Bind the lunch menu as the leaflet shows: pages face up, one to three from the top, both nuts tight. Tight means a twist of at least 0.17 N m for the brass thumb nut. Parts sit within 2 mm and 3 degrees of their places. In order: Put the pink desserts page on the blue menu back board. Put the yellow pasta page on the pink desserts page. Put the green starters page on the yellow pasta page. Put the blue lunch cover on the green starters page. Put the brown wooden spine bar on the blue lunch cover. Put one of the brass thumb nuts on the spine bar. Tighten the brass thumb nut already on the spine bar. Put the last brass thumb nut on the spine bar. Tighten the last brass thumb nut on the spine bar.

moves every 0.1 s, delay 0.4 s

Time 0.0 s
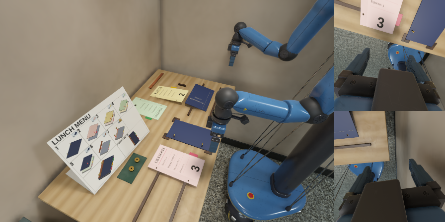C542 R613655551500600500531500595094e664607490 L549655372500600500530500595094e628608372

hold
L500501500500501500500
L499502501500504500497
L498504502500507500500
L497506503500509500500
L496508503500512500500
L495508504500514500495
L495509505500516500500
L495510505500516500497
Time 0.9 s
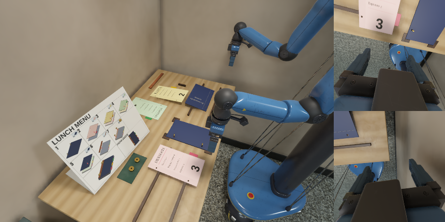C542 R613655551500600500531500595094e664607490 L548657373500600500537500593091e628608372

L495510504500516500500
L495510504500516501500
L496510504500516501500
L495510504500516500495
L494509505500516500500
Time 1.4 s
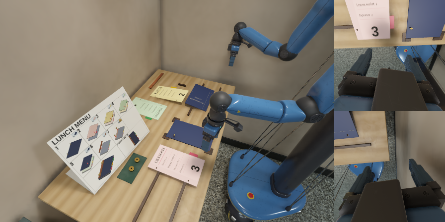C542 R613655551500600500531500595094e664607490 L546662375501600500562500579083e625608372

L494509505500516500497
L495510504500516500500
L495510504500516500500
L495509505500516500500
L495509504500516500495
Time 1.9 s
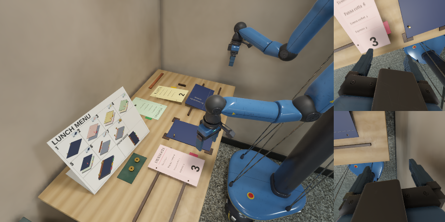C542 R613655551500600500531500595094e664607490 L543668378500600500583500556075e623607373

L495510504500516500500
L495510505501516501497
L495509505501516500500
L496510504500516500500
L496510504500516500500
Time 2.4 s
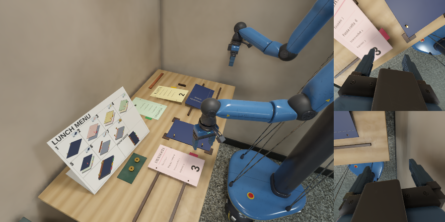C542 R613655551500600500531500595094e664607490 L540673380501600499596499528070e619606374

L495510504500516500495
L495509505500516501500
L496510505500516501497
L495510505500515500500
L494511504500515500500
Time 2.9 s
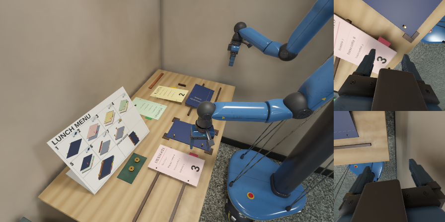C542 R613655551500600500531500595094e664607490 L538678383501600500600499500067e616605374

L496513503500513500500
L497516502500510500500
L499518501500506500500
L500517500
L500514500
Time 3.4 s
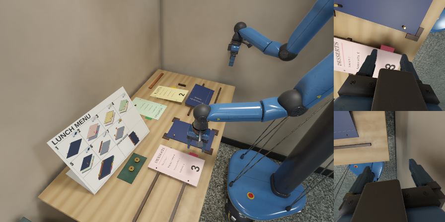C542 R613655551500600500531500595094e664607490 L535684385500600500595500470059e611604376

L500511500
L500506500
L500502500
hold
hold
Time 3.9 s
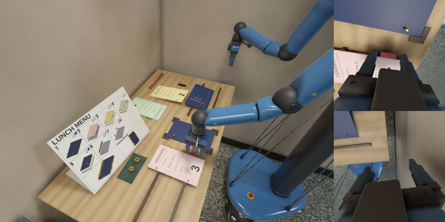C542 R613655551500600500531500595094e664607490 L534694386501600500592499461059e606601376

hold
L500501500
hold
L500502500
L500503500
L500503500
L500503500
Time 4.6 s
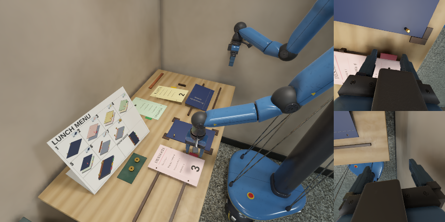C542 R613655551500600500531500595094e664607490 L534695386500600500592499461059e604601377

L500504500
L500503500
L500502500
hold
hold
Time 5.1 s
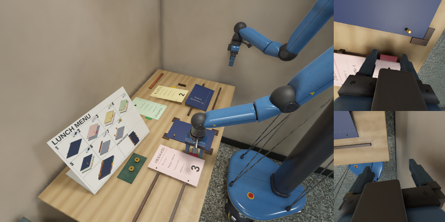C542 R613655551500600500531500595094e664607490 L534697386501600500592499461059e603600377

hold
L500500500500500500460
L500500500500500500460
L500500500500500500460
hold
L500500500500500500460
L500499500500500500490
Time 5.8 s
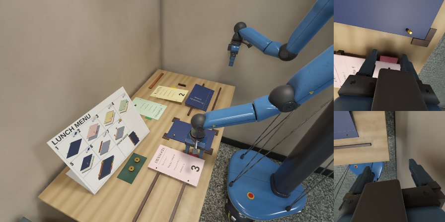C542 R613655551500600500531500595094e664607490 L534698386500600500592499461059e602600377

L500499500500500500490
L500500500500500501490
hold
L501500500500500500500
hold
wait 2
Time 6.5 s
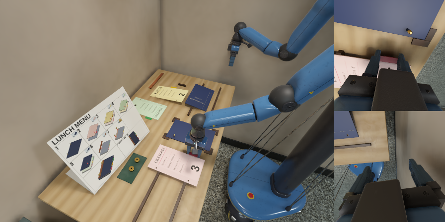C542 R613655551500600500531500595094e664607490 L533698386500600500592500461043e602600377

L500498500
L500496499
L500494499
L500492500
L500490500
L500489500
L500490500
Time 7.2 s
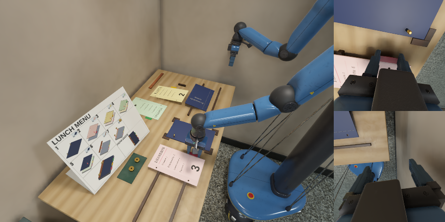C542 R613655551500600500531500595094e664607490 L534698386500600500592500461043e603600377

L499492500
L500494500
L500496500
L501498500
hold
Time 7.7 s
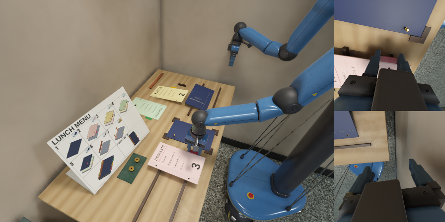C542 R613655551500600500531500595094e664607490 L534693386500600500592500461043e606602376

hold
hold
L502499504
L504499509
L507499514
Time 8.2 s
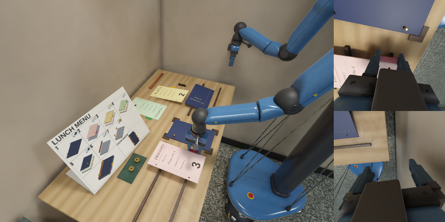C542 R613655551500600500531500595094e664607490 L534691386500600500592500461043e607602376

L509499518
L511499524
L513499528
L514499529
L514500530
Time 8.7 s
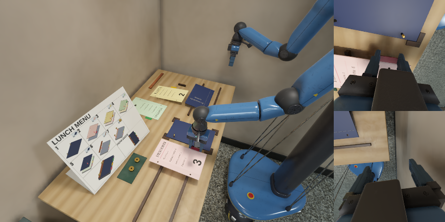C542 R613655551500600500531500595094e664607490 L535691390500600500592500461043e609603377

L515500531
L515499531
L515499531
L513500530
L513500530
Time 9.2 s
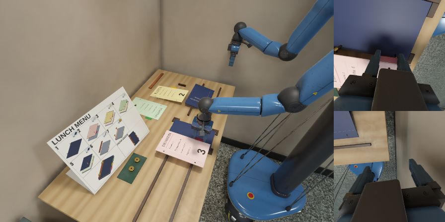C542 R613655551500600500531500595094e664607490 L543690406500600499592500461043e614604381

L513499530
L513501527
L511503524
L508503519
L506503515
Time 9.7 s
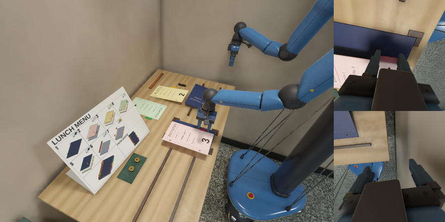C542 R613655551500600500531500595094e664607490 L551690423500600499592500461043e616604386

L504503510
L503502507
L502501504
hold
hold
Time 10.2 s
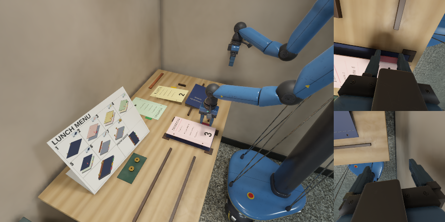C542 R613655551500600500531500595094e664607490 L556692434500600500592500461043e616603391

L500500499
L499501498500501500500
L499502498
L499502499
hold
L500500500
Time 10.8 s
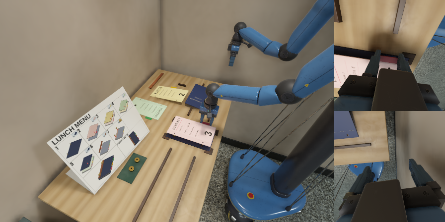C542 R613655551500600500531500595094e664607490 L556693435500600500592500461043e616603392

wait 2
L500500500
hold
L500501500
hold
L500502501
L500502501
L500502500
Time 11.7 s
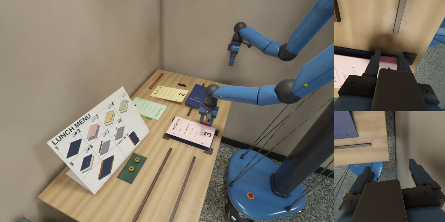C542 R613655551500600500531500595094e664607490 L556694435500600500592500460043e615603392

L500502500
hold
hold
hold
L500500500
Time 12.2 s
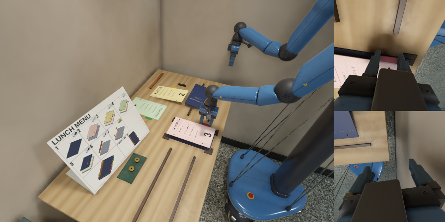C542 R613655551500600500531500595094e664607490 L556695435500600500592499460043e615602392

L500501499
L500502499
L500502500
L500503500
L501504500
L501505499
L501505500
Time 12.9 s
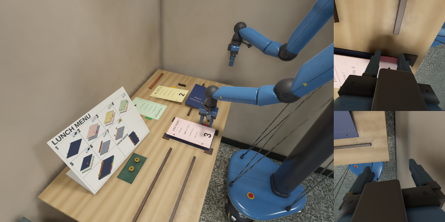C542 R613655551500600500531500595094e664607490 L556695435500600500592500460043e614602393

L500504500
L500503500
L500502500
L500501500
hold
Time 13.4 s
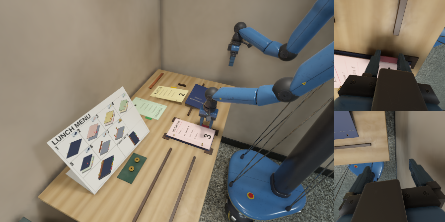C542 R613655551500600500531500595094e664607490 L556698435500600500592500460043e613602394

hold
L500500500500500500514
L500500500500500500511
hold
hold
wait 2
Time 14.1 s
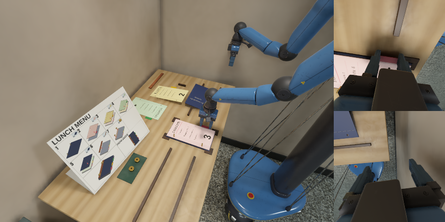C542 R613655551500600500531500595094e664607490 L556699435501600500592499460043e612601394

L500498500
L500495500
L500490500
L500486499
L501483498500499500500
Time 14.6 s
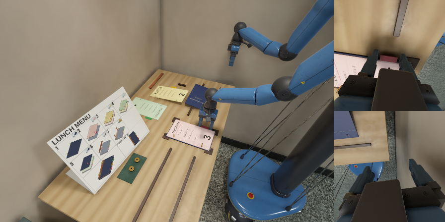C542 R613655551500600500531500595094e664607490 L556699435500600500592500460054e612601394

L500480498500498500500
L498478497500496500500
L495480496500493500500
L492483495500490500500
L490485493500487500500
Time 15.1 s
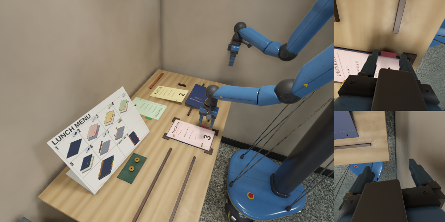C542 R613655551500600500531500595094e664607490 L556693435500600500592500461054e616603392

L489485492499486500500
L489486492499485500500
L489486491500485500500
L489485491500485500500
L490485491500485500500
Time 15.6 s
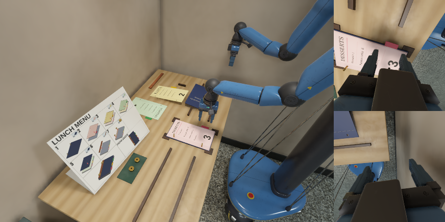C542 R613655551500600500531500595094e664607490 L553683432500600500597500475054e617604389

L489485491500485500500
L489484491500485500500
L489484492500485500500
L490486493500486500500
L492489493500488500500
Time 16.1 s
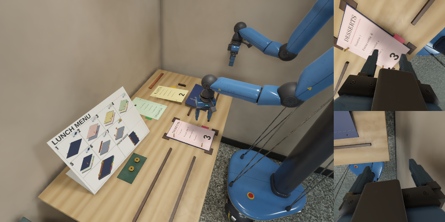C542 R613655551500600500531500595094e664607490 L547675428500600500600500504054e615604388

L494492494500491500500
L496494496500493500500
L497496498500496500500
hold
L500499500
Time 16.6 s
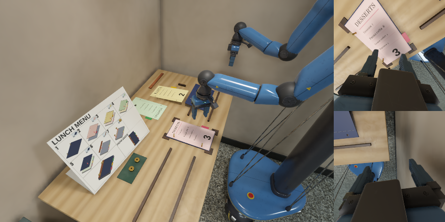C542 R613655551500600500531500595094e664607490 L541667423500600500595500531054e613603387

hold
hold
B501500502
B505500506
B510499513
B516498520
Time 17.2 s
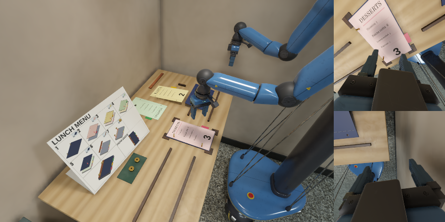C542 R613655551500600500531500595094e664607490 L540665422500600500593500537054e612603387

B521498527
B525498532
B528498537
B531498541
B534498544
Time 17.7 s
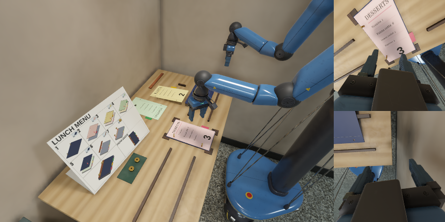C542 R603655550500600500526500597094e657607491 L536665417500600500591500541054e609603386

B535498545
B535498545
B533498544
B532498543
B530498540
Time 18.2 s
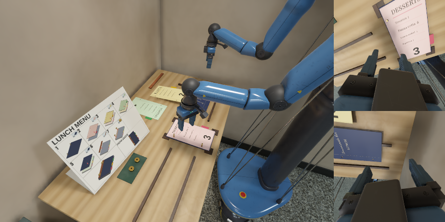C542 R571655543500600500513500599094e632607492 L522665403500600500585500553054e599603382

B527498535
B523498530
B519499525
B514499518
B508499511
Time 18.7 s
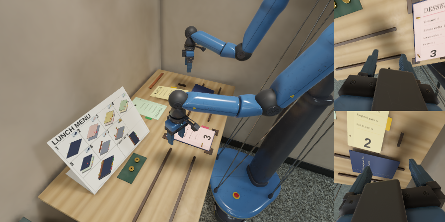C542 R531656528500600500495500600094e603607489 L508666382500600500574500567054e589603375

hold
hold
hold
hold
hold
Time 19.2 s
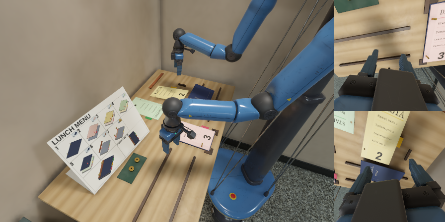C542 R516656520500600500488500599094e588607486 L504666372500600500569500572054e584603371

hold
R499501500500502500500 L503498495500499501500
R500502501500505500500 L508495491500498501500
R501504502500508500500 L513493485500497502500
R500505503501511499496 L515491480500496503497
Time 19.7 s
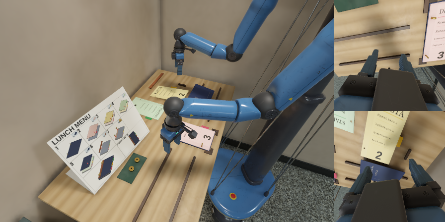C542 R517655520500600500488500599094e588607486 L504665373500600500569500572054e584603371

R499507504501514499500 L518491474500495504500
R498508504501516499493 L520491469499494504500
R498508504501516499500 L522490468499494504500
R498508504500516500500 L522489468499494504500
R499509504500517500500 L522488468499493504500
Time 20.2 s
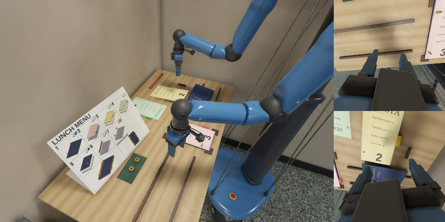C542 R516658521501600501502499600094e588607486 L510662365496600500565503576054e591605369

R499509504501517499496 L523487469499493504500
R499508504501517499500 L523486468500494504500
R499508503501517499500 L522486467500494504497
R498509503501517500500 L522487467499493504500
R498509504501516500495 L523489468499493504500
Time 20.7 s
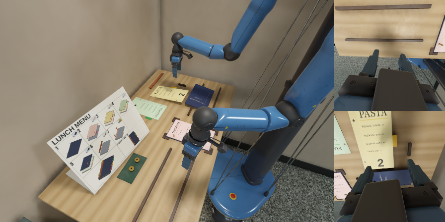C542 R515663524503600501533498594083e586607487 L522656347487599498555509583051e605609367

R499509505500516499500 L522489469499494504500
R499508505500517499500 L522489468499494504500
R499508504501517499500 L521488467499494504500
R499509504501517499496 L521487467499493504497
R498509504501517500500 L519488470499494504500
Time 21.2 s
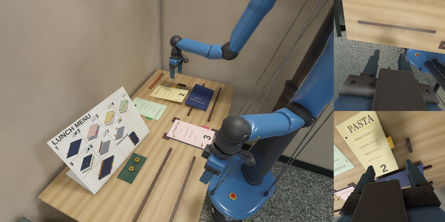C542 R514668526504600502561496579078e584606489 L534649329479598496543513589048e615610368

R498508504501516500500 L516491476499496503500
R498508504501516499500 L512493483500497502500
R498508504500517499496 L508495489500497501500
R498508504500517500500 L504497494
R498509504501517499500
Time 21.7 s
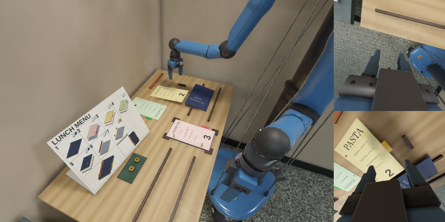C542 R514673528506600501584494555074e581605491 L545642312472596492532517593045e618610369

R498509504501517499500
R498508504501516500495
R499508503501516500500
R498508503501517499500 L500500500
R498509504500517499500
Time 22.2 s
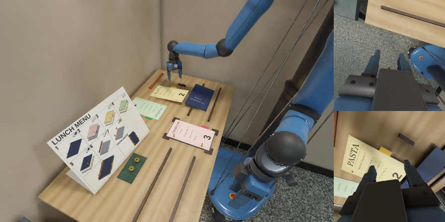C542 R513678531508600500596492525070e577603493 L548641308471595491529517594045e618610368

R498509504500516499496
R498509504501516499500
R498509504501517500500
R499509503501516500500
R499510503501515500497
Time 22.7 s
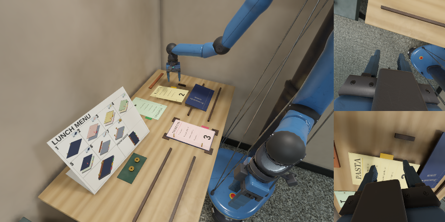C542 R512683532509600498599490493061e574602496 L548641308471595491529517594045e618610368

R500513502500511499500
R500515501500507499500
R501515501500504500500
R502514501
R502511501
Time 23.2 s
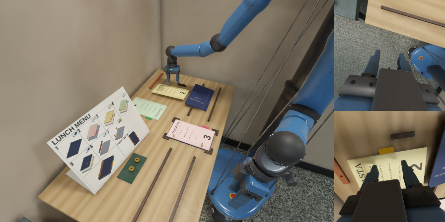C542 R511688534510599496593490464058e570599499 L548641308471595491529517594045e618610368

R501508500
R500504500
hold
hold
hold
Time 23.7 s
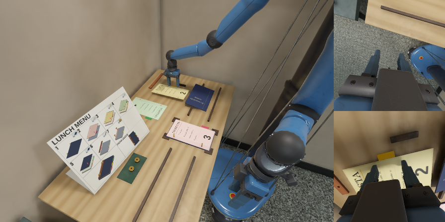C542 R512696535510599495591489460058e565596502 L548641308471595491529517594045e618610368

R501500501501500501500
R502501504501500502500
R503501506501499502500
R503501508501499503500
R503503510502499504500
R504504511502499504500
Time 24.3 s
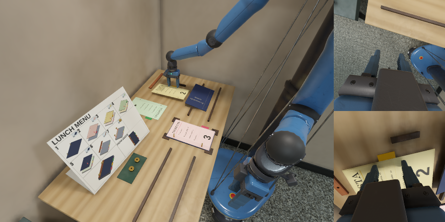C542 R512696535509599496591490460058e565595502 L548641308471595491529517594045e618610368

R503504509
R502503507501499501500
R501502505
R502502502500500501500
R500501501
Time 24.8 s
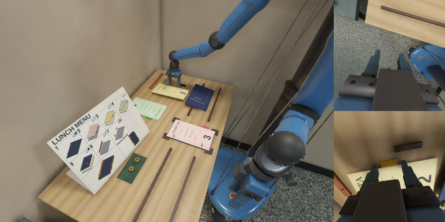C542 R513698540503600499592496461058e568597502 L548641308471595491529517594045e618610368

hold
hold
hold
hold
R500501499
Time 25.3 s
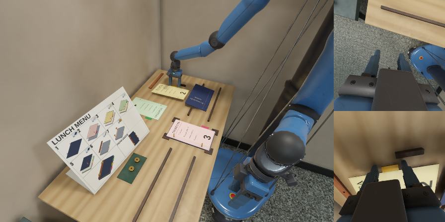C542 R514699542502600499592498462058e568597504 L548641308471595491529517594045e618610368

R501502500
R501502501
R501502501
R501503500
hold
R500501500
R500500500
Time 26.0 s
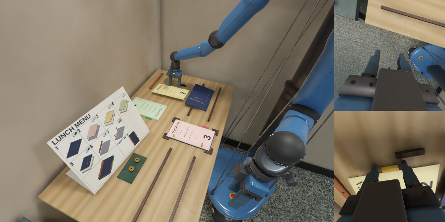C542 R514700542502600499592498462058e568597504 L548641308471595491529517594045e618610368

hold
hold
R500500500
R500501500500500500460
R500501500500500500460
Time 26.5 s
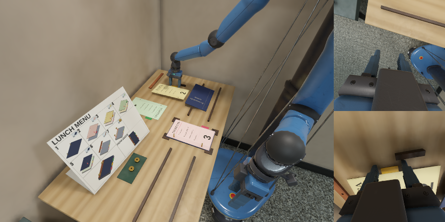C542 R515701542502600500592498462058e567596505 L548641308471595491529517594045e618610368

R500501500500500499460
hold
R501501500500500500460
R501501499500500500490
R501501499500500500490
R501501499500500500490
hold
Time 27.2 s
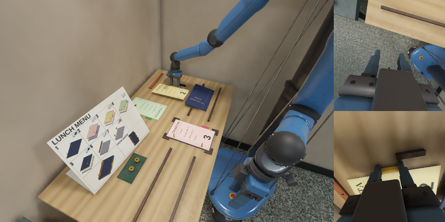C542 R514701542502600500592498462043e566595505 L548641308471595491529517594045e618610368

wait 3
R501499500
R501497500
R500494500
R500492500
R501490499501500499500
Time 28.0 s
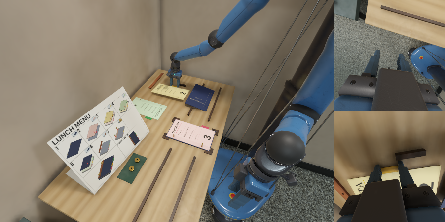C542 R514701542501600500592499462043e567596505 L548641308471595491529517594045e618610368

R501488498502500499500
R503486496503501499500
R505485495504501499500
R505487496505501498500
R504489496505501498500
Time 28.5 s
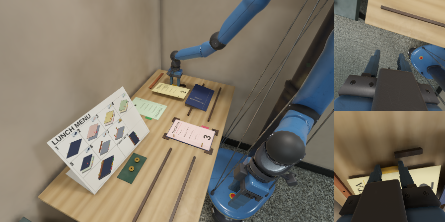C542 R515698542502600500592498462043e570598502 L548641308471595491529517594045e618610368

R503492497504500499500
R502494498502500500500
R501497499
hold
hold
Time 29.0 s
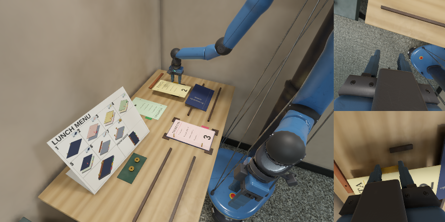C542 R517690539505600508592499460043e577603495 L548641308471595491529517594045e618610368

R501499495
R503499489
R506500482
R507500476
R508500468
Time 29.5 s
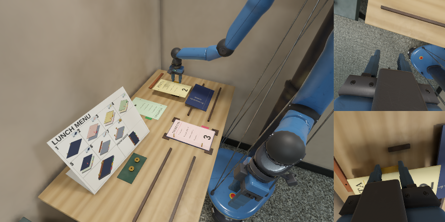C542 R517689539505599510592499460043e579604494 L548641308471595491529517594045e618610368

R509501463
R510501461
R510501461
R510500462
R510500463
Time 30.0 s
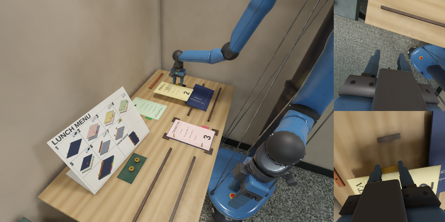C542 R520689528505599510592500460043e586607488 L548641308471595491529517594045e618610368

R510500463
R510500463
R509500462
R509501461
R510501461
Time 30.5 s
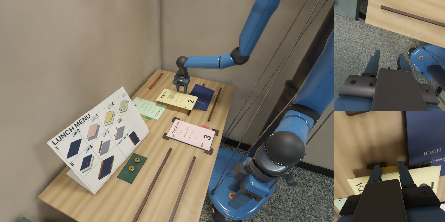C542 R525689506505599511592500460043e597609480 L548641308471595491529517594045e618610368

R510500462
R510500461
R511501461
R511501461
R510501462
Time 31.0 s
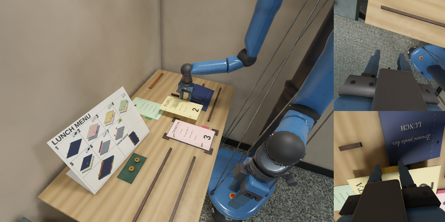C542 R531690485505599511592500460043e605610477 L548641308471595491529517594045e618610368

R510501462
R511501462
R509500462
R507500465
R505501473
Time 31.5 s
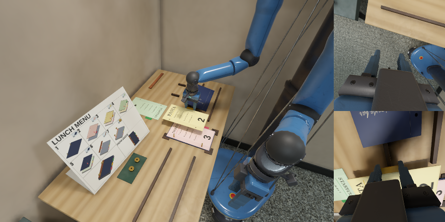C542 R537690464505599511592500460043e608610477 L548641308471595491529517594045e618610368

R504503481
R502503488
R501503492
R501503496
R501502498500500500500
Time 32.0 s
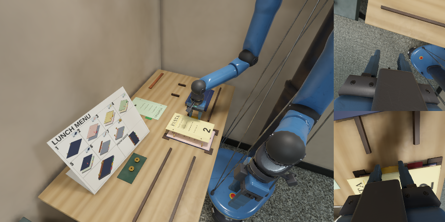C542 R541691445505599511592500460043e605610476 L548641308471595491529517594045e618610368

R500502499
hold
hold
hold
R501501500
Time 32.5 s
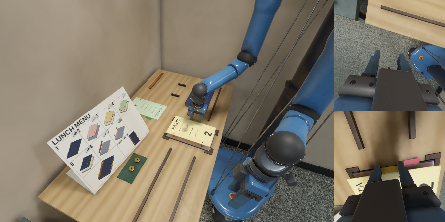C542 R542692441505599511592499460043e604610475 L548641308471595491529517594045e618610368

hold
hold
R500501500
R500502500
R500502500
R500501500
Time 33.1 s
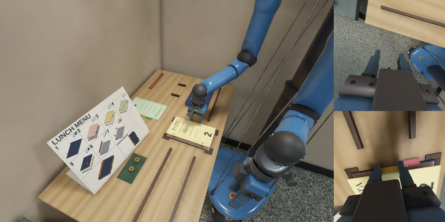C542 R542693441505599511592500460043e604610475 L548641308471595491529517594045e618610368

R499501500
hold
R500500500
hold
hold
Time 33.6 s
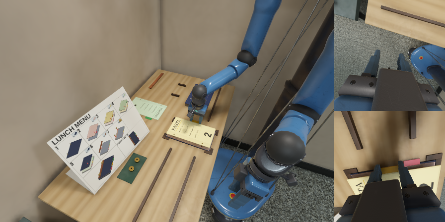C542 R542694441505599511592499460043e603610475 L548641308471595491529517594045e618610368

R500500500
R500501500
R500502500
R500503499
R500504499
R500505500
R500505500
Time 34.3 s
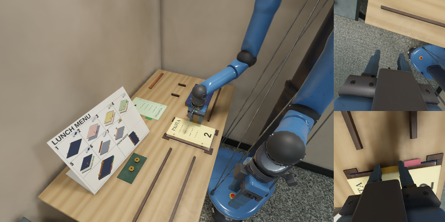C542 R542695441505599511592499460043e603610475 L548641308471595491529517594045e618610368

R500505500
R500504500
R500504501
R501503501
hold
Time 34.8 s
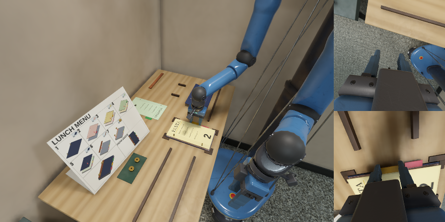C542 R542698441505599511592499460043e602610474 L548641308471595491529517594045e618610368

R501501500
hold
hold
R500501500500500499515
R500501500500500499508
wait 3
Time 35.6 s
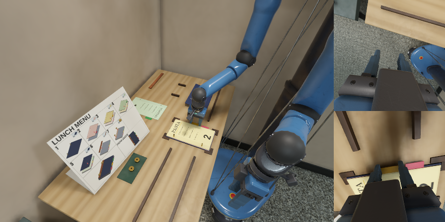C542 R542699441505599511592500460043e602610474 L548641308471595491529517594045e618610368

hold
R500500501
R500499501
R501496500
R501492500
R500489501
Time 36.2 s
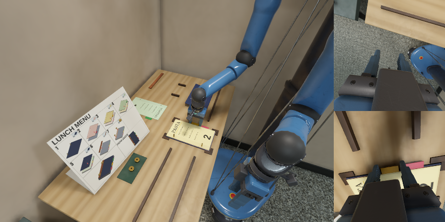C542 R542699441505599511592499460051e601610474 L548641308471595491529517594045e618610368

R498486501
R496485502500497500500
R493487502500493500500
R491492503499490500500
R488496504499487500500
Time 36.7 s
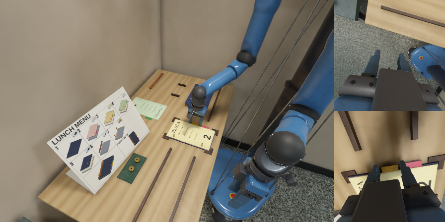C542 R542696442505599510592499460051e603610475 L548641308471595491529517594045e618610368

R488498504499484499500
R487499503499483499500
R487499503499483500500
R487500503499484500500
R487500504499484500500
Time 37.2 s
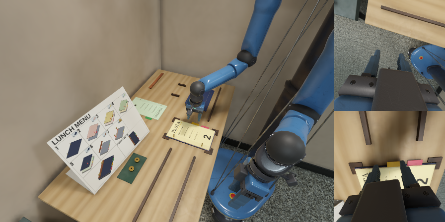C542 R539691443504599510596499471051e603610475 L548641308471595491529517594045e618610368

R487499504499483499500
R488499503499483499500
R488500503499484500500
R488499503499484500500
R488499503499483500500
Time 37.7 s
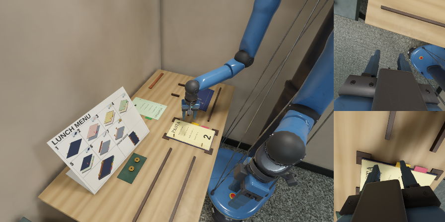C542 R532690445502600509600498503051e599609473 L548641308471595491529517594045e618610368

R488499503499483499500
R487499502499483499500
R487499502499484500500
R488499503499484500500
R487498504498483500500
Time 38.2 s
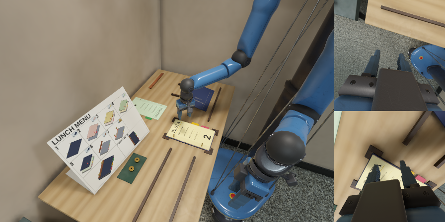C542 R524690447500600507593497537051e595609472 L548641308471595491529517594045e618610368

R488499504499483499500
R488500504499484499500
R487499503499484500500
R488499504499483500500
R488499503499483499500
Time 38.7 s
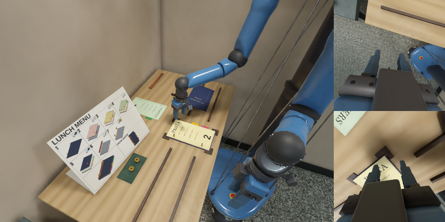C542 R518690448499600505578497562051e590608471 L548641308471595491529517594045e618610368

R488499502499484499500
R488499503499484500500
R489499503499485500500
R492499503499487500500
R493499502499489500500
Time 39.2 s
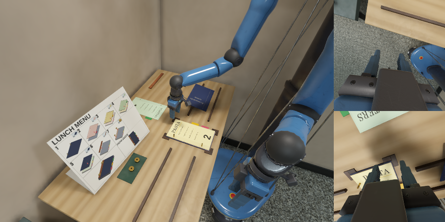C542 R510689450500600503551498586051e583607470 L548641308471595491529517594045e618610368

R495500502499492499500
R497500501500496500500
R499500500500498500500
R500500500
hold
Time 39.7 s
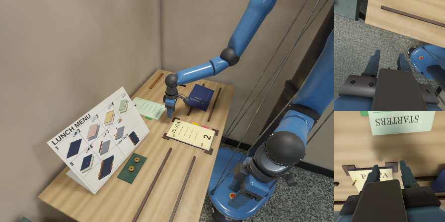C542 R505689451500600500527500596051e578605470 L548641308471595491529517594045e618610368

hold
R500499500 L500500500
L500502500
Re503507501 L500506500e500506500
Re505512501 L500509500e500511500
Re505515501 L500511500e500513500
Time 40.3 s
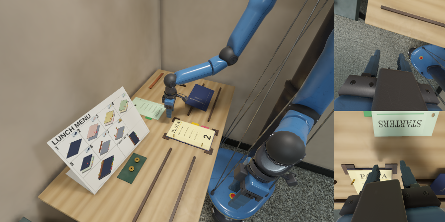C542 R504689452500600500523500597051e577605470 L548641308471595491529517594045e618610368

Re504515501 L500512500e500514500
R501499500e505517501 L500515500e500516500
Re504519501 L500517500e500518500
Re504521501 L500519500e500520500
Re503522501 L500520500e500521500
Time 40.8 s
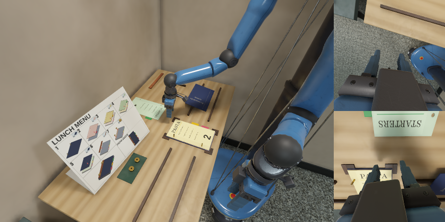C542 R504689452500600500523500597051e579609470 L548645308471595491529517594045e618614368

Re502521500 L500520500e501521501
Re501521500 L500520500e501520501
Re501520500 L501520500e501520501
R500500500e500520500 L501520500e501520501
Re500520500 L500519500e500520500
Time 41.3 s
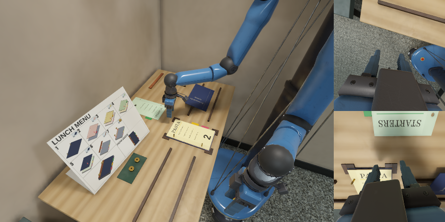C542 R504689452500600500523500597051e581620471 L548655308471595491529517594045e618624368

Re499519500 L500517500e500519500
Re499516500 L500515500e500517500
R500501500e499513500 L500513500e500514500
Re499510500 L500510500e500511500
Re499508500 L500508500e500508500
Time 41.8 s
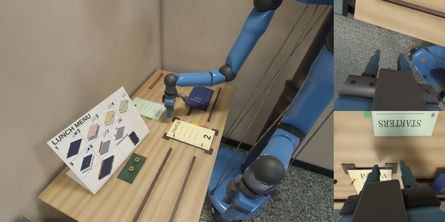C542 R504689452500600500523500597051e581631471 L548666308471595491529517594045e618635368

L500505500e500505500
hold
hold
R498500500500498500500
R496500500500495500500
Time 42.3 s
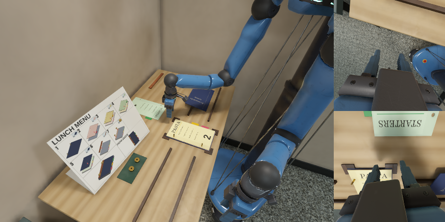C542 R504689452500600500523500597051e581638471 L548673308471595491529517594045e618642368

R494501500500493500500
R491501501500490500500
R489501500500487500500
R488501500500485500500
R486500500500484500500
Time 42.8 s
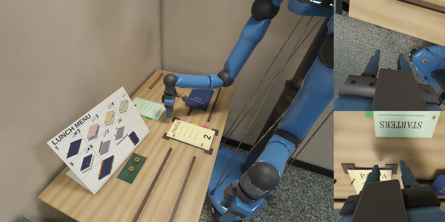C542 R503689452500600500519500598051e580638471 L548673308471595491529517594045e618642368

R486501500500483500500
R486501500500483501500
R486502501500484501503
R486502500500484500500
R487501500500484500500
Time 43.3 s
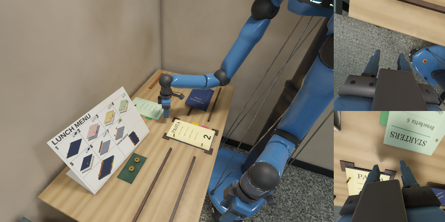C542 R498690452501600500497500600051e574636470 L548673308471595491529517594045e618642368

R487501500500484500500
R486501500500484500500
R486501500500484500500
R486502501500484500500
R486502501500484501500
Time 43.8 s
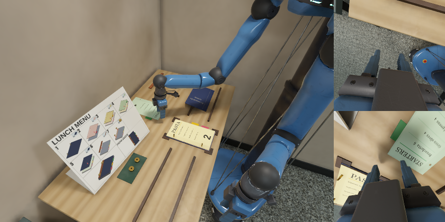C542 R489691452500600500463500593054e567633469 L548673308471595491529517594045e618642368

R485501500500484501500
R486501500500484500500
R487501500500483500503
R487501500500483500500
R487501501500484500500
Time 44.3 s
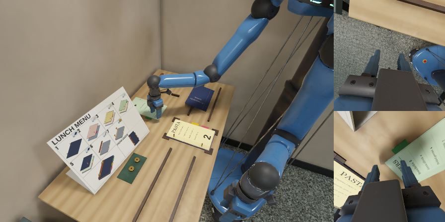C542 R481692452500600500437500577054e560628468 L548673308471595491529517594045e618642368

R487501501500486500500
R489503500500487500500
R491507499500490501500
R494510500500494501500
R498510500500497500500
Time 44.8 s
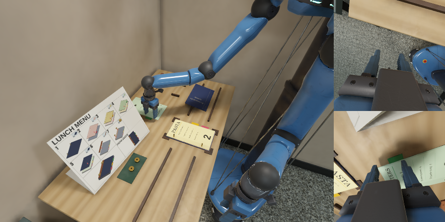C542 R474693452500600500416500554057e551623467 L548673308471595491529517594045e618642368

R500509499
R500507499
R500506500
hold
hold
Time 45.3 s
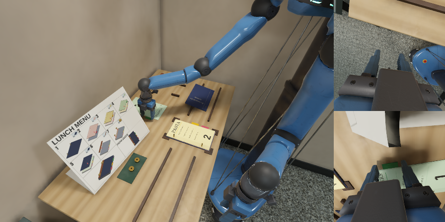C542 R470697452500600500408500539057e546618466 L548673308471595491529517594045e618642368

hold
hold
hold
R500501500
R500502500499500500500
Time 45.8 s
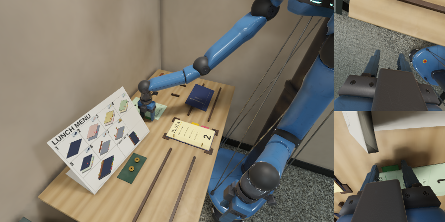C542 R470699451500600500408500539057e545617466 L548673308471595491529517594045e618642368

R500502500
R500502501
R500503501
hold
R500502500
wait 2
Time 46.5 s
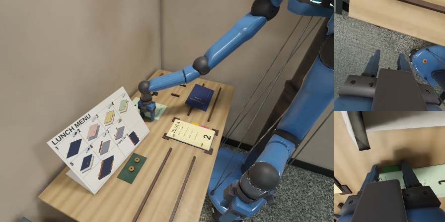C542 R470700452500600499408500539057e544616466 L548673308471595491529517594045e618642368

hold
R501502500500500500460
R501501500500500500460 L500500500
R501501500499500500460
hold
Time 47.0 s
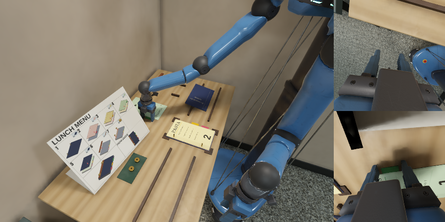C542 R469701452500600500408500539057e544616466 L548673308471595491529517594045e618642368

R500501500500500500500
R500501500500500500460
R500501500500500500490
R500501500500500500490
R500501500500500500490
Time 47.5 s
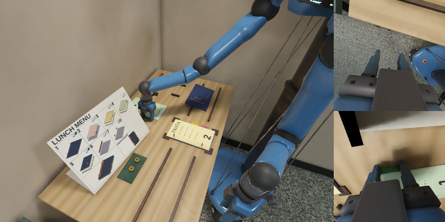C542 R469701452499600499408500540049e544617466 L548673308471595491529517594045e618642368

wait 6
R501500499
R501499500
R500498500
R500496500
R500495500
R500495500
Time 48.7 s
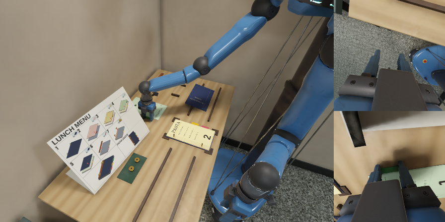C542 R470701452500600499408500539043e545617466 L548673308471595491529517594045e618642368

R500496500
R500497500
R500498500
hold
hold
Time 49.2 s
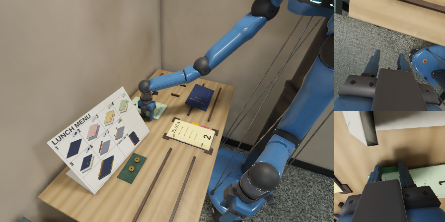C542 R469699452500600499408500539043e545617466 L548673308471595491529517594045e618642368

R501497500
R501495501500501500500
R501493501
R502491501501502500500
R503490501501503500500
R503489500500504500500
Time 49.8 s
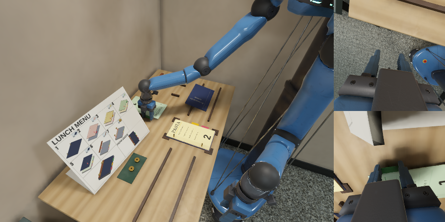C542 R470698452500600499408500539043e546618466 L548673308471595491529517594045e618642368

R504490500500506500500
R506493501500509500500
R507496500500512500500
R507497500500514500500
R509499499500515499500
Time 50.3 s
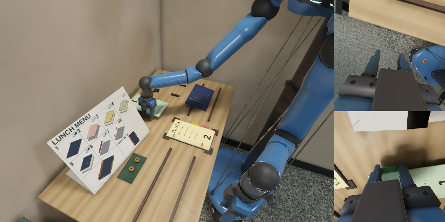C542 R471694452499600500410500543043e549620467 L548673308471595491529517594045e618642368

R510500499500516499500
R509499499500516500500
R509499500501516500500
R508499500501516500500
R508499500500516500500
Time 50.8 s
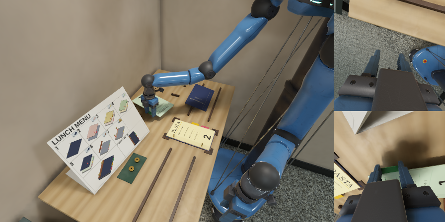C542 R475691452500600499423500564043e553624467 L548673308471595491529517594045e618642368

R508498500500516500500
R508498500500515500500
R509499500500515500500
R509499500500516500500
R509499500500516499500
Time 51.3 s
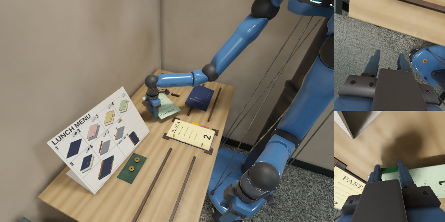C542 R479691452499600500446500584043e558627467 L548673308471595491529517594045e618642368

R509499500500515499500
R509498499500515500500
R509499499500516500500
R508499500500516500500
R508499500500516499500
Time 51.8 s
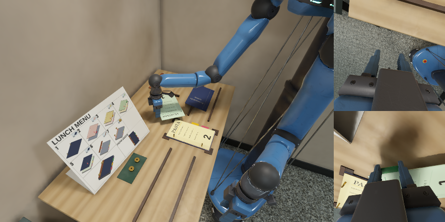C542 R484690452500600500474500597043e562630468 L548673308471595491529517594045e618642368

R509499500500516499500
R509499499500515500500
R509498499501515500500
R509498500501516499500
R509499500500516500500
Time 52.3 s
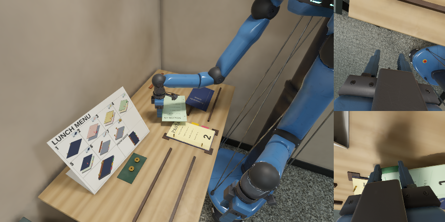C542 R488690452500600500504500600043e567633469 L548673308471595491529517594045e618642368

R509500499500516500500
R510500499500516500500
R511499500500515500500
R512499500500515499500
R512499499500516499500
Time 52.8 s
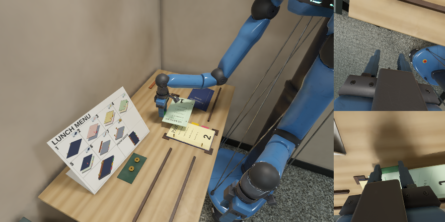C542 R493689451500600500531499595043e571635469 L548673308471595491529517594045e618642368

R512500498500516500500
R512500498500515500500
R512499498500515500500
R512500498500516499500
R512500499500516500500
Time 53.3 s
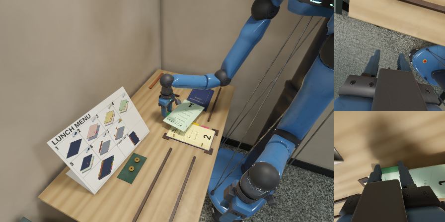C542 R499689451501600500561499579043e577637470 L548673308471595491529517594045e618642368

R512500499500516500500
R513500498500516500500
R512499497500515499500
R512500498500515499500
R512500498500516500500 L500500500
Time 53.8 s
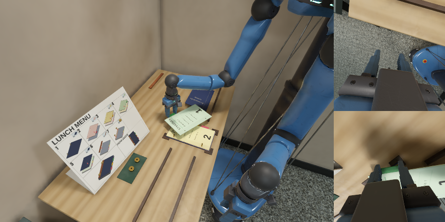C542 R506689450500600500582500558043e583639471 L548673308471595491529517594045e618642368

R512500499500516500500
R511499499500516500500
R512499498500516499500
R512500498500515499500
R512500499500515500500
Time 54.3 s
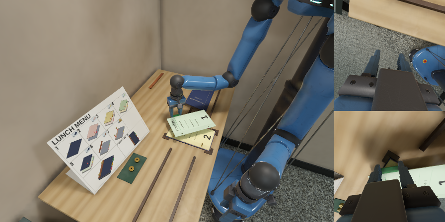C542 R513689449501600500595499530043e588640472 L548673308471595491529517594045e618642368

R512500499500516500500
R512500499500516500500
R512499499500516500500
R512500498500515500500
R511501498500515500500
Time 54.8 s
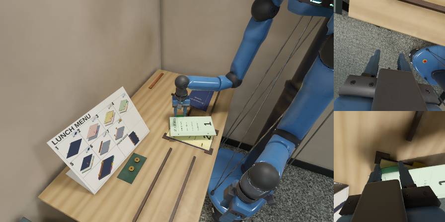C542 R519689448501600501600499500043e594641473 L548673308471595491529517594045e618642368

R510501499500513499500
R508502499500510499500
R506504498500506500500
R504504499
R503504499
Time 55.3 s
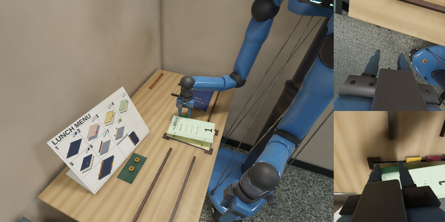C542 R526689447501600501596499470043e599642474 L548673308471595491529517594045e618642368

R501503500
R500502500
R500501500499501500500
hold
R500500500500500500500
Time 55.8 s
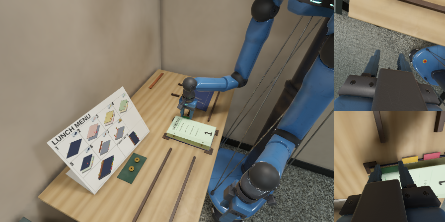C542 R529691447501600501592499461043e602642475 L548673308471595491529517594045e618642368

hold
R500499500
hold
hold
R500500500
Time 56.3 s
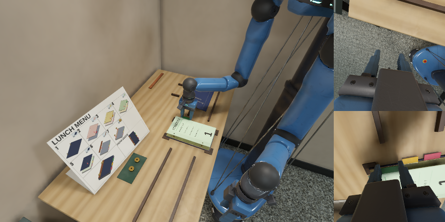C542 R529692447501600500592499460043e602642475 L548673308471595491529517594045e618642368

hold
R500501501500500501500
R499501501
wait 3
R501500500
R501501500
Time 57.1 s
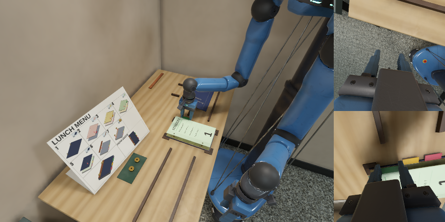C542 R529692447500600501592500460043e602642475 L548673308471595491529517594045e618642368

R501502500
R500502500
R500502500
R500502500
R500502500
R500502500
hold
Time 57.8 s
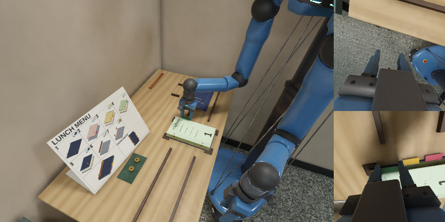C542 R529693447500600500592500460043e602642475 L548673308471595491529517594045e618642368

hold
hold
R500500501
R500501501
R500503500
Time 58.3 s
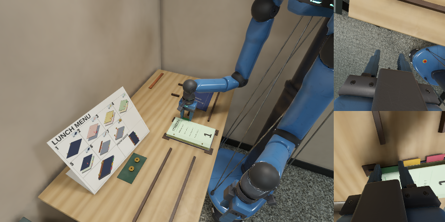C542 R529694447500600501592500460043e602642475 L548673308471595491529517594045e618642368

R500504500
R500505500
R500506499
R500505499
R500504500
R500503500
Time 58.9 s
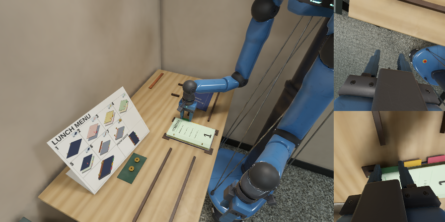C542 R528696447500600501592500460043e603642476 L548673308471595491529517594045e618642368

R501502500
hold
hold
R500501501500500500514
R500501501500500500508
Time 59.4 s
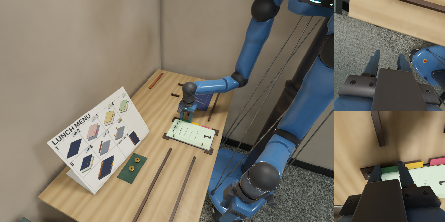C542 R528698447500600500592500460043e603642476 L548673308471595491529517594045e618642368

hold
hold
hold
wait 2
R501498500
R501496500
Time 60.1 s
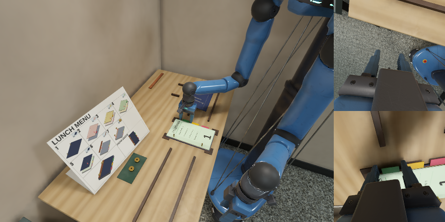C542 R528699447500600500592500460056e603642476 L548673308471595491529517594045e618642368

R501495501
R500495501
hold
R500499500
hold
hold
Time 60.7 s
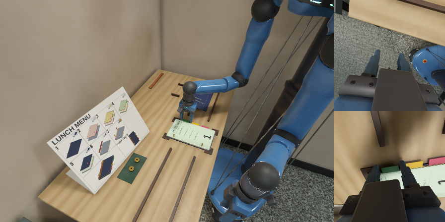C542 R529697448500600500592500460051e603642476 L548673308471595491529517594045e618642368

R500498500 L500498500
R500493500e500494500 L500493500e500494500
R500486500e500486500 L500486500e501486501
R500480500e500480500 L500480500e501480501
R501476500e499479500 L501475500e500479500
R501474500e499479500 L500474500e499479499
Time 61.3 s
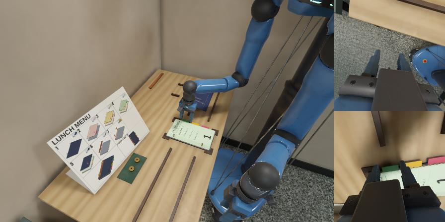C542 R529696448500600500592500460051e603642476 L548673308471595491529517594045e618642368

R500477500e499479500 L500477500e500479500
R500479500e499479500 L500479500e500479500
R500480500e500479500 L500480500e501479501
R500479500e500479500 L500479500e501479501
R500479500e499479500 L501479501e501479501
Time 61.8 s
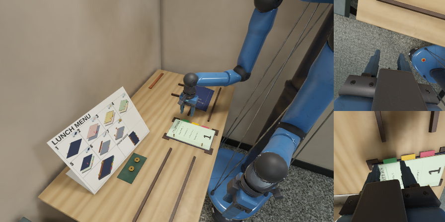C542 R529684448500600500592500460051e603632476 L548660308471595491529518594045e618632368

R500478500e499479500 L500478500e500479500
R500479500e500479500 L500480500e500479500
R500481500e500479500 L500482500e501479501
R500486500e500479500 L500485500e502479502
R500492500e500486500 L500491500e502487502
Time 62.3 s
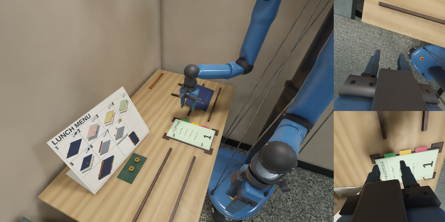C542 R529673448500600500592500460051e603621476 L548650308471595491529517594045e618621368

hold
hold
hold
hold
R502501506500500499460
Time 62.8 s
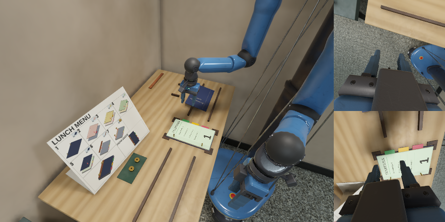C542 R529665448500600500592500460051e603610476 L548641308471595491529517594045e618610368

R503503513500500498460
R503505520499500497460
R504507527498500496500
R506508535498500496500
R507509540498500495475
R507511540498500494500
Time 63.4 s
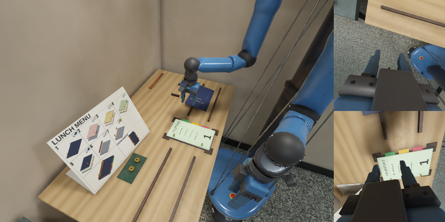C542 R529666450502600500592498460051e604610476 L548641308471595491529517594045e618610368

R508512540498500494505
R508511540498500495500
R507510540498500495505
R507510540498500494500
R508510541498500494504
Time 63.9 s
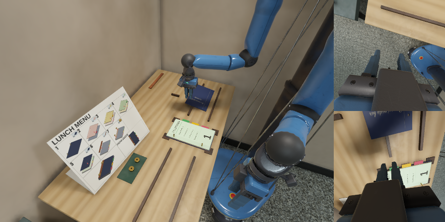C542 R532671469511599495591488461014e606610477 L548641308471595491529517594045e618610368

R507510541499500494500
R506510540499500494505
R506509538498500494500
R507509536498500494500
R506510528498499493500
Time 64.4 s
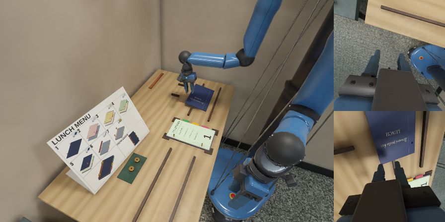C542 R537677491521597490589476461028e601610478 L548641308471595491529517594045e618610368

R505512517497499492500
R504513508497500491500
R503513502497500490500
R502511499497500491500
R502509499497500493500
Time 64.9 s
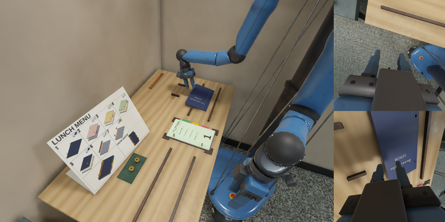C542 R540682509531594486586466462033e591609485 L548641308471595491529517594045e618610368

R501507500498500495500
R501504500499500497500
R501501500499500499500
hold
hold
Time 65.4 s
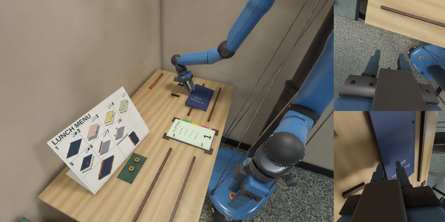C542 R542689512548585479578448466033e579605491 L548641308471595491529517594045e618610368

R500500499
hold
hold
R500501500500500499500
R501502501
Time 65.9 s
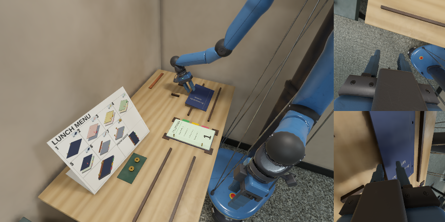C542 R543690512550584478577445467033e576603493 L548641308471595491529517594045e618610368

R501503500499500499500
R502505499499500498500
R503506499499500497500
R504507499499500496500
R503507500499500497500
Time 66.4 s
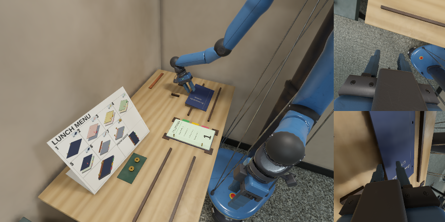C542 R543691512551583478576444467033e575603493 L548641308471595491529517594045e618610368

R503506499498500497500
R504504498
R504501498499500498500
R505500498
R503500499500500499500
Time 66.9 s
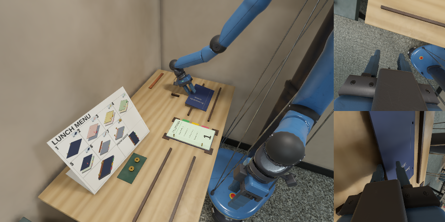C542 R545695511556579476573439468033e569600496 L548641308471595491529517594045e618610368

R503499499499500498500
R502497499499500498500
R501495500499500498500
R501495499
R501495499499500498500
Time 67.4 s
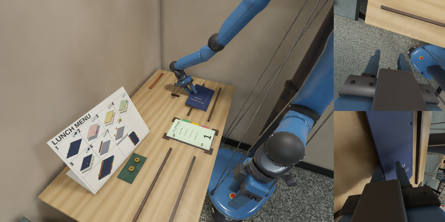C542 R547696510558577475571437469033e566598498 L548641308471595491529517594045e618610368

R501495499
R500495500500500498500
R501496499
R500497500499500499500
R501498500499500499500
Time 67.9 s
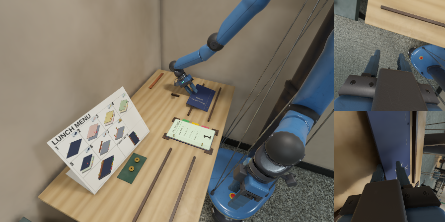C542 R547693510561574473568433471033e566598498 L548641308471595491529517594045e618610368

hold
hold
R501501500
R502502499
R502503499500500501500
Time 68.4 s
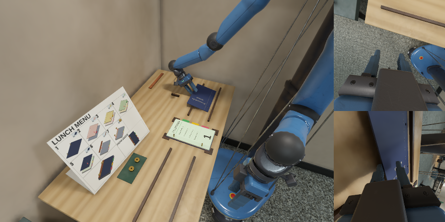C542 R547692510563573473567431471033e565597498 L548641308471595491529517594045e618610368

R503504499
R503505499501500501500
R504506499501500502500
R504505498
R504503498
R504502498
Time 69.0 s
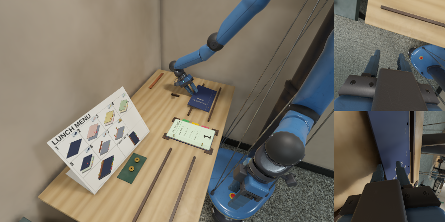C542 R548693510562573473567432471033e565598498 L548641308471595491529517594045e618610368

R505502498500500499500
R505500498
R505499498500500499500
R505498498499500498500
R504496499499500498500
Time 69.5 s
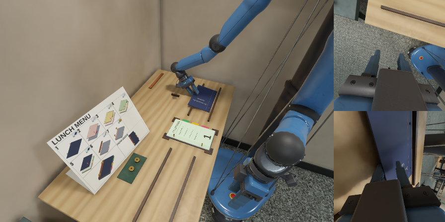C542 R550695509561575474569433471033e568599497 L548641308471595491529517594045e618610368

R503496499499500498500
R503496499499500498500
R502495499499500497500
R502496499
R501497499499500499500
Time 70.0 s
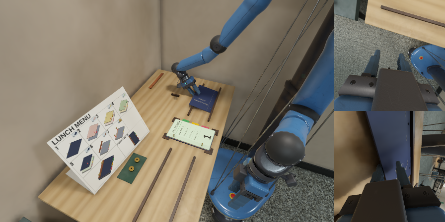C542 R552695508563573473567431471033e570600496 L548641308471595491529517594045e618610368

R501498499499500499500
hold
hold
R501498500500500499500
R501496500499500498500
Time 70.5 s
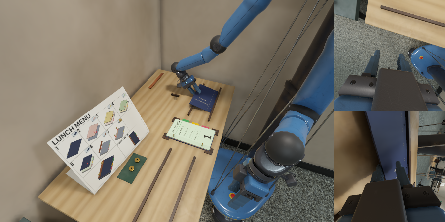C542 R553693508565570472565429472033e569600496 L548641308471595491529517594045e618610368

R501495500499500497500
R501494499499500497500
R502494499499500497500
R503493499498500497500
R503492499498500496500
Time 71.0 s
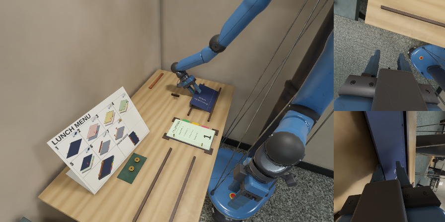C542 R553692507567569471563428473033e568599497 L548641308471595491529517594045e618610368

R502493499498500496500
R503492499498500496500
R503492499498500496500
R503493499499500496500
R503493499499500496500
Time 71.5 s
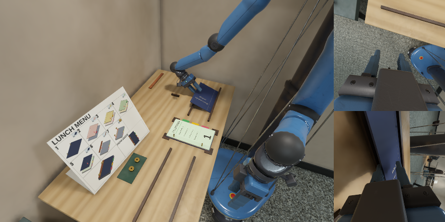C542 R554688507571563469558423475033e566598498 L548641308471595491529517594045e618610368

R503493499499500497500
R503494499499500497500
R502496499499500498500
R501497499499500499500
hold
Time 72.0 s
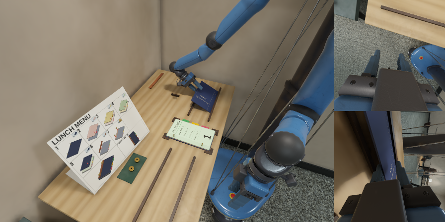C542 R556685506576557468552418477033e563596499 L548641308471595491529517594045e618610368

hold
hold
R500499500500500500467
hold
hold
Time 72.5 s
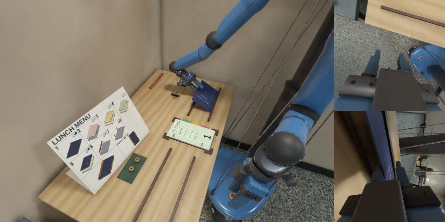C542 R557683506577554467550416479033e563596499 L548641308471595491529517594045e618610368

hold
hold
hold
hold
hold
hold
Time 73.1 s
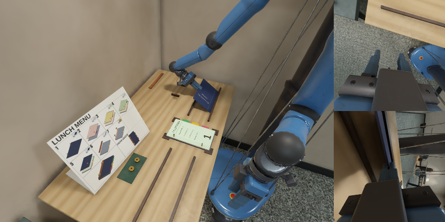C542 R557683506577554467550416479004e563596499 L548641308471595491529517594045e618610368

hold
R501499500
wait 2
R498498498500501499500
R495497496500502499500
R492495494500503499500
R491495492499504500500
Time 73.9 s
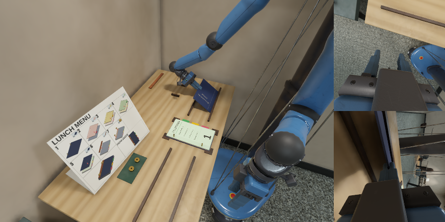C542 R557683506577554467550416479003e564597499 L548641308471595491529517594045e618610368

R489494489499505500500
R486493487500506500500
R484492484500508499500
R485492483499509499500
R491495490499506500500
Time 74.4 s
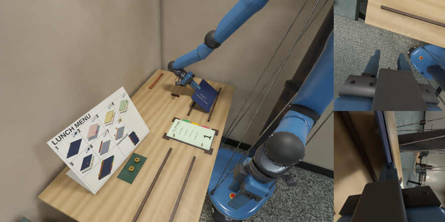C542 R554681504577554464548416477003e561595499 L548641308471595491529517594045e618610368

hold
R501499500
R501499500500500499500
hold
hold
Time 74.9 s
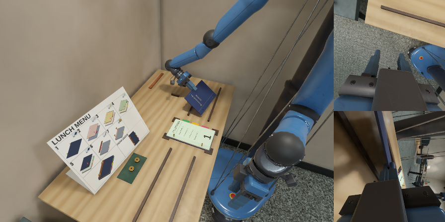C542 R546678496571553454545415471003e560594498 L548641308471595491529517594045e618610368

R495498491499505499500
R490496482498510498500
R491495478498511498500
R494497477498512497500
R495498477497513496500
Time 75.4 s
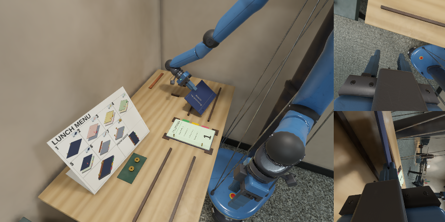C542 R546678496571553453544415471003e559594499 L548641308471595491529517594045e618610368

R494498479497512497500
R493499480497512498500
R493499480497513498500
R492499480496513497500
R494500480496512497500
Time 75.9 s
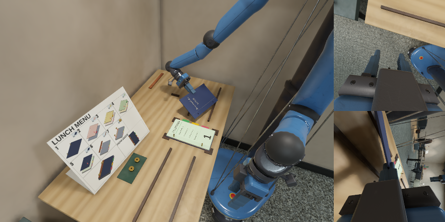C542 R542676486563548439535412466003e559594498 L548641308471595491529517594045e618610368

R494500481497512498500
R496500480497513498500
R497500479496513499500
R498500479496513499500
R499500480496513499500
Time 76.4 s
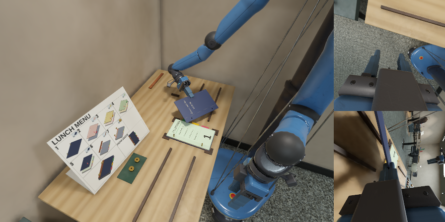C542 R538676473548540422521409465003e562596497 L548641308471595491529517594045e618610368

R500500480496514499500
R500501481496514499500
R501502481496513499500
R502502482495513499500
R502503483495514500500
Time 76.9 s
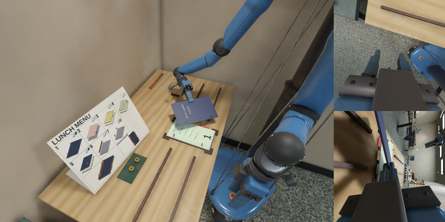C542 R536676462528534410510406467003e575603491 L548641308471595491529517594045e618610368

R502503483496514500500
R503503483496514500500
R503504482496514501500
R503504482495514501500
R504504482495514501500
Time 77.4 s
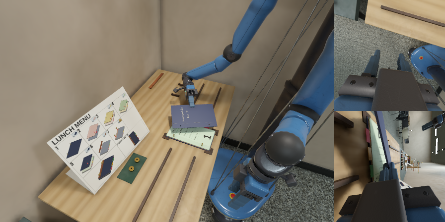C542 R536678452504527404501404473003e588608485 L548641308471595491529517594045e618610368

R505504482496513501500
R505504484496512501500
R504503487497510501500
R503502491498507501500
R502501494498505501500
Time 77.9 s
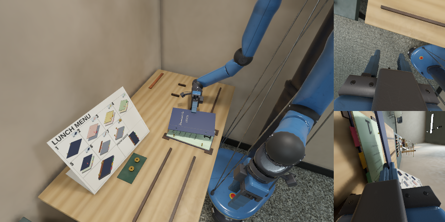C542 R538680443480520404496402480003e602610479 L548641308471595491529517594045e618610368

hold
hold
hold
R500501499
R500502499499501501500
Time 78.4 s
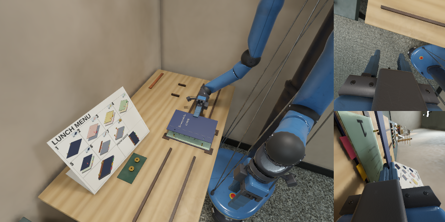C542 R539682436462515409494401486003e609610476 L548641308471595491529517594045e618610368

R500504498
R500505498499500501500
R499507497498500501500
R498509497498500501500
R499509498
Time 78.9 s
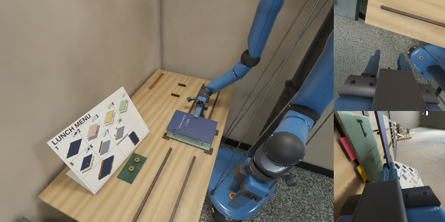C542 R539682435461514409495401487003e609610477 L548641308471595491529517594045e618610368

R500507498499500500500
R500505499
R500503500
hold
R500501500
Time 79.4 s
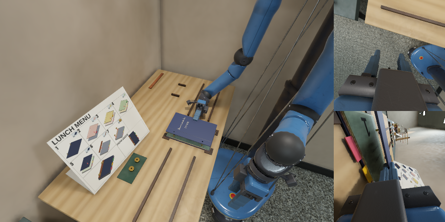C542 R539686434460511409496401490003e599610479 L548641308471595491529517594045e618610368

hold
hold
hold
hold
hold
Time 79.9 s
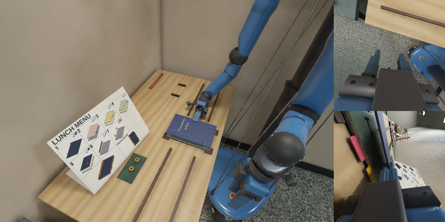C542 R539688433460510409496401491003e593609480 L548641308471595491529517594045e618610368

R500499500499499501500
R501499499
hold
hold
hold
hold
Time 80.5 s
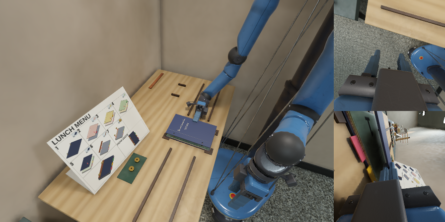C542 R539689433460510409497400491003e591609481 L548641308471595491529517594045e618610368

R500499500500500500500
R499500500
hold
R500500500500500499500
R501501500501500499500
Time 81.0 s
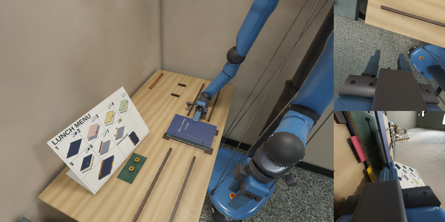C542 R539689433461509409497400491003e591609481 L548641308471595491529517594045e618610368

hold
R501501500501500500500
R500501500
R500501500
R500501500501500500500
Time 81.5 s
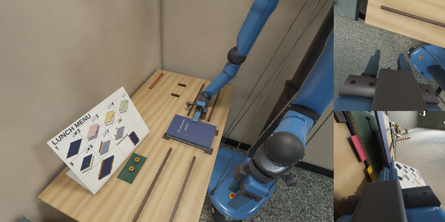C542 R539689433461511409496401490003e592609480 L548641308471595491529517594045e618610368

hold
hold
hold
hold
R500499500500500500535
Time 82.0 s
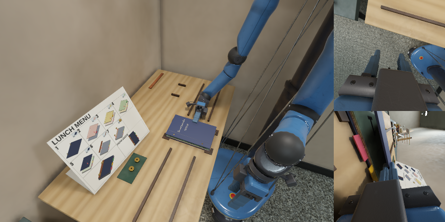C542 R539690433461513409496401488003e592609480 L548641308471595491529517594045e618610368

hold
hold
hold
hold
hold
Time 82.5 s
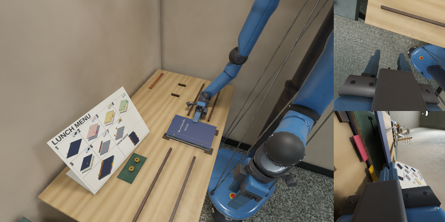C542 R539690433461513409495401488003e594609480 L548641308471595491529517594045e618610368

hold
R500500501501500499500
R501500502
R502501503503500499500
R502501503504500498500
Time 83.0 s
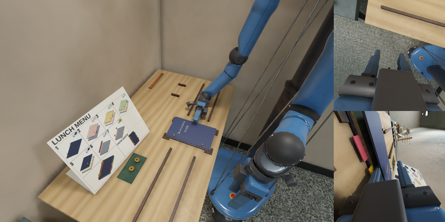C542 R539690433461513409495401488038e594609480 L548641308471595491529517594045e618610368

R502500503505500498500
R502500504506500498500
R503500505506500497500
R503500505506500497500
R502500505506500497500
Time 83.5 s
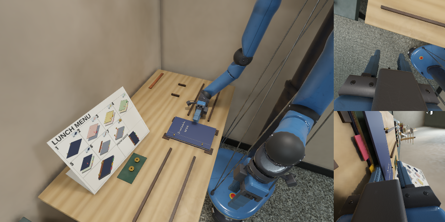C542 R539690434461518410493402483038e600610479 L548641308471595491529517594045e618610368

R502500505507500497500
R502499505507500497500
R503498505508500497500
R503497506508500497500
R503496506508500497500
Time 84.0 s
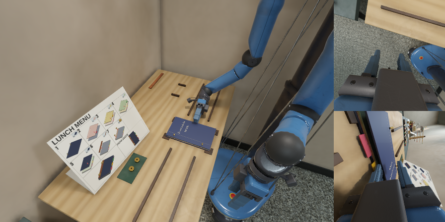C542 R541690437463531412488405471038e610610476 L548641308471595491529517594045e618610368

R502497504505501498500
hold
R500500500
hold
hold
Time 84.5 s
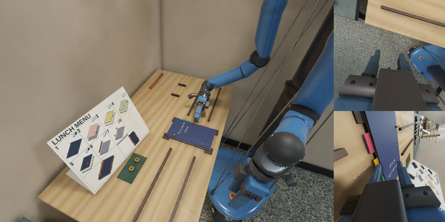C542 R542689440465546418482411458038e620609474 L548641308471595491529517594045e618610368

hold
R499497505502500499500
R498493511504500498500
R496491516507499498500
R494490521509498498468
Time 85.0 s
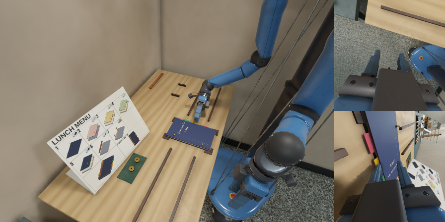C542 R542689440465546418482411458038e621609474 L548641308471595491529517594045e618610368

R492491526510496499500
R489493530512494501500
R486496530512491503500
R485498530512489504476
R485500529512489504500
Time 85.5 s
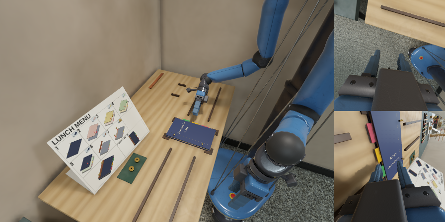C542 R540685448468556424480417447038e623609472 L548641308471595491529517594045e618610368

R484500529512489504506
R485500529512489504500
R485500530511490504507
R485500530511490505500
R485499529512489505500
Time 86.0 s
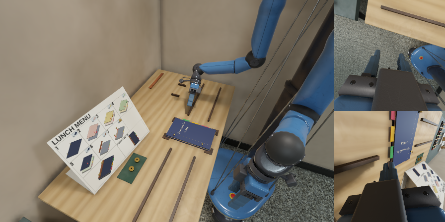C542 R532684465476571433497431428003e614610474 L548641308471595491529517594045e618610368

R485499528512489504500
R484499529512489504504
R484499529512489505500
R484499529512490505500
R484499530512490504500
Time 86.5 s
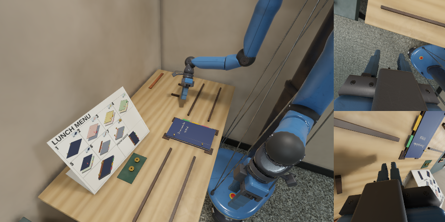C542 R525683479482581444516446417010e604610479 L548641308471595491529517594045e618610368

R484499531512489504504
R484498530512489505500
R484498529511490505503
R484498529511490504500
R484497529512490504500
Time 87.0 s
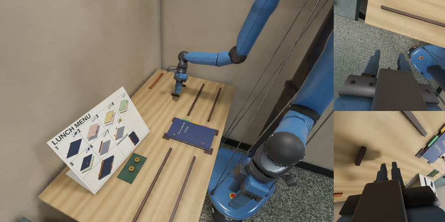C542 R515683497484591462539470413018e594609484 L548641308471595491529517594045e618610368

R484498529512489505500
R484498530512489505504
R484497531512490505500
R483496530512490504500
R483497530512489504500
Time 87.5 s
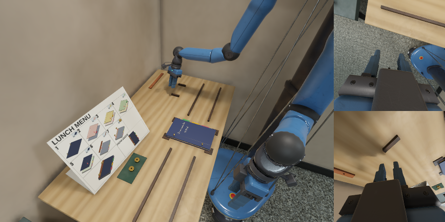C542 R506682514482596479558493419021e586607489 L548641308471595491529517594045e618610368

R483497530512489505504
R483497529511490505500
R483497530511490505500
R483497530512489505500
R484497529512490504504
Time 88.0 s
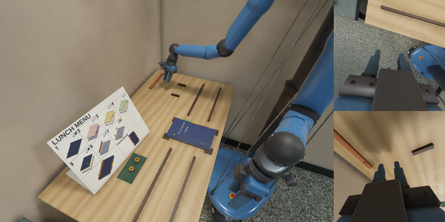C542 R497681531477597496573515434029e578604493 L548641308471595491529517594045e618610368

R485497526510491504500
R487497521508493504500
R491498515506495503500
R493498511505496502500
hold
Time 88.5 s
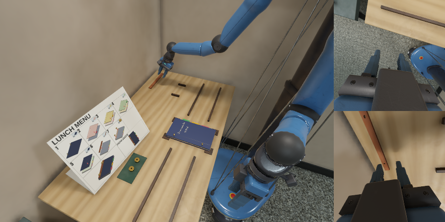C542 R488679547468594511582534454033e572600499 L548641308471595491529517594045e618610368

hold
R500500500
hold
hold
hold
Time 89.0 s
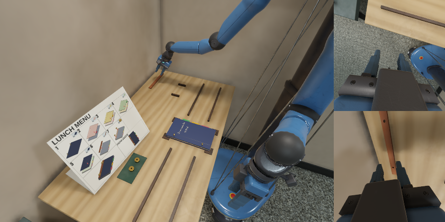C542 R484679553463591516584540464033e568598502 L548641308471595491529517594045e618610368

L500501500
Re501504499 L500502500e501503501
R500499500 L501505500e500506500
Re503510498 L501507500e500508500
R500499500e503511498 L500508500e500509500
Re503513498 L500510500e500511500
Re503515498 L500512500e500512500
Re503516498 L500514500e500514500
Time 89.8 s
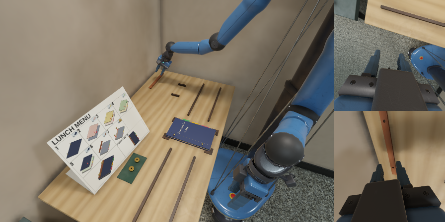C542 R484679553463591516584540464033e569599502 L548643308471595491529517594045e618612368

Re503518498 L500515500e500516500
R500499500e503520498 L500516500e500518500
Re503520498 L500517500e500519500
Re502521499 L500519500e500519500
Re501521499 L500520500e500520500
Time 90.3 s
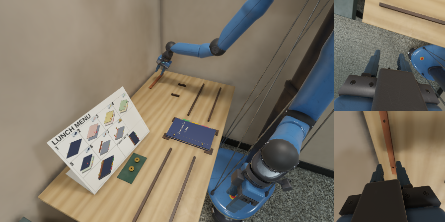C542 R484679553463591516584540464033e571607501 L548649308471595491529517594045e618618368

Re501521499 L500521500e501520501
Re500520500 L500521500e501520501
Re500520500 L500522500e501520501
Re499520501 L500522500e501520501
Re499520501 L501522500e501520501
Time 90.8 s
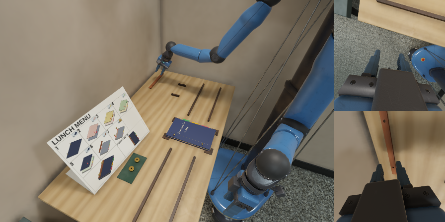C542 R484679553463591516584541464033e572618500 L548658308471595491529517594045e618628368

Re498519501 L501522500e501520501
Re498519501 L500521500e501520501
Re498519502 L500519500e500520500
Re497519502 L500519500e500520500
Re497518502 L500519500e500520500
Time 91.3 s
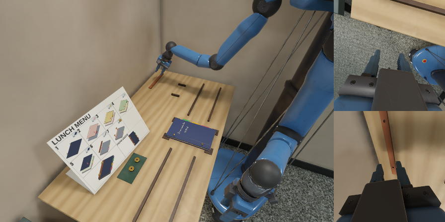C542 R484679553463591516584541464033e572629500 L548671308471595491529517594045e618639369

Re497518502 L500519500e500520500
R500500500e496518503 L500517500e500520500
Re496518503 L500516500e499520499
Re496516503 L500514500e499519499
Re496513503 L500513500e500516500
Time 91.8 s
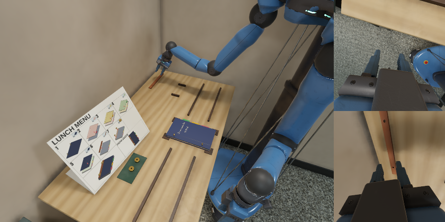C542 R484679553463591516584541464033e571640500 L548683308471595491529517594045e618650369

Re497510502 L500511499e500512500
Re498508502 L500509499e500509500
R500501500e498506501 L500507500e501507501
Re498505501 L500506500e501506501
L500504500e501504501
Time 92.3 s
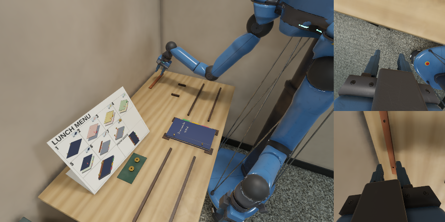C542 R484679553463591516584540464033e569649502 L548691308471595491529517594045e618660368

hold
hold
R500503502499500498500
R499506503498500495500
R497509505497500493500
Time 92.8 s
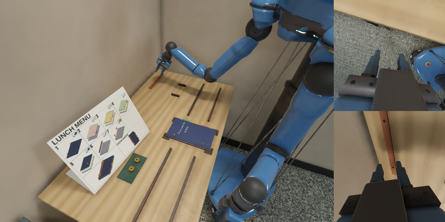C542 R484679553463591516584540464033e568652502 L548695308471595491529517594045e618664368

R495512506496500491500
R494516508495500488500
R494518509494500486500
R494517510494500486500
R494516509495500487500
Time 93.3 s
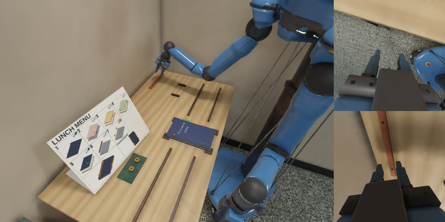C542 R483681554469594514586534463033e565649504 L548695308471595491529517594045e618664368

R496515507496500490500
R498514504497500493500 L501500500
R499512502498500496500
R500509501
R500506500
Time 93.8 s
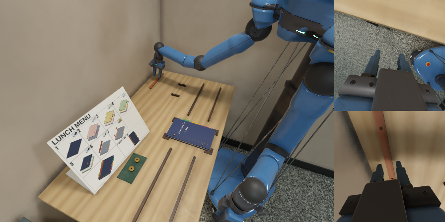C542 R479690559493600503592508461033e550635514 L548695308471595491529517594045e618664368

R500504500500500500500
R500502500
hold
hold
R500501500
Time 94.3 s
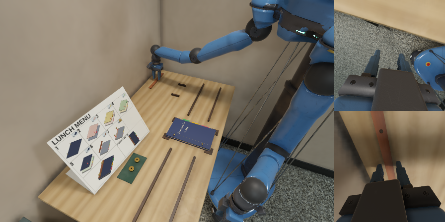C542 R479697561500600500592500461033e545627517 L548695308471595491529517594045e618664368

R500502500
R500502500
R500503500
R500504500
R500504500
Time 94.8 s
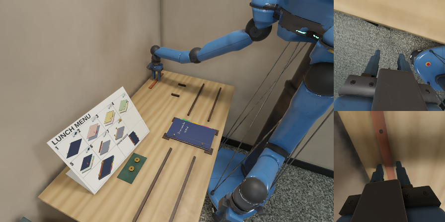C542 R479697561500600500592500461033e545626517 L548695308471595491529517594045e618664368

R499504500
R499504500
R499502500
R500501500
hold
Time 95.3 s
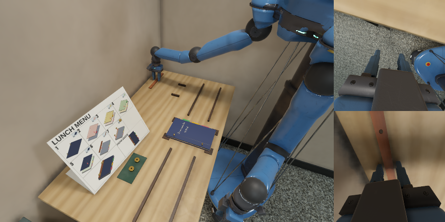C542 R479700561500600500592500461033e544626518 L548695308471595491529517594045e618664368

R500500500500500500466
hold
hold
hold
hold
hold
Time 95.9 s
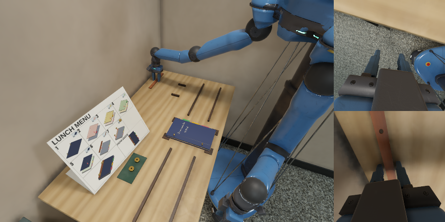C542 R478701561500600500592500461032e544624518 L548695308471595491529517594045e618664368

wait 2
R500498500 L500498500
R500492500e500492500 L500492500e500492500
R500484500e500483500 L500484500e501483501
R500476500e500479500 L500477500e500479500
R501473500e501482499 L501474500e499479499
R501475500e501482499 L500475500e499480499
R500479500e500480500 L500479500e500480500
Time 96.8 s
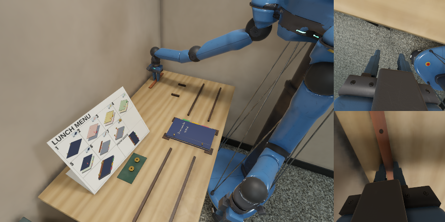C542 R478699561501600500592499461021e544623518 L548694308471595491529517594045e618663368

R500480500e500479500 L500480500e500480500
R500480500e500479500 L500480500e501480501
R500483500e499478501 L500483500e501480501
R500490500e498481501 L501491500e502484502
hold
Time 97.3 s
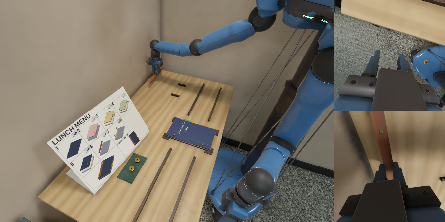C542 R478686561500600500592500461021e544612518 L548681308471595491529517594045e618652368

hold
hold
hold
R501499499
R503499493500498500500
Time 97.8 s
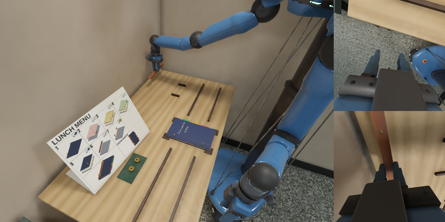C542 R478679561500600500592500461021e543603518 L548674308471595491529517594045e618643368

R505500487500496500500
R507501480500494500500
R508501474500492500500
R511501467500490500500
R513502461500488500500
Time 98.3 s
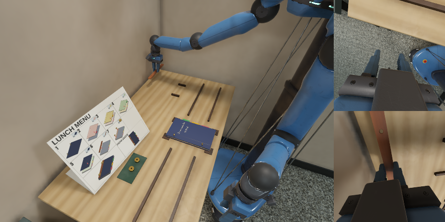C542 R479679560500600500592500462021e545605517 L548674308471595491529517594045e618643368

R514503459500488499500
R514503457499488499500
R514502457499487500500
R514502457500487500500
R514502458500488499500
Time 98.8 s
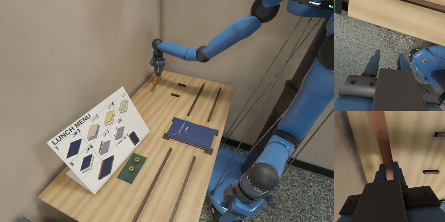C542 R484680544500600501597500478021e554621505 L548674308471595491529517594045e618643368

R514502458499488499500
R515503458499487500500
R515503459500487500500
R514503459500488500500
R514504459499488500500
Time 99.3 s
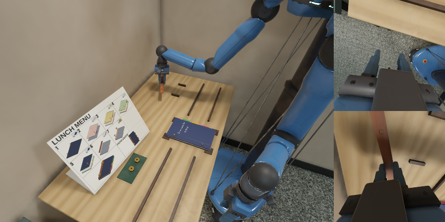C542 R491681521500600501600500501021e566632492 L548674308471595491529517594045e618643368

R514504459499487500500
R513503459500487500500
R513503459500488499500
R513502458499488499500
R513502458499487500500
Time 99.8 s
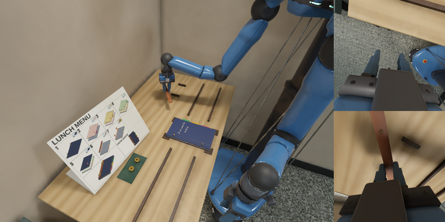C542 R499683498500600501597500525021e577638483 L548674308471595491529517594045e618643368

R514502459499487500500
R514502458499488500500
R514502457500488500500
R514503457500488500500
R513503457499488500500
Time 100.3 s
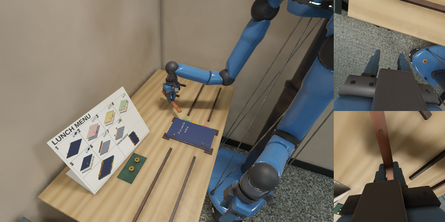C542 R506685475500600501588500548021e585640476 L548674308471595491529517594045e618643368

R513502458499487500500
R513502459499487500500
R513502459499488499500
R512502458500488499500
R512502457500487500500
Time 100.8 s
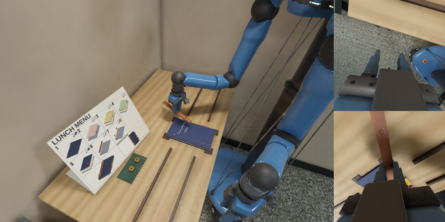C542 R514686451500600501574500567021e590641472 L548674308471595491529517594045e618643368

R512502457499487500500
R513502459499488500500
R512502462499490500500
R509503470499492500500
R506504478500494500500
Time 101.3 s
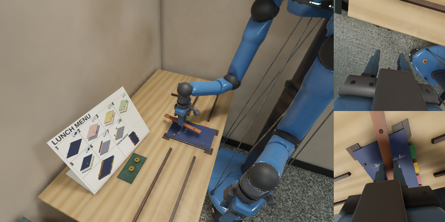C542 R520688430500600501558499582021e589641467 L548674308471595491529517594045e618643368

R503504487
R502504493
R502504496
R501503498
R501501500
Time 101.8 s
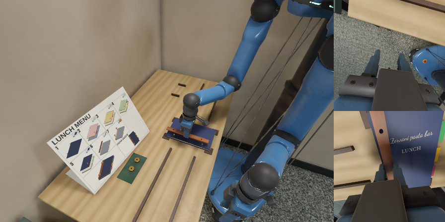C542 R526689410500600500541500591021e587639460 L548674308471595491529517594045e618643368

R501500501
hold
hold
R500500500
hold
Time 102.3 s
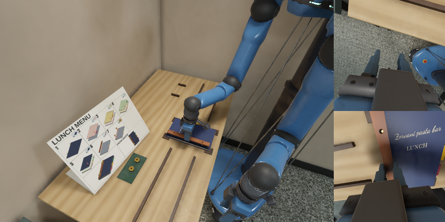C542 R527691407500600501540499592021e587639460 L548674308471595491529517594045e618643368

R500500500
R500501500
hold
R500501500
R500502500
R500502500
R500502500
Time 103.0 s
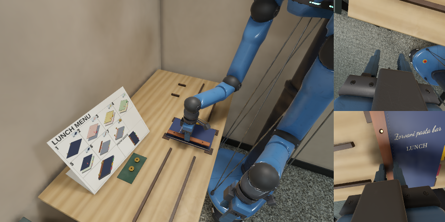C542 R527692407500600501540499592021e587639460 L548674308471595491529517594045e618643368

R500502500
R500502500
R500502500
R500502500
hold
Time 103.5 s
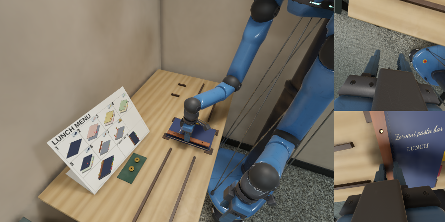C542 R527693407500600501540499592021e587639460 L548674308471595491529517594045e618643368

hold
hold
R500501500
hold
R500502500
R500503500
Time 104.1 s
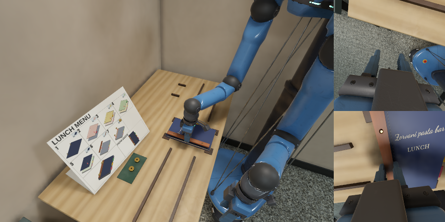C542 R527694407500600501540499592021e587639460 L548674308471595491529517594045e618643368

R500504500
R501504500
R501504500
R501503500
R500503500
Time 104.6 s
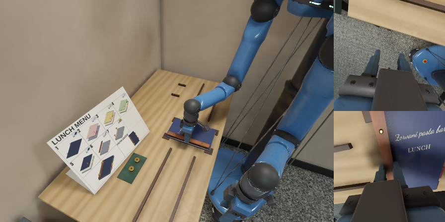C542 R527695407500600501540499592021e587639460 L548674308471595491529517594045e618643368

hold
R500504500
hold
hold
R500504500500500500514
R500504500500500500513
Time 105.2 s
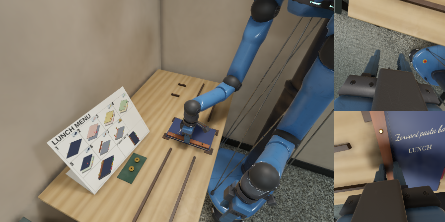C542 R527696407500600500540500592021e587639460 L549674308471595491529517594045e618643368

hold
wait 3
R501500502
R501497502
R500493501
R500489500
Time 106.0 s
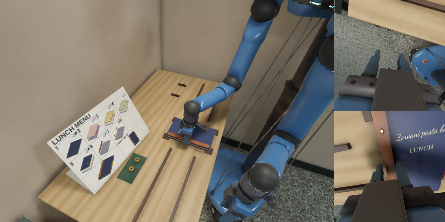C542 R527697407500600501540499592034e587639460 L548674308471595491529517594045e618643368

R500486504
R500485512
R501486521
R502487528
R502490531
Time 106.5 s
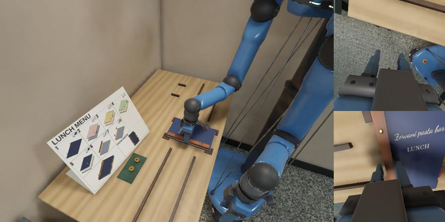C542 R527693408500600500540500592034e587639460 L548674308471595491529517594045e618643368

R502493529
R502495524
R501496517
R500498510
R501500504
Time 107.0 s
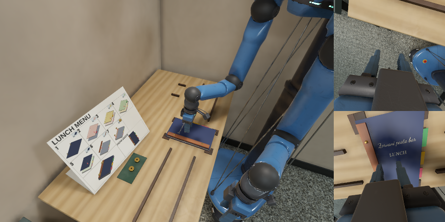C542 R528686421500600500540500592034e592641466 L548674308471595491529517594045e618643368

hold
R500499500
hold
B500500497
B500500487
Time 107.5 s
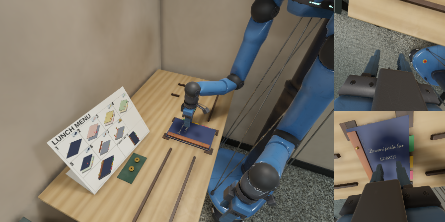C542 R529685427500600500540500592034e595642469 L548674308471595491529517594045e618643368

B500500473
B500500459
B500500447
B500500438
B500500432
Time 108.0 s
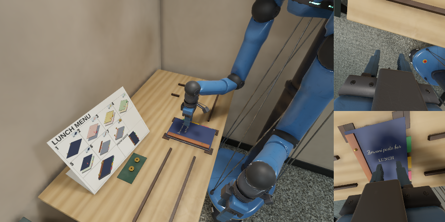C542 R529685429500600501541500591034e595642470 L546674310471595492530517594045e617643369

B500500429
B500500428
B500500431
B500500437
B500500446
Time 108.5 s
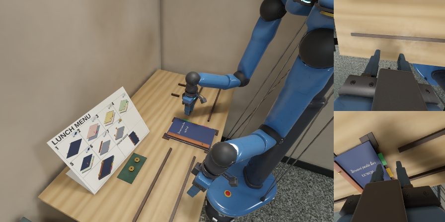C542 R532685453500600500561500579034e605642477 L522674333470595499551517584045e606643373

B500500457
B500500470
B500500485
hold
hold
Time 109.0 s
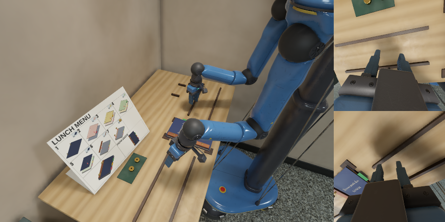C542 R541685475500600500577500564034e619642482 L504674360470595505568517571045e593643381

L498500500500498500500
L496501501501495499500
L494502502501492499500
L492503502501490498500
L490504502502487498500
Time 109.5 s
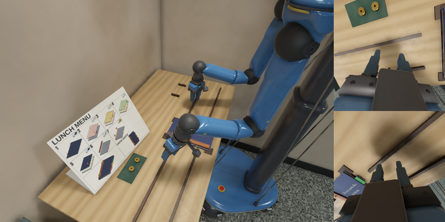C542 R544685480500600500581500559034e622642483 L500674367471595507572517567045e591643384

L489504502502485498500
L488505502502484497500
L488504503502484497500
L488503503502484498500
L488504503502484498500
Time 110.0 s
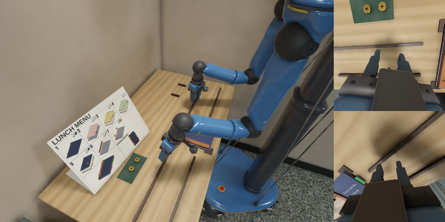C542 R543685480500600500581500559034e622642483 L496676368472596504558513580045e587643383

L488504502502484497500
L488504503502484497497
L488504503502484498500
L487504502502484498500
L487504503502485497500
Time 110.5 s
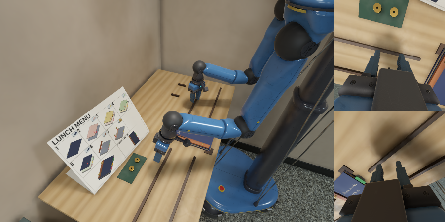C542 R543685480500600500581500559034e622642483 L489678369477597500531508595045e580642382

L488504503502485497500
L488504503502484498500
L488504503501484498500
L488504503501484498500
L488504503502484497500
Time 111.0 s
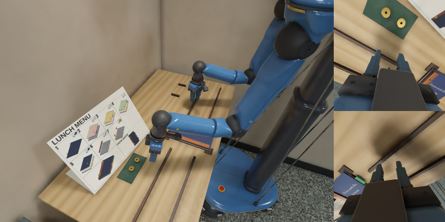C542 R543685480500600500581500559034e622642483 L483681371482598497505504600042e571640382

L488504503503484497500
L488504503502484498500
L488504503502484498500
L489504504502484498500
L488504504502484498500
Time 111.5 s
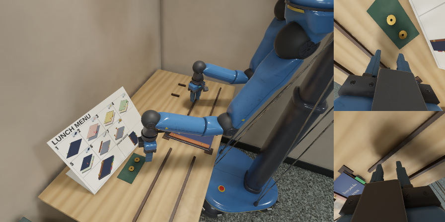C542 R543685480500600500581500559034e622642483 L476683372488599496474501597042e562638382

L488504504502484497500
L488504504502484497500
L488504504502485498497
L489505503502486498497
L491505503502487498497
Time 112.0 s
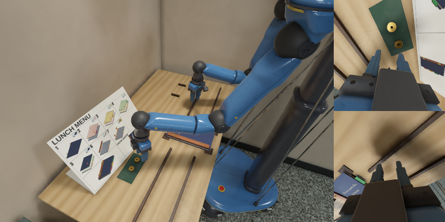C542 R543685480500600500581500559034e622642483 L469686374495600497443499582042e553634382

L494508502501491499497
L496511502500495500500
L497511501
L498510500500499500500
L499508500
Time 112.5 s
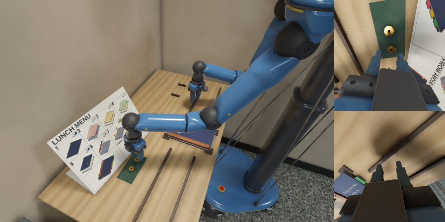C542 R543685480500600500581500559034e622642483 L463689376500600500423500564039e544628381

L500506500
hold
hold
hold
hold
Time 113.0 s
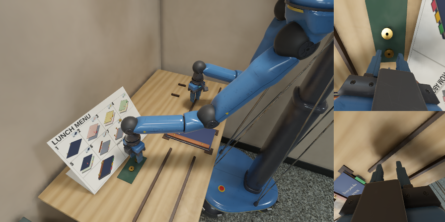C542 R543685480500600500581500559034e622642483 L462695377500600500421500561039e541627381

L500501500
L500502500
L500503500
L501504500
L501505500
L500506500
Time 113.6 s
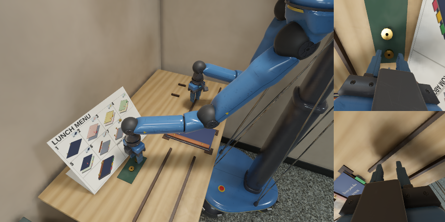C542 R543685480500600500581500559034e622642483 L462696377500600500421500562039e541627382

L500505500
L500504500
L500503500
L500502500
hold
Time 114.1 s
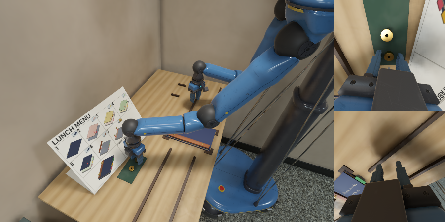C542 R543685480500600500581500559034e622642483 L462698377500600500421500562039e541626381

hold
hold
hold
L500500500501500500461
hold
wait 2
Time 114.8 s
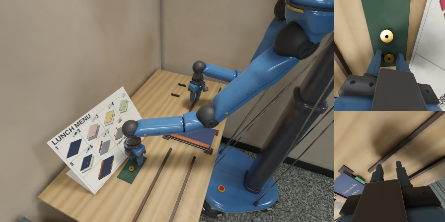C542 R543685480500600500581500559034e622642483 L462700377500600500421500562039e540626381

hold
hold
hold
hold
hold
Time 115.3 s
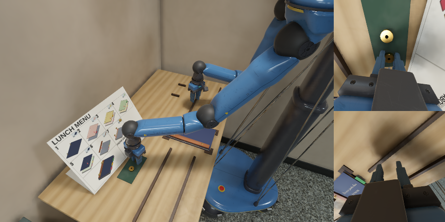C542 R543685480500600500581500559034e622642483 L462700377500600501421500562023e540626381

hold
L500499501
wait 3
L501496500
L502493501500499500500
L503490501500497500500
L504487502500496500500
L506487504500494500500
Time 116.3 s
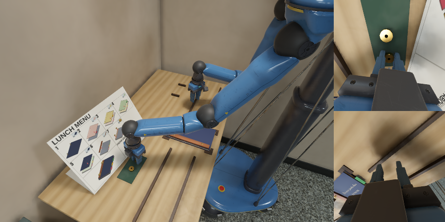C542 R543685480500600500581500559034e622642483 L462700377500600501421500562023e540626381

L509488506500491500500
L513492510500487500500
L515496513500485500500
L516498514500484500500
L516498514500483499500
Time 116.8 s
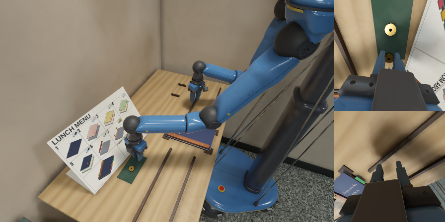C542 R543685480500600500581500559034e622642483 L464693378500600501416499555023e543628382

L517499514500483499500
L517499513500484500500
L517498513500484500500
L517498514500483500500
L517499514500483500500
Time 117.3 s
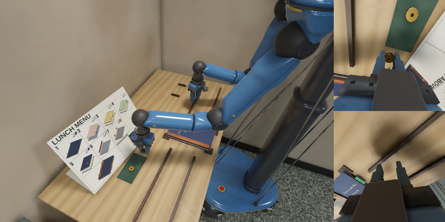C542 R543685480500600500581500559034e622642483 L473691385500600500404500528023e552633385

L517498514500484500500
L517498513500484500500
L517499513501483500500
L517499514501483499500
L517498514500483499500
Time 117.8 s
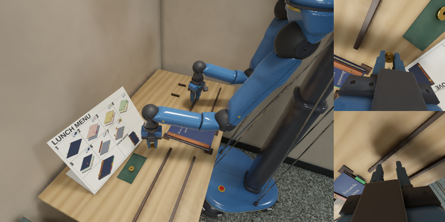C542 R543685480500600500581500559034e622642483 L482691393499600500400499496023e561637387

L516498513500484500500
L515499513500484500500
L516499513500483500500
L516499513500483500500
L517498514500483500500
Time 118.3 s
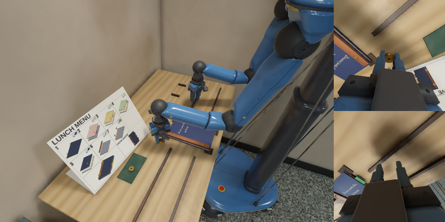C542 R543685480500600500581500559034e622642483 L490690400500600500405500468023e569640388

L517497515500484500500
L517498514501484500500
L516499514501484500500
L515500512500486499500
L513501510500489499500
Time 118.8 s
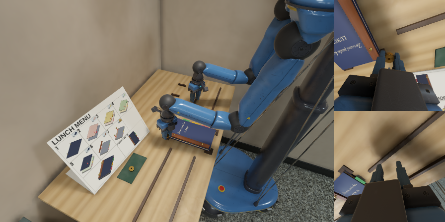C542 R543685480500600500581500559034e622642483 L500689408499600500423499437023e576641389

L509504507500493500500
L505505504500497500500
L503504502
L501503501
L500502500
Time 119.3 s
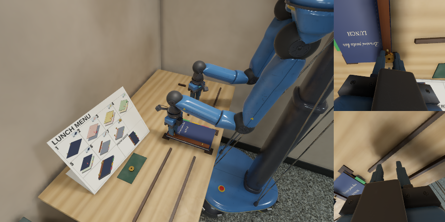C542 R543685480500600500581500559034e622642483 L508689415500600500441500419023e582642388

L500501500
hold
hold
hold
L500500499
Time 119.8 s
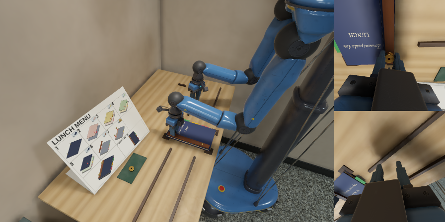C542 R543685480500600500581500559034e622642483 L509691415500600500442500418023e583643388

hold
L500501499
hold
L500501500
L500501500
L500502500
L500502499
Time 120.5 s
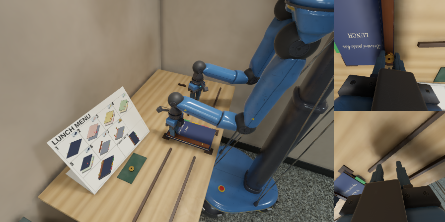C542 R543685480500600500581500559034e622642483 L509692415500600500442500419023e584643388

hold
hold
hold
L500500501
L501501501
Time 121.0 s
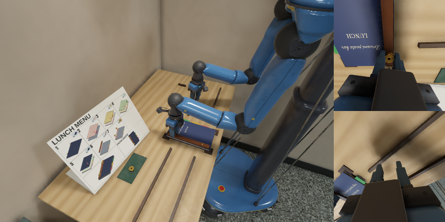C542 R543685480500600500581500559034e622642483 L509693415500600500442500419023e584643388

hold
L500501500
L500501500
L500501500
hold
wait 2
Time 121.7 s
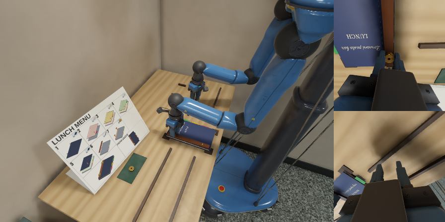C542 R543685480500600500581500559034e622642483 L509693415500600500442500419023e584643388

hold
L499500501
hold
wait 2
L499501501500509500500
L499501501500521501500
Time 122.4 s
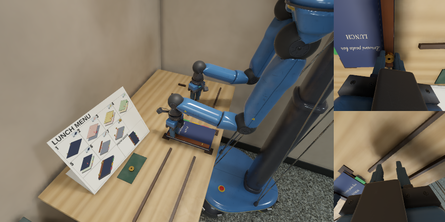C542 R544685480500600500581500559034e622642483 L509694415500600500442500419022e584643388

L500501500500533501500
L500501500500543500500
L500501500500547500500
L500501500500548500500
L500501500500548500500
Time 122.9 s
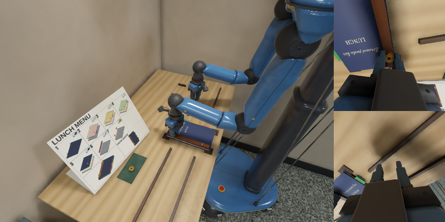C542 R544685480500600500581500559034e622642483 L509694415499600500426500433022e584643388

L500501500500548500500
L500501500500547500500
L500501500500547500500
L500501500500548500500
L500501500500548500500
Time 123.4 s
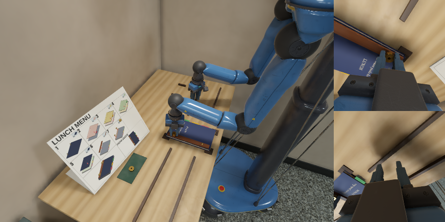C542 R544685480500600500581500559034e622642483 L509694415500600500401500515022e584643388

L500501500500548500500
L499501500500547500500
L499501500500547500500
L499501500500546500500
L499501500500538500500
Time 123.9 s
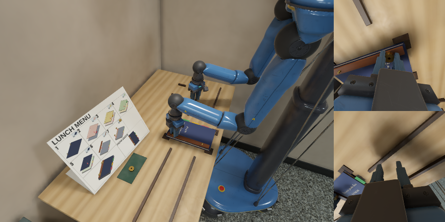C542 R544685480500600500581500559034e622642483 L509694415500600500450500587022e584643388

L499501500500527500500
L499501500500515500500
hold
hold
L499501500500510500500
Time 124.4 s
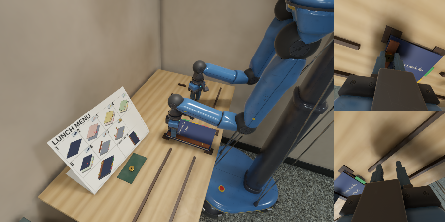C542 R544685480500600500581500559034e622642483 L509694415500600500526500596022e584643388

L499501500500521500500
L499501500500533501500
L499501500500542501500
L499501500500546500500
L499501501500547500500
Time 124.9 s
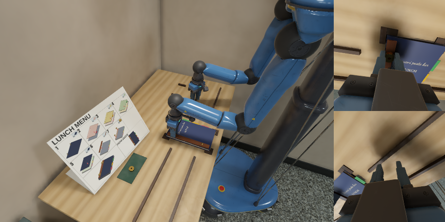C542 R544685480500600500581500559034e622642483 L509694415500600500540500592022e584643388

L499501501500547500500
L499501501500547500500
L500501501500547500500
L500501501500547500500
L500501501500547500500
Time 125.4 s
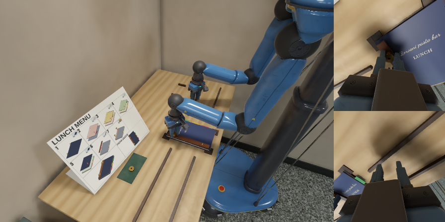C542 R544685480500600500581500559034e622642483 L509694415500600500595500531022e584643388

L500501501500547500500
L500501501500547500500
L500501501500548500500
L500501501500547500500
L500501501500545500500
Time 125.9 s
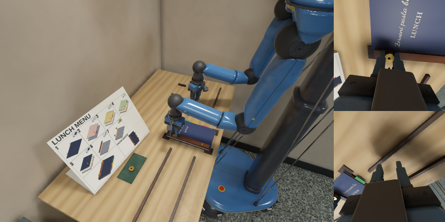C542 R543685480500600500581500559034e622642483 L509694415500600500584500445022e584643388

L500501501501538500500
L500501501501527500500
L500501501500514500500
L500501501500505500500
hold
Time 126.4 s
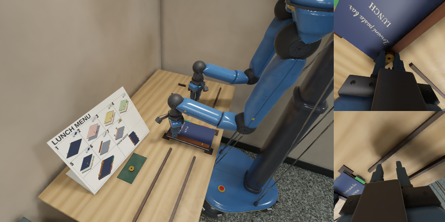C542 R544685480500600500581500559034e622642483 L509694415500600500513500401022e584643388

hold
L500501501500500500514
L500501501500500500511
hold
hold
hold
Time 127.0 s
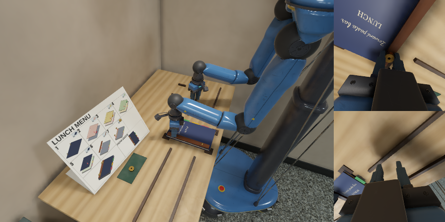C542 R544685480500600500581500559034e622642483 L509694415500600500495500400022e584643388

L500499499
L500499499500494500500
L500500500500484500500
L500500500500472500500
L500499500500459500500
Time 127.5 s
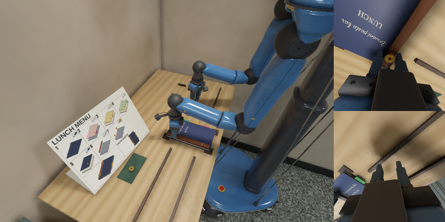C542 R543685480500600500581500559034e622642483 L509694416500600500494500400033e583643388

L500499500500452500500
L500500500500450500500
L500500499500450500500
L501500499500450500500
L501500500500450500500
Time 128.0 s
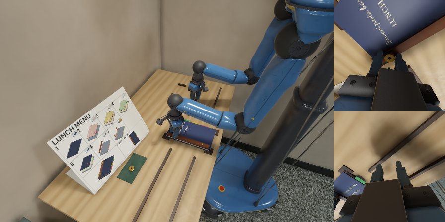C542 R543685480500600500581500559034e622642483 L509694415500600500544500410033e583643388

L500500501500450500500
L500499501500450500500
L500499500500450500500
L500500499500450500500
L500500499500450500500
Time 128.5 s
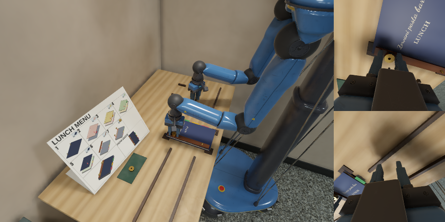C542 R543685480500600500581500559034e622642483 L509694415500600500599500483033e584643388

L501500500500450500500
L501500500500450500500
L500500500500449500500
L500499500500450500500
L500499500501450500500
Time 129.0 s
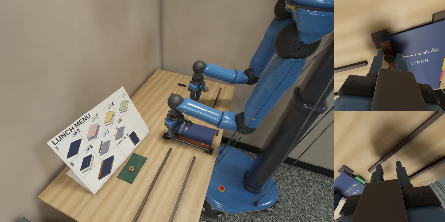C542 R543685480500600500581500559034e622642483 L509694415500600500571500571033e584643388

L500500500501450500500
L500500500500450500500
L500500500500450500500
L500500500500450500500
L501500500500450500500
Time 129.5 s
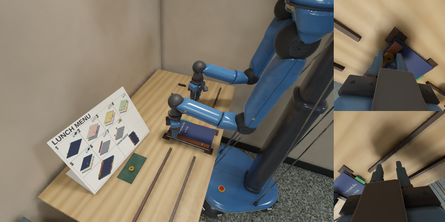C542 R543685480500600500581500559034e622642483 L509694415500600501483499599033e584643388

L501499501500450500500
L500500500500450500500
L499500500501450500500
L500500500501450500500
L500499500500450500500
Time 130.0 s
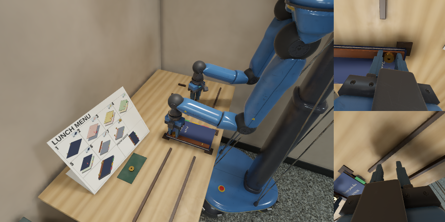C542 R543685480500600500581500559034e622642483 L509694415500600500410500543033e584643388

L500499500500450500500
L500499500500455500500
L501500500500465500500
L500500500500479500500
L500500500500491500500
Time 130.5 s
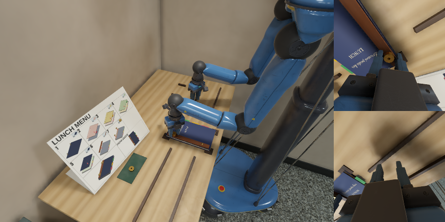C542 R543685480500600500581500559034e622642483 L509694415500600500408500460033e584643388

hold
hold
L501499500
hold
hold
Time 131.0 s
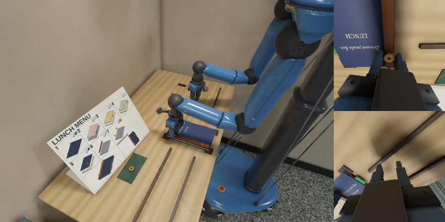C542 R543685480500600500581500559034e622642483 L509694415500600500443500418033e584643388

L500500500500502500500
L500500500500511500500
L500500499500522500500
L500500499500534500500
L501500500500545500500
L501500500500549500500
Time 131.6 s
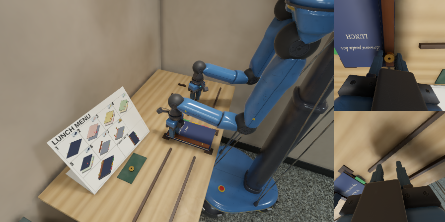C542 R543685480500600500581500559034e622642483 L509694415500600500442500419033e584643388

L500500500500550500500
L500500500500550500500
L500500500500550500500
L500499500500550500500
L499499500500550500500
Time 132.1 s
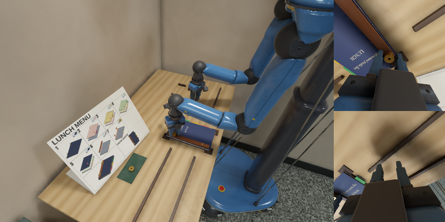C542 R543685480500600500581500559034e622642483 L509694415500600500403500474033e584643388

L499500500500550500500
L500500500500550500500
L501500500500550500500
L501500500500550500500
L500500500500550500500
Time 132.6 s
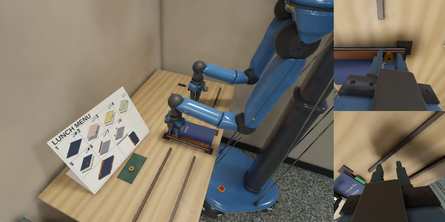C542 R543685480500600500581500559034e622642483 L509694415500600500417500556033e584643388

L500499500500550500500
L500499500500550500500
L500500500500551500500
L500500500500550500500
L500500500500550501500
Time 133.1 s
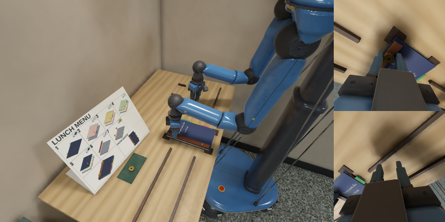C542 R543685480500600500581500559034e622642483 L509694415500600500507500600033e584643388

L500500500500550501500
L501500500500550500500
L501499500500550500500
L500499499500550500500
L500500500500550500500
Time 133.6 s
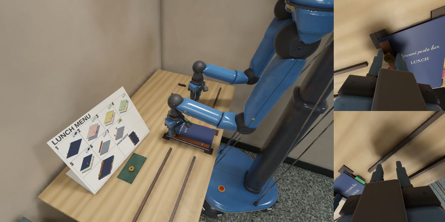C542 R543685480500600500581500559034e622642483 L509694415500600500586500552033e584643388

L500500500500550500500
L500500500500550500500
L500500500500550500500
L500500501500551501500
L500500501500549501500
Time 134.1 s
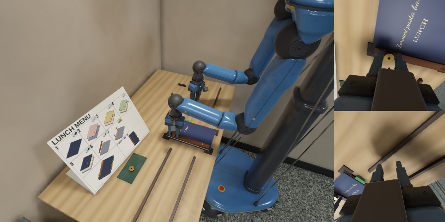C542 R543685480500600500581500559034e622642483 L509694415500600500592500460033e584643388

L500500500500539500500
L500500499500528500500
L500499499500515500500
L500499500500505500500
hold
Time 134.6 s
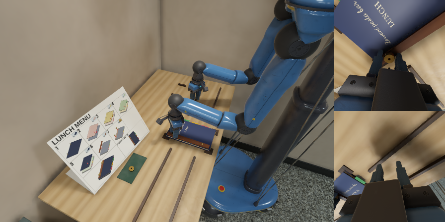C542 R543685480500600500581500559034e622642483 L509694415500600500521500402033e584643388

hold
hold
L501500500500498500500
L501500500500489500500
L501500500500478500500
L500500500500465500500
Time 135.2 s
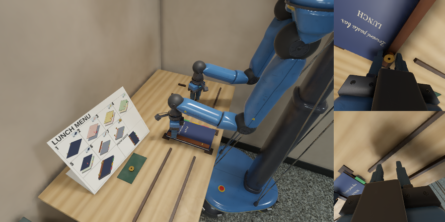C542 R543685480500600500581500559034e622642483 L509694415500600500494500400033e584643388

L500499500500455500500
L500499500500451500500
L500500500500450500500
L500500500500450500500
L500500500500450500500
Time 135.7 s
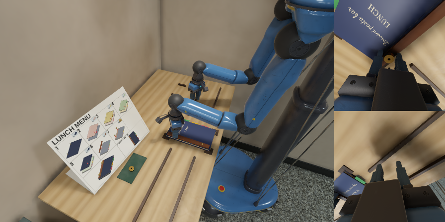C542 R543685480500600500581500559034e622642483 L509694415500600500527500404033e584643388

L500500500500450500500
L500500499500450499500
L500500499500450499500
L500500500500450500500
L500500500500450500500
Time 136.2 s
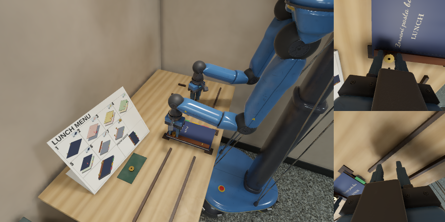C542 R543685480500600500581500559034e622642483 L509694415500600500594500465033e584643388

L500499500500450500500
L500499500500450500500
L500500501500450500500
L500500501500450500500
L500500500500450500500
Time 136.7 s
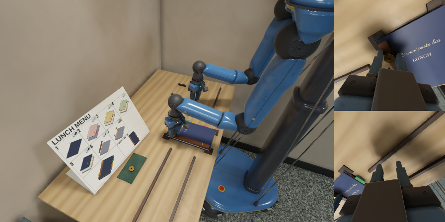C542 R543685480500600500581500559034e622642483 L509694415500600500583500556033e584643388

L500500500500450500500
L500500500500450500500
L500499500500450500500
L500499499500450500500
L500500500500450500500
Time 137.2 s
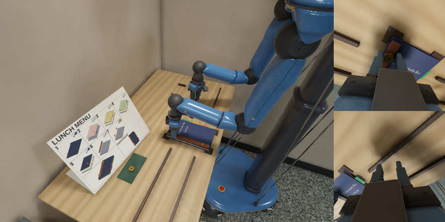C542 R543685480500600500581500559034e622642483 L509694415500600500502500600033e584643388

L500500500500450500500
L500499500500450500500
L501499500500449500500
L501500500500450500500
L500500500500450500500
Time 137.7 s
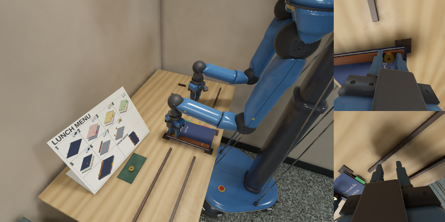C542 R543685480500600500581500559034e622642483 L509694415500600500426500567033e584643388

L500500500500450501500
L501500500500451501500
L501500500500460500500
L500500500500472500500
L500500500500485500500
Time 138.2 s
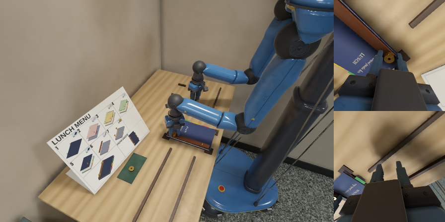C542 R543685480500600500581500559034e622642483 L509694415500600500402500478033e584643388

hold
hold
L500499499500500500496
hold
L500500500500501500496
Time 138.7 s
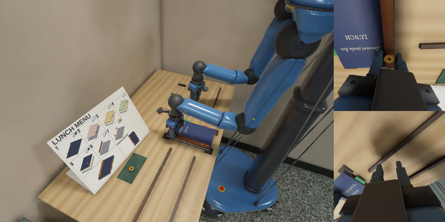C542 R543685480500600500581500559034e622642483 L509694415499600500441500419033e584643388

L500500500500501500496
hold
L500499500500500500496
hold
L500500500500500500496
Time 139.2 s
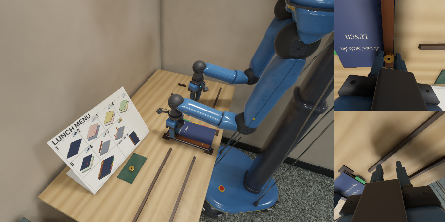C542 R543685480500600500581500559034e622642483 L509694415500600500442500418029e584643388

hold
L500500500500500500496
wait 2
L500500500500502500496
L500500500500510500500
L500499501500521500496
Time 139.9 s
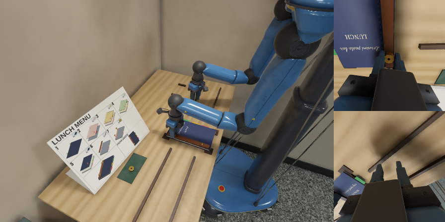C542 R543685480500600500581500559034e622642483 L509694415500600500442500418025e584643388

L500499501500535500500
L500499500500545500500
L500499500500549500505
L500500500500550500500
L500500500500550500500
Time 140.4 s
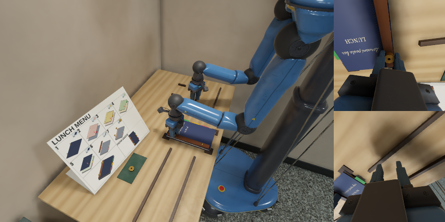C542 R543685480500600500581500559034e622642483 L509694415500600500430500429023e584643388

L501500500500550500500
L501500500500550500500
L501500500500551500500
L501500500500551500500
L501500500500550500500
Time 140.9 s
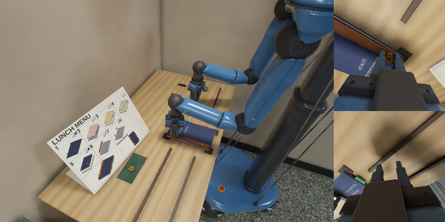C542 R543685480500600500581500559034e622642483 L509694415500600500401500512023e584643388

L501500500500550500500
L500500500500550500500
L500499500500550500500
L501499500500550500500
L501499500500550500500
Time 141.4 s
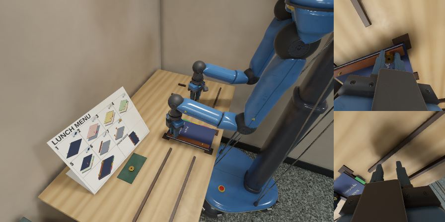C542 R543685480500600500581500559034e622642483 L509694415500600500452500588023e584643388

L500499500500550500500
L500499500500550500500
L500500500500550500500
L500499500500551500500
L500499500500550500500
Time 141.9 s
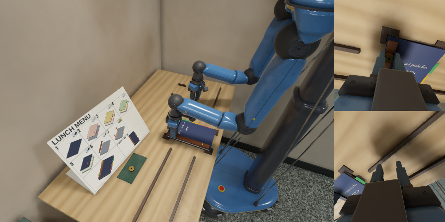C542 R543685480500600500581500559034e622642483 L509694415500600500544500590023e584643388

L500499500500550500500
L500499500500551500500
L500499500500550500500
L500499500500550501500
L500499500500550501500
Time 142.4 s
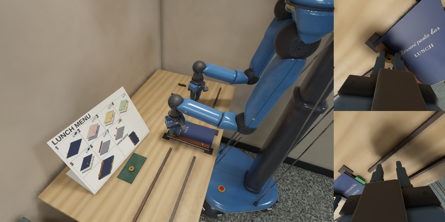C542 R543685480500600500581500559034e622642483 L509694415500600500599500516023e584643388

L500499500500550500500
L500499500500550500500
L500499500500549500500
L499499500500540500500
L499499500500528500500
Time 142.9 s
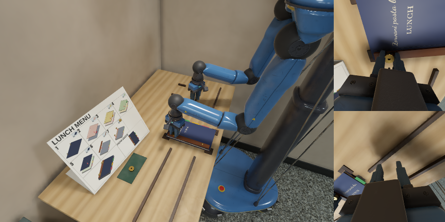C542 R543685480500600500581500559034e622642483 L509694415500600500577500436023e584643388

L500499500500515500500
hold
hold
L500499500500500500515
L500499500500500500510
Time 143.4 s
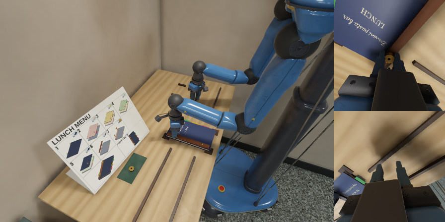C542 R543685480500600500581500559034e622642483 L509694415500600500499500400023e584643388

hold
L500500500
L500500500500498500500
L500500500500490500500
L501500500500479500500
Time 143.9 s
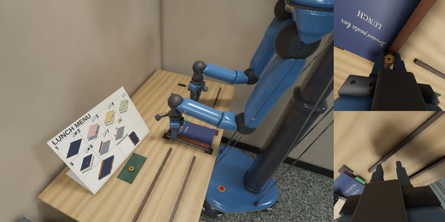C542 R543685480500600500581500559034e622642483 L509694415500600500495500400033e584643388

L501500500500465500500
L501500500500455500500
L500500500500451500500
L500500500500450500500
L500499500500450500500
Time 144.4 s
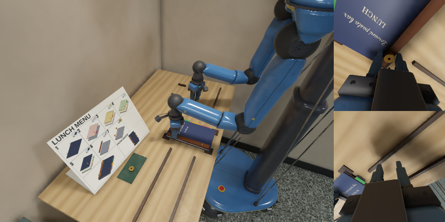C542 R543685480500600500581500559034e622642483 L509694415500600500506500400033e584643388

L500499500500450500500
L500500500500450500500
L501500500500449500500
L501500500500450500500
L500500500500450500500
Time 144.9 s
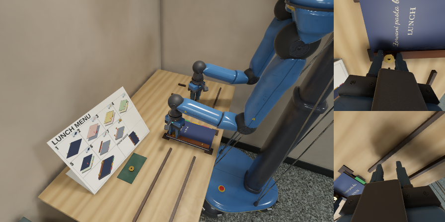C542 R543685480500600500581500559034e622642483 L509694415500600500585500448033e584643388

L500500500500450500500
L500499500500450500500
L500499500500450500500
L500499500500450500500
L500499500501449500500
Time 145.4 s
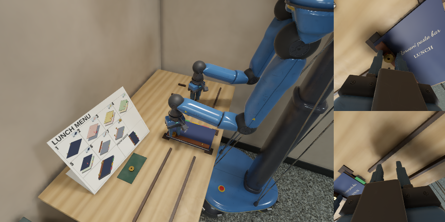C542 R543685480500600500581500559034e622642483 L509694415500600500592500539033e584643388

L500499500501450500500
L500500500500450499500
L500500500500450499500
L500500500500450500500
L500500500500450500500
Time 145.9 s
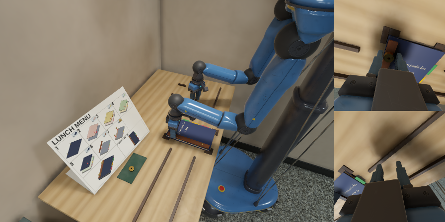C542 R543685480500600500581500559034e622642483 L509694415500600500530500595033e584643388

L500500500500450500500
L500499499500450500500
L501499499500450500500
L501500500500450500500
L500500500500450500500
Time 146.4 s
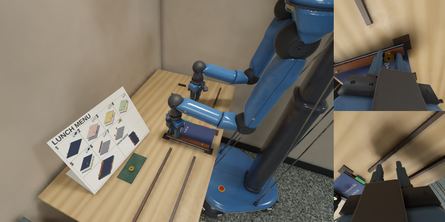C542 R543685480500600500581500559034e622642483 L509694415500600500440500580033e584643388

L500500500500450500500
L500500500500450500500
L500500500500451500500
L500500501500460500500
L500500501500472500500
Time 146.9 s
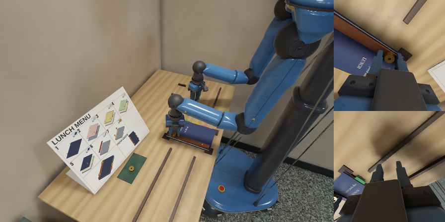C542 R543685480500600500581500559034e622642483 L509694415500600500401500488033e584643388

L500499500500485500500
L500499500
hold
L501500500500500500496
hold
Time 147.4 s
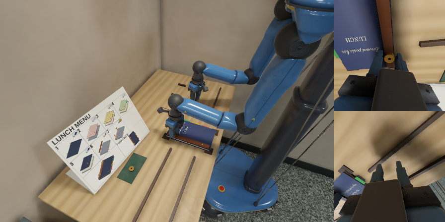C542 R543685480500600500581500559034e622642483 L509694415500600500439500421033e584643388

L500500500500500500496
hold
hold
L500500500500500500496
hold
L500499500500500500496
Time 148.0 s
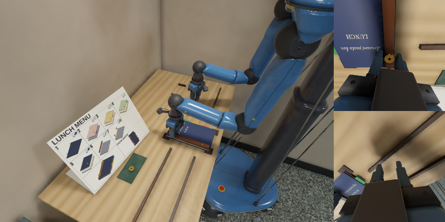C542 R543685480500600500581500559034e622642483 L509694415500600500443500418033e584643388

hold
L500500500500500500496
hold
L501500500500500500496
hold
hold
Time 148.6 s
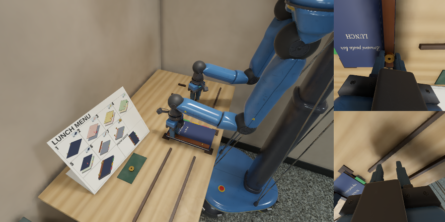C542 R543685480500600500581500559034e622642483 L509694415500600500443500418025e584643388

L500499501500500500496
hold
L500499500500502500496
L500499501500511500505
L500500501500522500500
L500500501500535500500
L500500500500545500500
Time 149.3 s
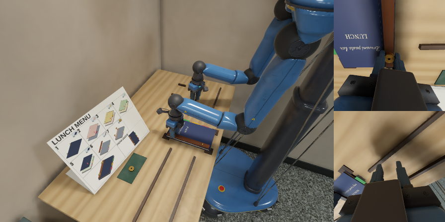C542 R543685480500600500581500559034e622642483 L509694415500600500443500418024e584643388

L500500500500550500500
L500499500500551500500
L500499500500550500500
L500499501500550500500
L500499501500550500500
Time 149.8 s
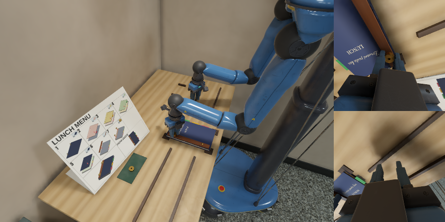C542 R543685480500600500581500559034e622642483 L509694415500600500410500456023e584643388

L500499501501550500500
L500499501501550500500
L500499500500550500500
L500499500500550500500
L500499500500550500500
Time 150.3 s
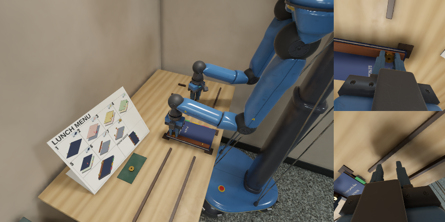C542 R543685480500600500581500559034e622642483 L509694415500600500412500548023e584643388

L500499500500550500500
L500499500500550500500
L500499500500551500500
L500499500500551500500
L500499500500550500500
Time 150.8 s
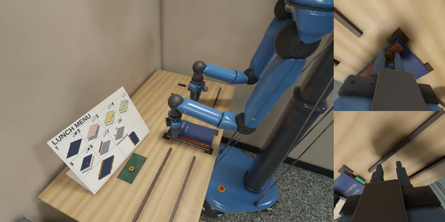C542 R543685480500600500581500559034e622642483 L509694415500600500488500599023e584643388

L500499501500550500500
L500499501500550500500
L500499500500550500500
L500499500500550500500
L500499501500550500500
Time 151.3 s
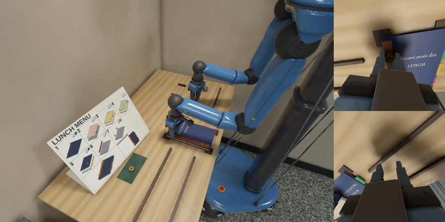C542 R543685480500600500581500559034e622642483 L509694415500600500574500567023e584643388

L500499500501550500500
L501499500501550500500
L501499500500550500500
L500499500500551501500
L500499500500551500500
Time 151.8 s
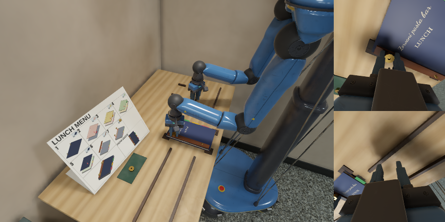C542 R543685480500600500581500559034e622642483 L509694415500600500599500488023e584643388

L500499500500548500500
L500499500500539500500
L500499500500528500500
L500499500500516500500
hold
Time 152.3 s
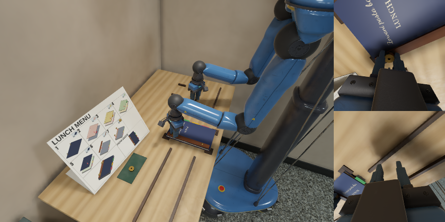C542 R543685480500600500581500559034e622642483 L509694415500600500538500408023e584643388

hold
L500499500500500500514
L500499500500500500510
hold
hold
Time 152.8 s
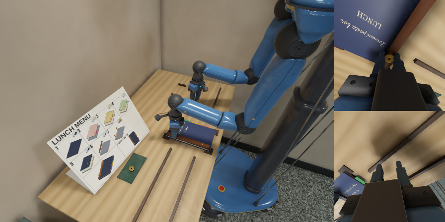C542 R543685480500600500581500559034e622642483 L509695415500600500494500400023e584643388

hold
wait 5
L501500500500498500500
L501500500500489500500
L500500500500478500500
L500500500500465500500
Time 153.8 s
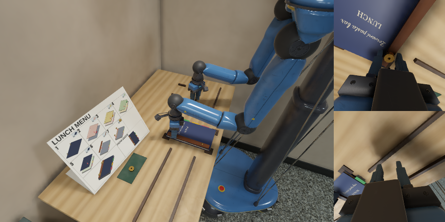C542 R543685480500600500581500559034e622642483 L509694415500600500494500400033e584643388

L500500500500455500500
L500499500500451500500
L500499500500450500500
L500500500500450500500
L500500500500450500500
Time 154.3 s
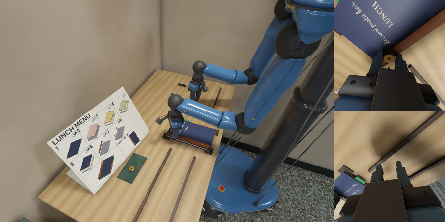C542 R543685480500600500581500559034e622642483 L509694415500600500526500404033e584643388

L500500500500450500500
L500500500500450500500
L500500500500450500500
L500500500500450500500
L500500500500450500500
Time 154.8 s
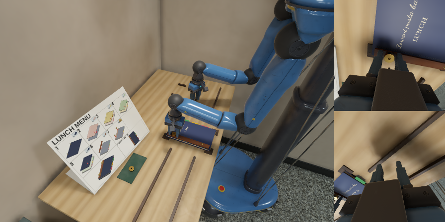C542 R543685480500600500581500559034e622642483 L509694415500600500594500465033e584643388

L500499500500450500500
L500499500500450500500
L500500500500449500500
L501500500500449500500
L501500500501450500500
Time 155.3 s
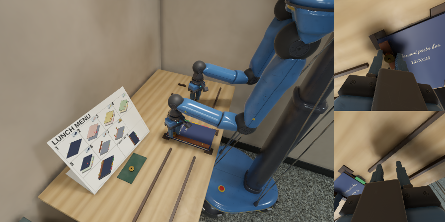C542 R543685480500600500581500559034e622642483 L509694415500600500577500563033e584643388

L500499500501450500500
L500499500500450500500
L500499500500450500500
L501500500500450500500
L501500500500450500500
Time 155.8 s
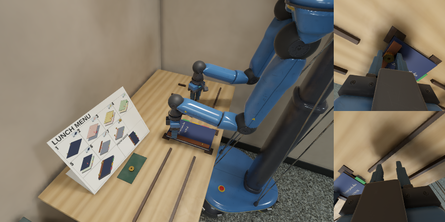C542 R543685480500600500581500559034e622642483 L509694415500600500492500600033e584643388

L500500500500450500500
L500500500501450500500
L500500500501450500500
L500500499500450500500
L500499499500450500500
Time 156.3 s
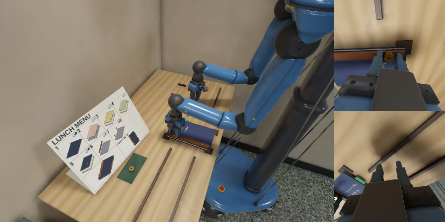C542 R543685480500600500581500559034e622642483 L509694415500600500414500552033e584643388

L500499500500450500500
L500500500500451500500
L500500500500461500500
L500500500500472500500
L500500500500485500500
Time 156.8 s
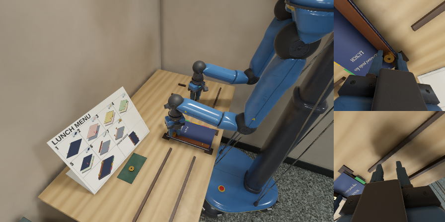C542 R543685480500600500581500559034e622642483 L509694415499600500408500460033e584643388

L500499500500495500500
hold
L500500500500500500496
hold
L500500500500500500496
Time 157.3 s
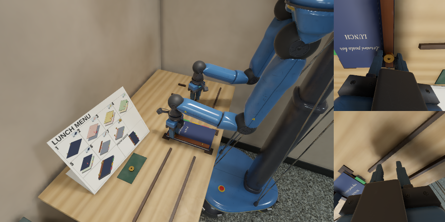C542 R543685480500600500581500559034e622642483 L509694415500600500442500418033e584643388

hold
hold
L501499500500500500496
hold
L500500500500500500496
hold
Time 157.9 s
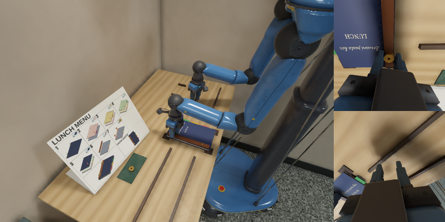C542 R543685480500600500581500559034e622642483 L509694415500600500443500418029e584643388

L500500500500500500496
hold
L500500500500501500496
L500500500500502500505
L500500500500511500500
L500500500500522500500
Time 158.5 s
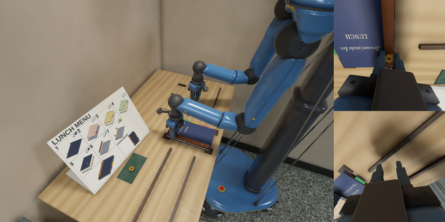C542 R544685480500600500581500559034e622642483 L509694415500600500443500418023e584643388

L500500500500535500500
L500500500500545500500
L500500500500549500500
L500500500500550500500
L500500500500551500500
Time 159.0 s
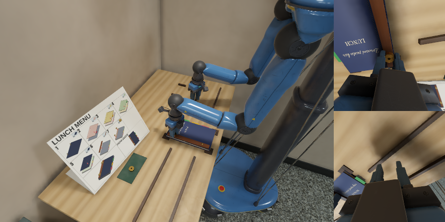C542 R543685480500600500581500559034e622642483 L509694415500600500425500434022e584643388

L500500500500551500500
L500500500500550500500
L500500500500549500500
L500500500500540500500
L501500501500528500500
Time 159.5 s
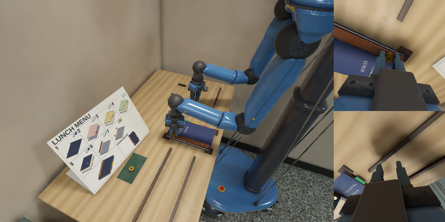C542 R543685480500600500581500559034e622642483 L509694415500600500402500522022e584643388

L501500501500515500500
hold
L500500500500501500500
hold
hold
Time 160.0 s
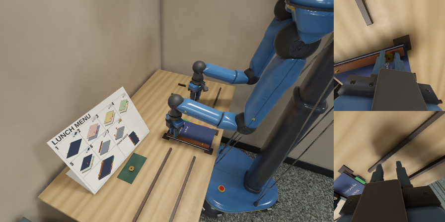C542 R543685480500600500581500559034e622642483 L509694415500600500441500581022e584643388

L501500500500510500500
L501500500500523500500
L501500500500535500500
L501500500500545500500
L501500500500549500500
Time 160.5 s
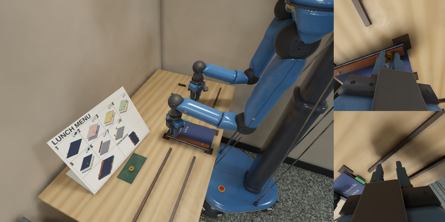C542 R543685480500600500581500559034e622642483 L509694415500600500445500583022e584643388

L501500500500550500500
L500500500500550500500
L500500500500550500500
L500500500500550500500
L500500500499548500500
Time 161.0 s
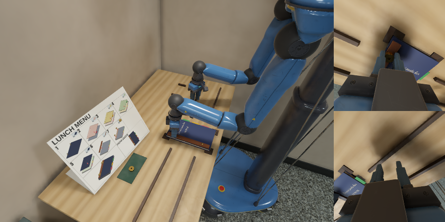C542 R543685480500600500581500559034e622642483 L509694415500600500518500598022e584643388

L500500500499539500500
L500500500500528500500
L500500500500516500500
hold
hold
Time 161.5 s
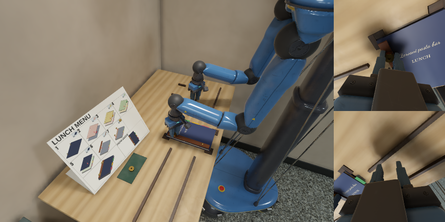C542 R543685480500600500581500559034e622642483 L509694415500600500589500546022e584643388

L500500500500510500500
L500500500500522500500
L500500500500535500500
L500500500500545500500
L500500500500549500500
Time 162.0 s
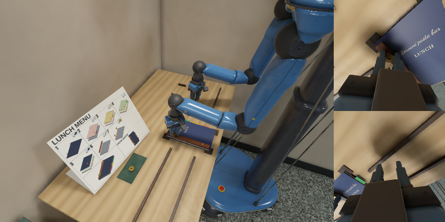C542 R543685480500600500581500559034e622642483 L509694415500600500597500525022e584643388

L500500500500550500500
L500500500500550500500
L500500500500550500500
L500500500500550500500
L500500500500548500500
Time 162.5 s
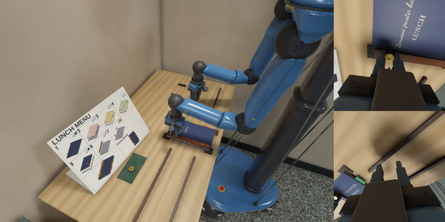C542 R543685480500600500581500559034e622642483 L509694415500600500587500451022e584643388

L500500500500539500500
L500500500500529500500
L500500500500516500500
hold
hold
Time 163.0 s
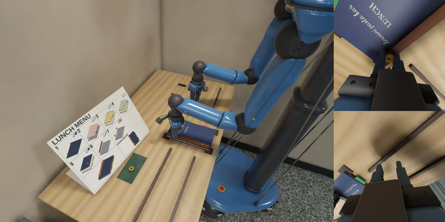C542 R543685480500600500581500559034e622642483 L509694415500600500514500401022e584643388

L500500500500500500515
L500500500500500500511
hold
hold
L500500500500498500500
L500500500500489500500
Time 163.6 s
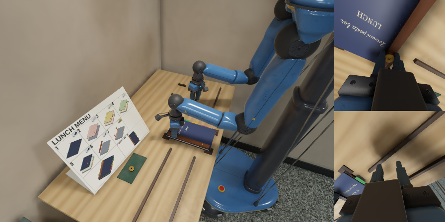C542 R543685480500600500581500559034e622642483 L509694415500600500494500400022e584643388

L500500500500478500500
L500500500500465500500
L500500500500455500500
L500499500500451500500
L500499500500450500500
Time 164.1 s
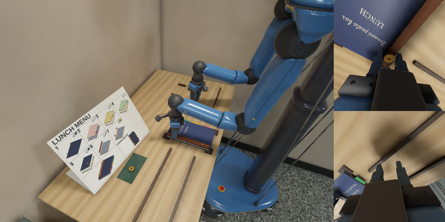C542 R543685480500600500581500559034e622642483 L509695415500600500506500400033e584643388

L500499500500450500500
L500500500500450500500
L500500501500450500500
L501500501500450500500
L500499500500450500500
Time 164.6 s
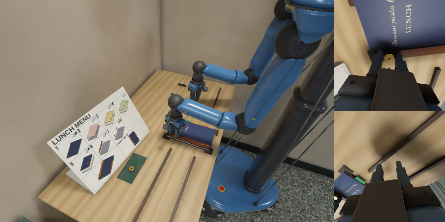C542 R543685480500600500581500559034e622642483 L509694415500600500580500440033e584643388

L500499500500450500500
L500499500500450500500
L501500500500450500500
L501500500500450500500
L500500500500450500500
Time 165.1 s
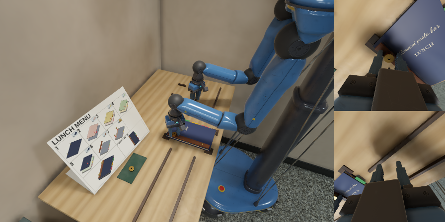C542 R543685480500600500581500559034e622642483 L509694415500600500595500530033e584643388

L500500499500450500500
L500500499501450500500
L500500500501449500500
L500499500500450500500
L500499500500450500500
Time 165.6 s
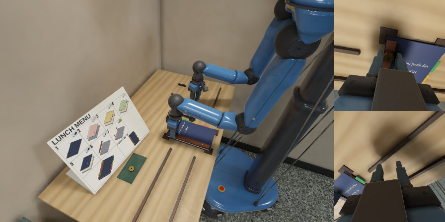C542 R543685480500600500581500559034e622642483 L509694415500600500539500592033e584643388

L500500500500450500500
L500500500500450500500
L500500500500450500500
L500499500500450500500
L500499500500450500500
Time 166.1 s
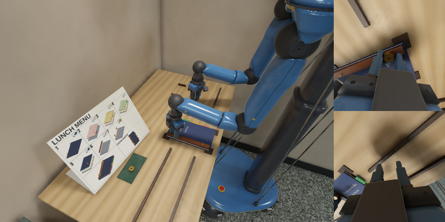C542 R543685480500600500581500559034e622642483 L509694415500600500440500580033e584643388

L500500500500450500500
L500500500501450500500
L500500500500450500500
L501500500500452500500
L501499500500460500500
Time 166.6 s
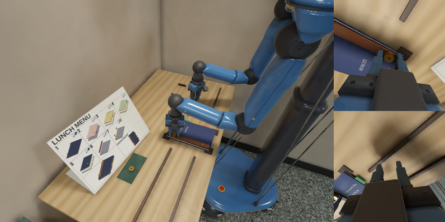C542 R543685480500600500581500559034e622642483 L509694415500600500400500507033e584643388

L500499500500471500500
L500500500500485500500
hold
hold
L500500500500500500496
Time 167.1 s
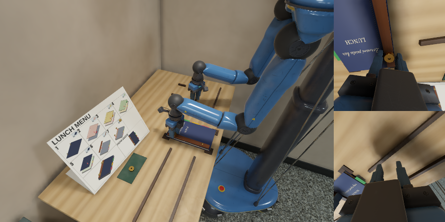C542 R543685480500600500581500559034e622642483 L509694415500600500436500423033e584643388

hold
L500499500500500500496
L500499500500500500496
hold
L500500500500500500496
hold
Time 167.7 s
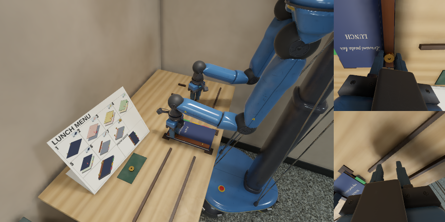C542 R543685480500600500581500559034e622642483 L509694415500600500443500418029e584643388

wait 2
L500500500500500500496
hold
L500500500500500500496
hold
L500500500500500500496
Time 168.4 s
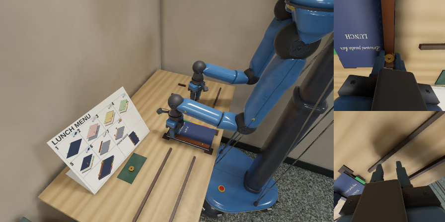C542 R543685480500600500581500559034e622642483 L509694415500600500443500418025e584643388

L500500500500502500505
L500500500500510500500
L500500500500520500500
L500500500500533500500
L500500500500542500500
L500500500500546500500
L500500500500547500500
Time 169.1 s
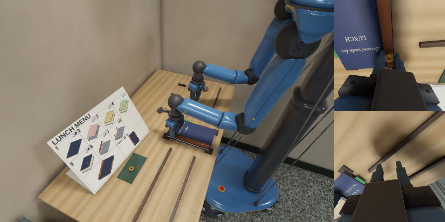C542 R543685480500600500581500559034e622642483 L509694415500600500434500425023e584643388

L500500500500547500500
L500500500500547500500
L500500500500547500500
L500500500500547500500
L500500500500547500500
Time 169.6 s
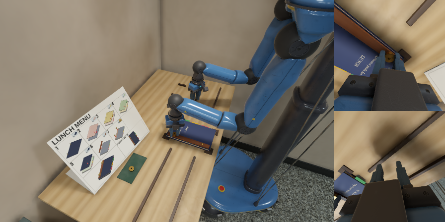C542 R543685480500600500581500559034e622642483 L509694415500600500400500496023e584643388

L500500500500547500500
L500500500500547500500
L500500500500547500505
L500500500500547500500
L500500500500546500500
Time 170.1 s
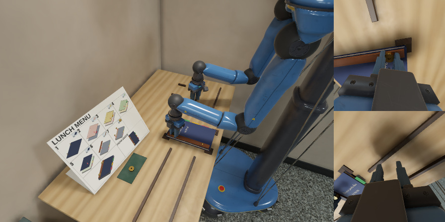C542 R543685480500600500581500559034e622642483 L509694415500600500435500576022e584643388

L500500500500537500500
L500500500500527500505
L500500500500515500505
hold
hold
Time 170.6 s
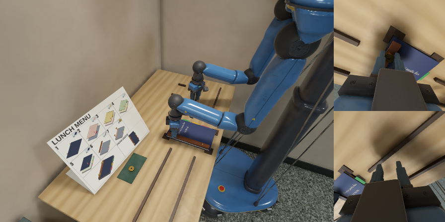C542 R543685480500600500581500559034e622642483 L509695415500600500515500599023e584643388

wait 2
L500500500500510500500
L500500500500522500500
L500500500500534500500
L500499500500542500500
L500499500500546500500
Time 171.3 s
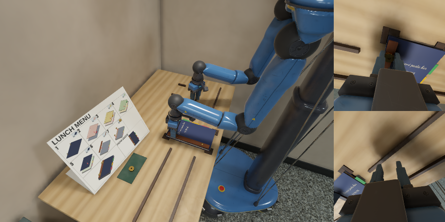C542 R543685480500600500581500559034e622642483 L509695415500600500533500595023e584643388

L500500500500547500505
L500500500500547500505
L500500501500547500505
L500499501500547500500
L500499500500548500505
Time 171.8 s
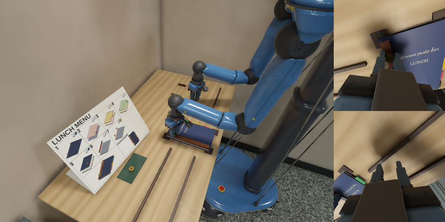C542 R543685480500600500581500559034e622642483 L509695415500600500583500555023e584643388

L500500500500548500500
L500500500500547500505
L500500500500547500500
L500500500500547500500
L500500500500547500505
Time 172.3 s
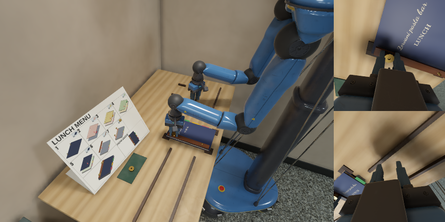C542 R543685480500600500581500559034e622642483 L509695415500600500595500470024e584643388

L500499500500546500505
L500499500501538500505
L500500500501527500500
L500500500500514500505
hold
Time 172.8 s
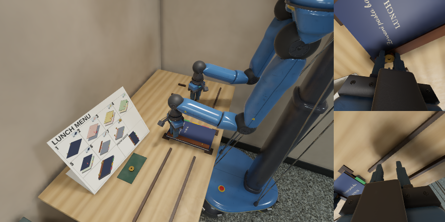C542 R543685480500600500581500559034e622642483 L509695415500600500536500407024e584643388

L500500500500501501500
hold
hold
hold
hold
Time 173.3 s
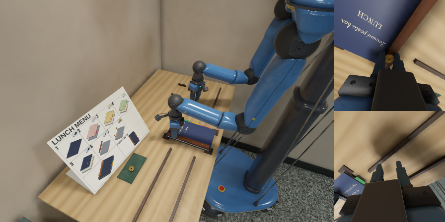C542 R543685480500600500581500559034e622642483 L509695415500600500495500400022e584643388

L500500500500500500515
L500500500500500500511
hold
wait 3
L500500500500495500500
L500500500500485500500
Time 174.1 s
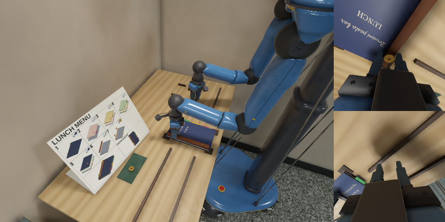C542 R543685480500600500581500559034e622642483 L509695415499600500495500400033e584643388

L500500500500472500500
L500500500500461500500
L500500500500454500500
L500500500500452500500
L500500500500452500500
L500500500500452500500
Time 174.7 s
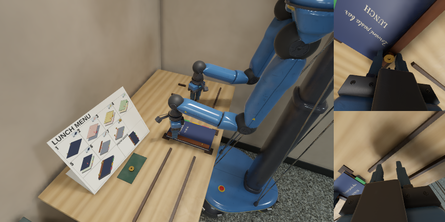C542 R543685480500600500581500559034e622642483 L509695415500600500518500402033e584643388

L500500501500452500500
L500500501500452500500
L500500500501457500500
L501500500501467500500
L501500500500479500500
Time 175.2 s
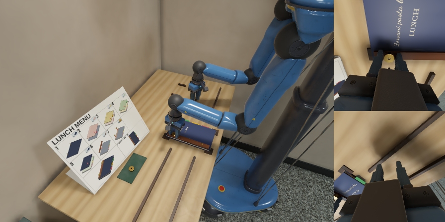C542 R543685480500600500581500559034e622642483 L509695415500600500588500452033e584643388

hold
L500500500500498500500
hold
L500500500500500500467
hold
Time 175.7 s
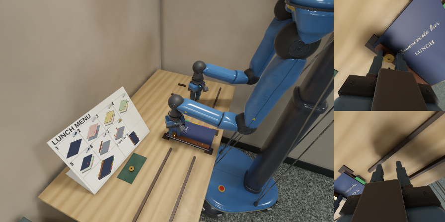C542 R543685480500600500581500559034e622642483 L509695415500600500599500517033e584643388

hold
hold
hold
hold
hold
hold
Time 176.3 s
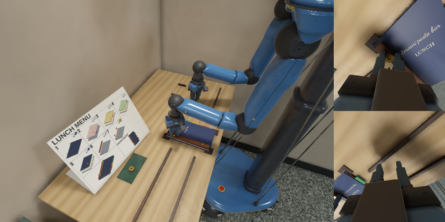C542 R543685480500600500581500559034e622642483 L509695415500600500598500521023e584643388

L500500500500505500500
L500500500500510500500
L500500500500512500500
L500499500500511500500
L500499500500506500500
L500499501500502500500
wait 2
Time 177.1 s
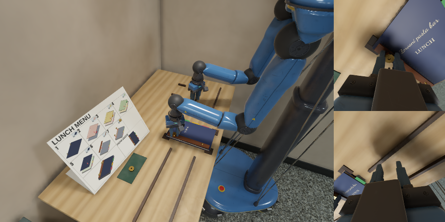C542 R543685480500600500581500559034e622642483 L509695415500600500600500509023e584643388

L500499500500504500500
L500499500500509500500
L500499500500512500500
L500499500500512500500
L500499500500507500500
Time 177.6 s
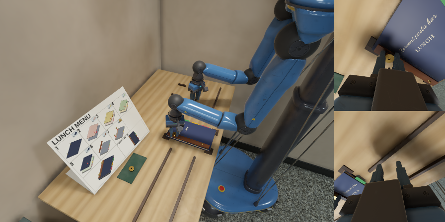C542 R543685480500600500581500559034e622642483 L509695415500600500600500503022e584643388

hold
hold
L500499500500506500500
L500499500500511500500
L500499500500512500500
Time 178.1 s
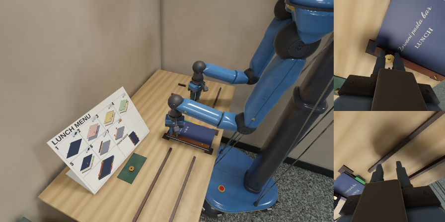C542 R543685480500600500581500559034e622642483 L509695415500600500599500487022e584643388

L500499500500511500500
L500499500500508500500
hold
hold
L500499500500501500518
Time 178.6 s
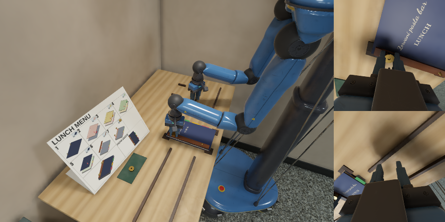C542 R543685480500600500581500559034e622642483 L509695415500600500597500476022e584643388

hold
hold
hold
hold
hold
hold
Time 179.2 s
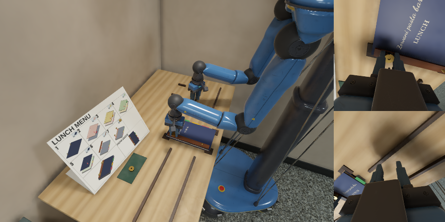C542 R543685480500600500581500559034e622642483 L509695415500600500595500470022e584643388

hold
L501498500
L501495500
L500492500
L500491499
L498490497500497500500
L496490495500493500500
L492493493500488500500
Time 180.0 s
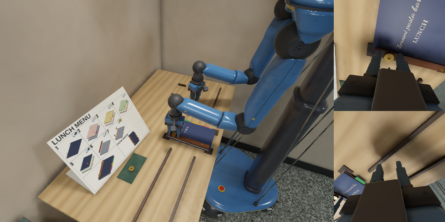C542 R543685480500600500581500559034e622642483 L509694415500600500595500469040e584643388

L490497491500484500500
L488499490500483500500
L488500490500482500500
L488500489500482500500
L489500488500482500500
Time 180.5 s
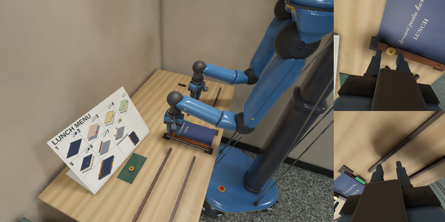C542 R544685480500600500581500559034e622642483 L507689413500600500598500479040e582642388

L489500488500481500500
L489500489500482500500
L488500489500482500500
L488500489500482500500
L488499489499482500500
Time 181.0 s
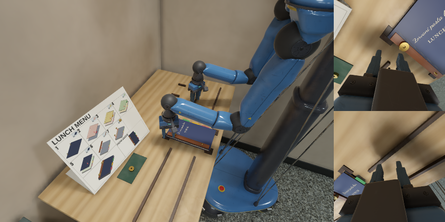C542 R543685480500600500581500559034e622642483 L501689407500600500599500513040e577642388

L489499489499482501500
L489500488500481501500
L488500487500481500500
L488500487500482500500
L488500488500482500500
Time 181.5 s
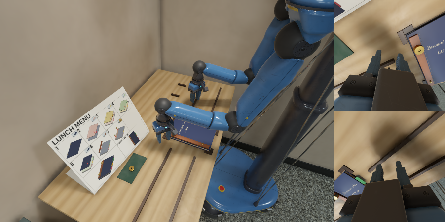C542 R543685480500600500581500559034e622642483 L495689402501600501590499544040e572641388

L488500489500482500500
L489500490500482500500
L489500489500482500500
L489500489500482500500
L489500489500482500500
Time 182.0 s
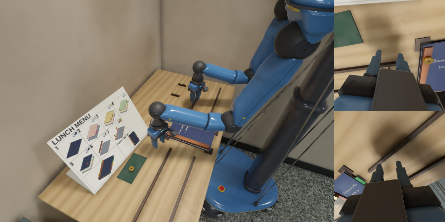C542 R543685480500600500581500559034e622642483 L488689394500600500566500575040e567639387

L489499488500482500500
L489499488500481500500
L488500489500481500500
L488500488499482500500
L488499488499482501500
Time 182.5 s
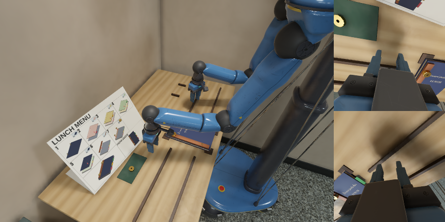C542 R543685480500600500581500559034e622642483 L481689388500600501537499593040e561637385

L489499488500482500500
L489499488500482500500
L488499489500482500500
L488499489500482500500
L489500489500482500500
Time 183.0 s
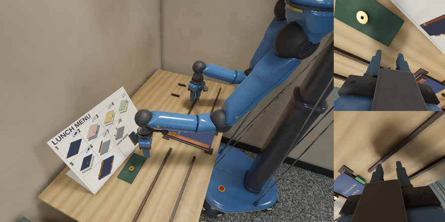C542 R543685480500600500581500559034e622642483 L475689382500600500502500600040e555635384

L489500489500482501500
L489500489500482501500
L488500489500481500500
L488500489500481500500
L488500488500482500500
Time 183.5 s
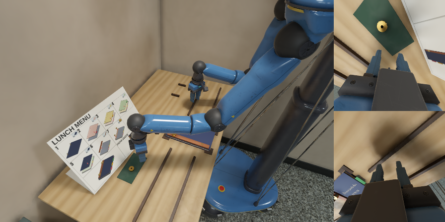C542 R543685480500600500581500559034e622642483 L468689375501600500468500595040e548631381

L489500488500483500500
L490501489500484500500
L491504492500487500500
L493507495500491500500
L496509497499495500500
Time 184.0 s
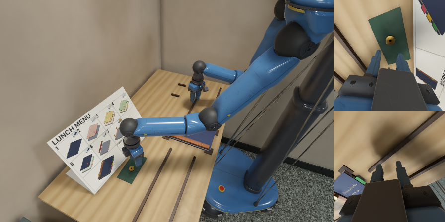C542 R543685480500600500581500559034e622642483 L462690369500600501437500577040e541627378

L498509498499498501500
L499507499
L499506500
hold
hold
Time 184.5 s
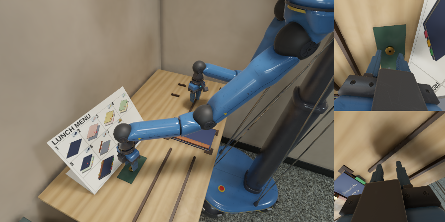C542 R543685480500600500581500559034e622642483 L458692365500600501422500563040e536622376

hold
L501501500
L501502500
L500503500
L500503500
L500504500
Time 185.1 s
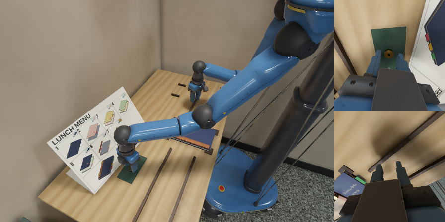C542 R543685480500600500581500559034e622642483 L457695365500600500421500562040e535622376

L500506500
L500505500
L500503500
L500502500
L500502500
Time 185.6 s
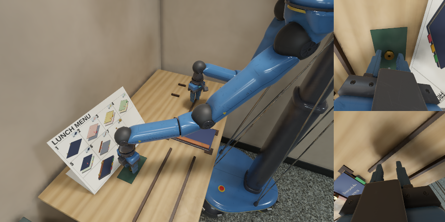C542 R543685480500600500581500559034e622642483 L457698365500600500421500562040e535621376

hold
hold
L500499500500500500460
hold
hold
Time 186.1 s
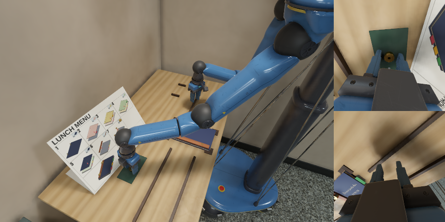C542 R543685480500600500581500559034e622642483 L457700365500600500421500562040e534621376

hold
hold
hold
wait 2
L501496500500499500500
L502493500
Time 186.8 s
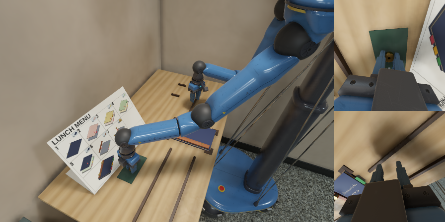C542 R543685480500600500581500559034e622642483 L457699365500600500421500562022e534621376

L503490501500498500500
L505487502500496500500
L509487504500494500500
L514488506500491500500
L521492508501488499500
L526496510501486499500
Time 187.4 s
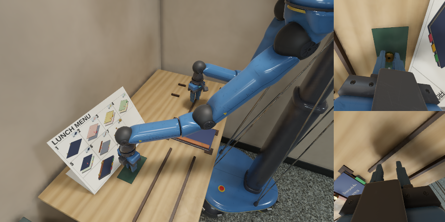C542 R543685480500600500581500559034e622642483 L458696365500600500420500560022e536622376

L529499512500485500500
L529499512500484500500
L530499512500484500500
L530499512500484499500
L530499511500484499500
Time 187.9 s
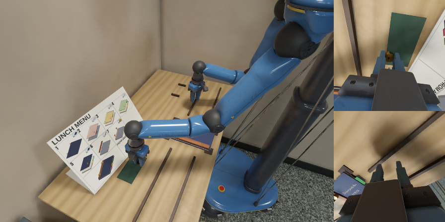C542 R543685480500600500581500559034e622642483 L468691369500600501409499541022e546630378

L529499511500483500500
L530500511500483500500
L530499511500484499500
L530498511500484499500
L530498512500484500500
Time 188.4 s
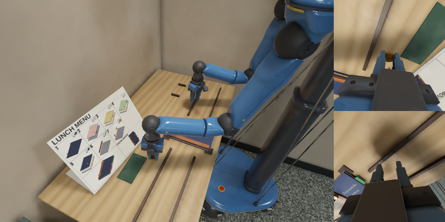C542 R543685480500600500581500559034e622642483 L483691375500600500401500515022e563638382

L531499512501484500500
L530499511501484500500
L530499511500484500500
L530499511500484500500
L530499511500484499500
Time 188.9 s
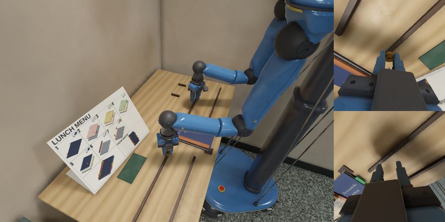C542 R543685480500600500581500559034e622642483 L502690382500600500402500480022e579642384

L529499512500484499500
L529499511500484500500
L530499511501484500500
L530499512501484500500
L530499512500484500500
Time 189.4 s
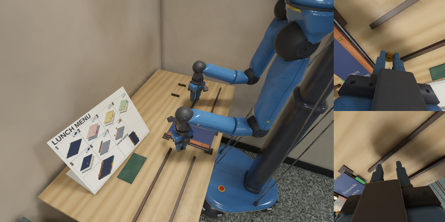C542 R543685480500600500581500559034e622642483 L518690388500600500413500451022e595643384

L530498512500484500500
L529498511500485499500
L525500509500487499500
L520503507501490500500
L513504505501494500500
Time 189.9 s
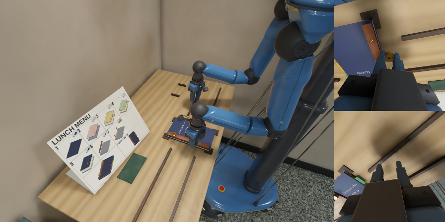C542 R543685480500600500581500559034e622642483 L534689395499600500432499427022e611641382

L506505503
L502504501
L501503500
L501502500
hold
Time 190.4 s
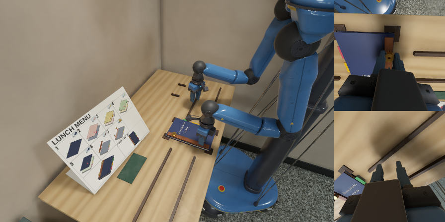C542 R544685480500600500581500559034e622642483 L545690399500600500447500415022e621638376

L500501500
hold
hold
hold
hold
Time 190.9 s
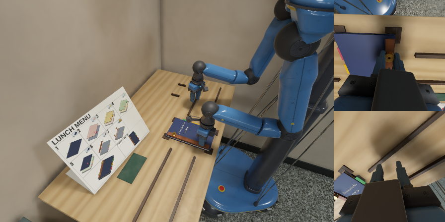C542 R543685480500600500581500559034e622642483 L546691399500600500447500415022e622638376

hold
L500500500
L500501499
L500502499
L500502500
L500502500
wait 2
L500500500
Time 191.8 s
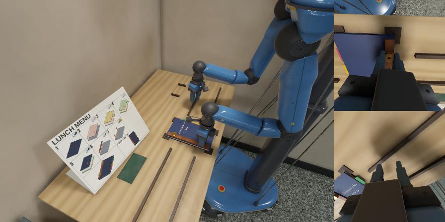C542 R543685480500600500581500559034e622642483 L546692399500600500447500415022e622638376

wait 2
L500500500
L500501500
hold
L500501500
L500502500
hold
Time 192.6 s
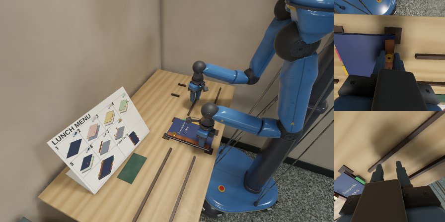C542 R543685480500600500581500559034e622642483 L546693399500600500447500415022e622638376

hold
L500503500500510500500
L500503500500523500500
L500503500500536500500
L500502500500546500500
L500502500500550500500
L499502500500551500500
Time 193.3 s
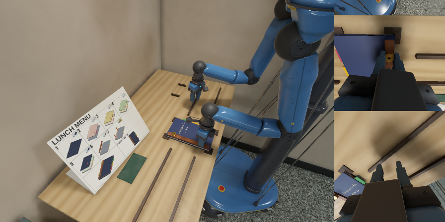C542 R544685480500600500581500559034e622642483 L546693399500600500442500419022e622638376

L499502500500551500500
L499502500500551501500
L499502500500551500500
L499502500500551500500
L500502500500551501500
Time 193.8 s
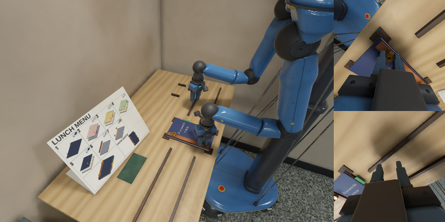C542 R544685480500600500581500559034e622642483 L546693399500600500402500478022e622638376

L500502500500551500500
L500502500500552500500
L499502500500552500500
L499502501500551500500
L499502501500551500500
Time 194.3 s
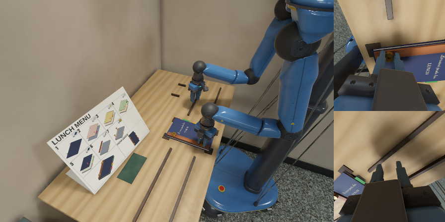C542 R544685480500600500581500559034e622642483 L546693399500600500426500567022e622638376

L499502500500551500500
L499502500500551500500
L499502500500551500500
L499502501500551500500
L499502501500552500500
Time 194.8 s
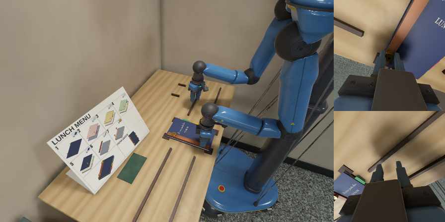C542 R544685480500600500581500559034e622642483 L546693399500600500522500598022e622638376

L499502501500552500500
L499502500500551500500
L499502500500551500500
L499501500500551500500
L499501500500551500500
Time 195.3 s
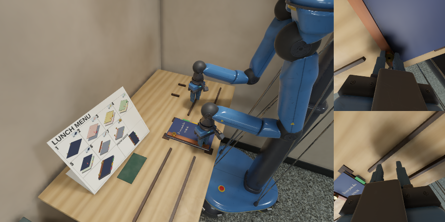C542 R544685480500600500581500559034e622642483 L546693399500600500593500538022e622638376

L499501500500551500500
L499501500500551500500
L499501500500551500500
L499501500500549500500
L500501500500540500500
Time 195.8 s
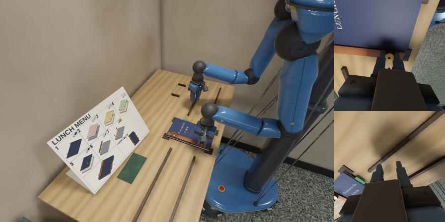C542 R544685480500600500581500559034e622642483 L545693399500600500584500446022e622638376

L500501500500529500500
L500501500500516500500
hold
L500501499500501500500
hold
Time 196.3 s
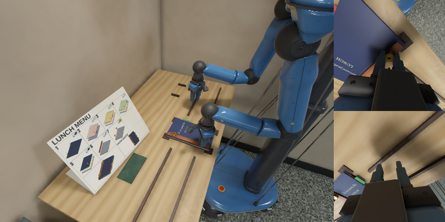C542 R544685480500600500581500559034e622642483 L546694399500600500511500401022e622638376

hold
L500501500500500500514
L500501500500500500511
hold
L500501500
L500500500500498500500
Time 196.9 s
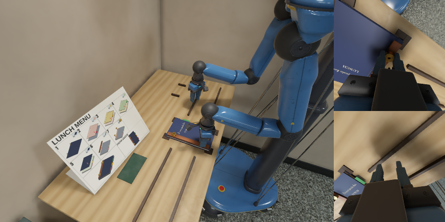C542 R544685480500600500581500559034e622642483 L546694399500600500496500400022e622638376

L500500500500489500500
L500500500500478500500
L500499500500465500500
L500499500500455500500
L500500500500450500500
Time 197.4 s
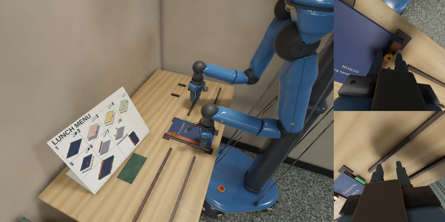C542 R543685480500600500581500559034e622642483 L545694399500600500497500400033e622638376

L500500500500449500500
L500500500500450500500
L501500500500450500500
L501500501500450500500
L500500501500450500500
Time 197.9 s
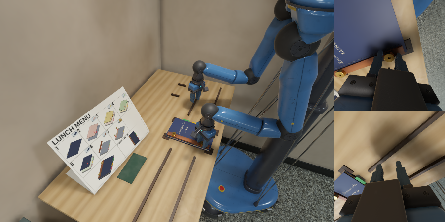C542 R543685480500600500581500559034e622642483 L545694399500600500562500421033e622638376

L500500500500450500500
L500500500500449500500
L500500500500449500500
L500500500501450500500
L500499500501450500500
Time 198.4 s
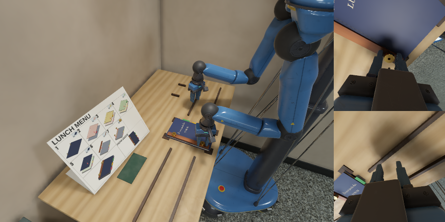C542 R543685480500600500581500559034e622642483 L545694399500600500600500505033e622638376

L500499500500449500500
L500500500500449499500
L500500500500450499500
L500499500500450500500
L500499500500450500500
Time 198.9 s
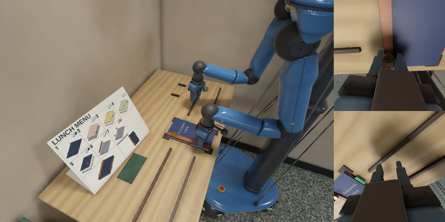C542 R543685480500600500581500559034e622642483 L545694399500600500561500579033e622638376

L500500500500450500500
L500500500500449500500
L500500500500449500500
L500499500500450500500
L500500500500450500500
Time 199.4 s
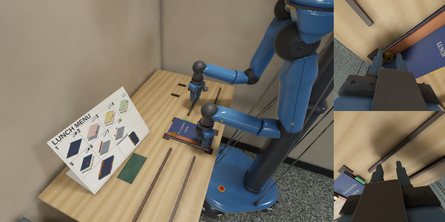C542 R543685480500600500581500559034e622642483 L545694399500600500470500595033e622638376

L500500500500449500500
L500500500500449500500
L500500500500450500500
L500500500500450500500
L500499500500451500500
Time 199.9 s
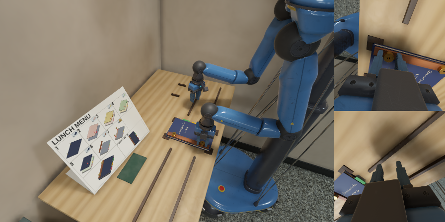C542 R543685480500600500581500559034e622642483 L545694399500600500402500521033e622638376

L500499500500460500500
L501500500500471500500
L501500500500485500500
hold
L500500500
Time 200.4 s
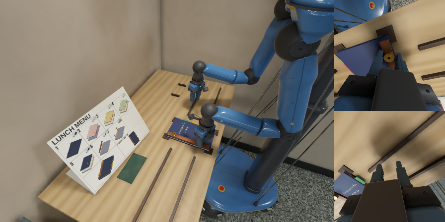C542 R543685480500600500581500559034e622642483 L545694399500600500426500433033e622638376

L500500500500500500467
hold
hold
hold
hold
hold
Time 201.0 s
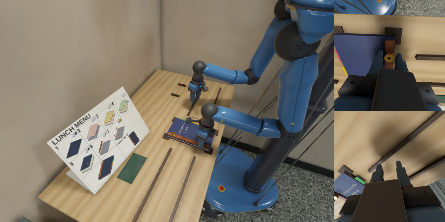C542 R543685480500600500581500559034e622642483 L546694399500600500447500415033e622638376

L500500500500502500500
L500500500500511500500
L500500500500522500500
L500500500500535500500
L500500500500545501500
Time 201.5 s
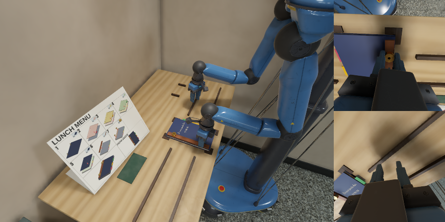C542 R543685480500600500581500559034e622642483 L546694399500600500447500415023e622638376

L500499500500549501500
L500499500500551500500
L499499500500551500500
L499499500500550500500
L499500500500550500500
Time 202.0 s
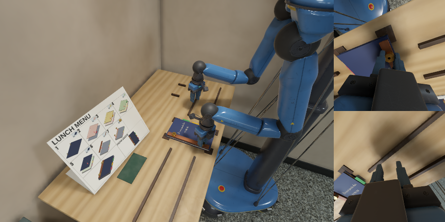C542 R543685480500600500581500559034e622642483 L546694399500600500412500452023e622638376

L499500500500551501500
L499500500500551501500
L499500500500550500500
L499500500500550500500
L499500500500551501500
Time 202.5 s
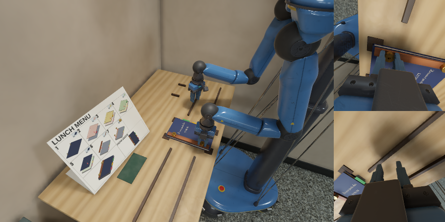C542 R544685480500600500581500559034e622642483 L546694399500600501410500544023e622638376

L499500501500551501500
L499500501500551500500
L499500501500551500500
L499500500500550500500
L499500500500550500500
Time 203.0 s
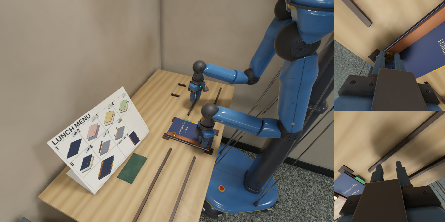C542 R544685480500600500581500559034e622642483 L546694399500600500484500599023e622638376

L499500501500550501500
L499500501500551501500
L499500500500551500500
L499500500500550500500
L499500501500550500500
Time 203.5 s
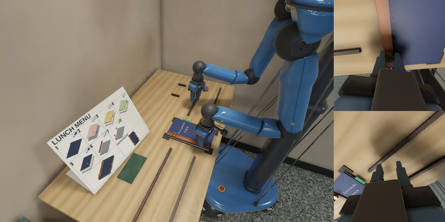C542 R544685480500600500581500559034e622642483 L546694399501600500572500569023e622638376

L499500501500550500500
L499500500501551500500
L499500500501551500500
L499500500500551501500
L499500500500551501500
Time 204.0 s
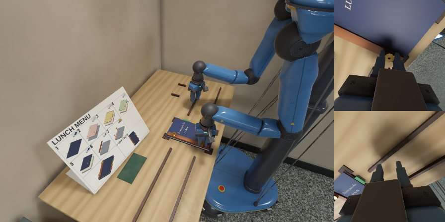C542 R544685480500600500581500559034e622642483 L546694399500600500600500490023e622638376

L500500500500548500500
L500500500500539500500
L500500500500529500500
L500500500500516500500
hold
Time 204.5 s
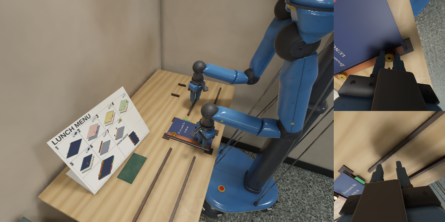C542 R544685480500600500581500559034e622642483 L546694399500600500540500408023e622638376

hold
hold
hold
L500500499
hold
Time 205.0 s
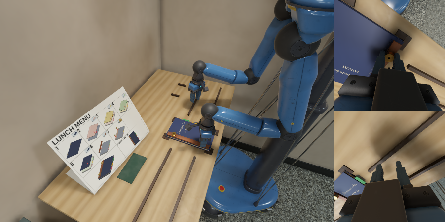C542 R543685480500600500581500559034e622642483 L546694399500600500496500400023e622638376

hold
hold
L500500499500500500515
L500500499500500500510
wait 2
L500500500500494500500
L500500500500484500500
L500500501500471500500
L500500501500459500500
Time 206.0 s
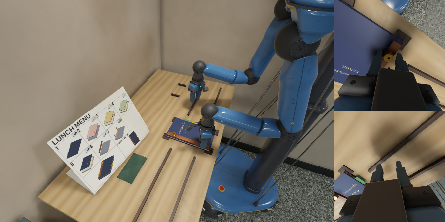C542 R543685480500600500581500559034e622642483 L545694399500600500496500400035e622638376

L500499500500452500500
L500499500500450500500
L500500500500450500500
L500500500500450500500
L501499500500449500500
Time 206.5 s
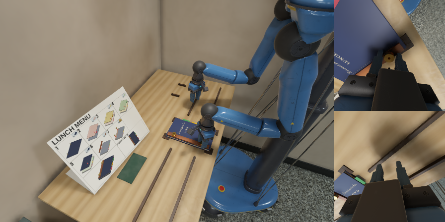C542 R543685480500600500581500559034e622642483 L545694399500600500537500407033e622638376

L501499500500449500500
L500500500500450500500
L499500500500450500500
L499500500500450500500
L500500500500450500500
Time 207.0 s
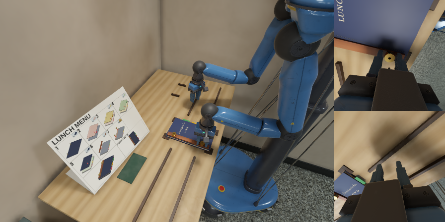C542 R543685480500600500581500559034e622642483 L545694399500600500594500467033e622638376

L500500500500449500500
L500500500500449500500
L500500500500450500500
L501500500501450500500
L501500500501449500500
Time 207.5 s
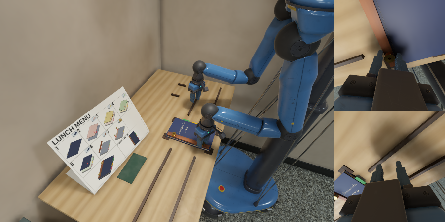C542 R543685480500600500581500559034e622642483 L545694399500600500575500566033e622638376

L500499500500450500500
L500499500500450499500
L500500500500450500500
L500500500500449500500
L500500500500449500500
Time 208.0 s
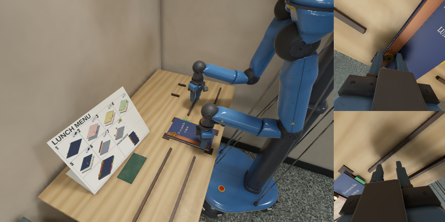C542 R543685480500600500581500559034e622642483 L545694399500600500498500600033e622638376

L500500500500449500500
L500499500500450500500
L500499500500450500500
L500500500500450500500
L501500500500450500500
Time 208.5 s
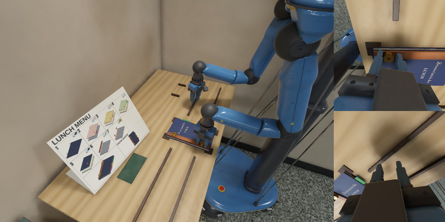C542 R543685480500600500581500559034e622642483 L545694399500600500417500556033e622638376

L500500500500450501500
L500500500500455501500
L501500500500465500500
L501500500500478500500
L500500500500491500500
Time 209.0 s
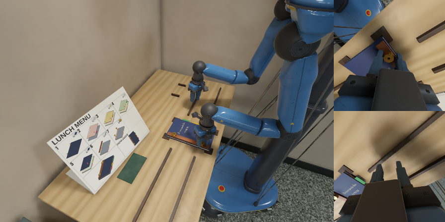C542 R543685480500600500581500559034e622642483 L546694399500600500410500456033e622638376

hold
hold
L500499500500500500467
hold
L500500500
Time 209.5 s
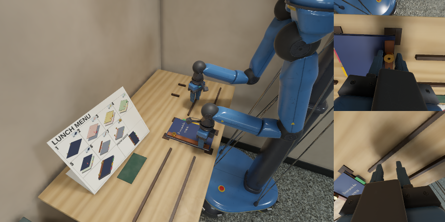C542 R543685480500600500581500559034e622642483 L546694399499600500447500415033e622638376

hold
hold
hold
L500500500500506500500
L500500499500516500500
L500500499500529500500
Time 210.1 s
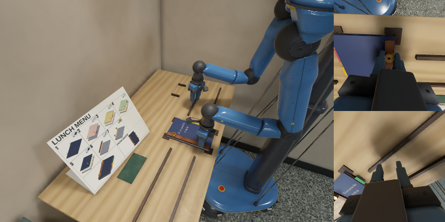C542 R544685480500600500581500559034e622642483 L546694399500600500447500415023e622638376

L500500499500541500500
L500500500500548500500
L500500500500550500500
L500500500500550500500
L500500500500551500500
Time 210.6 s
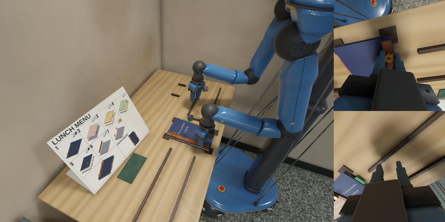C542 R544685480500600500581500559034e622642483 L546694399500600500428500430023e622638376

L500500499500551500500
L500500499500550500500
L499500500500550500500
L499500500500551500500
L499500500500551500500
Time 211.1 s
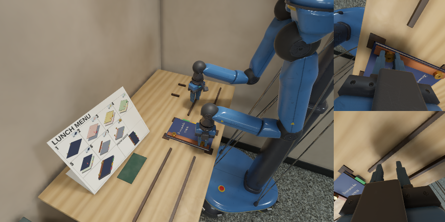C542 R543685480500600500581500559034e622642483 L546694399500600500404500527023e622638376

L499500500500550501500
L499500500500550501500
L499500500500551500500
L499500500500551500500
L499500500500550500500
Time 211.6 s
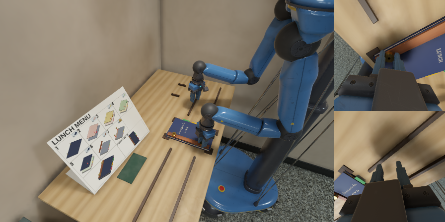C542 R544685480500600500581500559034e622642483 L546694399500600500466500594023e622638376

L499500500500550500500
L499500500500550500500
L499500500500551500500
L499500500500551500500
L499500500500550500500
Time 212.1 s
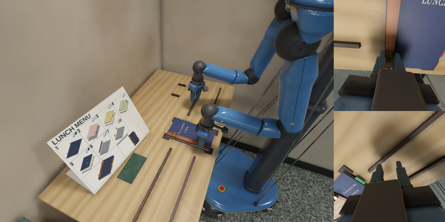C542 R544685480500600500581500559034e622642483 L545694399501600500549500587023e622638376

L499500500501550500500
L499500500501551500500
L499500500500551501500
L499500500500550501500
L499500500500550501500
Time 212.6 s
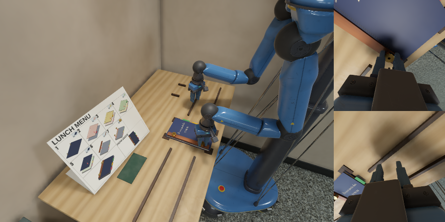C542 R544685480500600500581500559034e622642483 L545694399500600500600500500023e622638376

L500500500500551500500
L500500500500551500500
L500500500500545500500
L500499500500534500500
L500499500500521500500
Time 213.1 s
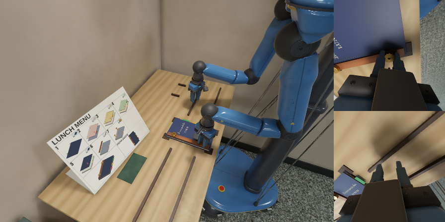C542 R544685480500600500581500559034e622642483 L545694399500600500565500424023e622638376

L500499500500510500500
hold
hold
hold
hold
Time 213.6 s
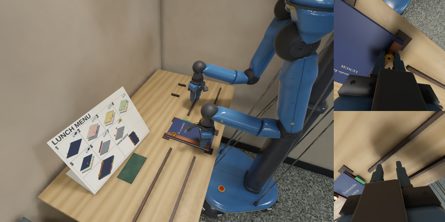C542 R543685480500600500581500559034e622642483 L546694399500600500497500400023e622638376

hold
L500498500
hold
hold
hold
L500499500500500501514
L500499500500500501510
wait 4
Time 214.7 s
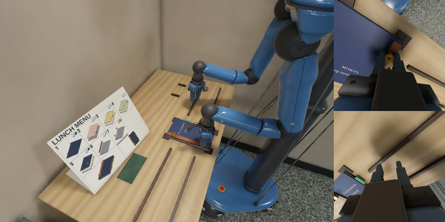C542 R543685480500600500581500559034e622642483 L546694399500600500496500400023e622638376

L501500500500494500500
L500500500500484500500
L500500500500471500500
L500500500501459500500
L500500500501452500500
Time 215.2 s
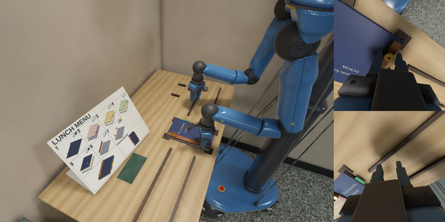C542 R543685480500600500581500559034e622642483 L545694399499600500497500400033e622638376

L500500499500450499500
L500500500500450499500
L500500500500450500500
L500500500500449500500
L500500500500449500500
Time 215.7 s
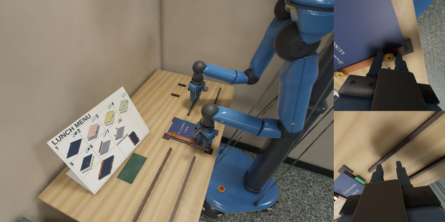C542 R543685480500600500581500559034e622642483 L545694399500600500562500421033e622638376

L500500500500450500500
L500500500500450500500
L500499500500450500500
L500499501500449499500
L500500501500449499500
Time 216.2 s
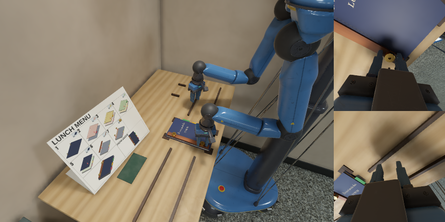C542 R543685480500600500581500559034e622642483 L545694399500600500600500505033e622638376

L500500500500450500500
L500500500500450500500
L501500500500449500500
L500500500500450500500
L500500500500450500500
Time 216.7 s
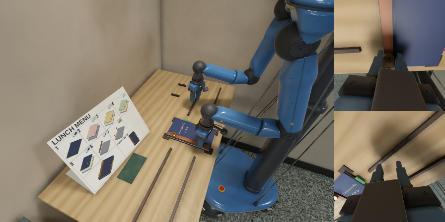C542 R543685480500600500581500559034e622642483 L545694399501600500553500585033e622638376

L500499500500449500500
L500499500500450500500
L500499500500450500500
L500500500500449500500
L500500500500449500500
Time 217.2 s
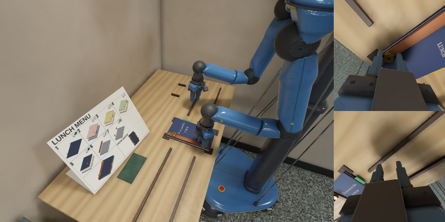C542 R543685480500600500581500559034e622642483 L545694399500600500461500592033e622638376

L500500500500450500500
L500500500500450500500
L500500500500450500500
L500500500500450500500
L501500500500449500500
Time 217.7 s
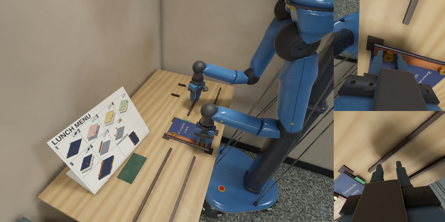C542 R543685480500600500581500559034e622642483 L545694399500600500405500530033e622638376

L501500500500455500500
L500499499500466500500
L500499499500479500500
L500500500500491500500
hold
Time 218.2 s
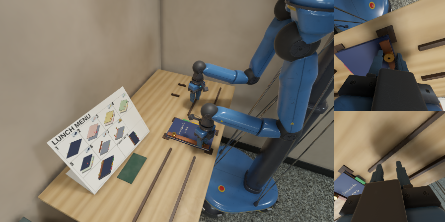C542 R543685480500600500581500559034e622642483 L546694399500600500426500432033e622638376

hold
L500500500500500500467
hold
hold
hold
hold
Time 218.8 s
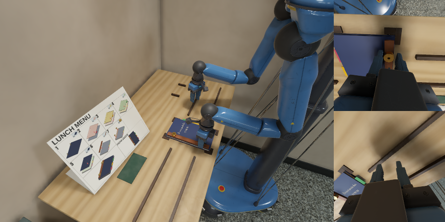C542 R543685480500600500581500559034e622642483 L545694399500600500447500415033e622638376

hold
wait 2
L500499500500506500500
L500499499500516501500
L500499499500529501500
L500499499499541500500
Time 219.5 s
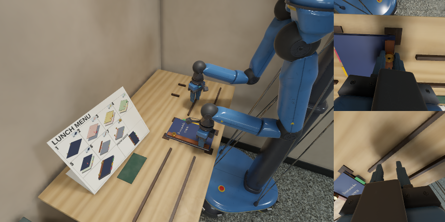C542 R544685480500600500581500559034e622642483 L546694399500600501447501415022e622638376

L500499500499548500500
L500499500500550501500
L500499499500550500500
L500499499500551500500
L500499499500551500500
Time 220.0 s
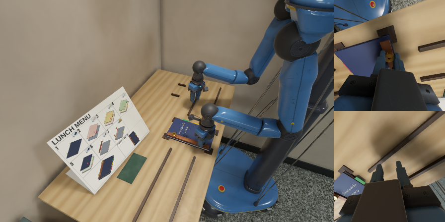C542 R543685480500600500581500559034e622642483 L546694399500600501423500437022e622638376

L500499500500550500500
L500499500500550501500
L500499500500551501500
L500499500500551500500
L500499500500550500500
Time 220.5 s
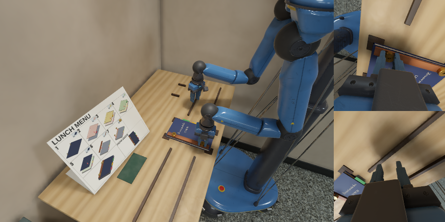C542 R543685480500600500581500559034e622642483 L546694399500600501404500527022e622638376

L500499500500550500500
L499499500500551500500
L499499500500551500500
L499499500500550500500
L499499500500550500500
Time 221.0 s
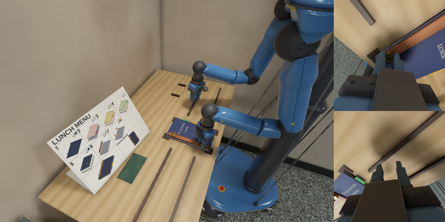C542 R543685480500600500581500559034e622642483 L546694399500600500475500597022e622638376

L499499500500551500500
L499499500500551500500
L499499500500550500500
L499500500500550500500
L499500500500551500500
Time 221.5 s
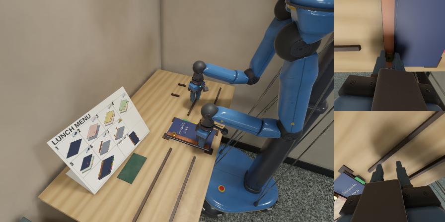C542 R544685480500600500581500559034e622642483 L546694399500600500565500576022e622638376

L500500500500551500500
L500500500500551500500
L500500500500550500500
L500500500500550500500
L499500500500551500500
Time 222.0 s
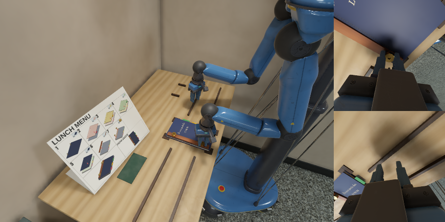C542 R544685480500600500581500559034e622642483 L545694399500600500600500490022e622638376

L499500500500551500500
L500500500500545500500
L500500500500534500500
L500499500500521500500
L500499500500509500500
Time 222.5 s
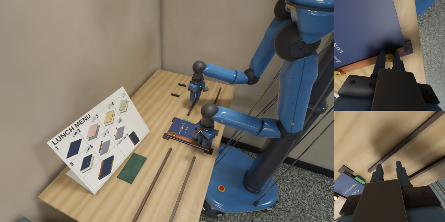C542 R543685480500600500581500559034e622642483 L545694399500600500557500418022e622638376

hold
hold
L500499500500500500514
L500499500500500500511
hold
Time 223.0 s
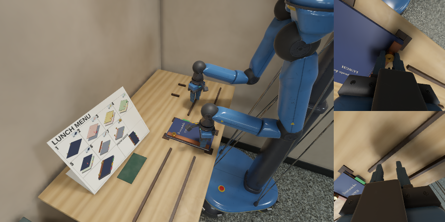C542 R543685480500600500581500559034e622642483 L546694399500600500497500400022e622638376

hold
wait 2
L500500500500498500500
L500500500500490500500
L500500500500479500500
L501500500500465500500
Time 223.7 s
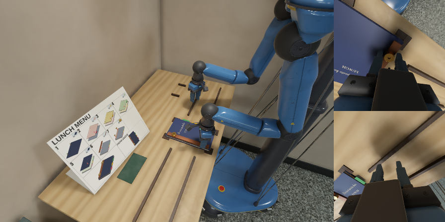C542 R543685480500600500581500559034e622642483 L545694399500600500496500400033e622638376

L501500500500455500500
L500499500500451500500
L500499500500450500500
L500500500500450500500
L500500500500450500500
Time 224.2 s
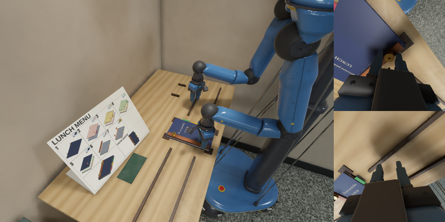C542 R543685480500600500581500559034e622642483 L545694399500600500528500404033e622638376

L500500500501450500500
L500500500501450500500
L500500500500450500500
L500500500500450500500
L500500500500450499500
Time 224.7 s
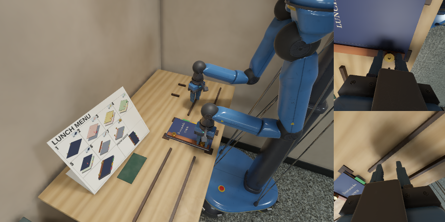C542 R543685480500600500581500559034e622642483 L545694399500600500594500466033e622638376

L500500500500450499500
L500500500500450500500
L500500500500450500500
L500500500500450500500
L500499500500450500500
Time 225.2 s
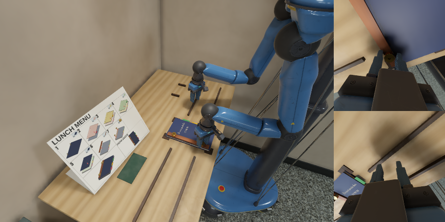C542 R543685480500600500581500559034e622642483 L545694399500600500582500557033e622638376

L501499500500450500500
L501500500500450500500
L500500500500450500500
L500500499500452500500
L500500500500460500500
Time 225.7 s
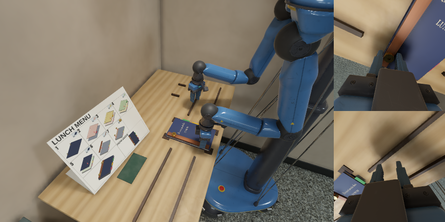C542 R543685480500600500581500559034e622642483 L545694399500600500511500599033e622638376

L500500500500471500500
L499499500500485500500
hold
hold
L500500500500500500467
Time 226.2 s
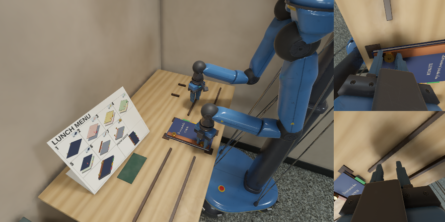C542 R543685480500600500581500559034e622642483 L545694399500600500427500569033e622638376

hold
hold
hold
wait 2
L500500501501502501500
L500500501501509501500
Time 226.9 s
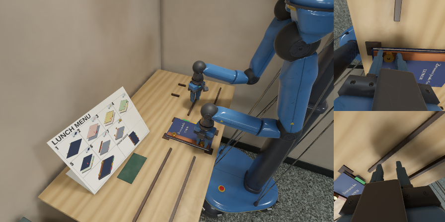C542 R543685480500600500581500559034e622642483 L545694399500600500415500553031e622638376

L500500501500518500500
L500500500500529500500
L500500500500537500500
L500500500500540500500
L500500500500541500500
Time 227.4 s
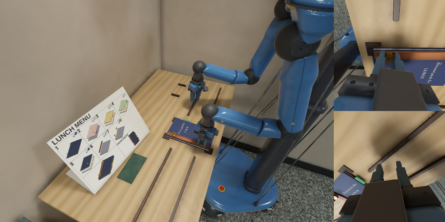C542 R543685480500600500581500559034e622642483 L545694399500600501418499558023e622638376

L500500500500542500500
L500500500500541500500
L500500500500541500500
L500500500500540500500
L500500500500533500500
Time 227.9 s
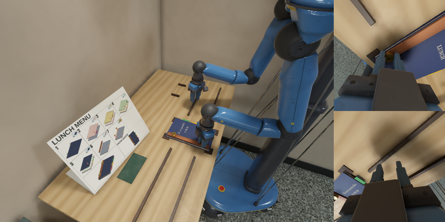C542 R543685480500600500581500559034e622642483 L545694399500600501472499596023e622638376

L501500499500523500500
L501500499500512500500
hold
hold
L500500499500508500500
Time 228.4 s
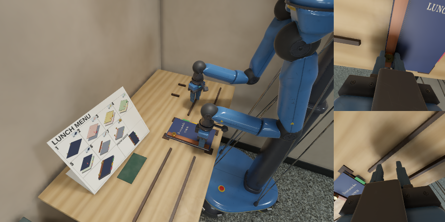C542 R543685480500600500581500559034e622642483 L545694399500600500539499592023e622638376

L500500499500516500500
L500500499500518500500
L500500499500517500500
L500500499500510500500
hold
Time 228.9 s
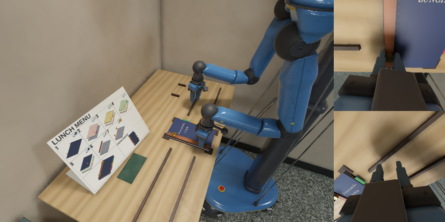C542 R543685480500600500581500559034e622642483 L545694399500600500557499582023e622638376

hold
L500500499500508500500
L500500500500516500500
L500500500499519501500
L500500500500517500500
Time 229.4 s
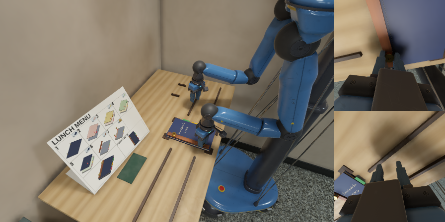C542 R544685480500600500581500559034e622642483 L545694399500600501574499567023e622638376

L500500499500510500500
hold
hold
hold
L500500500500508500500
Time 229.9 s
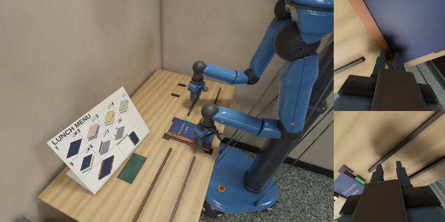C542 R543685480500600500581500559034e622642483 L545694399500600500587500549022e622638376

L500500500500516500500
L500500500500518500500
L500500499500517500500
L500500499500511500500
hold
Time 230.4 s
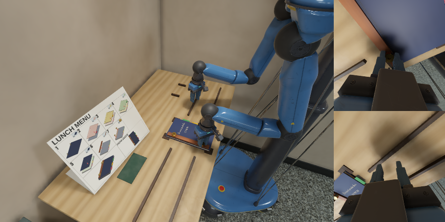C542 R543685480500600500581500559034e622642483 L545694399500600500593500536022e622638376

hold
L500500500500505500500
L500500500500509500500
L500500500500511500500
L499500500500510500500
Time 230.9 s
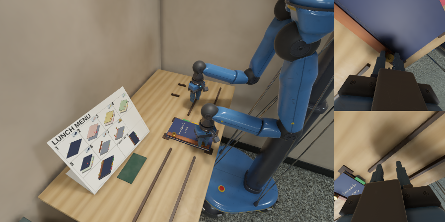C542 R544685480500600500581500559034e622642483 L546694399500600500598500518022e622638376

L499500500500506500500
hold
hold
L500500500500505501500
L500500499500510501500
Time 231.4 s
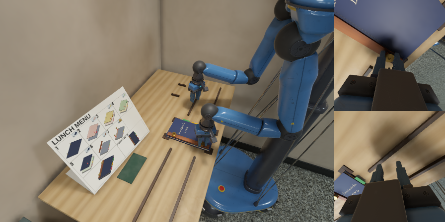C542 R544685480500600500581500559034e622642483 L546694399501600500600499504022e622638376

L500500499500512500500
L499500499500510500500
L499500500499507500500
hold
hold
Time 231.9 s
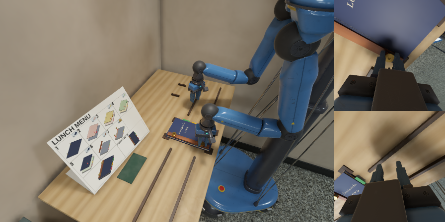C542 R543685480500600500581500559034e622642483 L546694399500600500600500494022e622638376

hold
L500500500500505500500
L500500500500509500500
L500500500500511500500
L500499500500511500500
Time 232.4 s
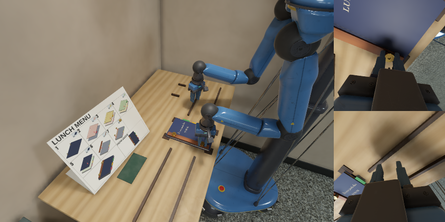C542 R544685480500600500581500559034e622642483 L545694399500600500599500486022e622638376

hold
hold
hold
L500500500500506500500
L500500500500510500500
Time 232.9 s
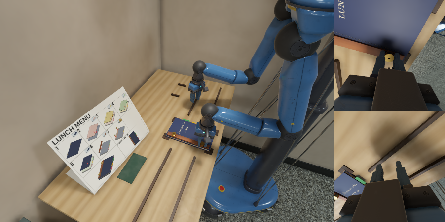C542 R543685480500600500581500559034e622642483 L545694399500600500596500472023e622638376

L500500500500511500500
L500500500500510500500
L500500500500506500500
hold
hold
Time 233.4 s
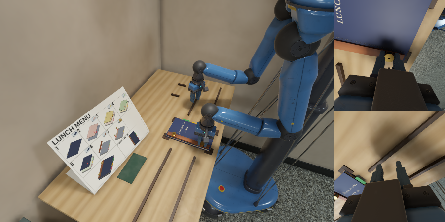C542 R544685480500600500581500559034e622642483 L545694399500600500593500463023e622638376

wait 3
L500501500
hold
hold
L500501500500508500500
L500501500500516500500
L499500500500519500500
L499500500500518500500
L499500500501511500500
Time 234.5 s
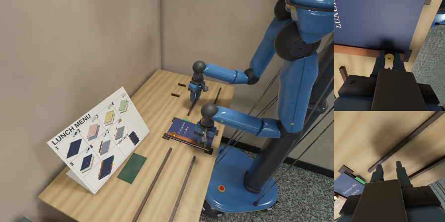C542 R544685480500600500581500559034e622642483 L546694399500600500590500456023e622638376

hold
hold
L500500500500508501500
L500500500500516501500
L500500500500518500500
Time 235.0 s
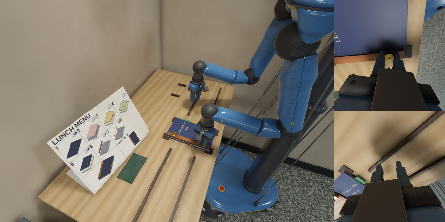C542 R544685480500600500581500559034e622642483 L545694399500600500575499434023e622638376

L500500500500517500500
L500500501500511500500
hold
L500500500500502500500
hold
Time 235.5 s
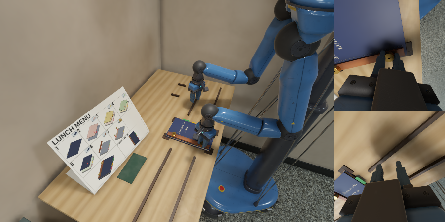C542 R543685480500600500581500559034e622642483 L545694399500600500561500421022e622638376

hold
L500500500500505500500
L500500501500509500500
L500500501500511500500
L500500500500510500500
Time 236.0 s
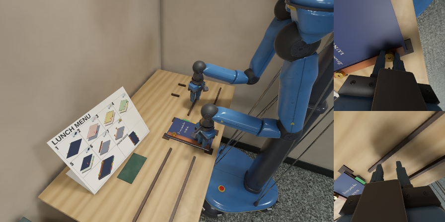C542 R543685480500600500581500559034e622642483 L545694399500600500553500415022e622638376

L500500500500507500500
hold
hold
L500500500500500500517
hold
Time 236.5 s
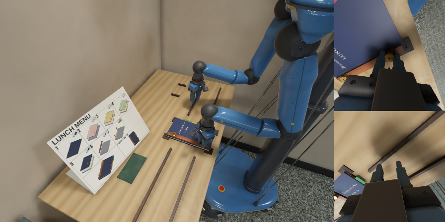C542 R544685480500600500581500559034e622642483 L545694399500600500541500409023e622638376

hold
hold
hold
hold
L500499500
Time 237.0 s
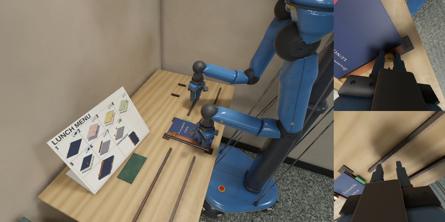C542 R543685480500600500581500559034e622642483 L545695399500600500539500408033e622638376

L500497500
L500495501
L500493500
L500490499
L496488497500499500500
L491488493500497500508
L483491487500494500500
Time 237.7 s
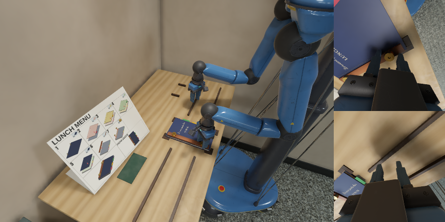C542 R543685480500600500581500559034e622642483 L545693399500600500539500408040e622638376

L474494481500492500515
L468497478500491500500
L466499476500490500519
L465498475499489500500
L464497474499488500508
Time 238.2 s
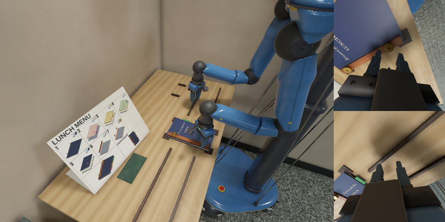C542 R544685480500600500581500559034e622642483 L541688396500600500543500410040e619639379

L465497474500488500500
L466497473500489500507
L465497474499489501500
L465497475499489501505
L470498479499491500500
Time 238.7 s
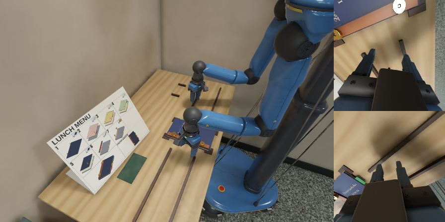C542 R543685480500600500581500559034e622642483 L523687383500600500560500420071e601643385

L475499482499492500500
L482499486500494501500
L488499490500496501500
L494499495500498500500
L499500498500499500503
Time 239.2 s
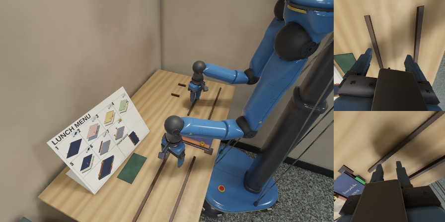C542 R543685480500600500581500559034e622642483 L504685369500600500575500434083e581642382

hold
hold
hold
hold
hold
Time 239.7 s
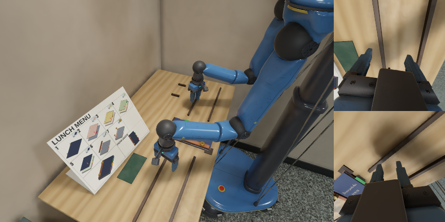C542 R543685480500600500581500559034e622642483 L498685364500600500580500440083e575641380

hold
R500498500 L500497500
R500492500e500492500 L500492500e500492500
R500484500e500484500 L500485500e500484500
R500478500e500480500 L500478500e500479500
R501474500e499479500 L501473500e499479500
R501475500e499479500 L500474500e499479500
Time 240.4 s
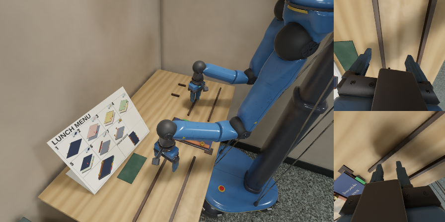C542 R543685480500600500581500559034e622642483 L498685364500600500580500440086e575641381

R500479500e500480500 L500479500e499479500
R500480500e500480500 L500481500e500480500
R500480500e500480500 L500481500e500480500
R500481500e500480500 L500480500e500480500
R500481500e501480500 L500480500e500480500
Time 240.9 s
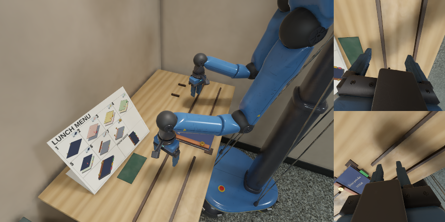C542 R543673480500600500581500559034e621632483 L498673364500600500580500440086e575631380

R501485500e501480500 L500484500e501480500
R501492500e502486500 L500492500e501486500
hold
hold
hold
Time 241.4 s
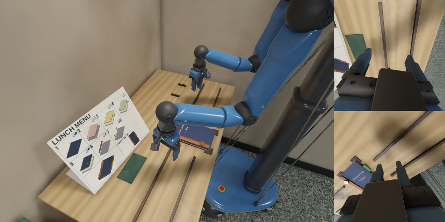C542 R543662480500600500581500559034e621621483 L498662364500600500580500440086e575620380

hold
hold
R500499500
hold
hold
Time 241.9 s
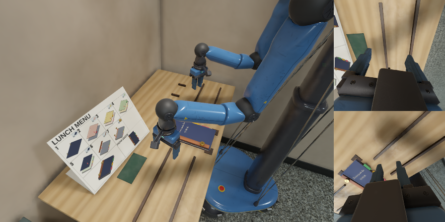C542 R544660480500600500581499559034e622617483 L498660364500600500580500440086e575616380

hold
hold
hold
hold
hold
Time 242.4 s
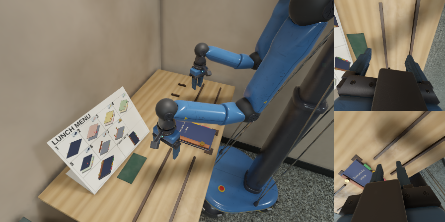C542 R544660480500600500581500559034e622617483 L498660364500600500580500440086e575616380

hold
hold
hold
hold
hold
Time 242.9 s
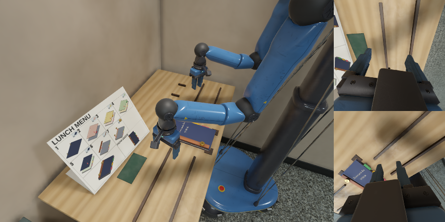C542 R543660480500600500581500559034e622617483 L498660364500600500580500440086e575616380

done
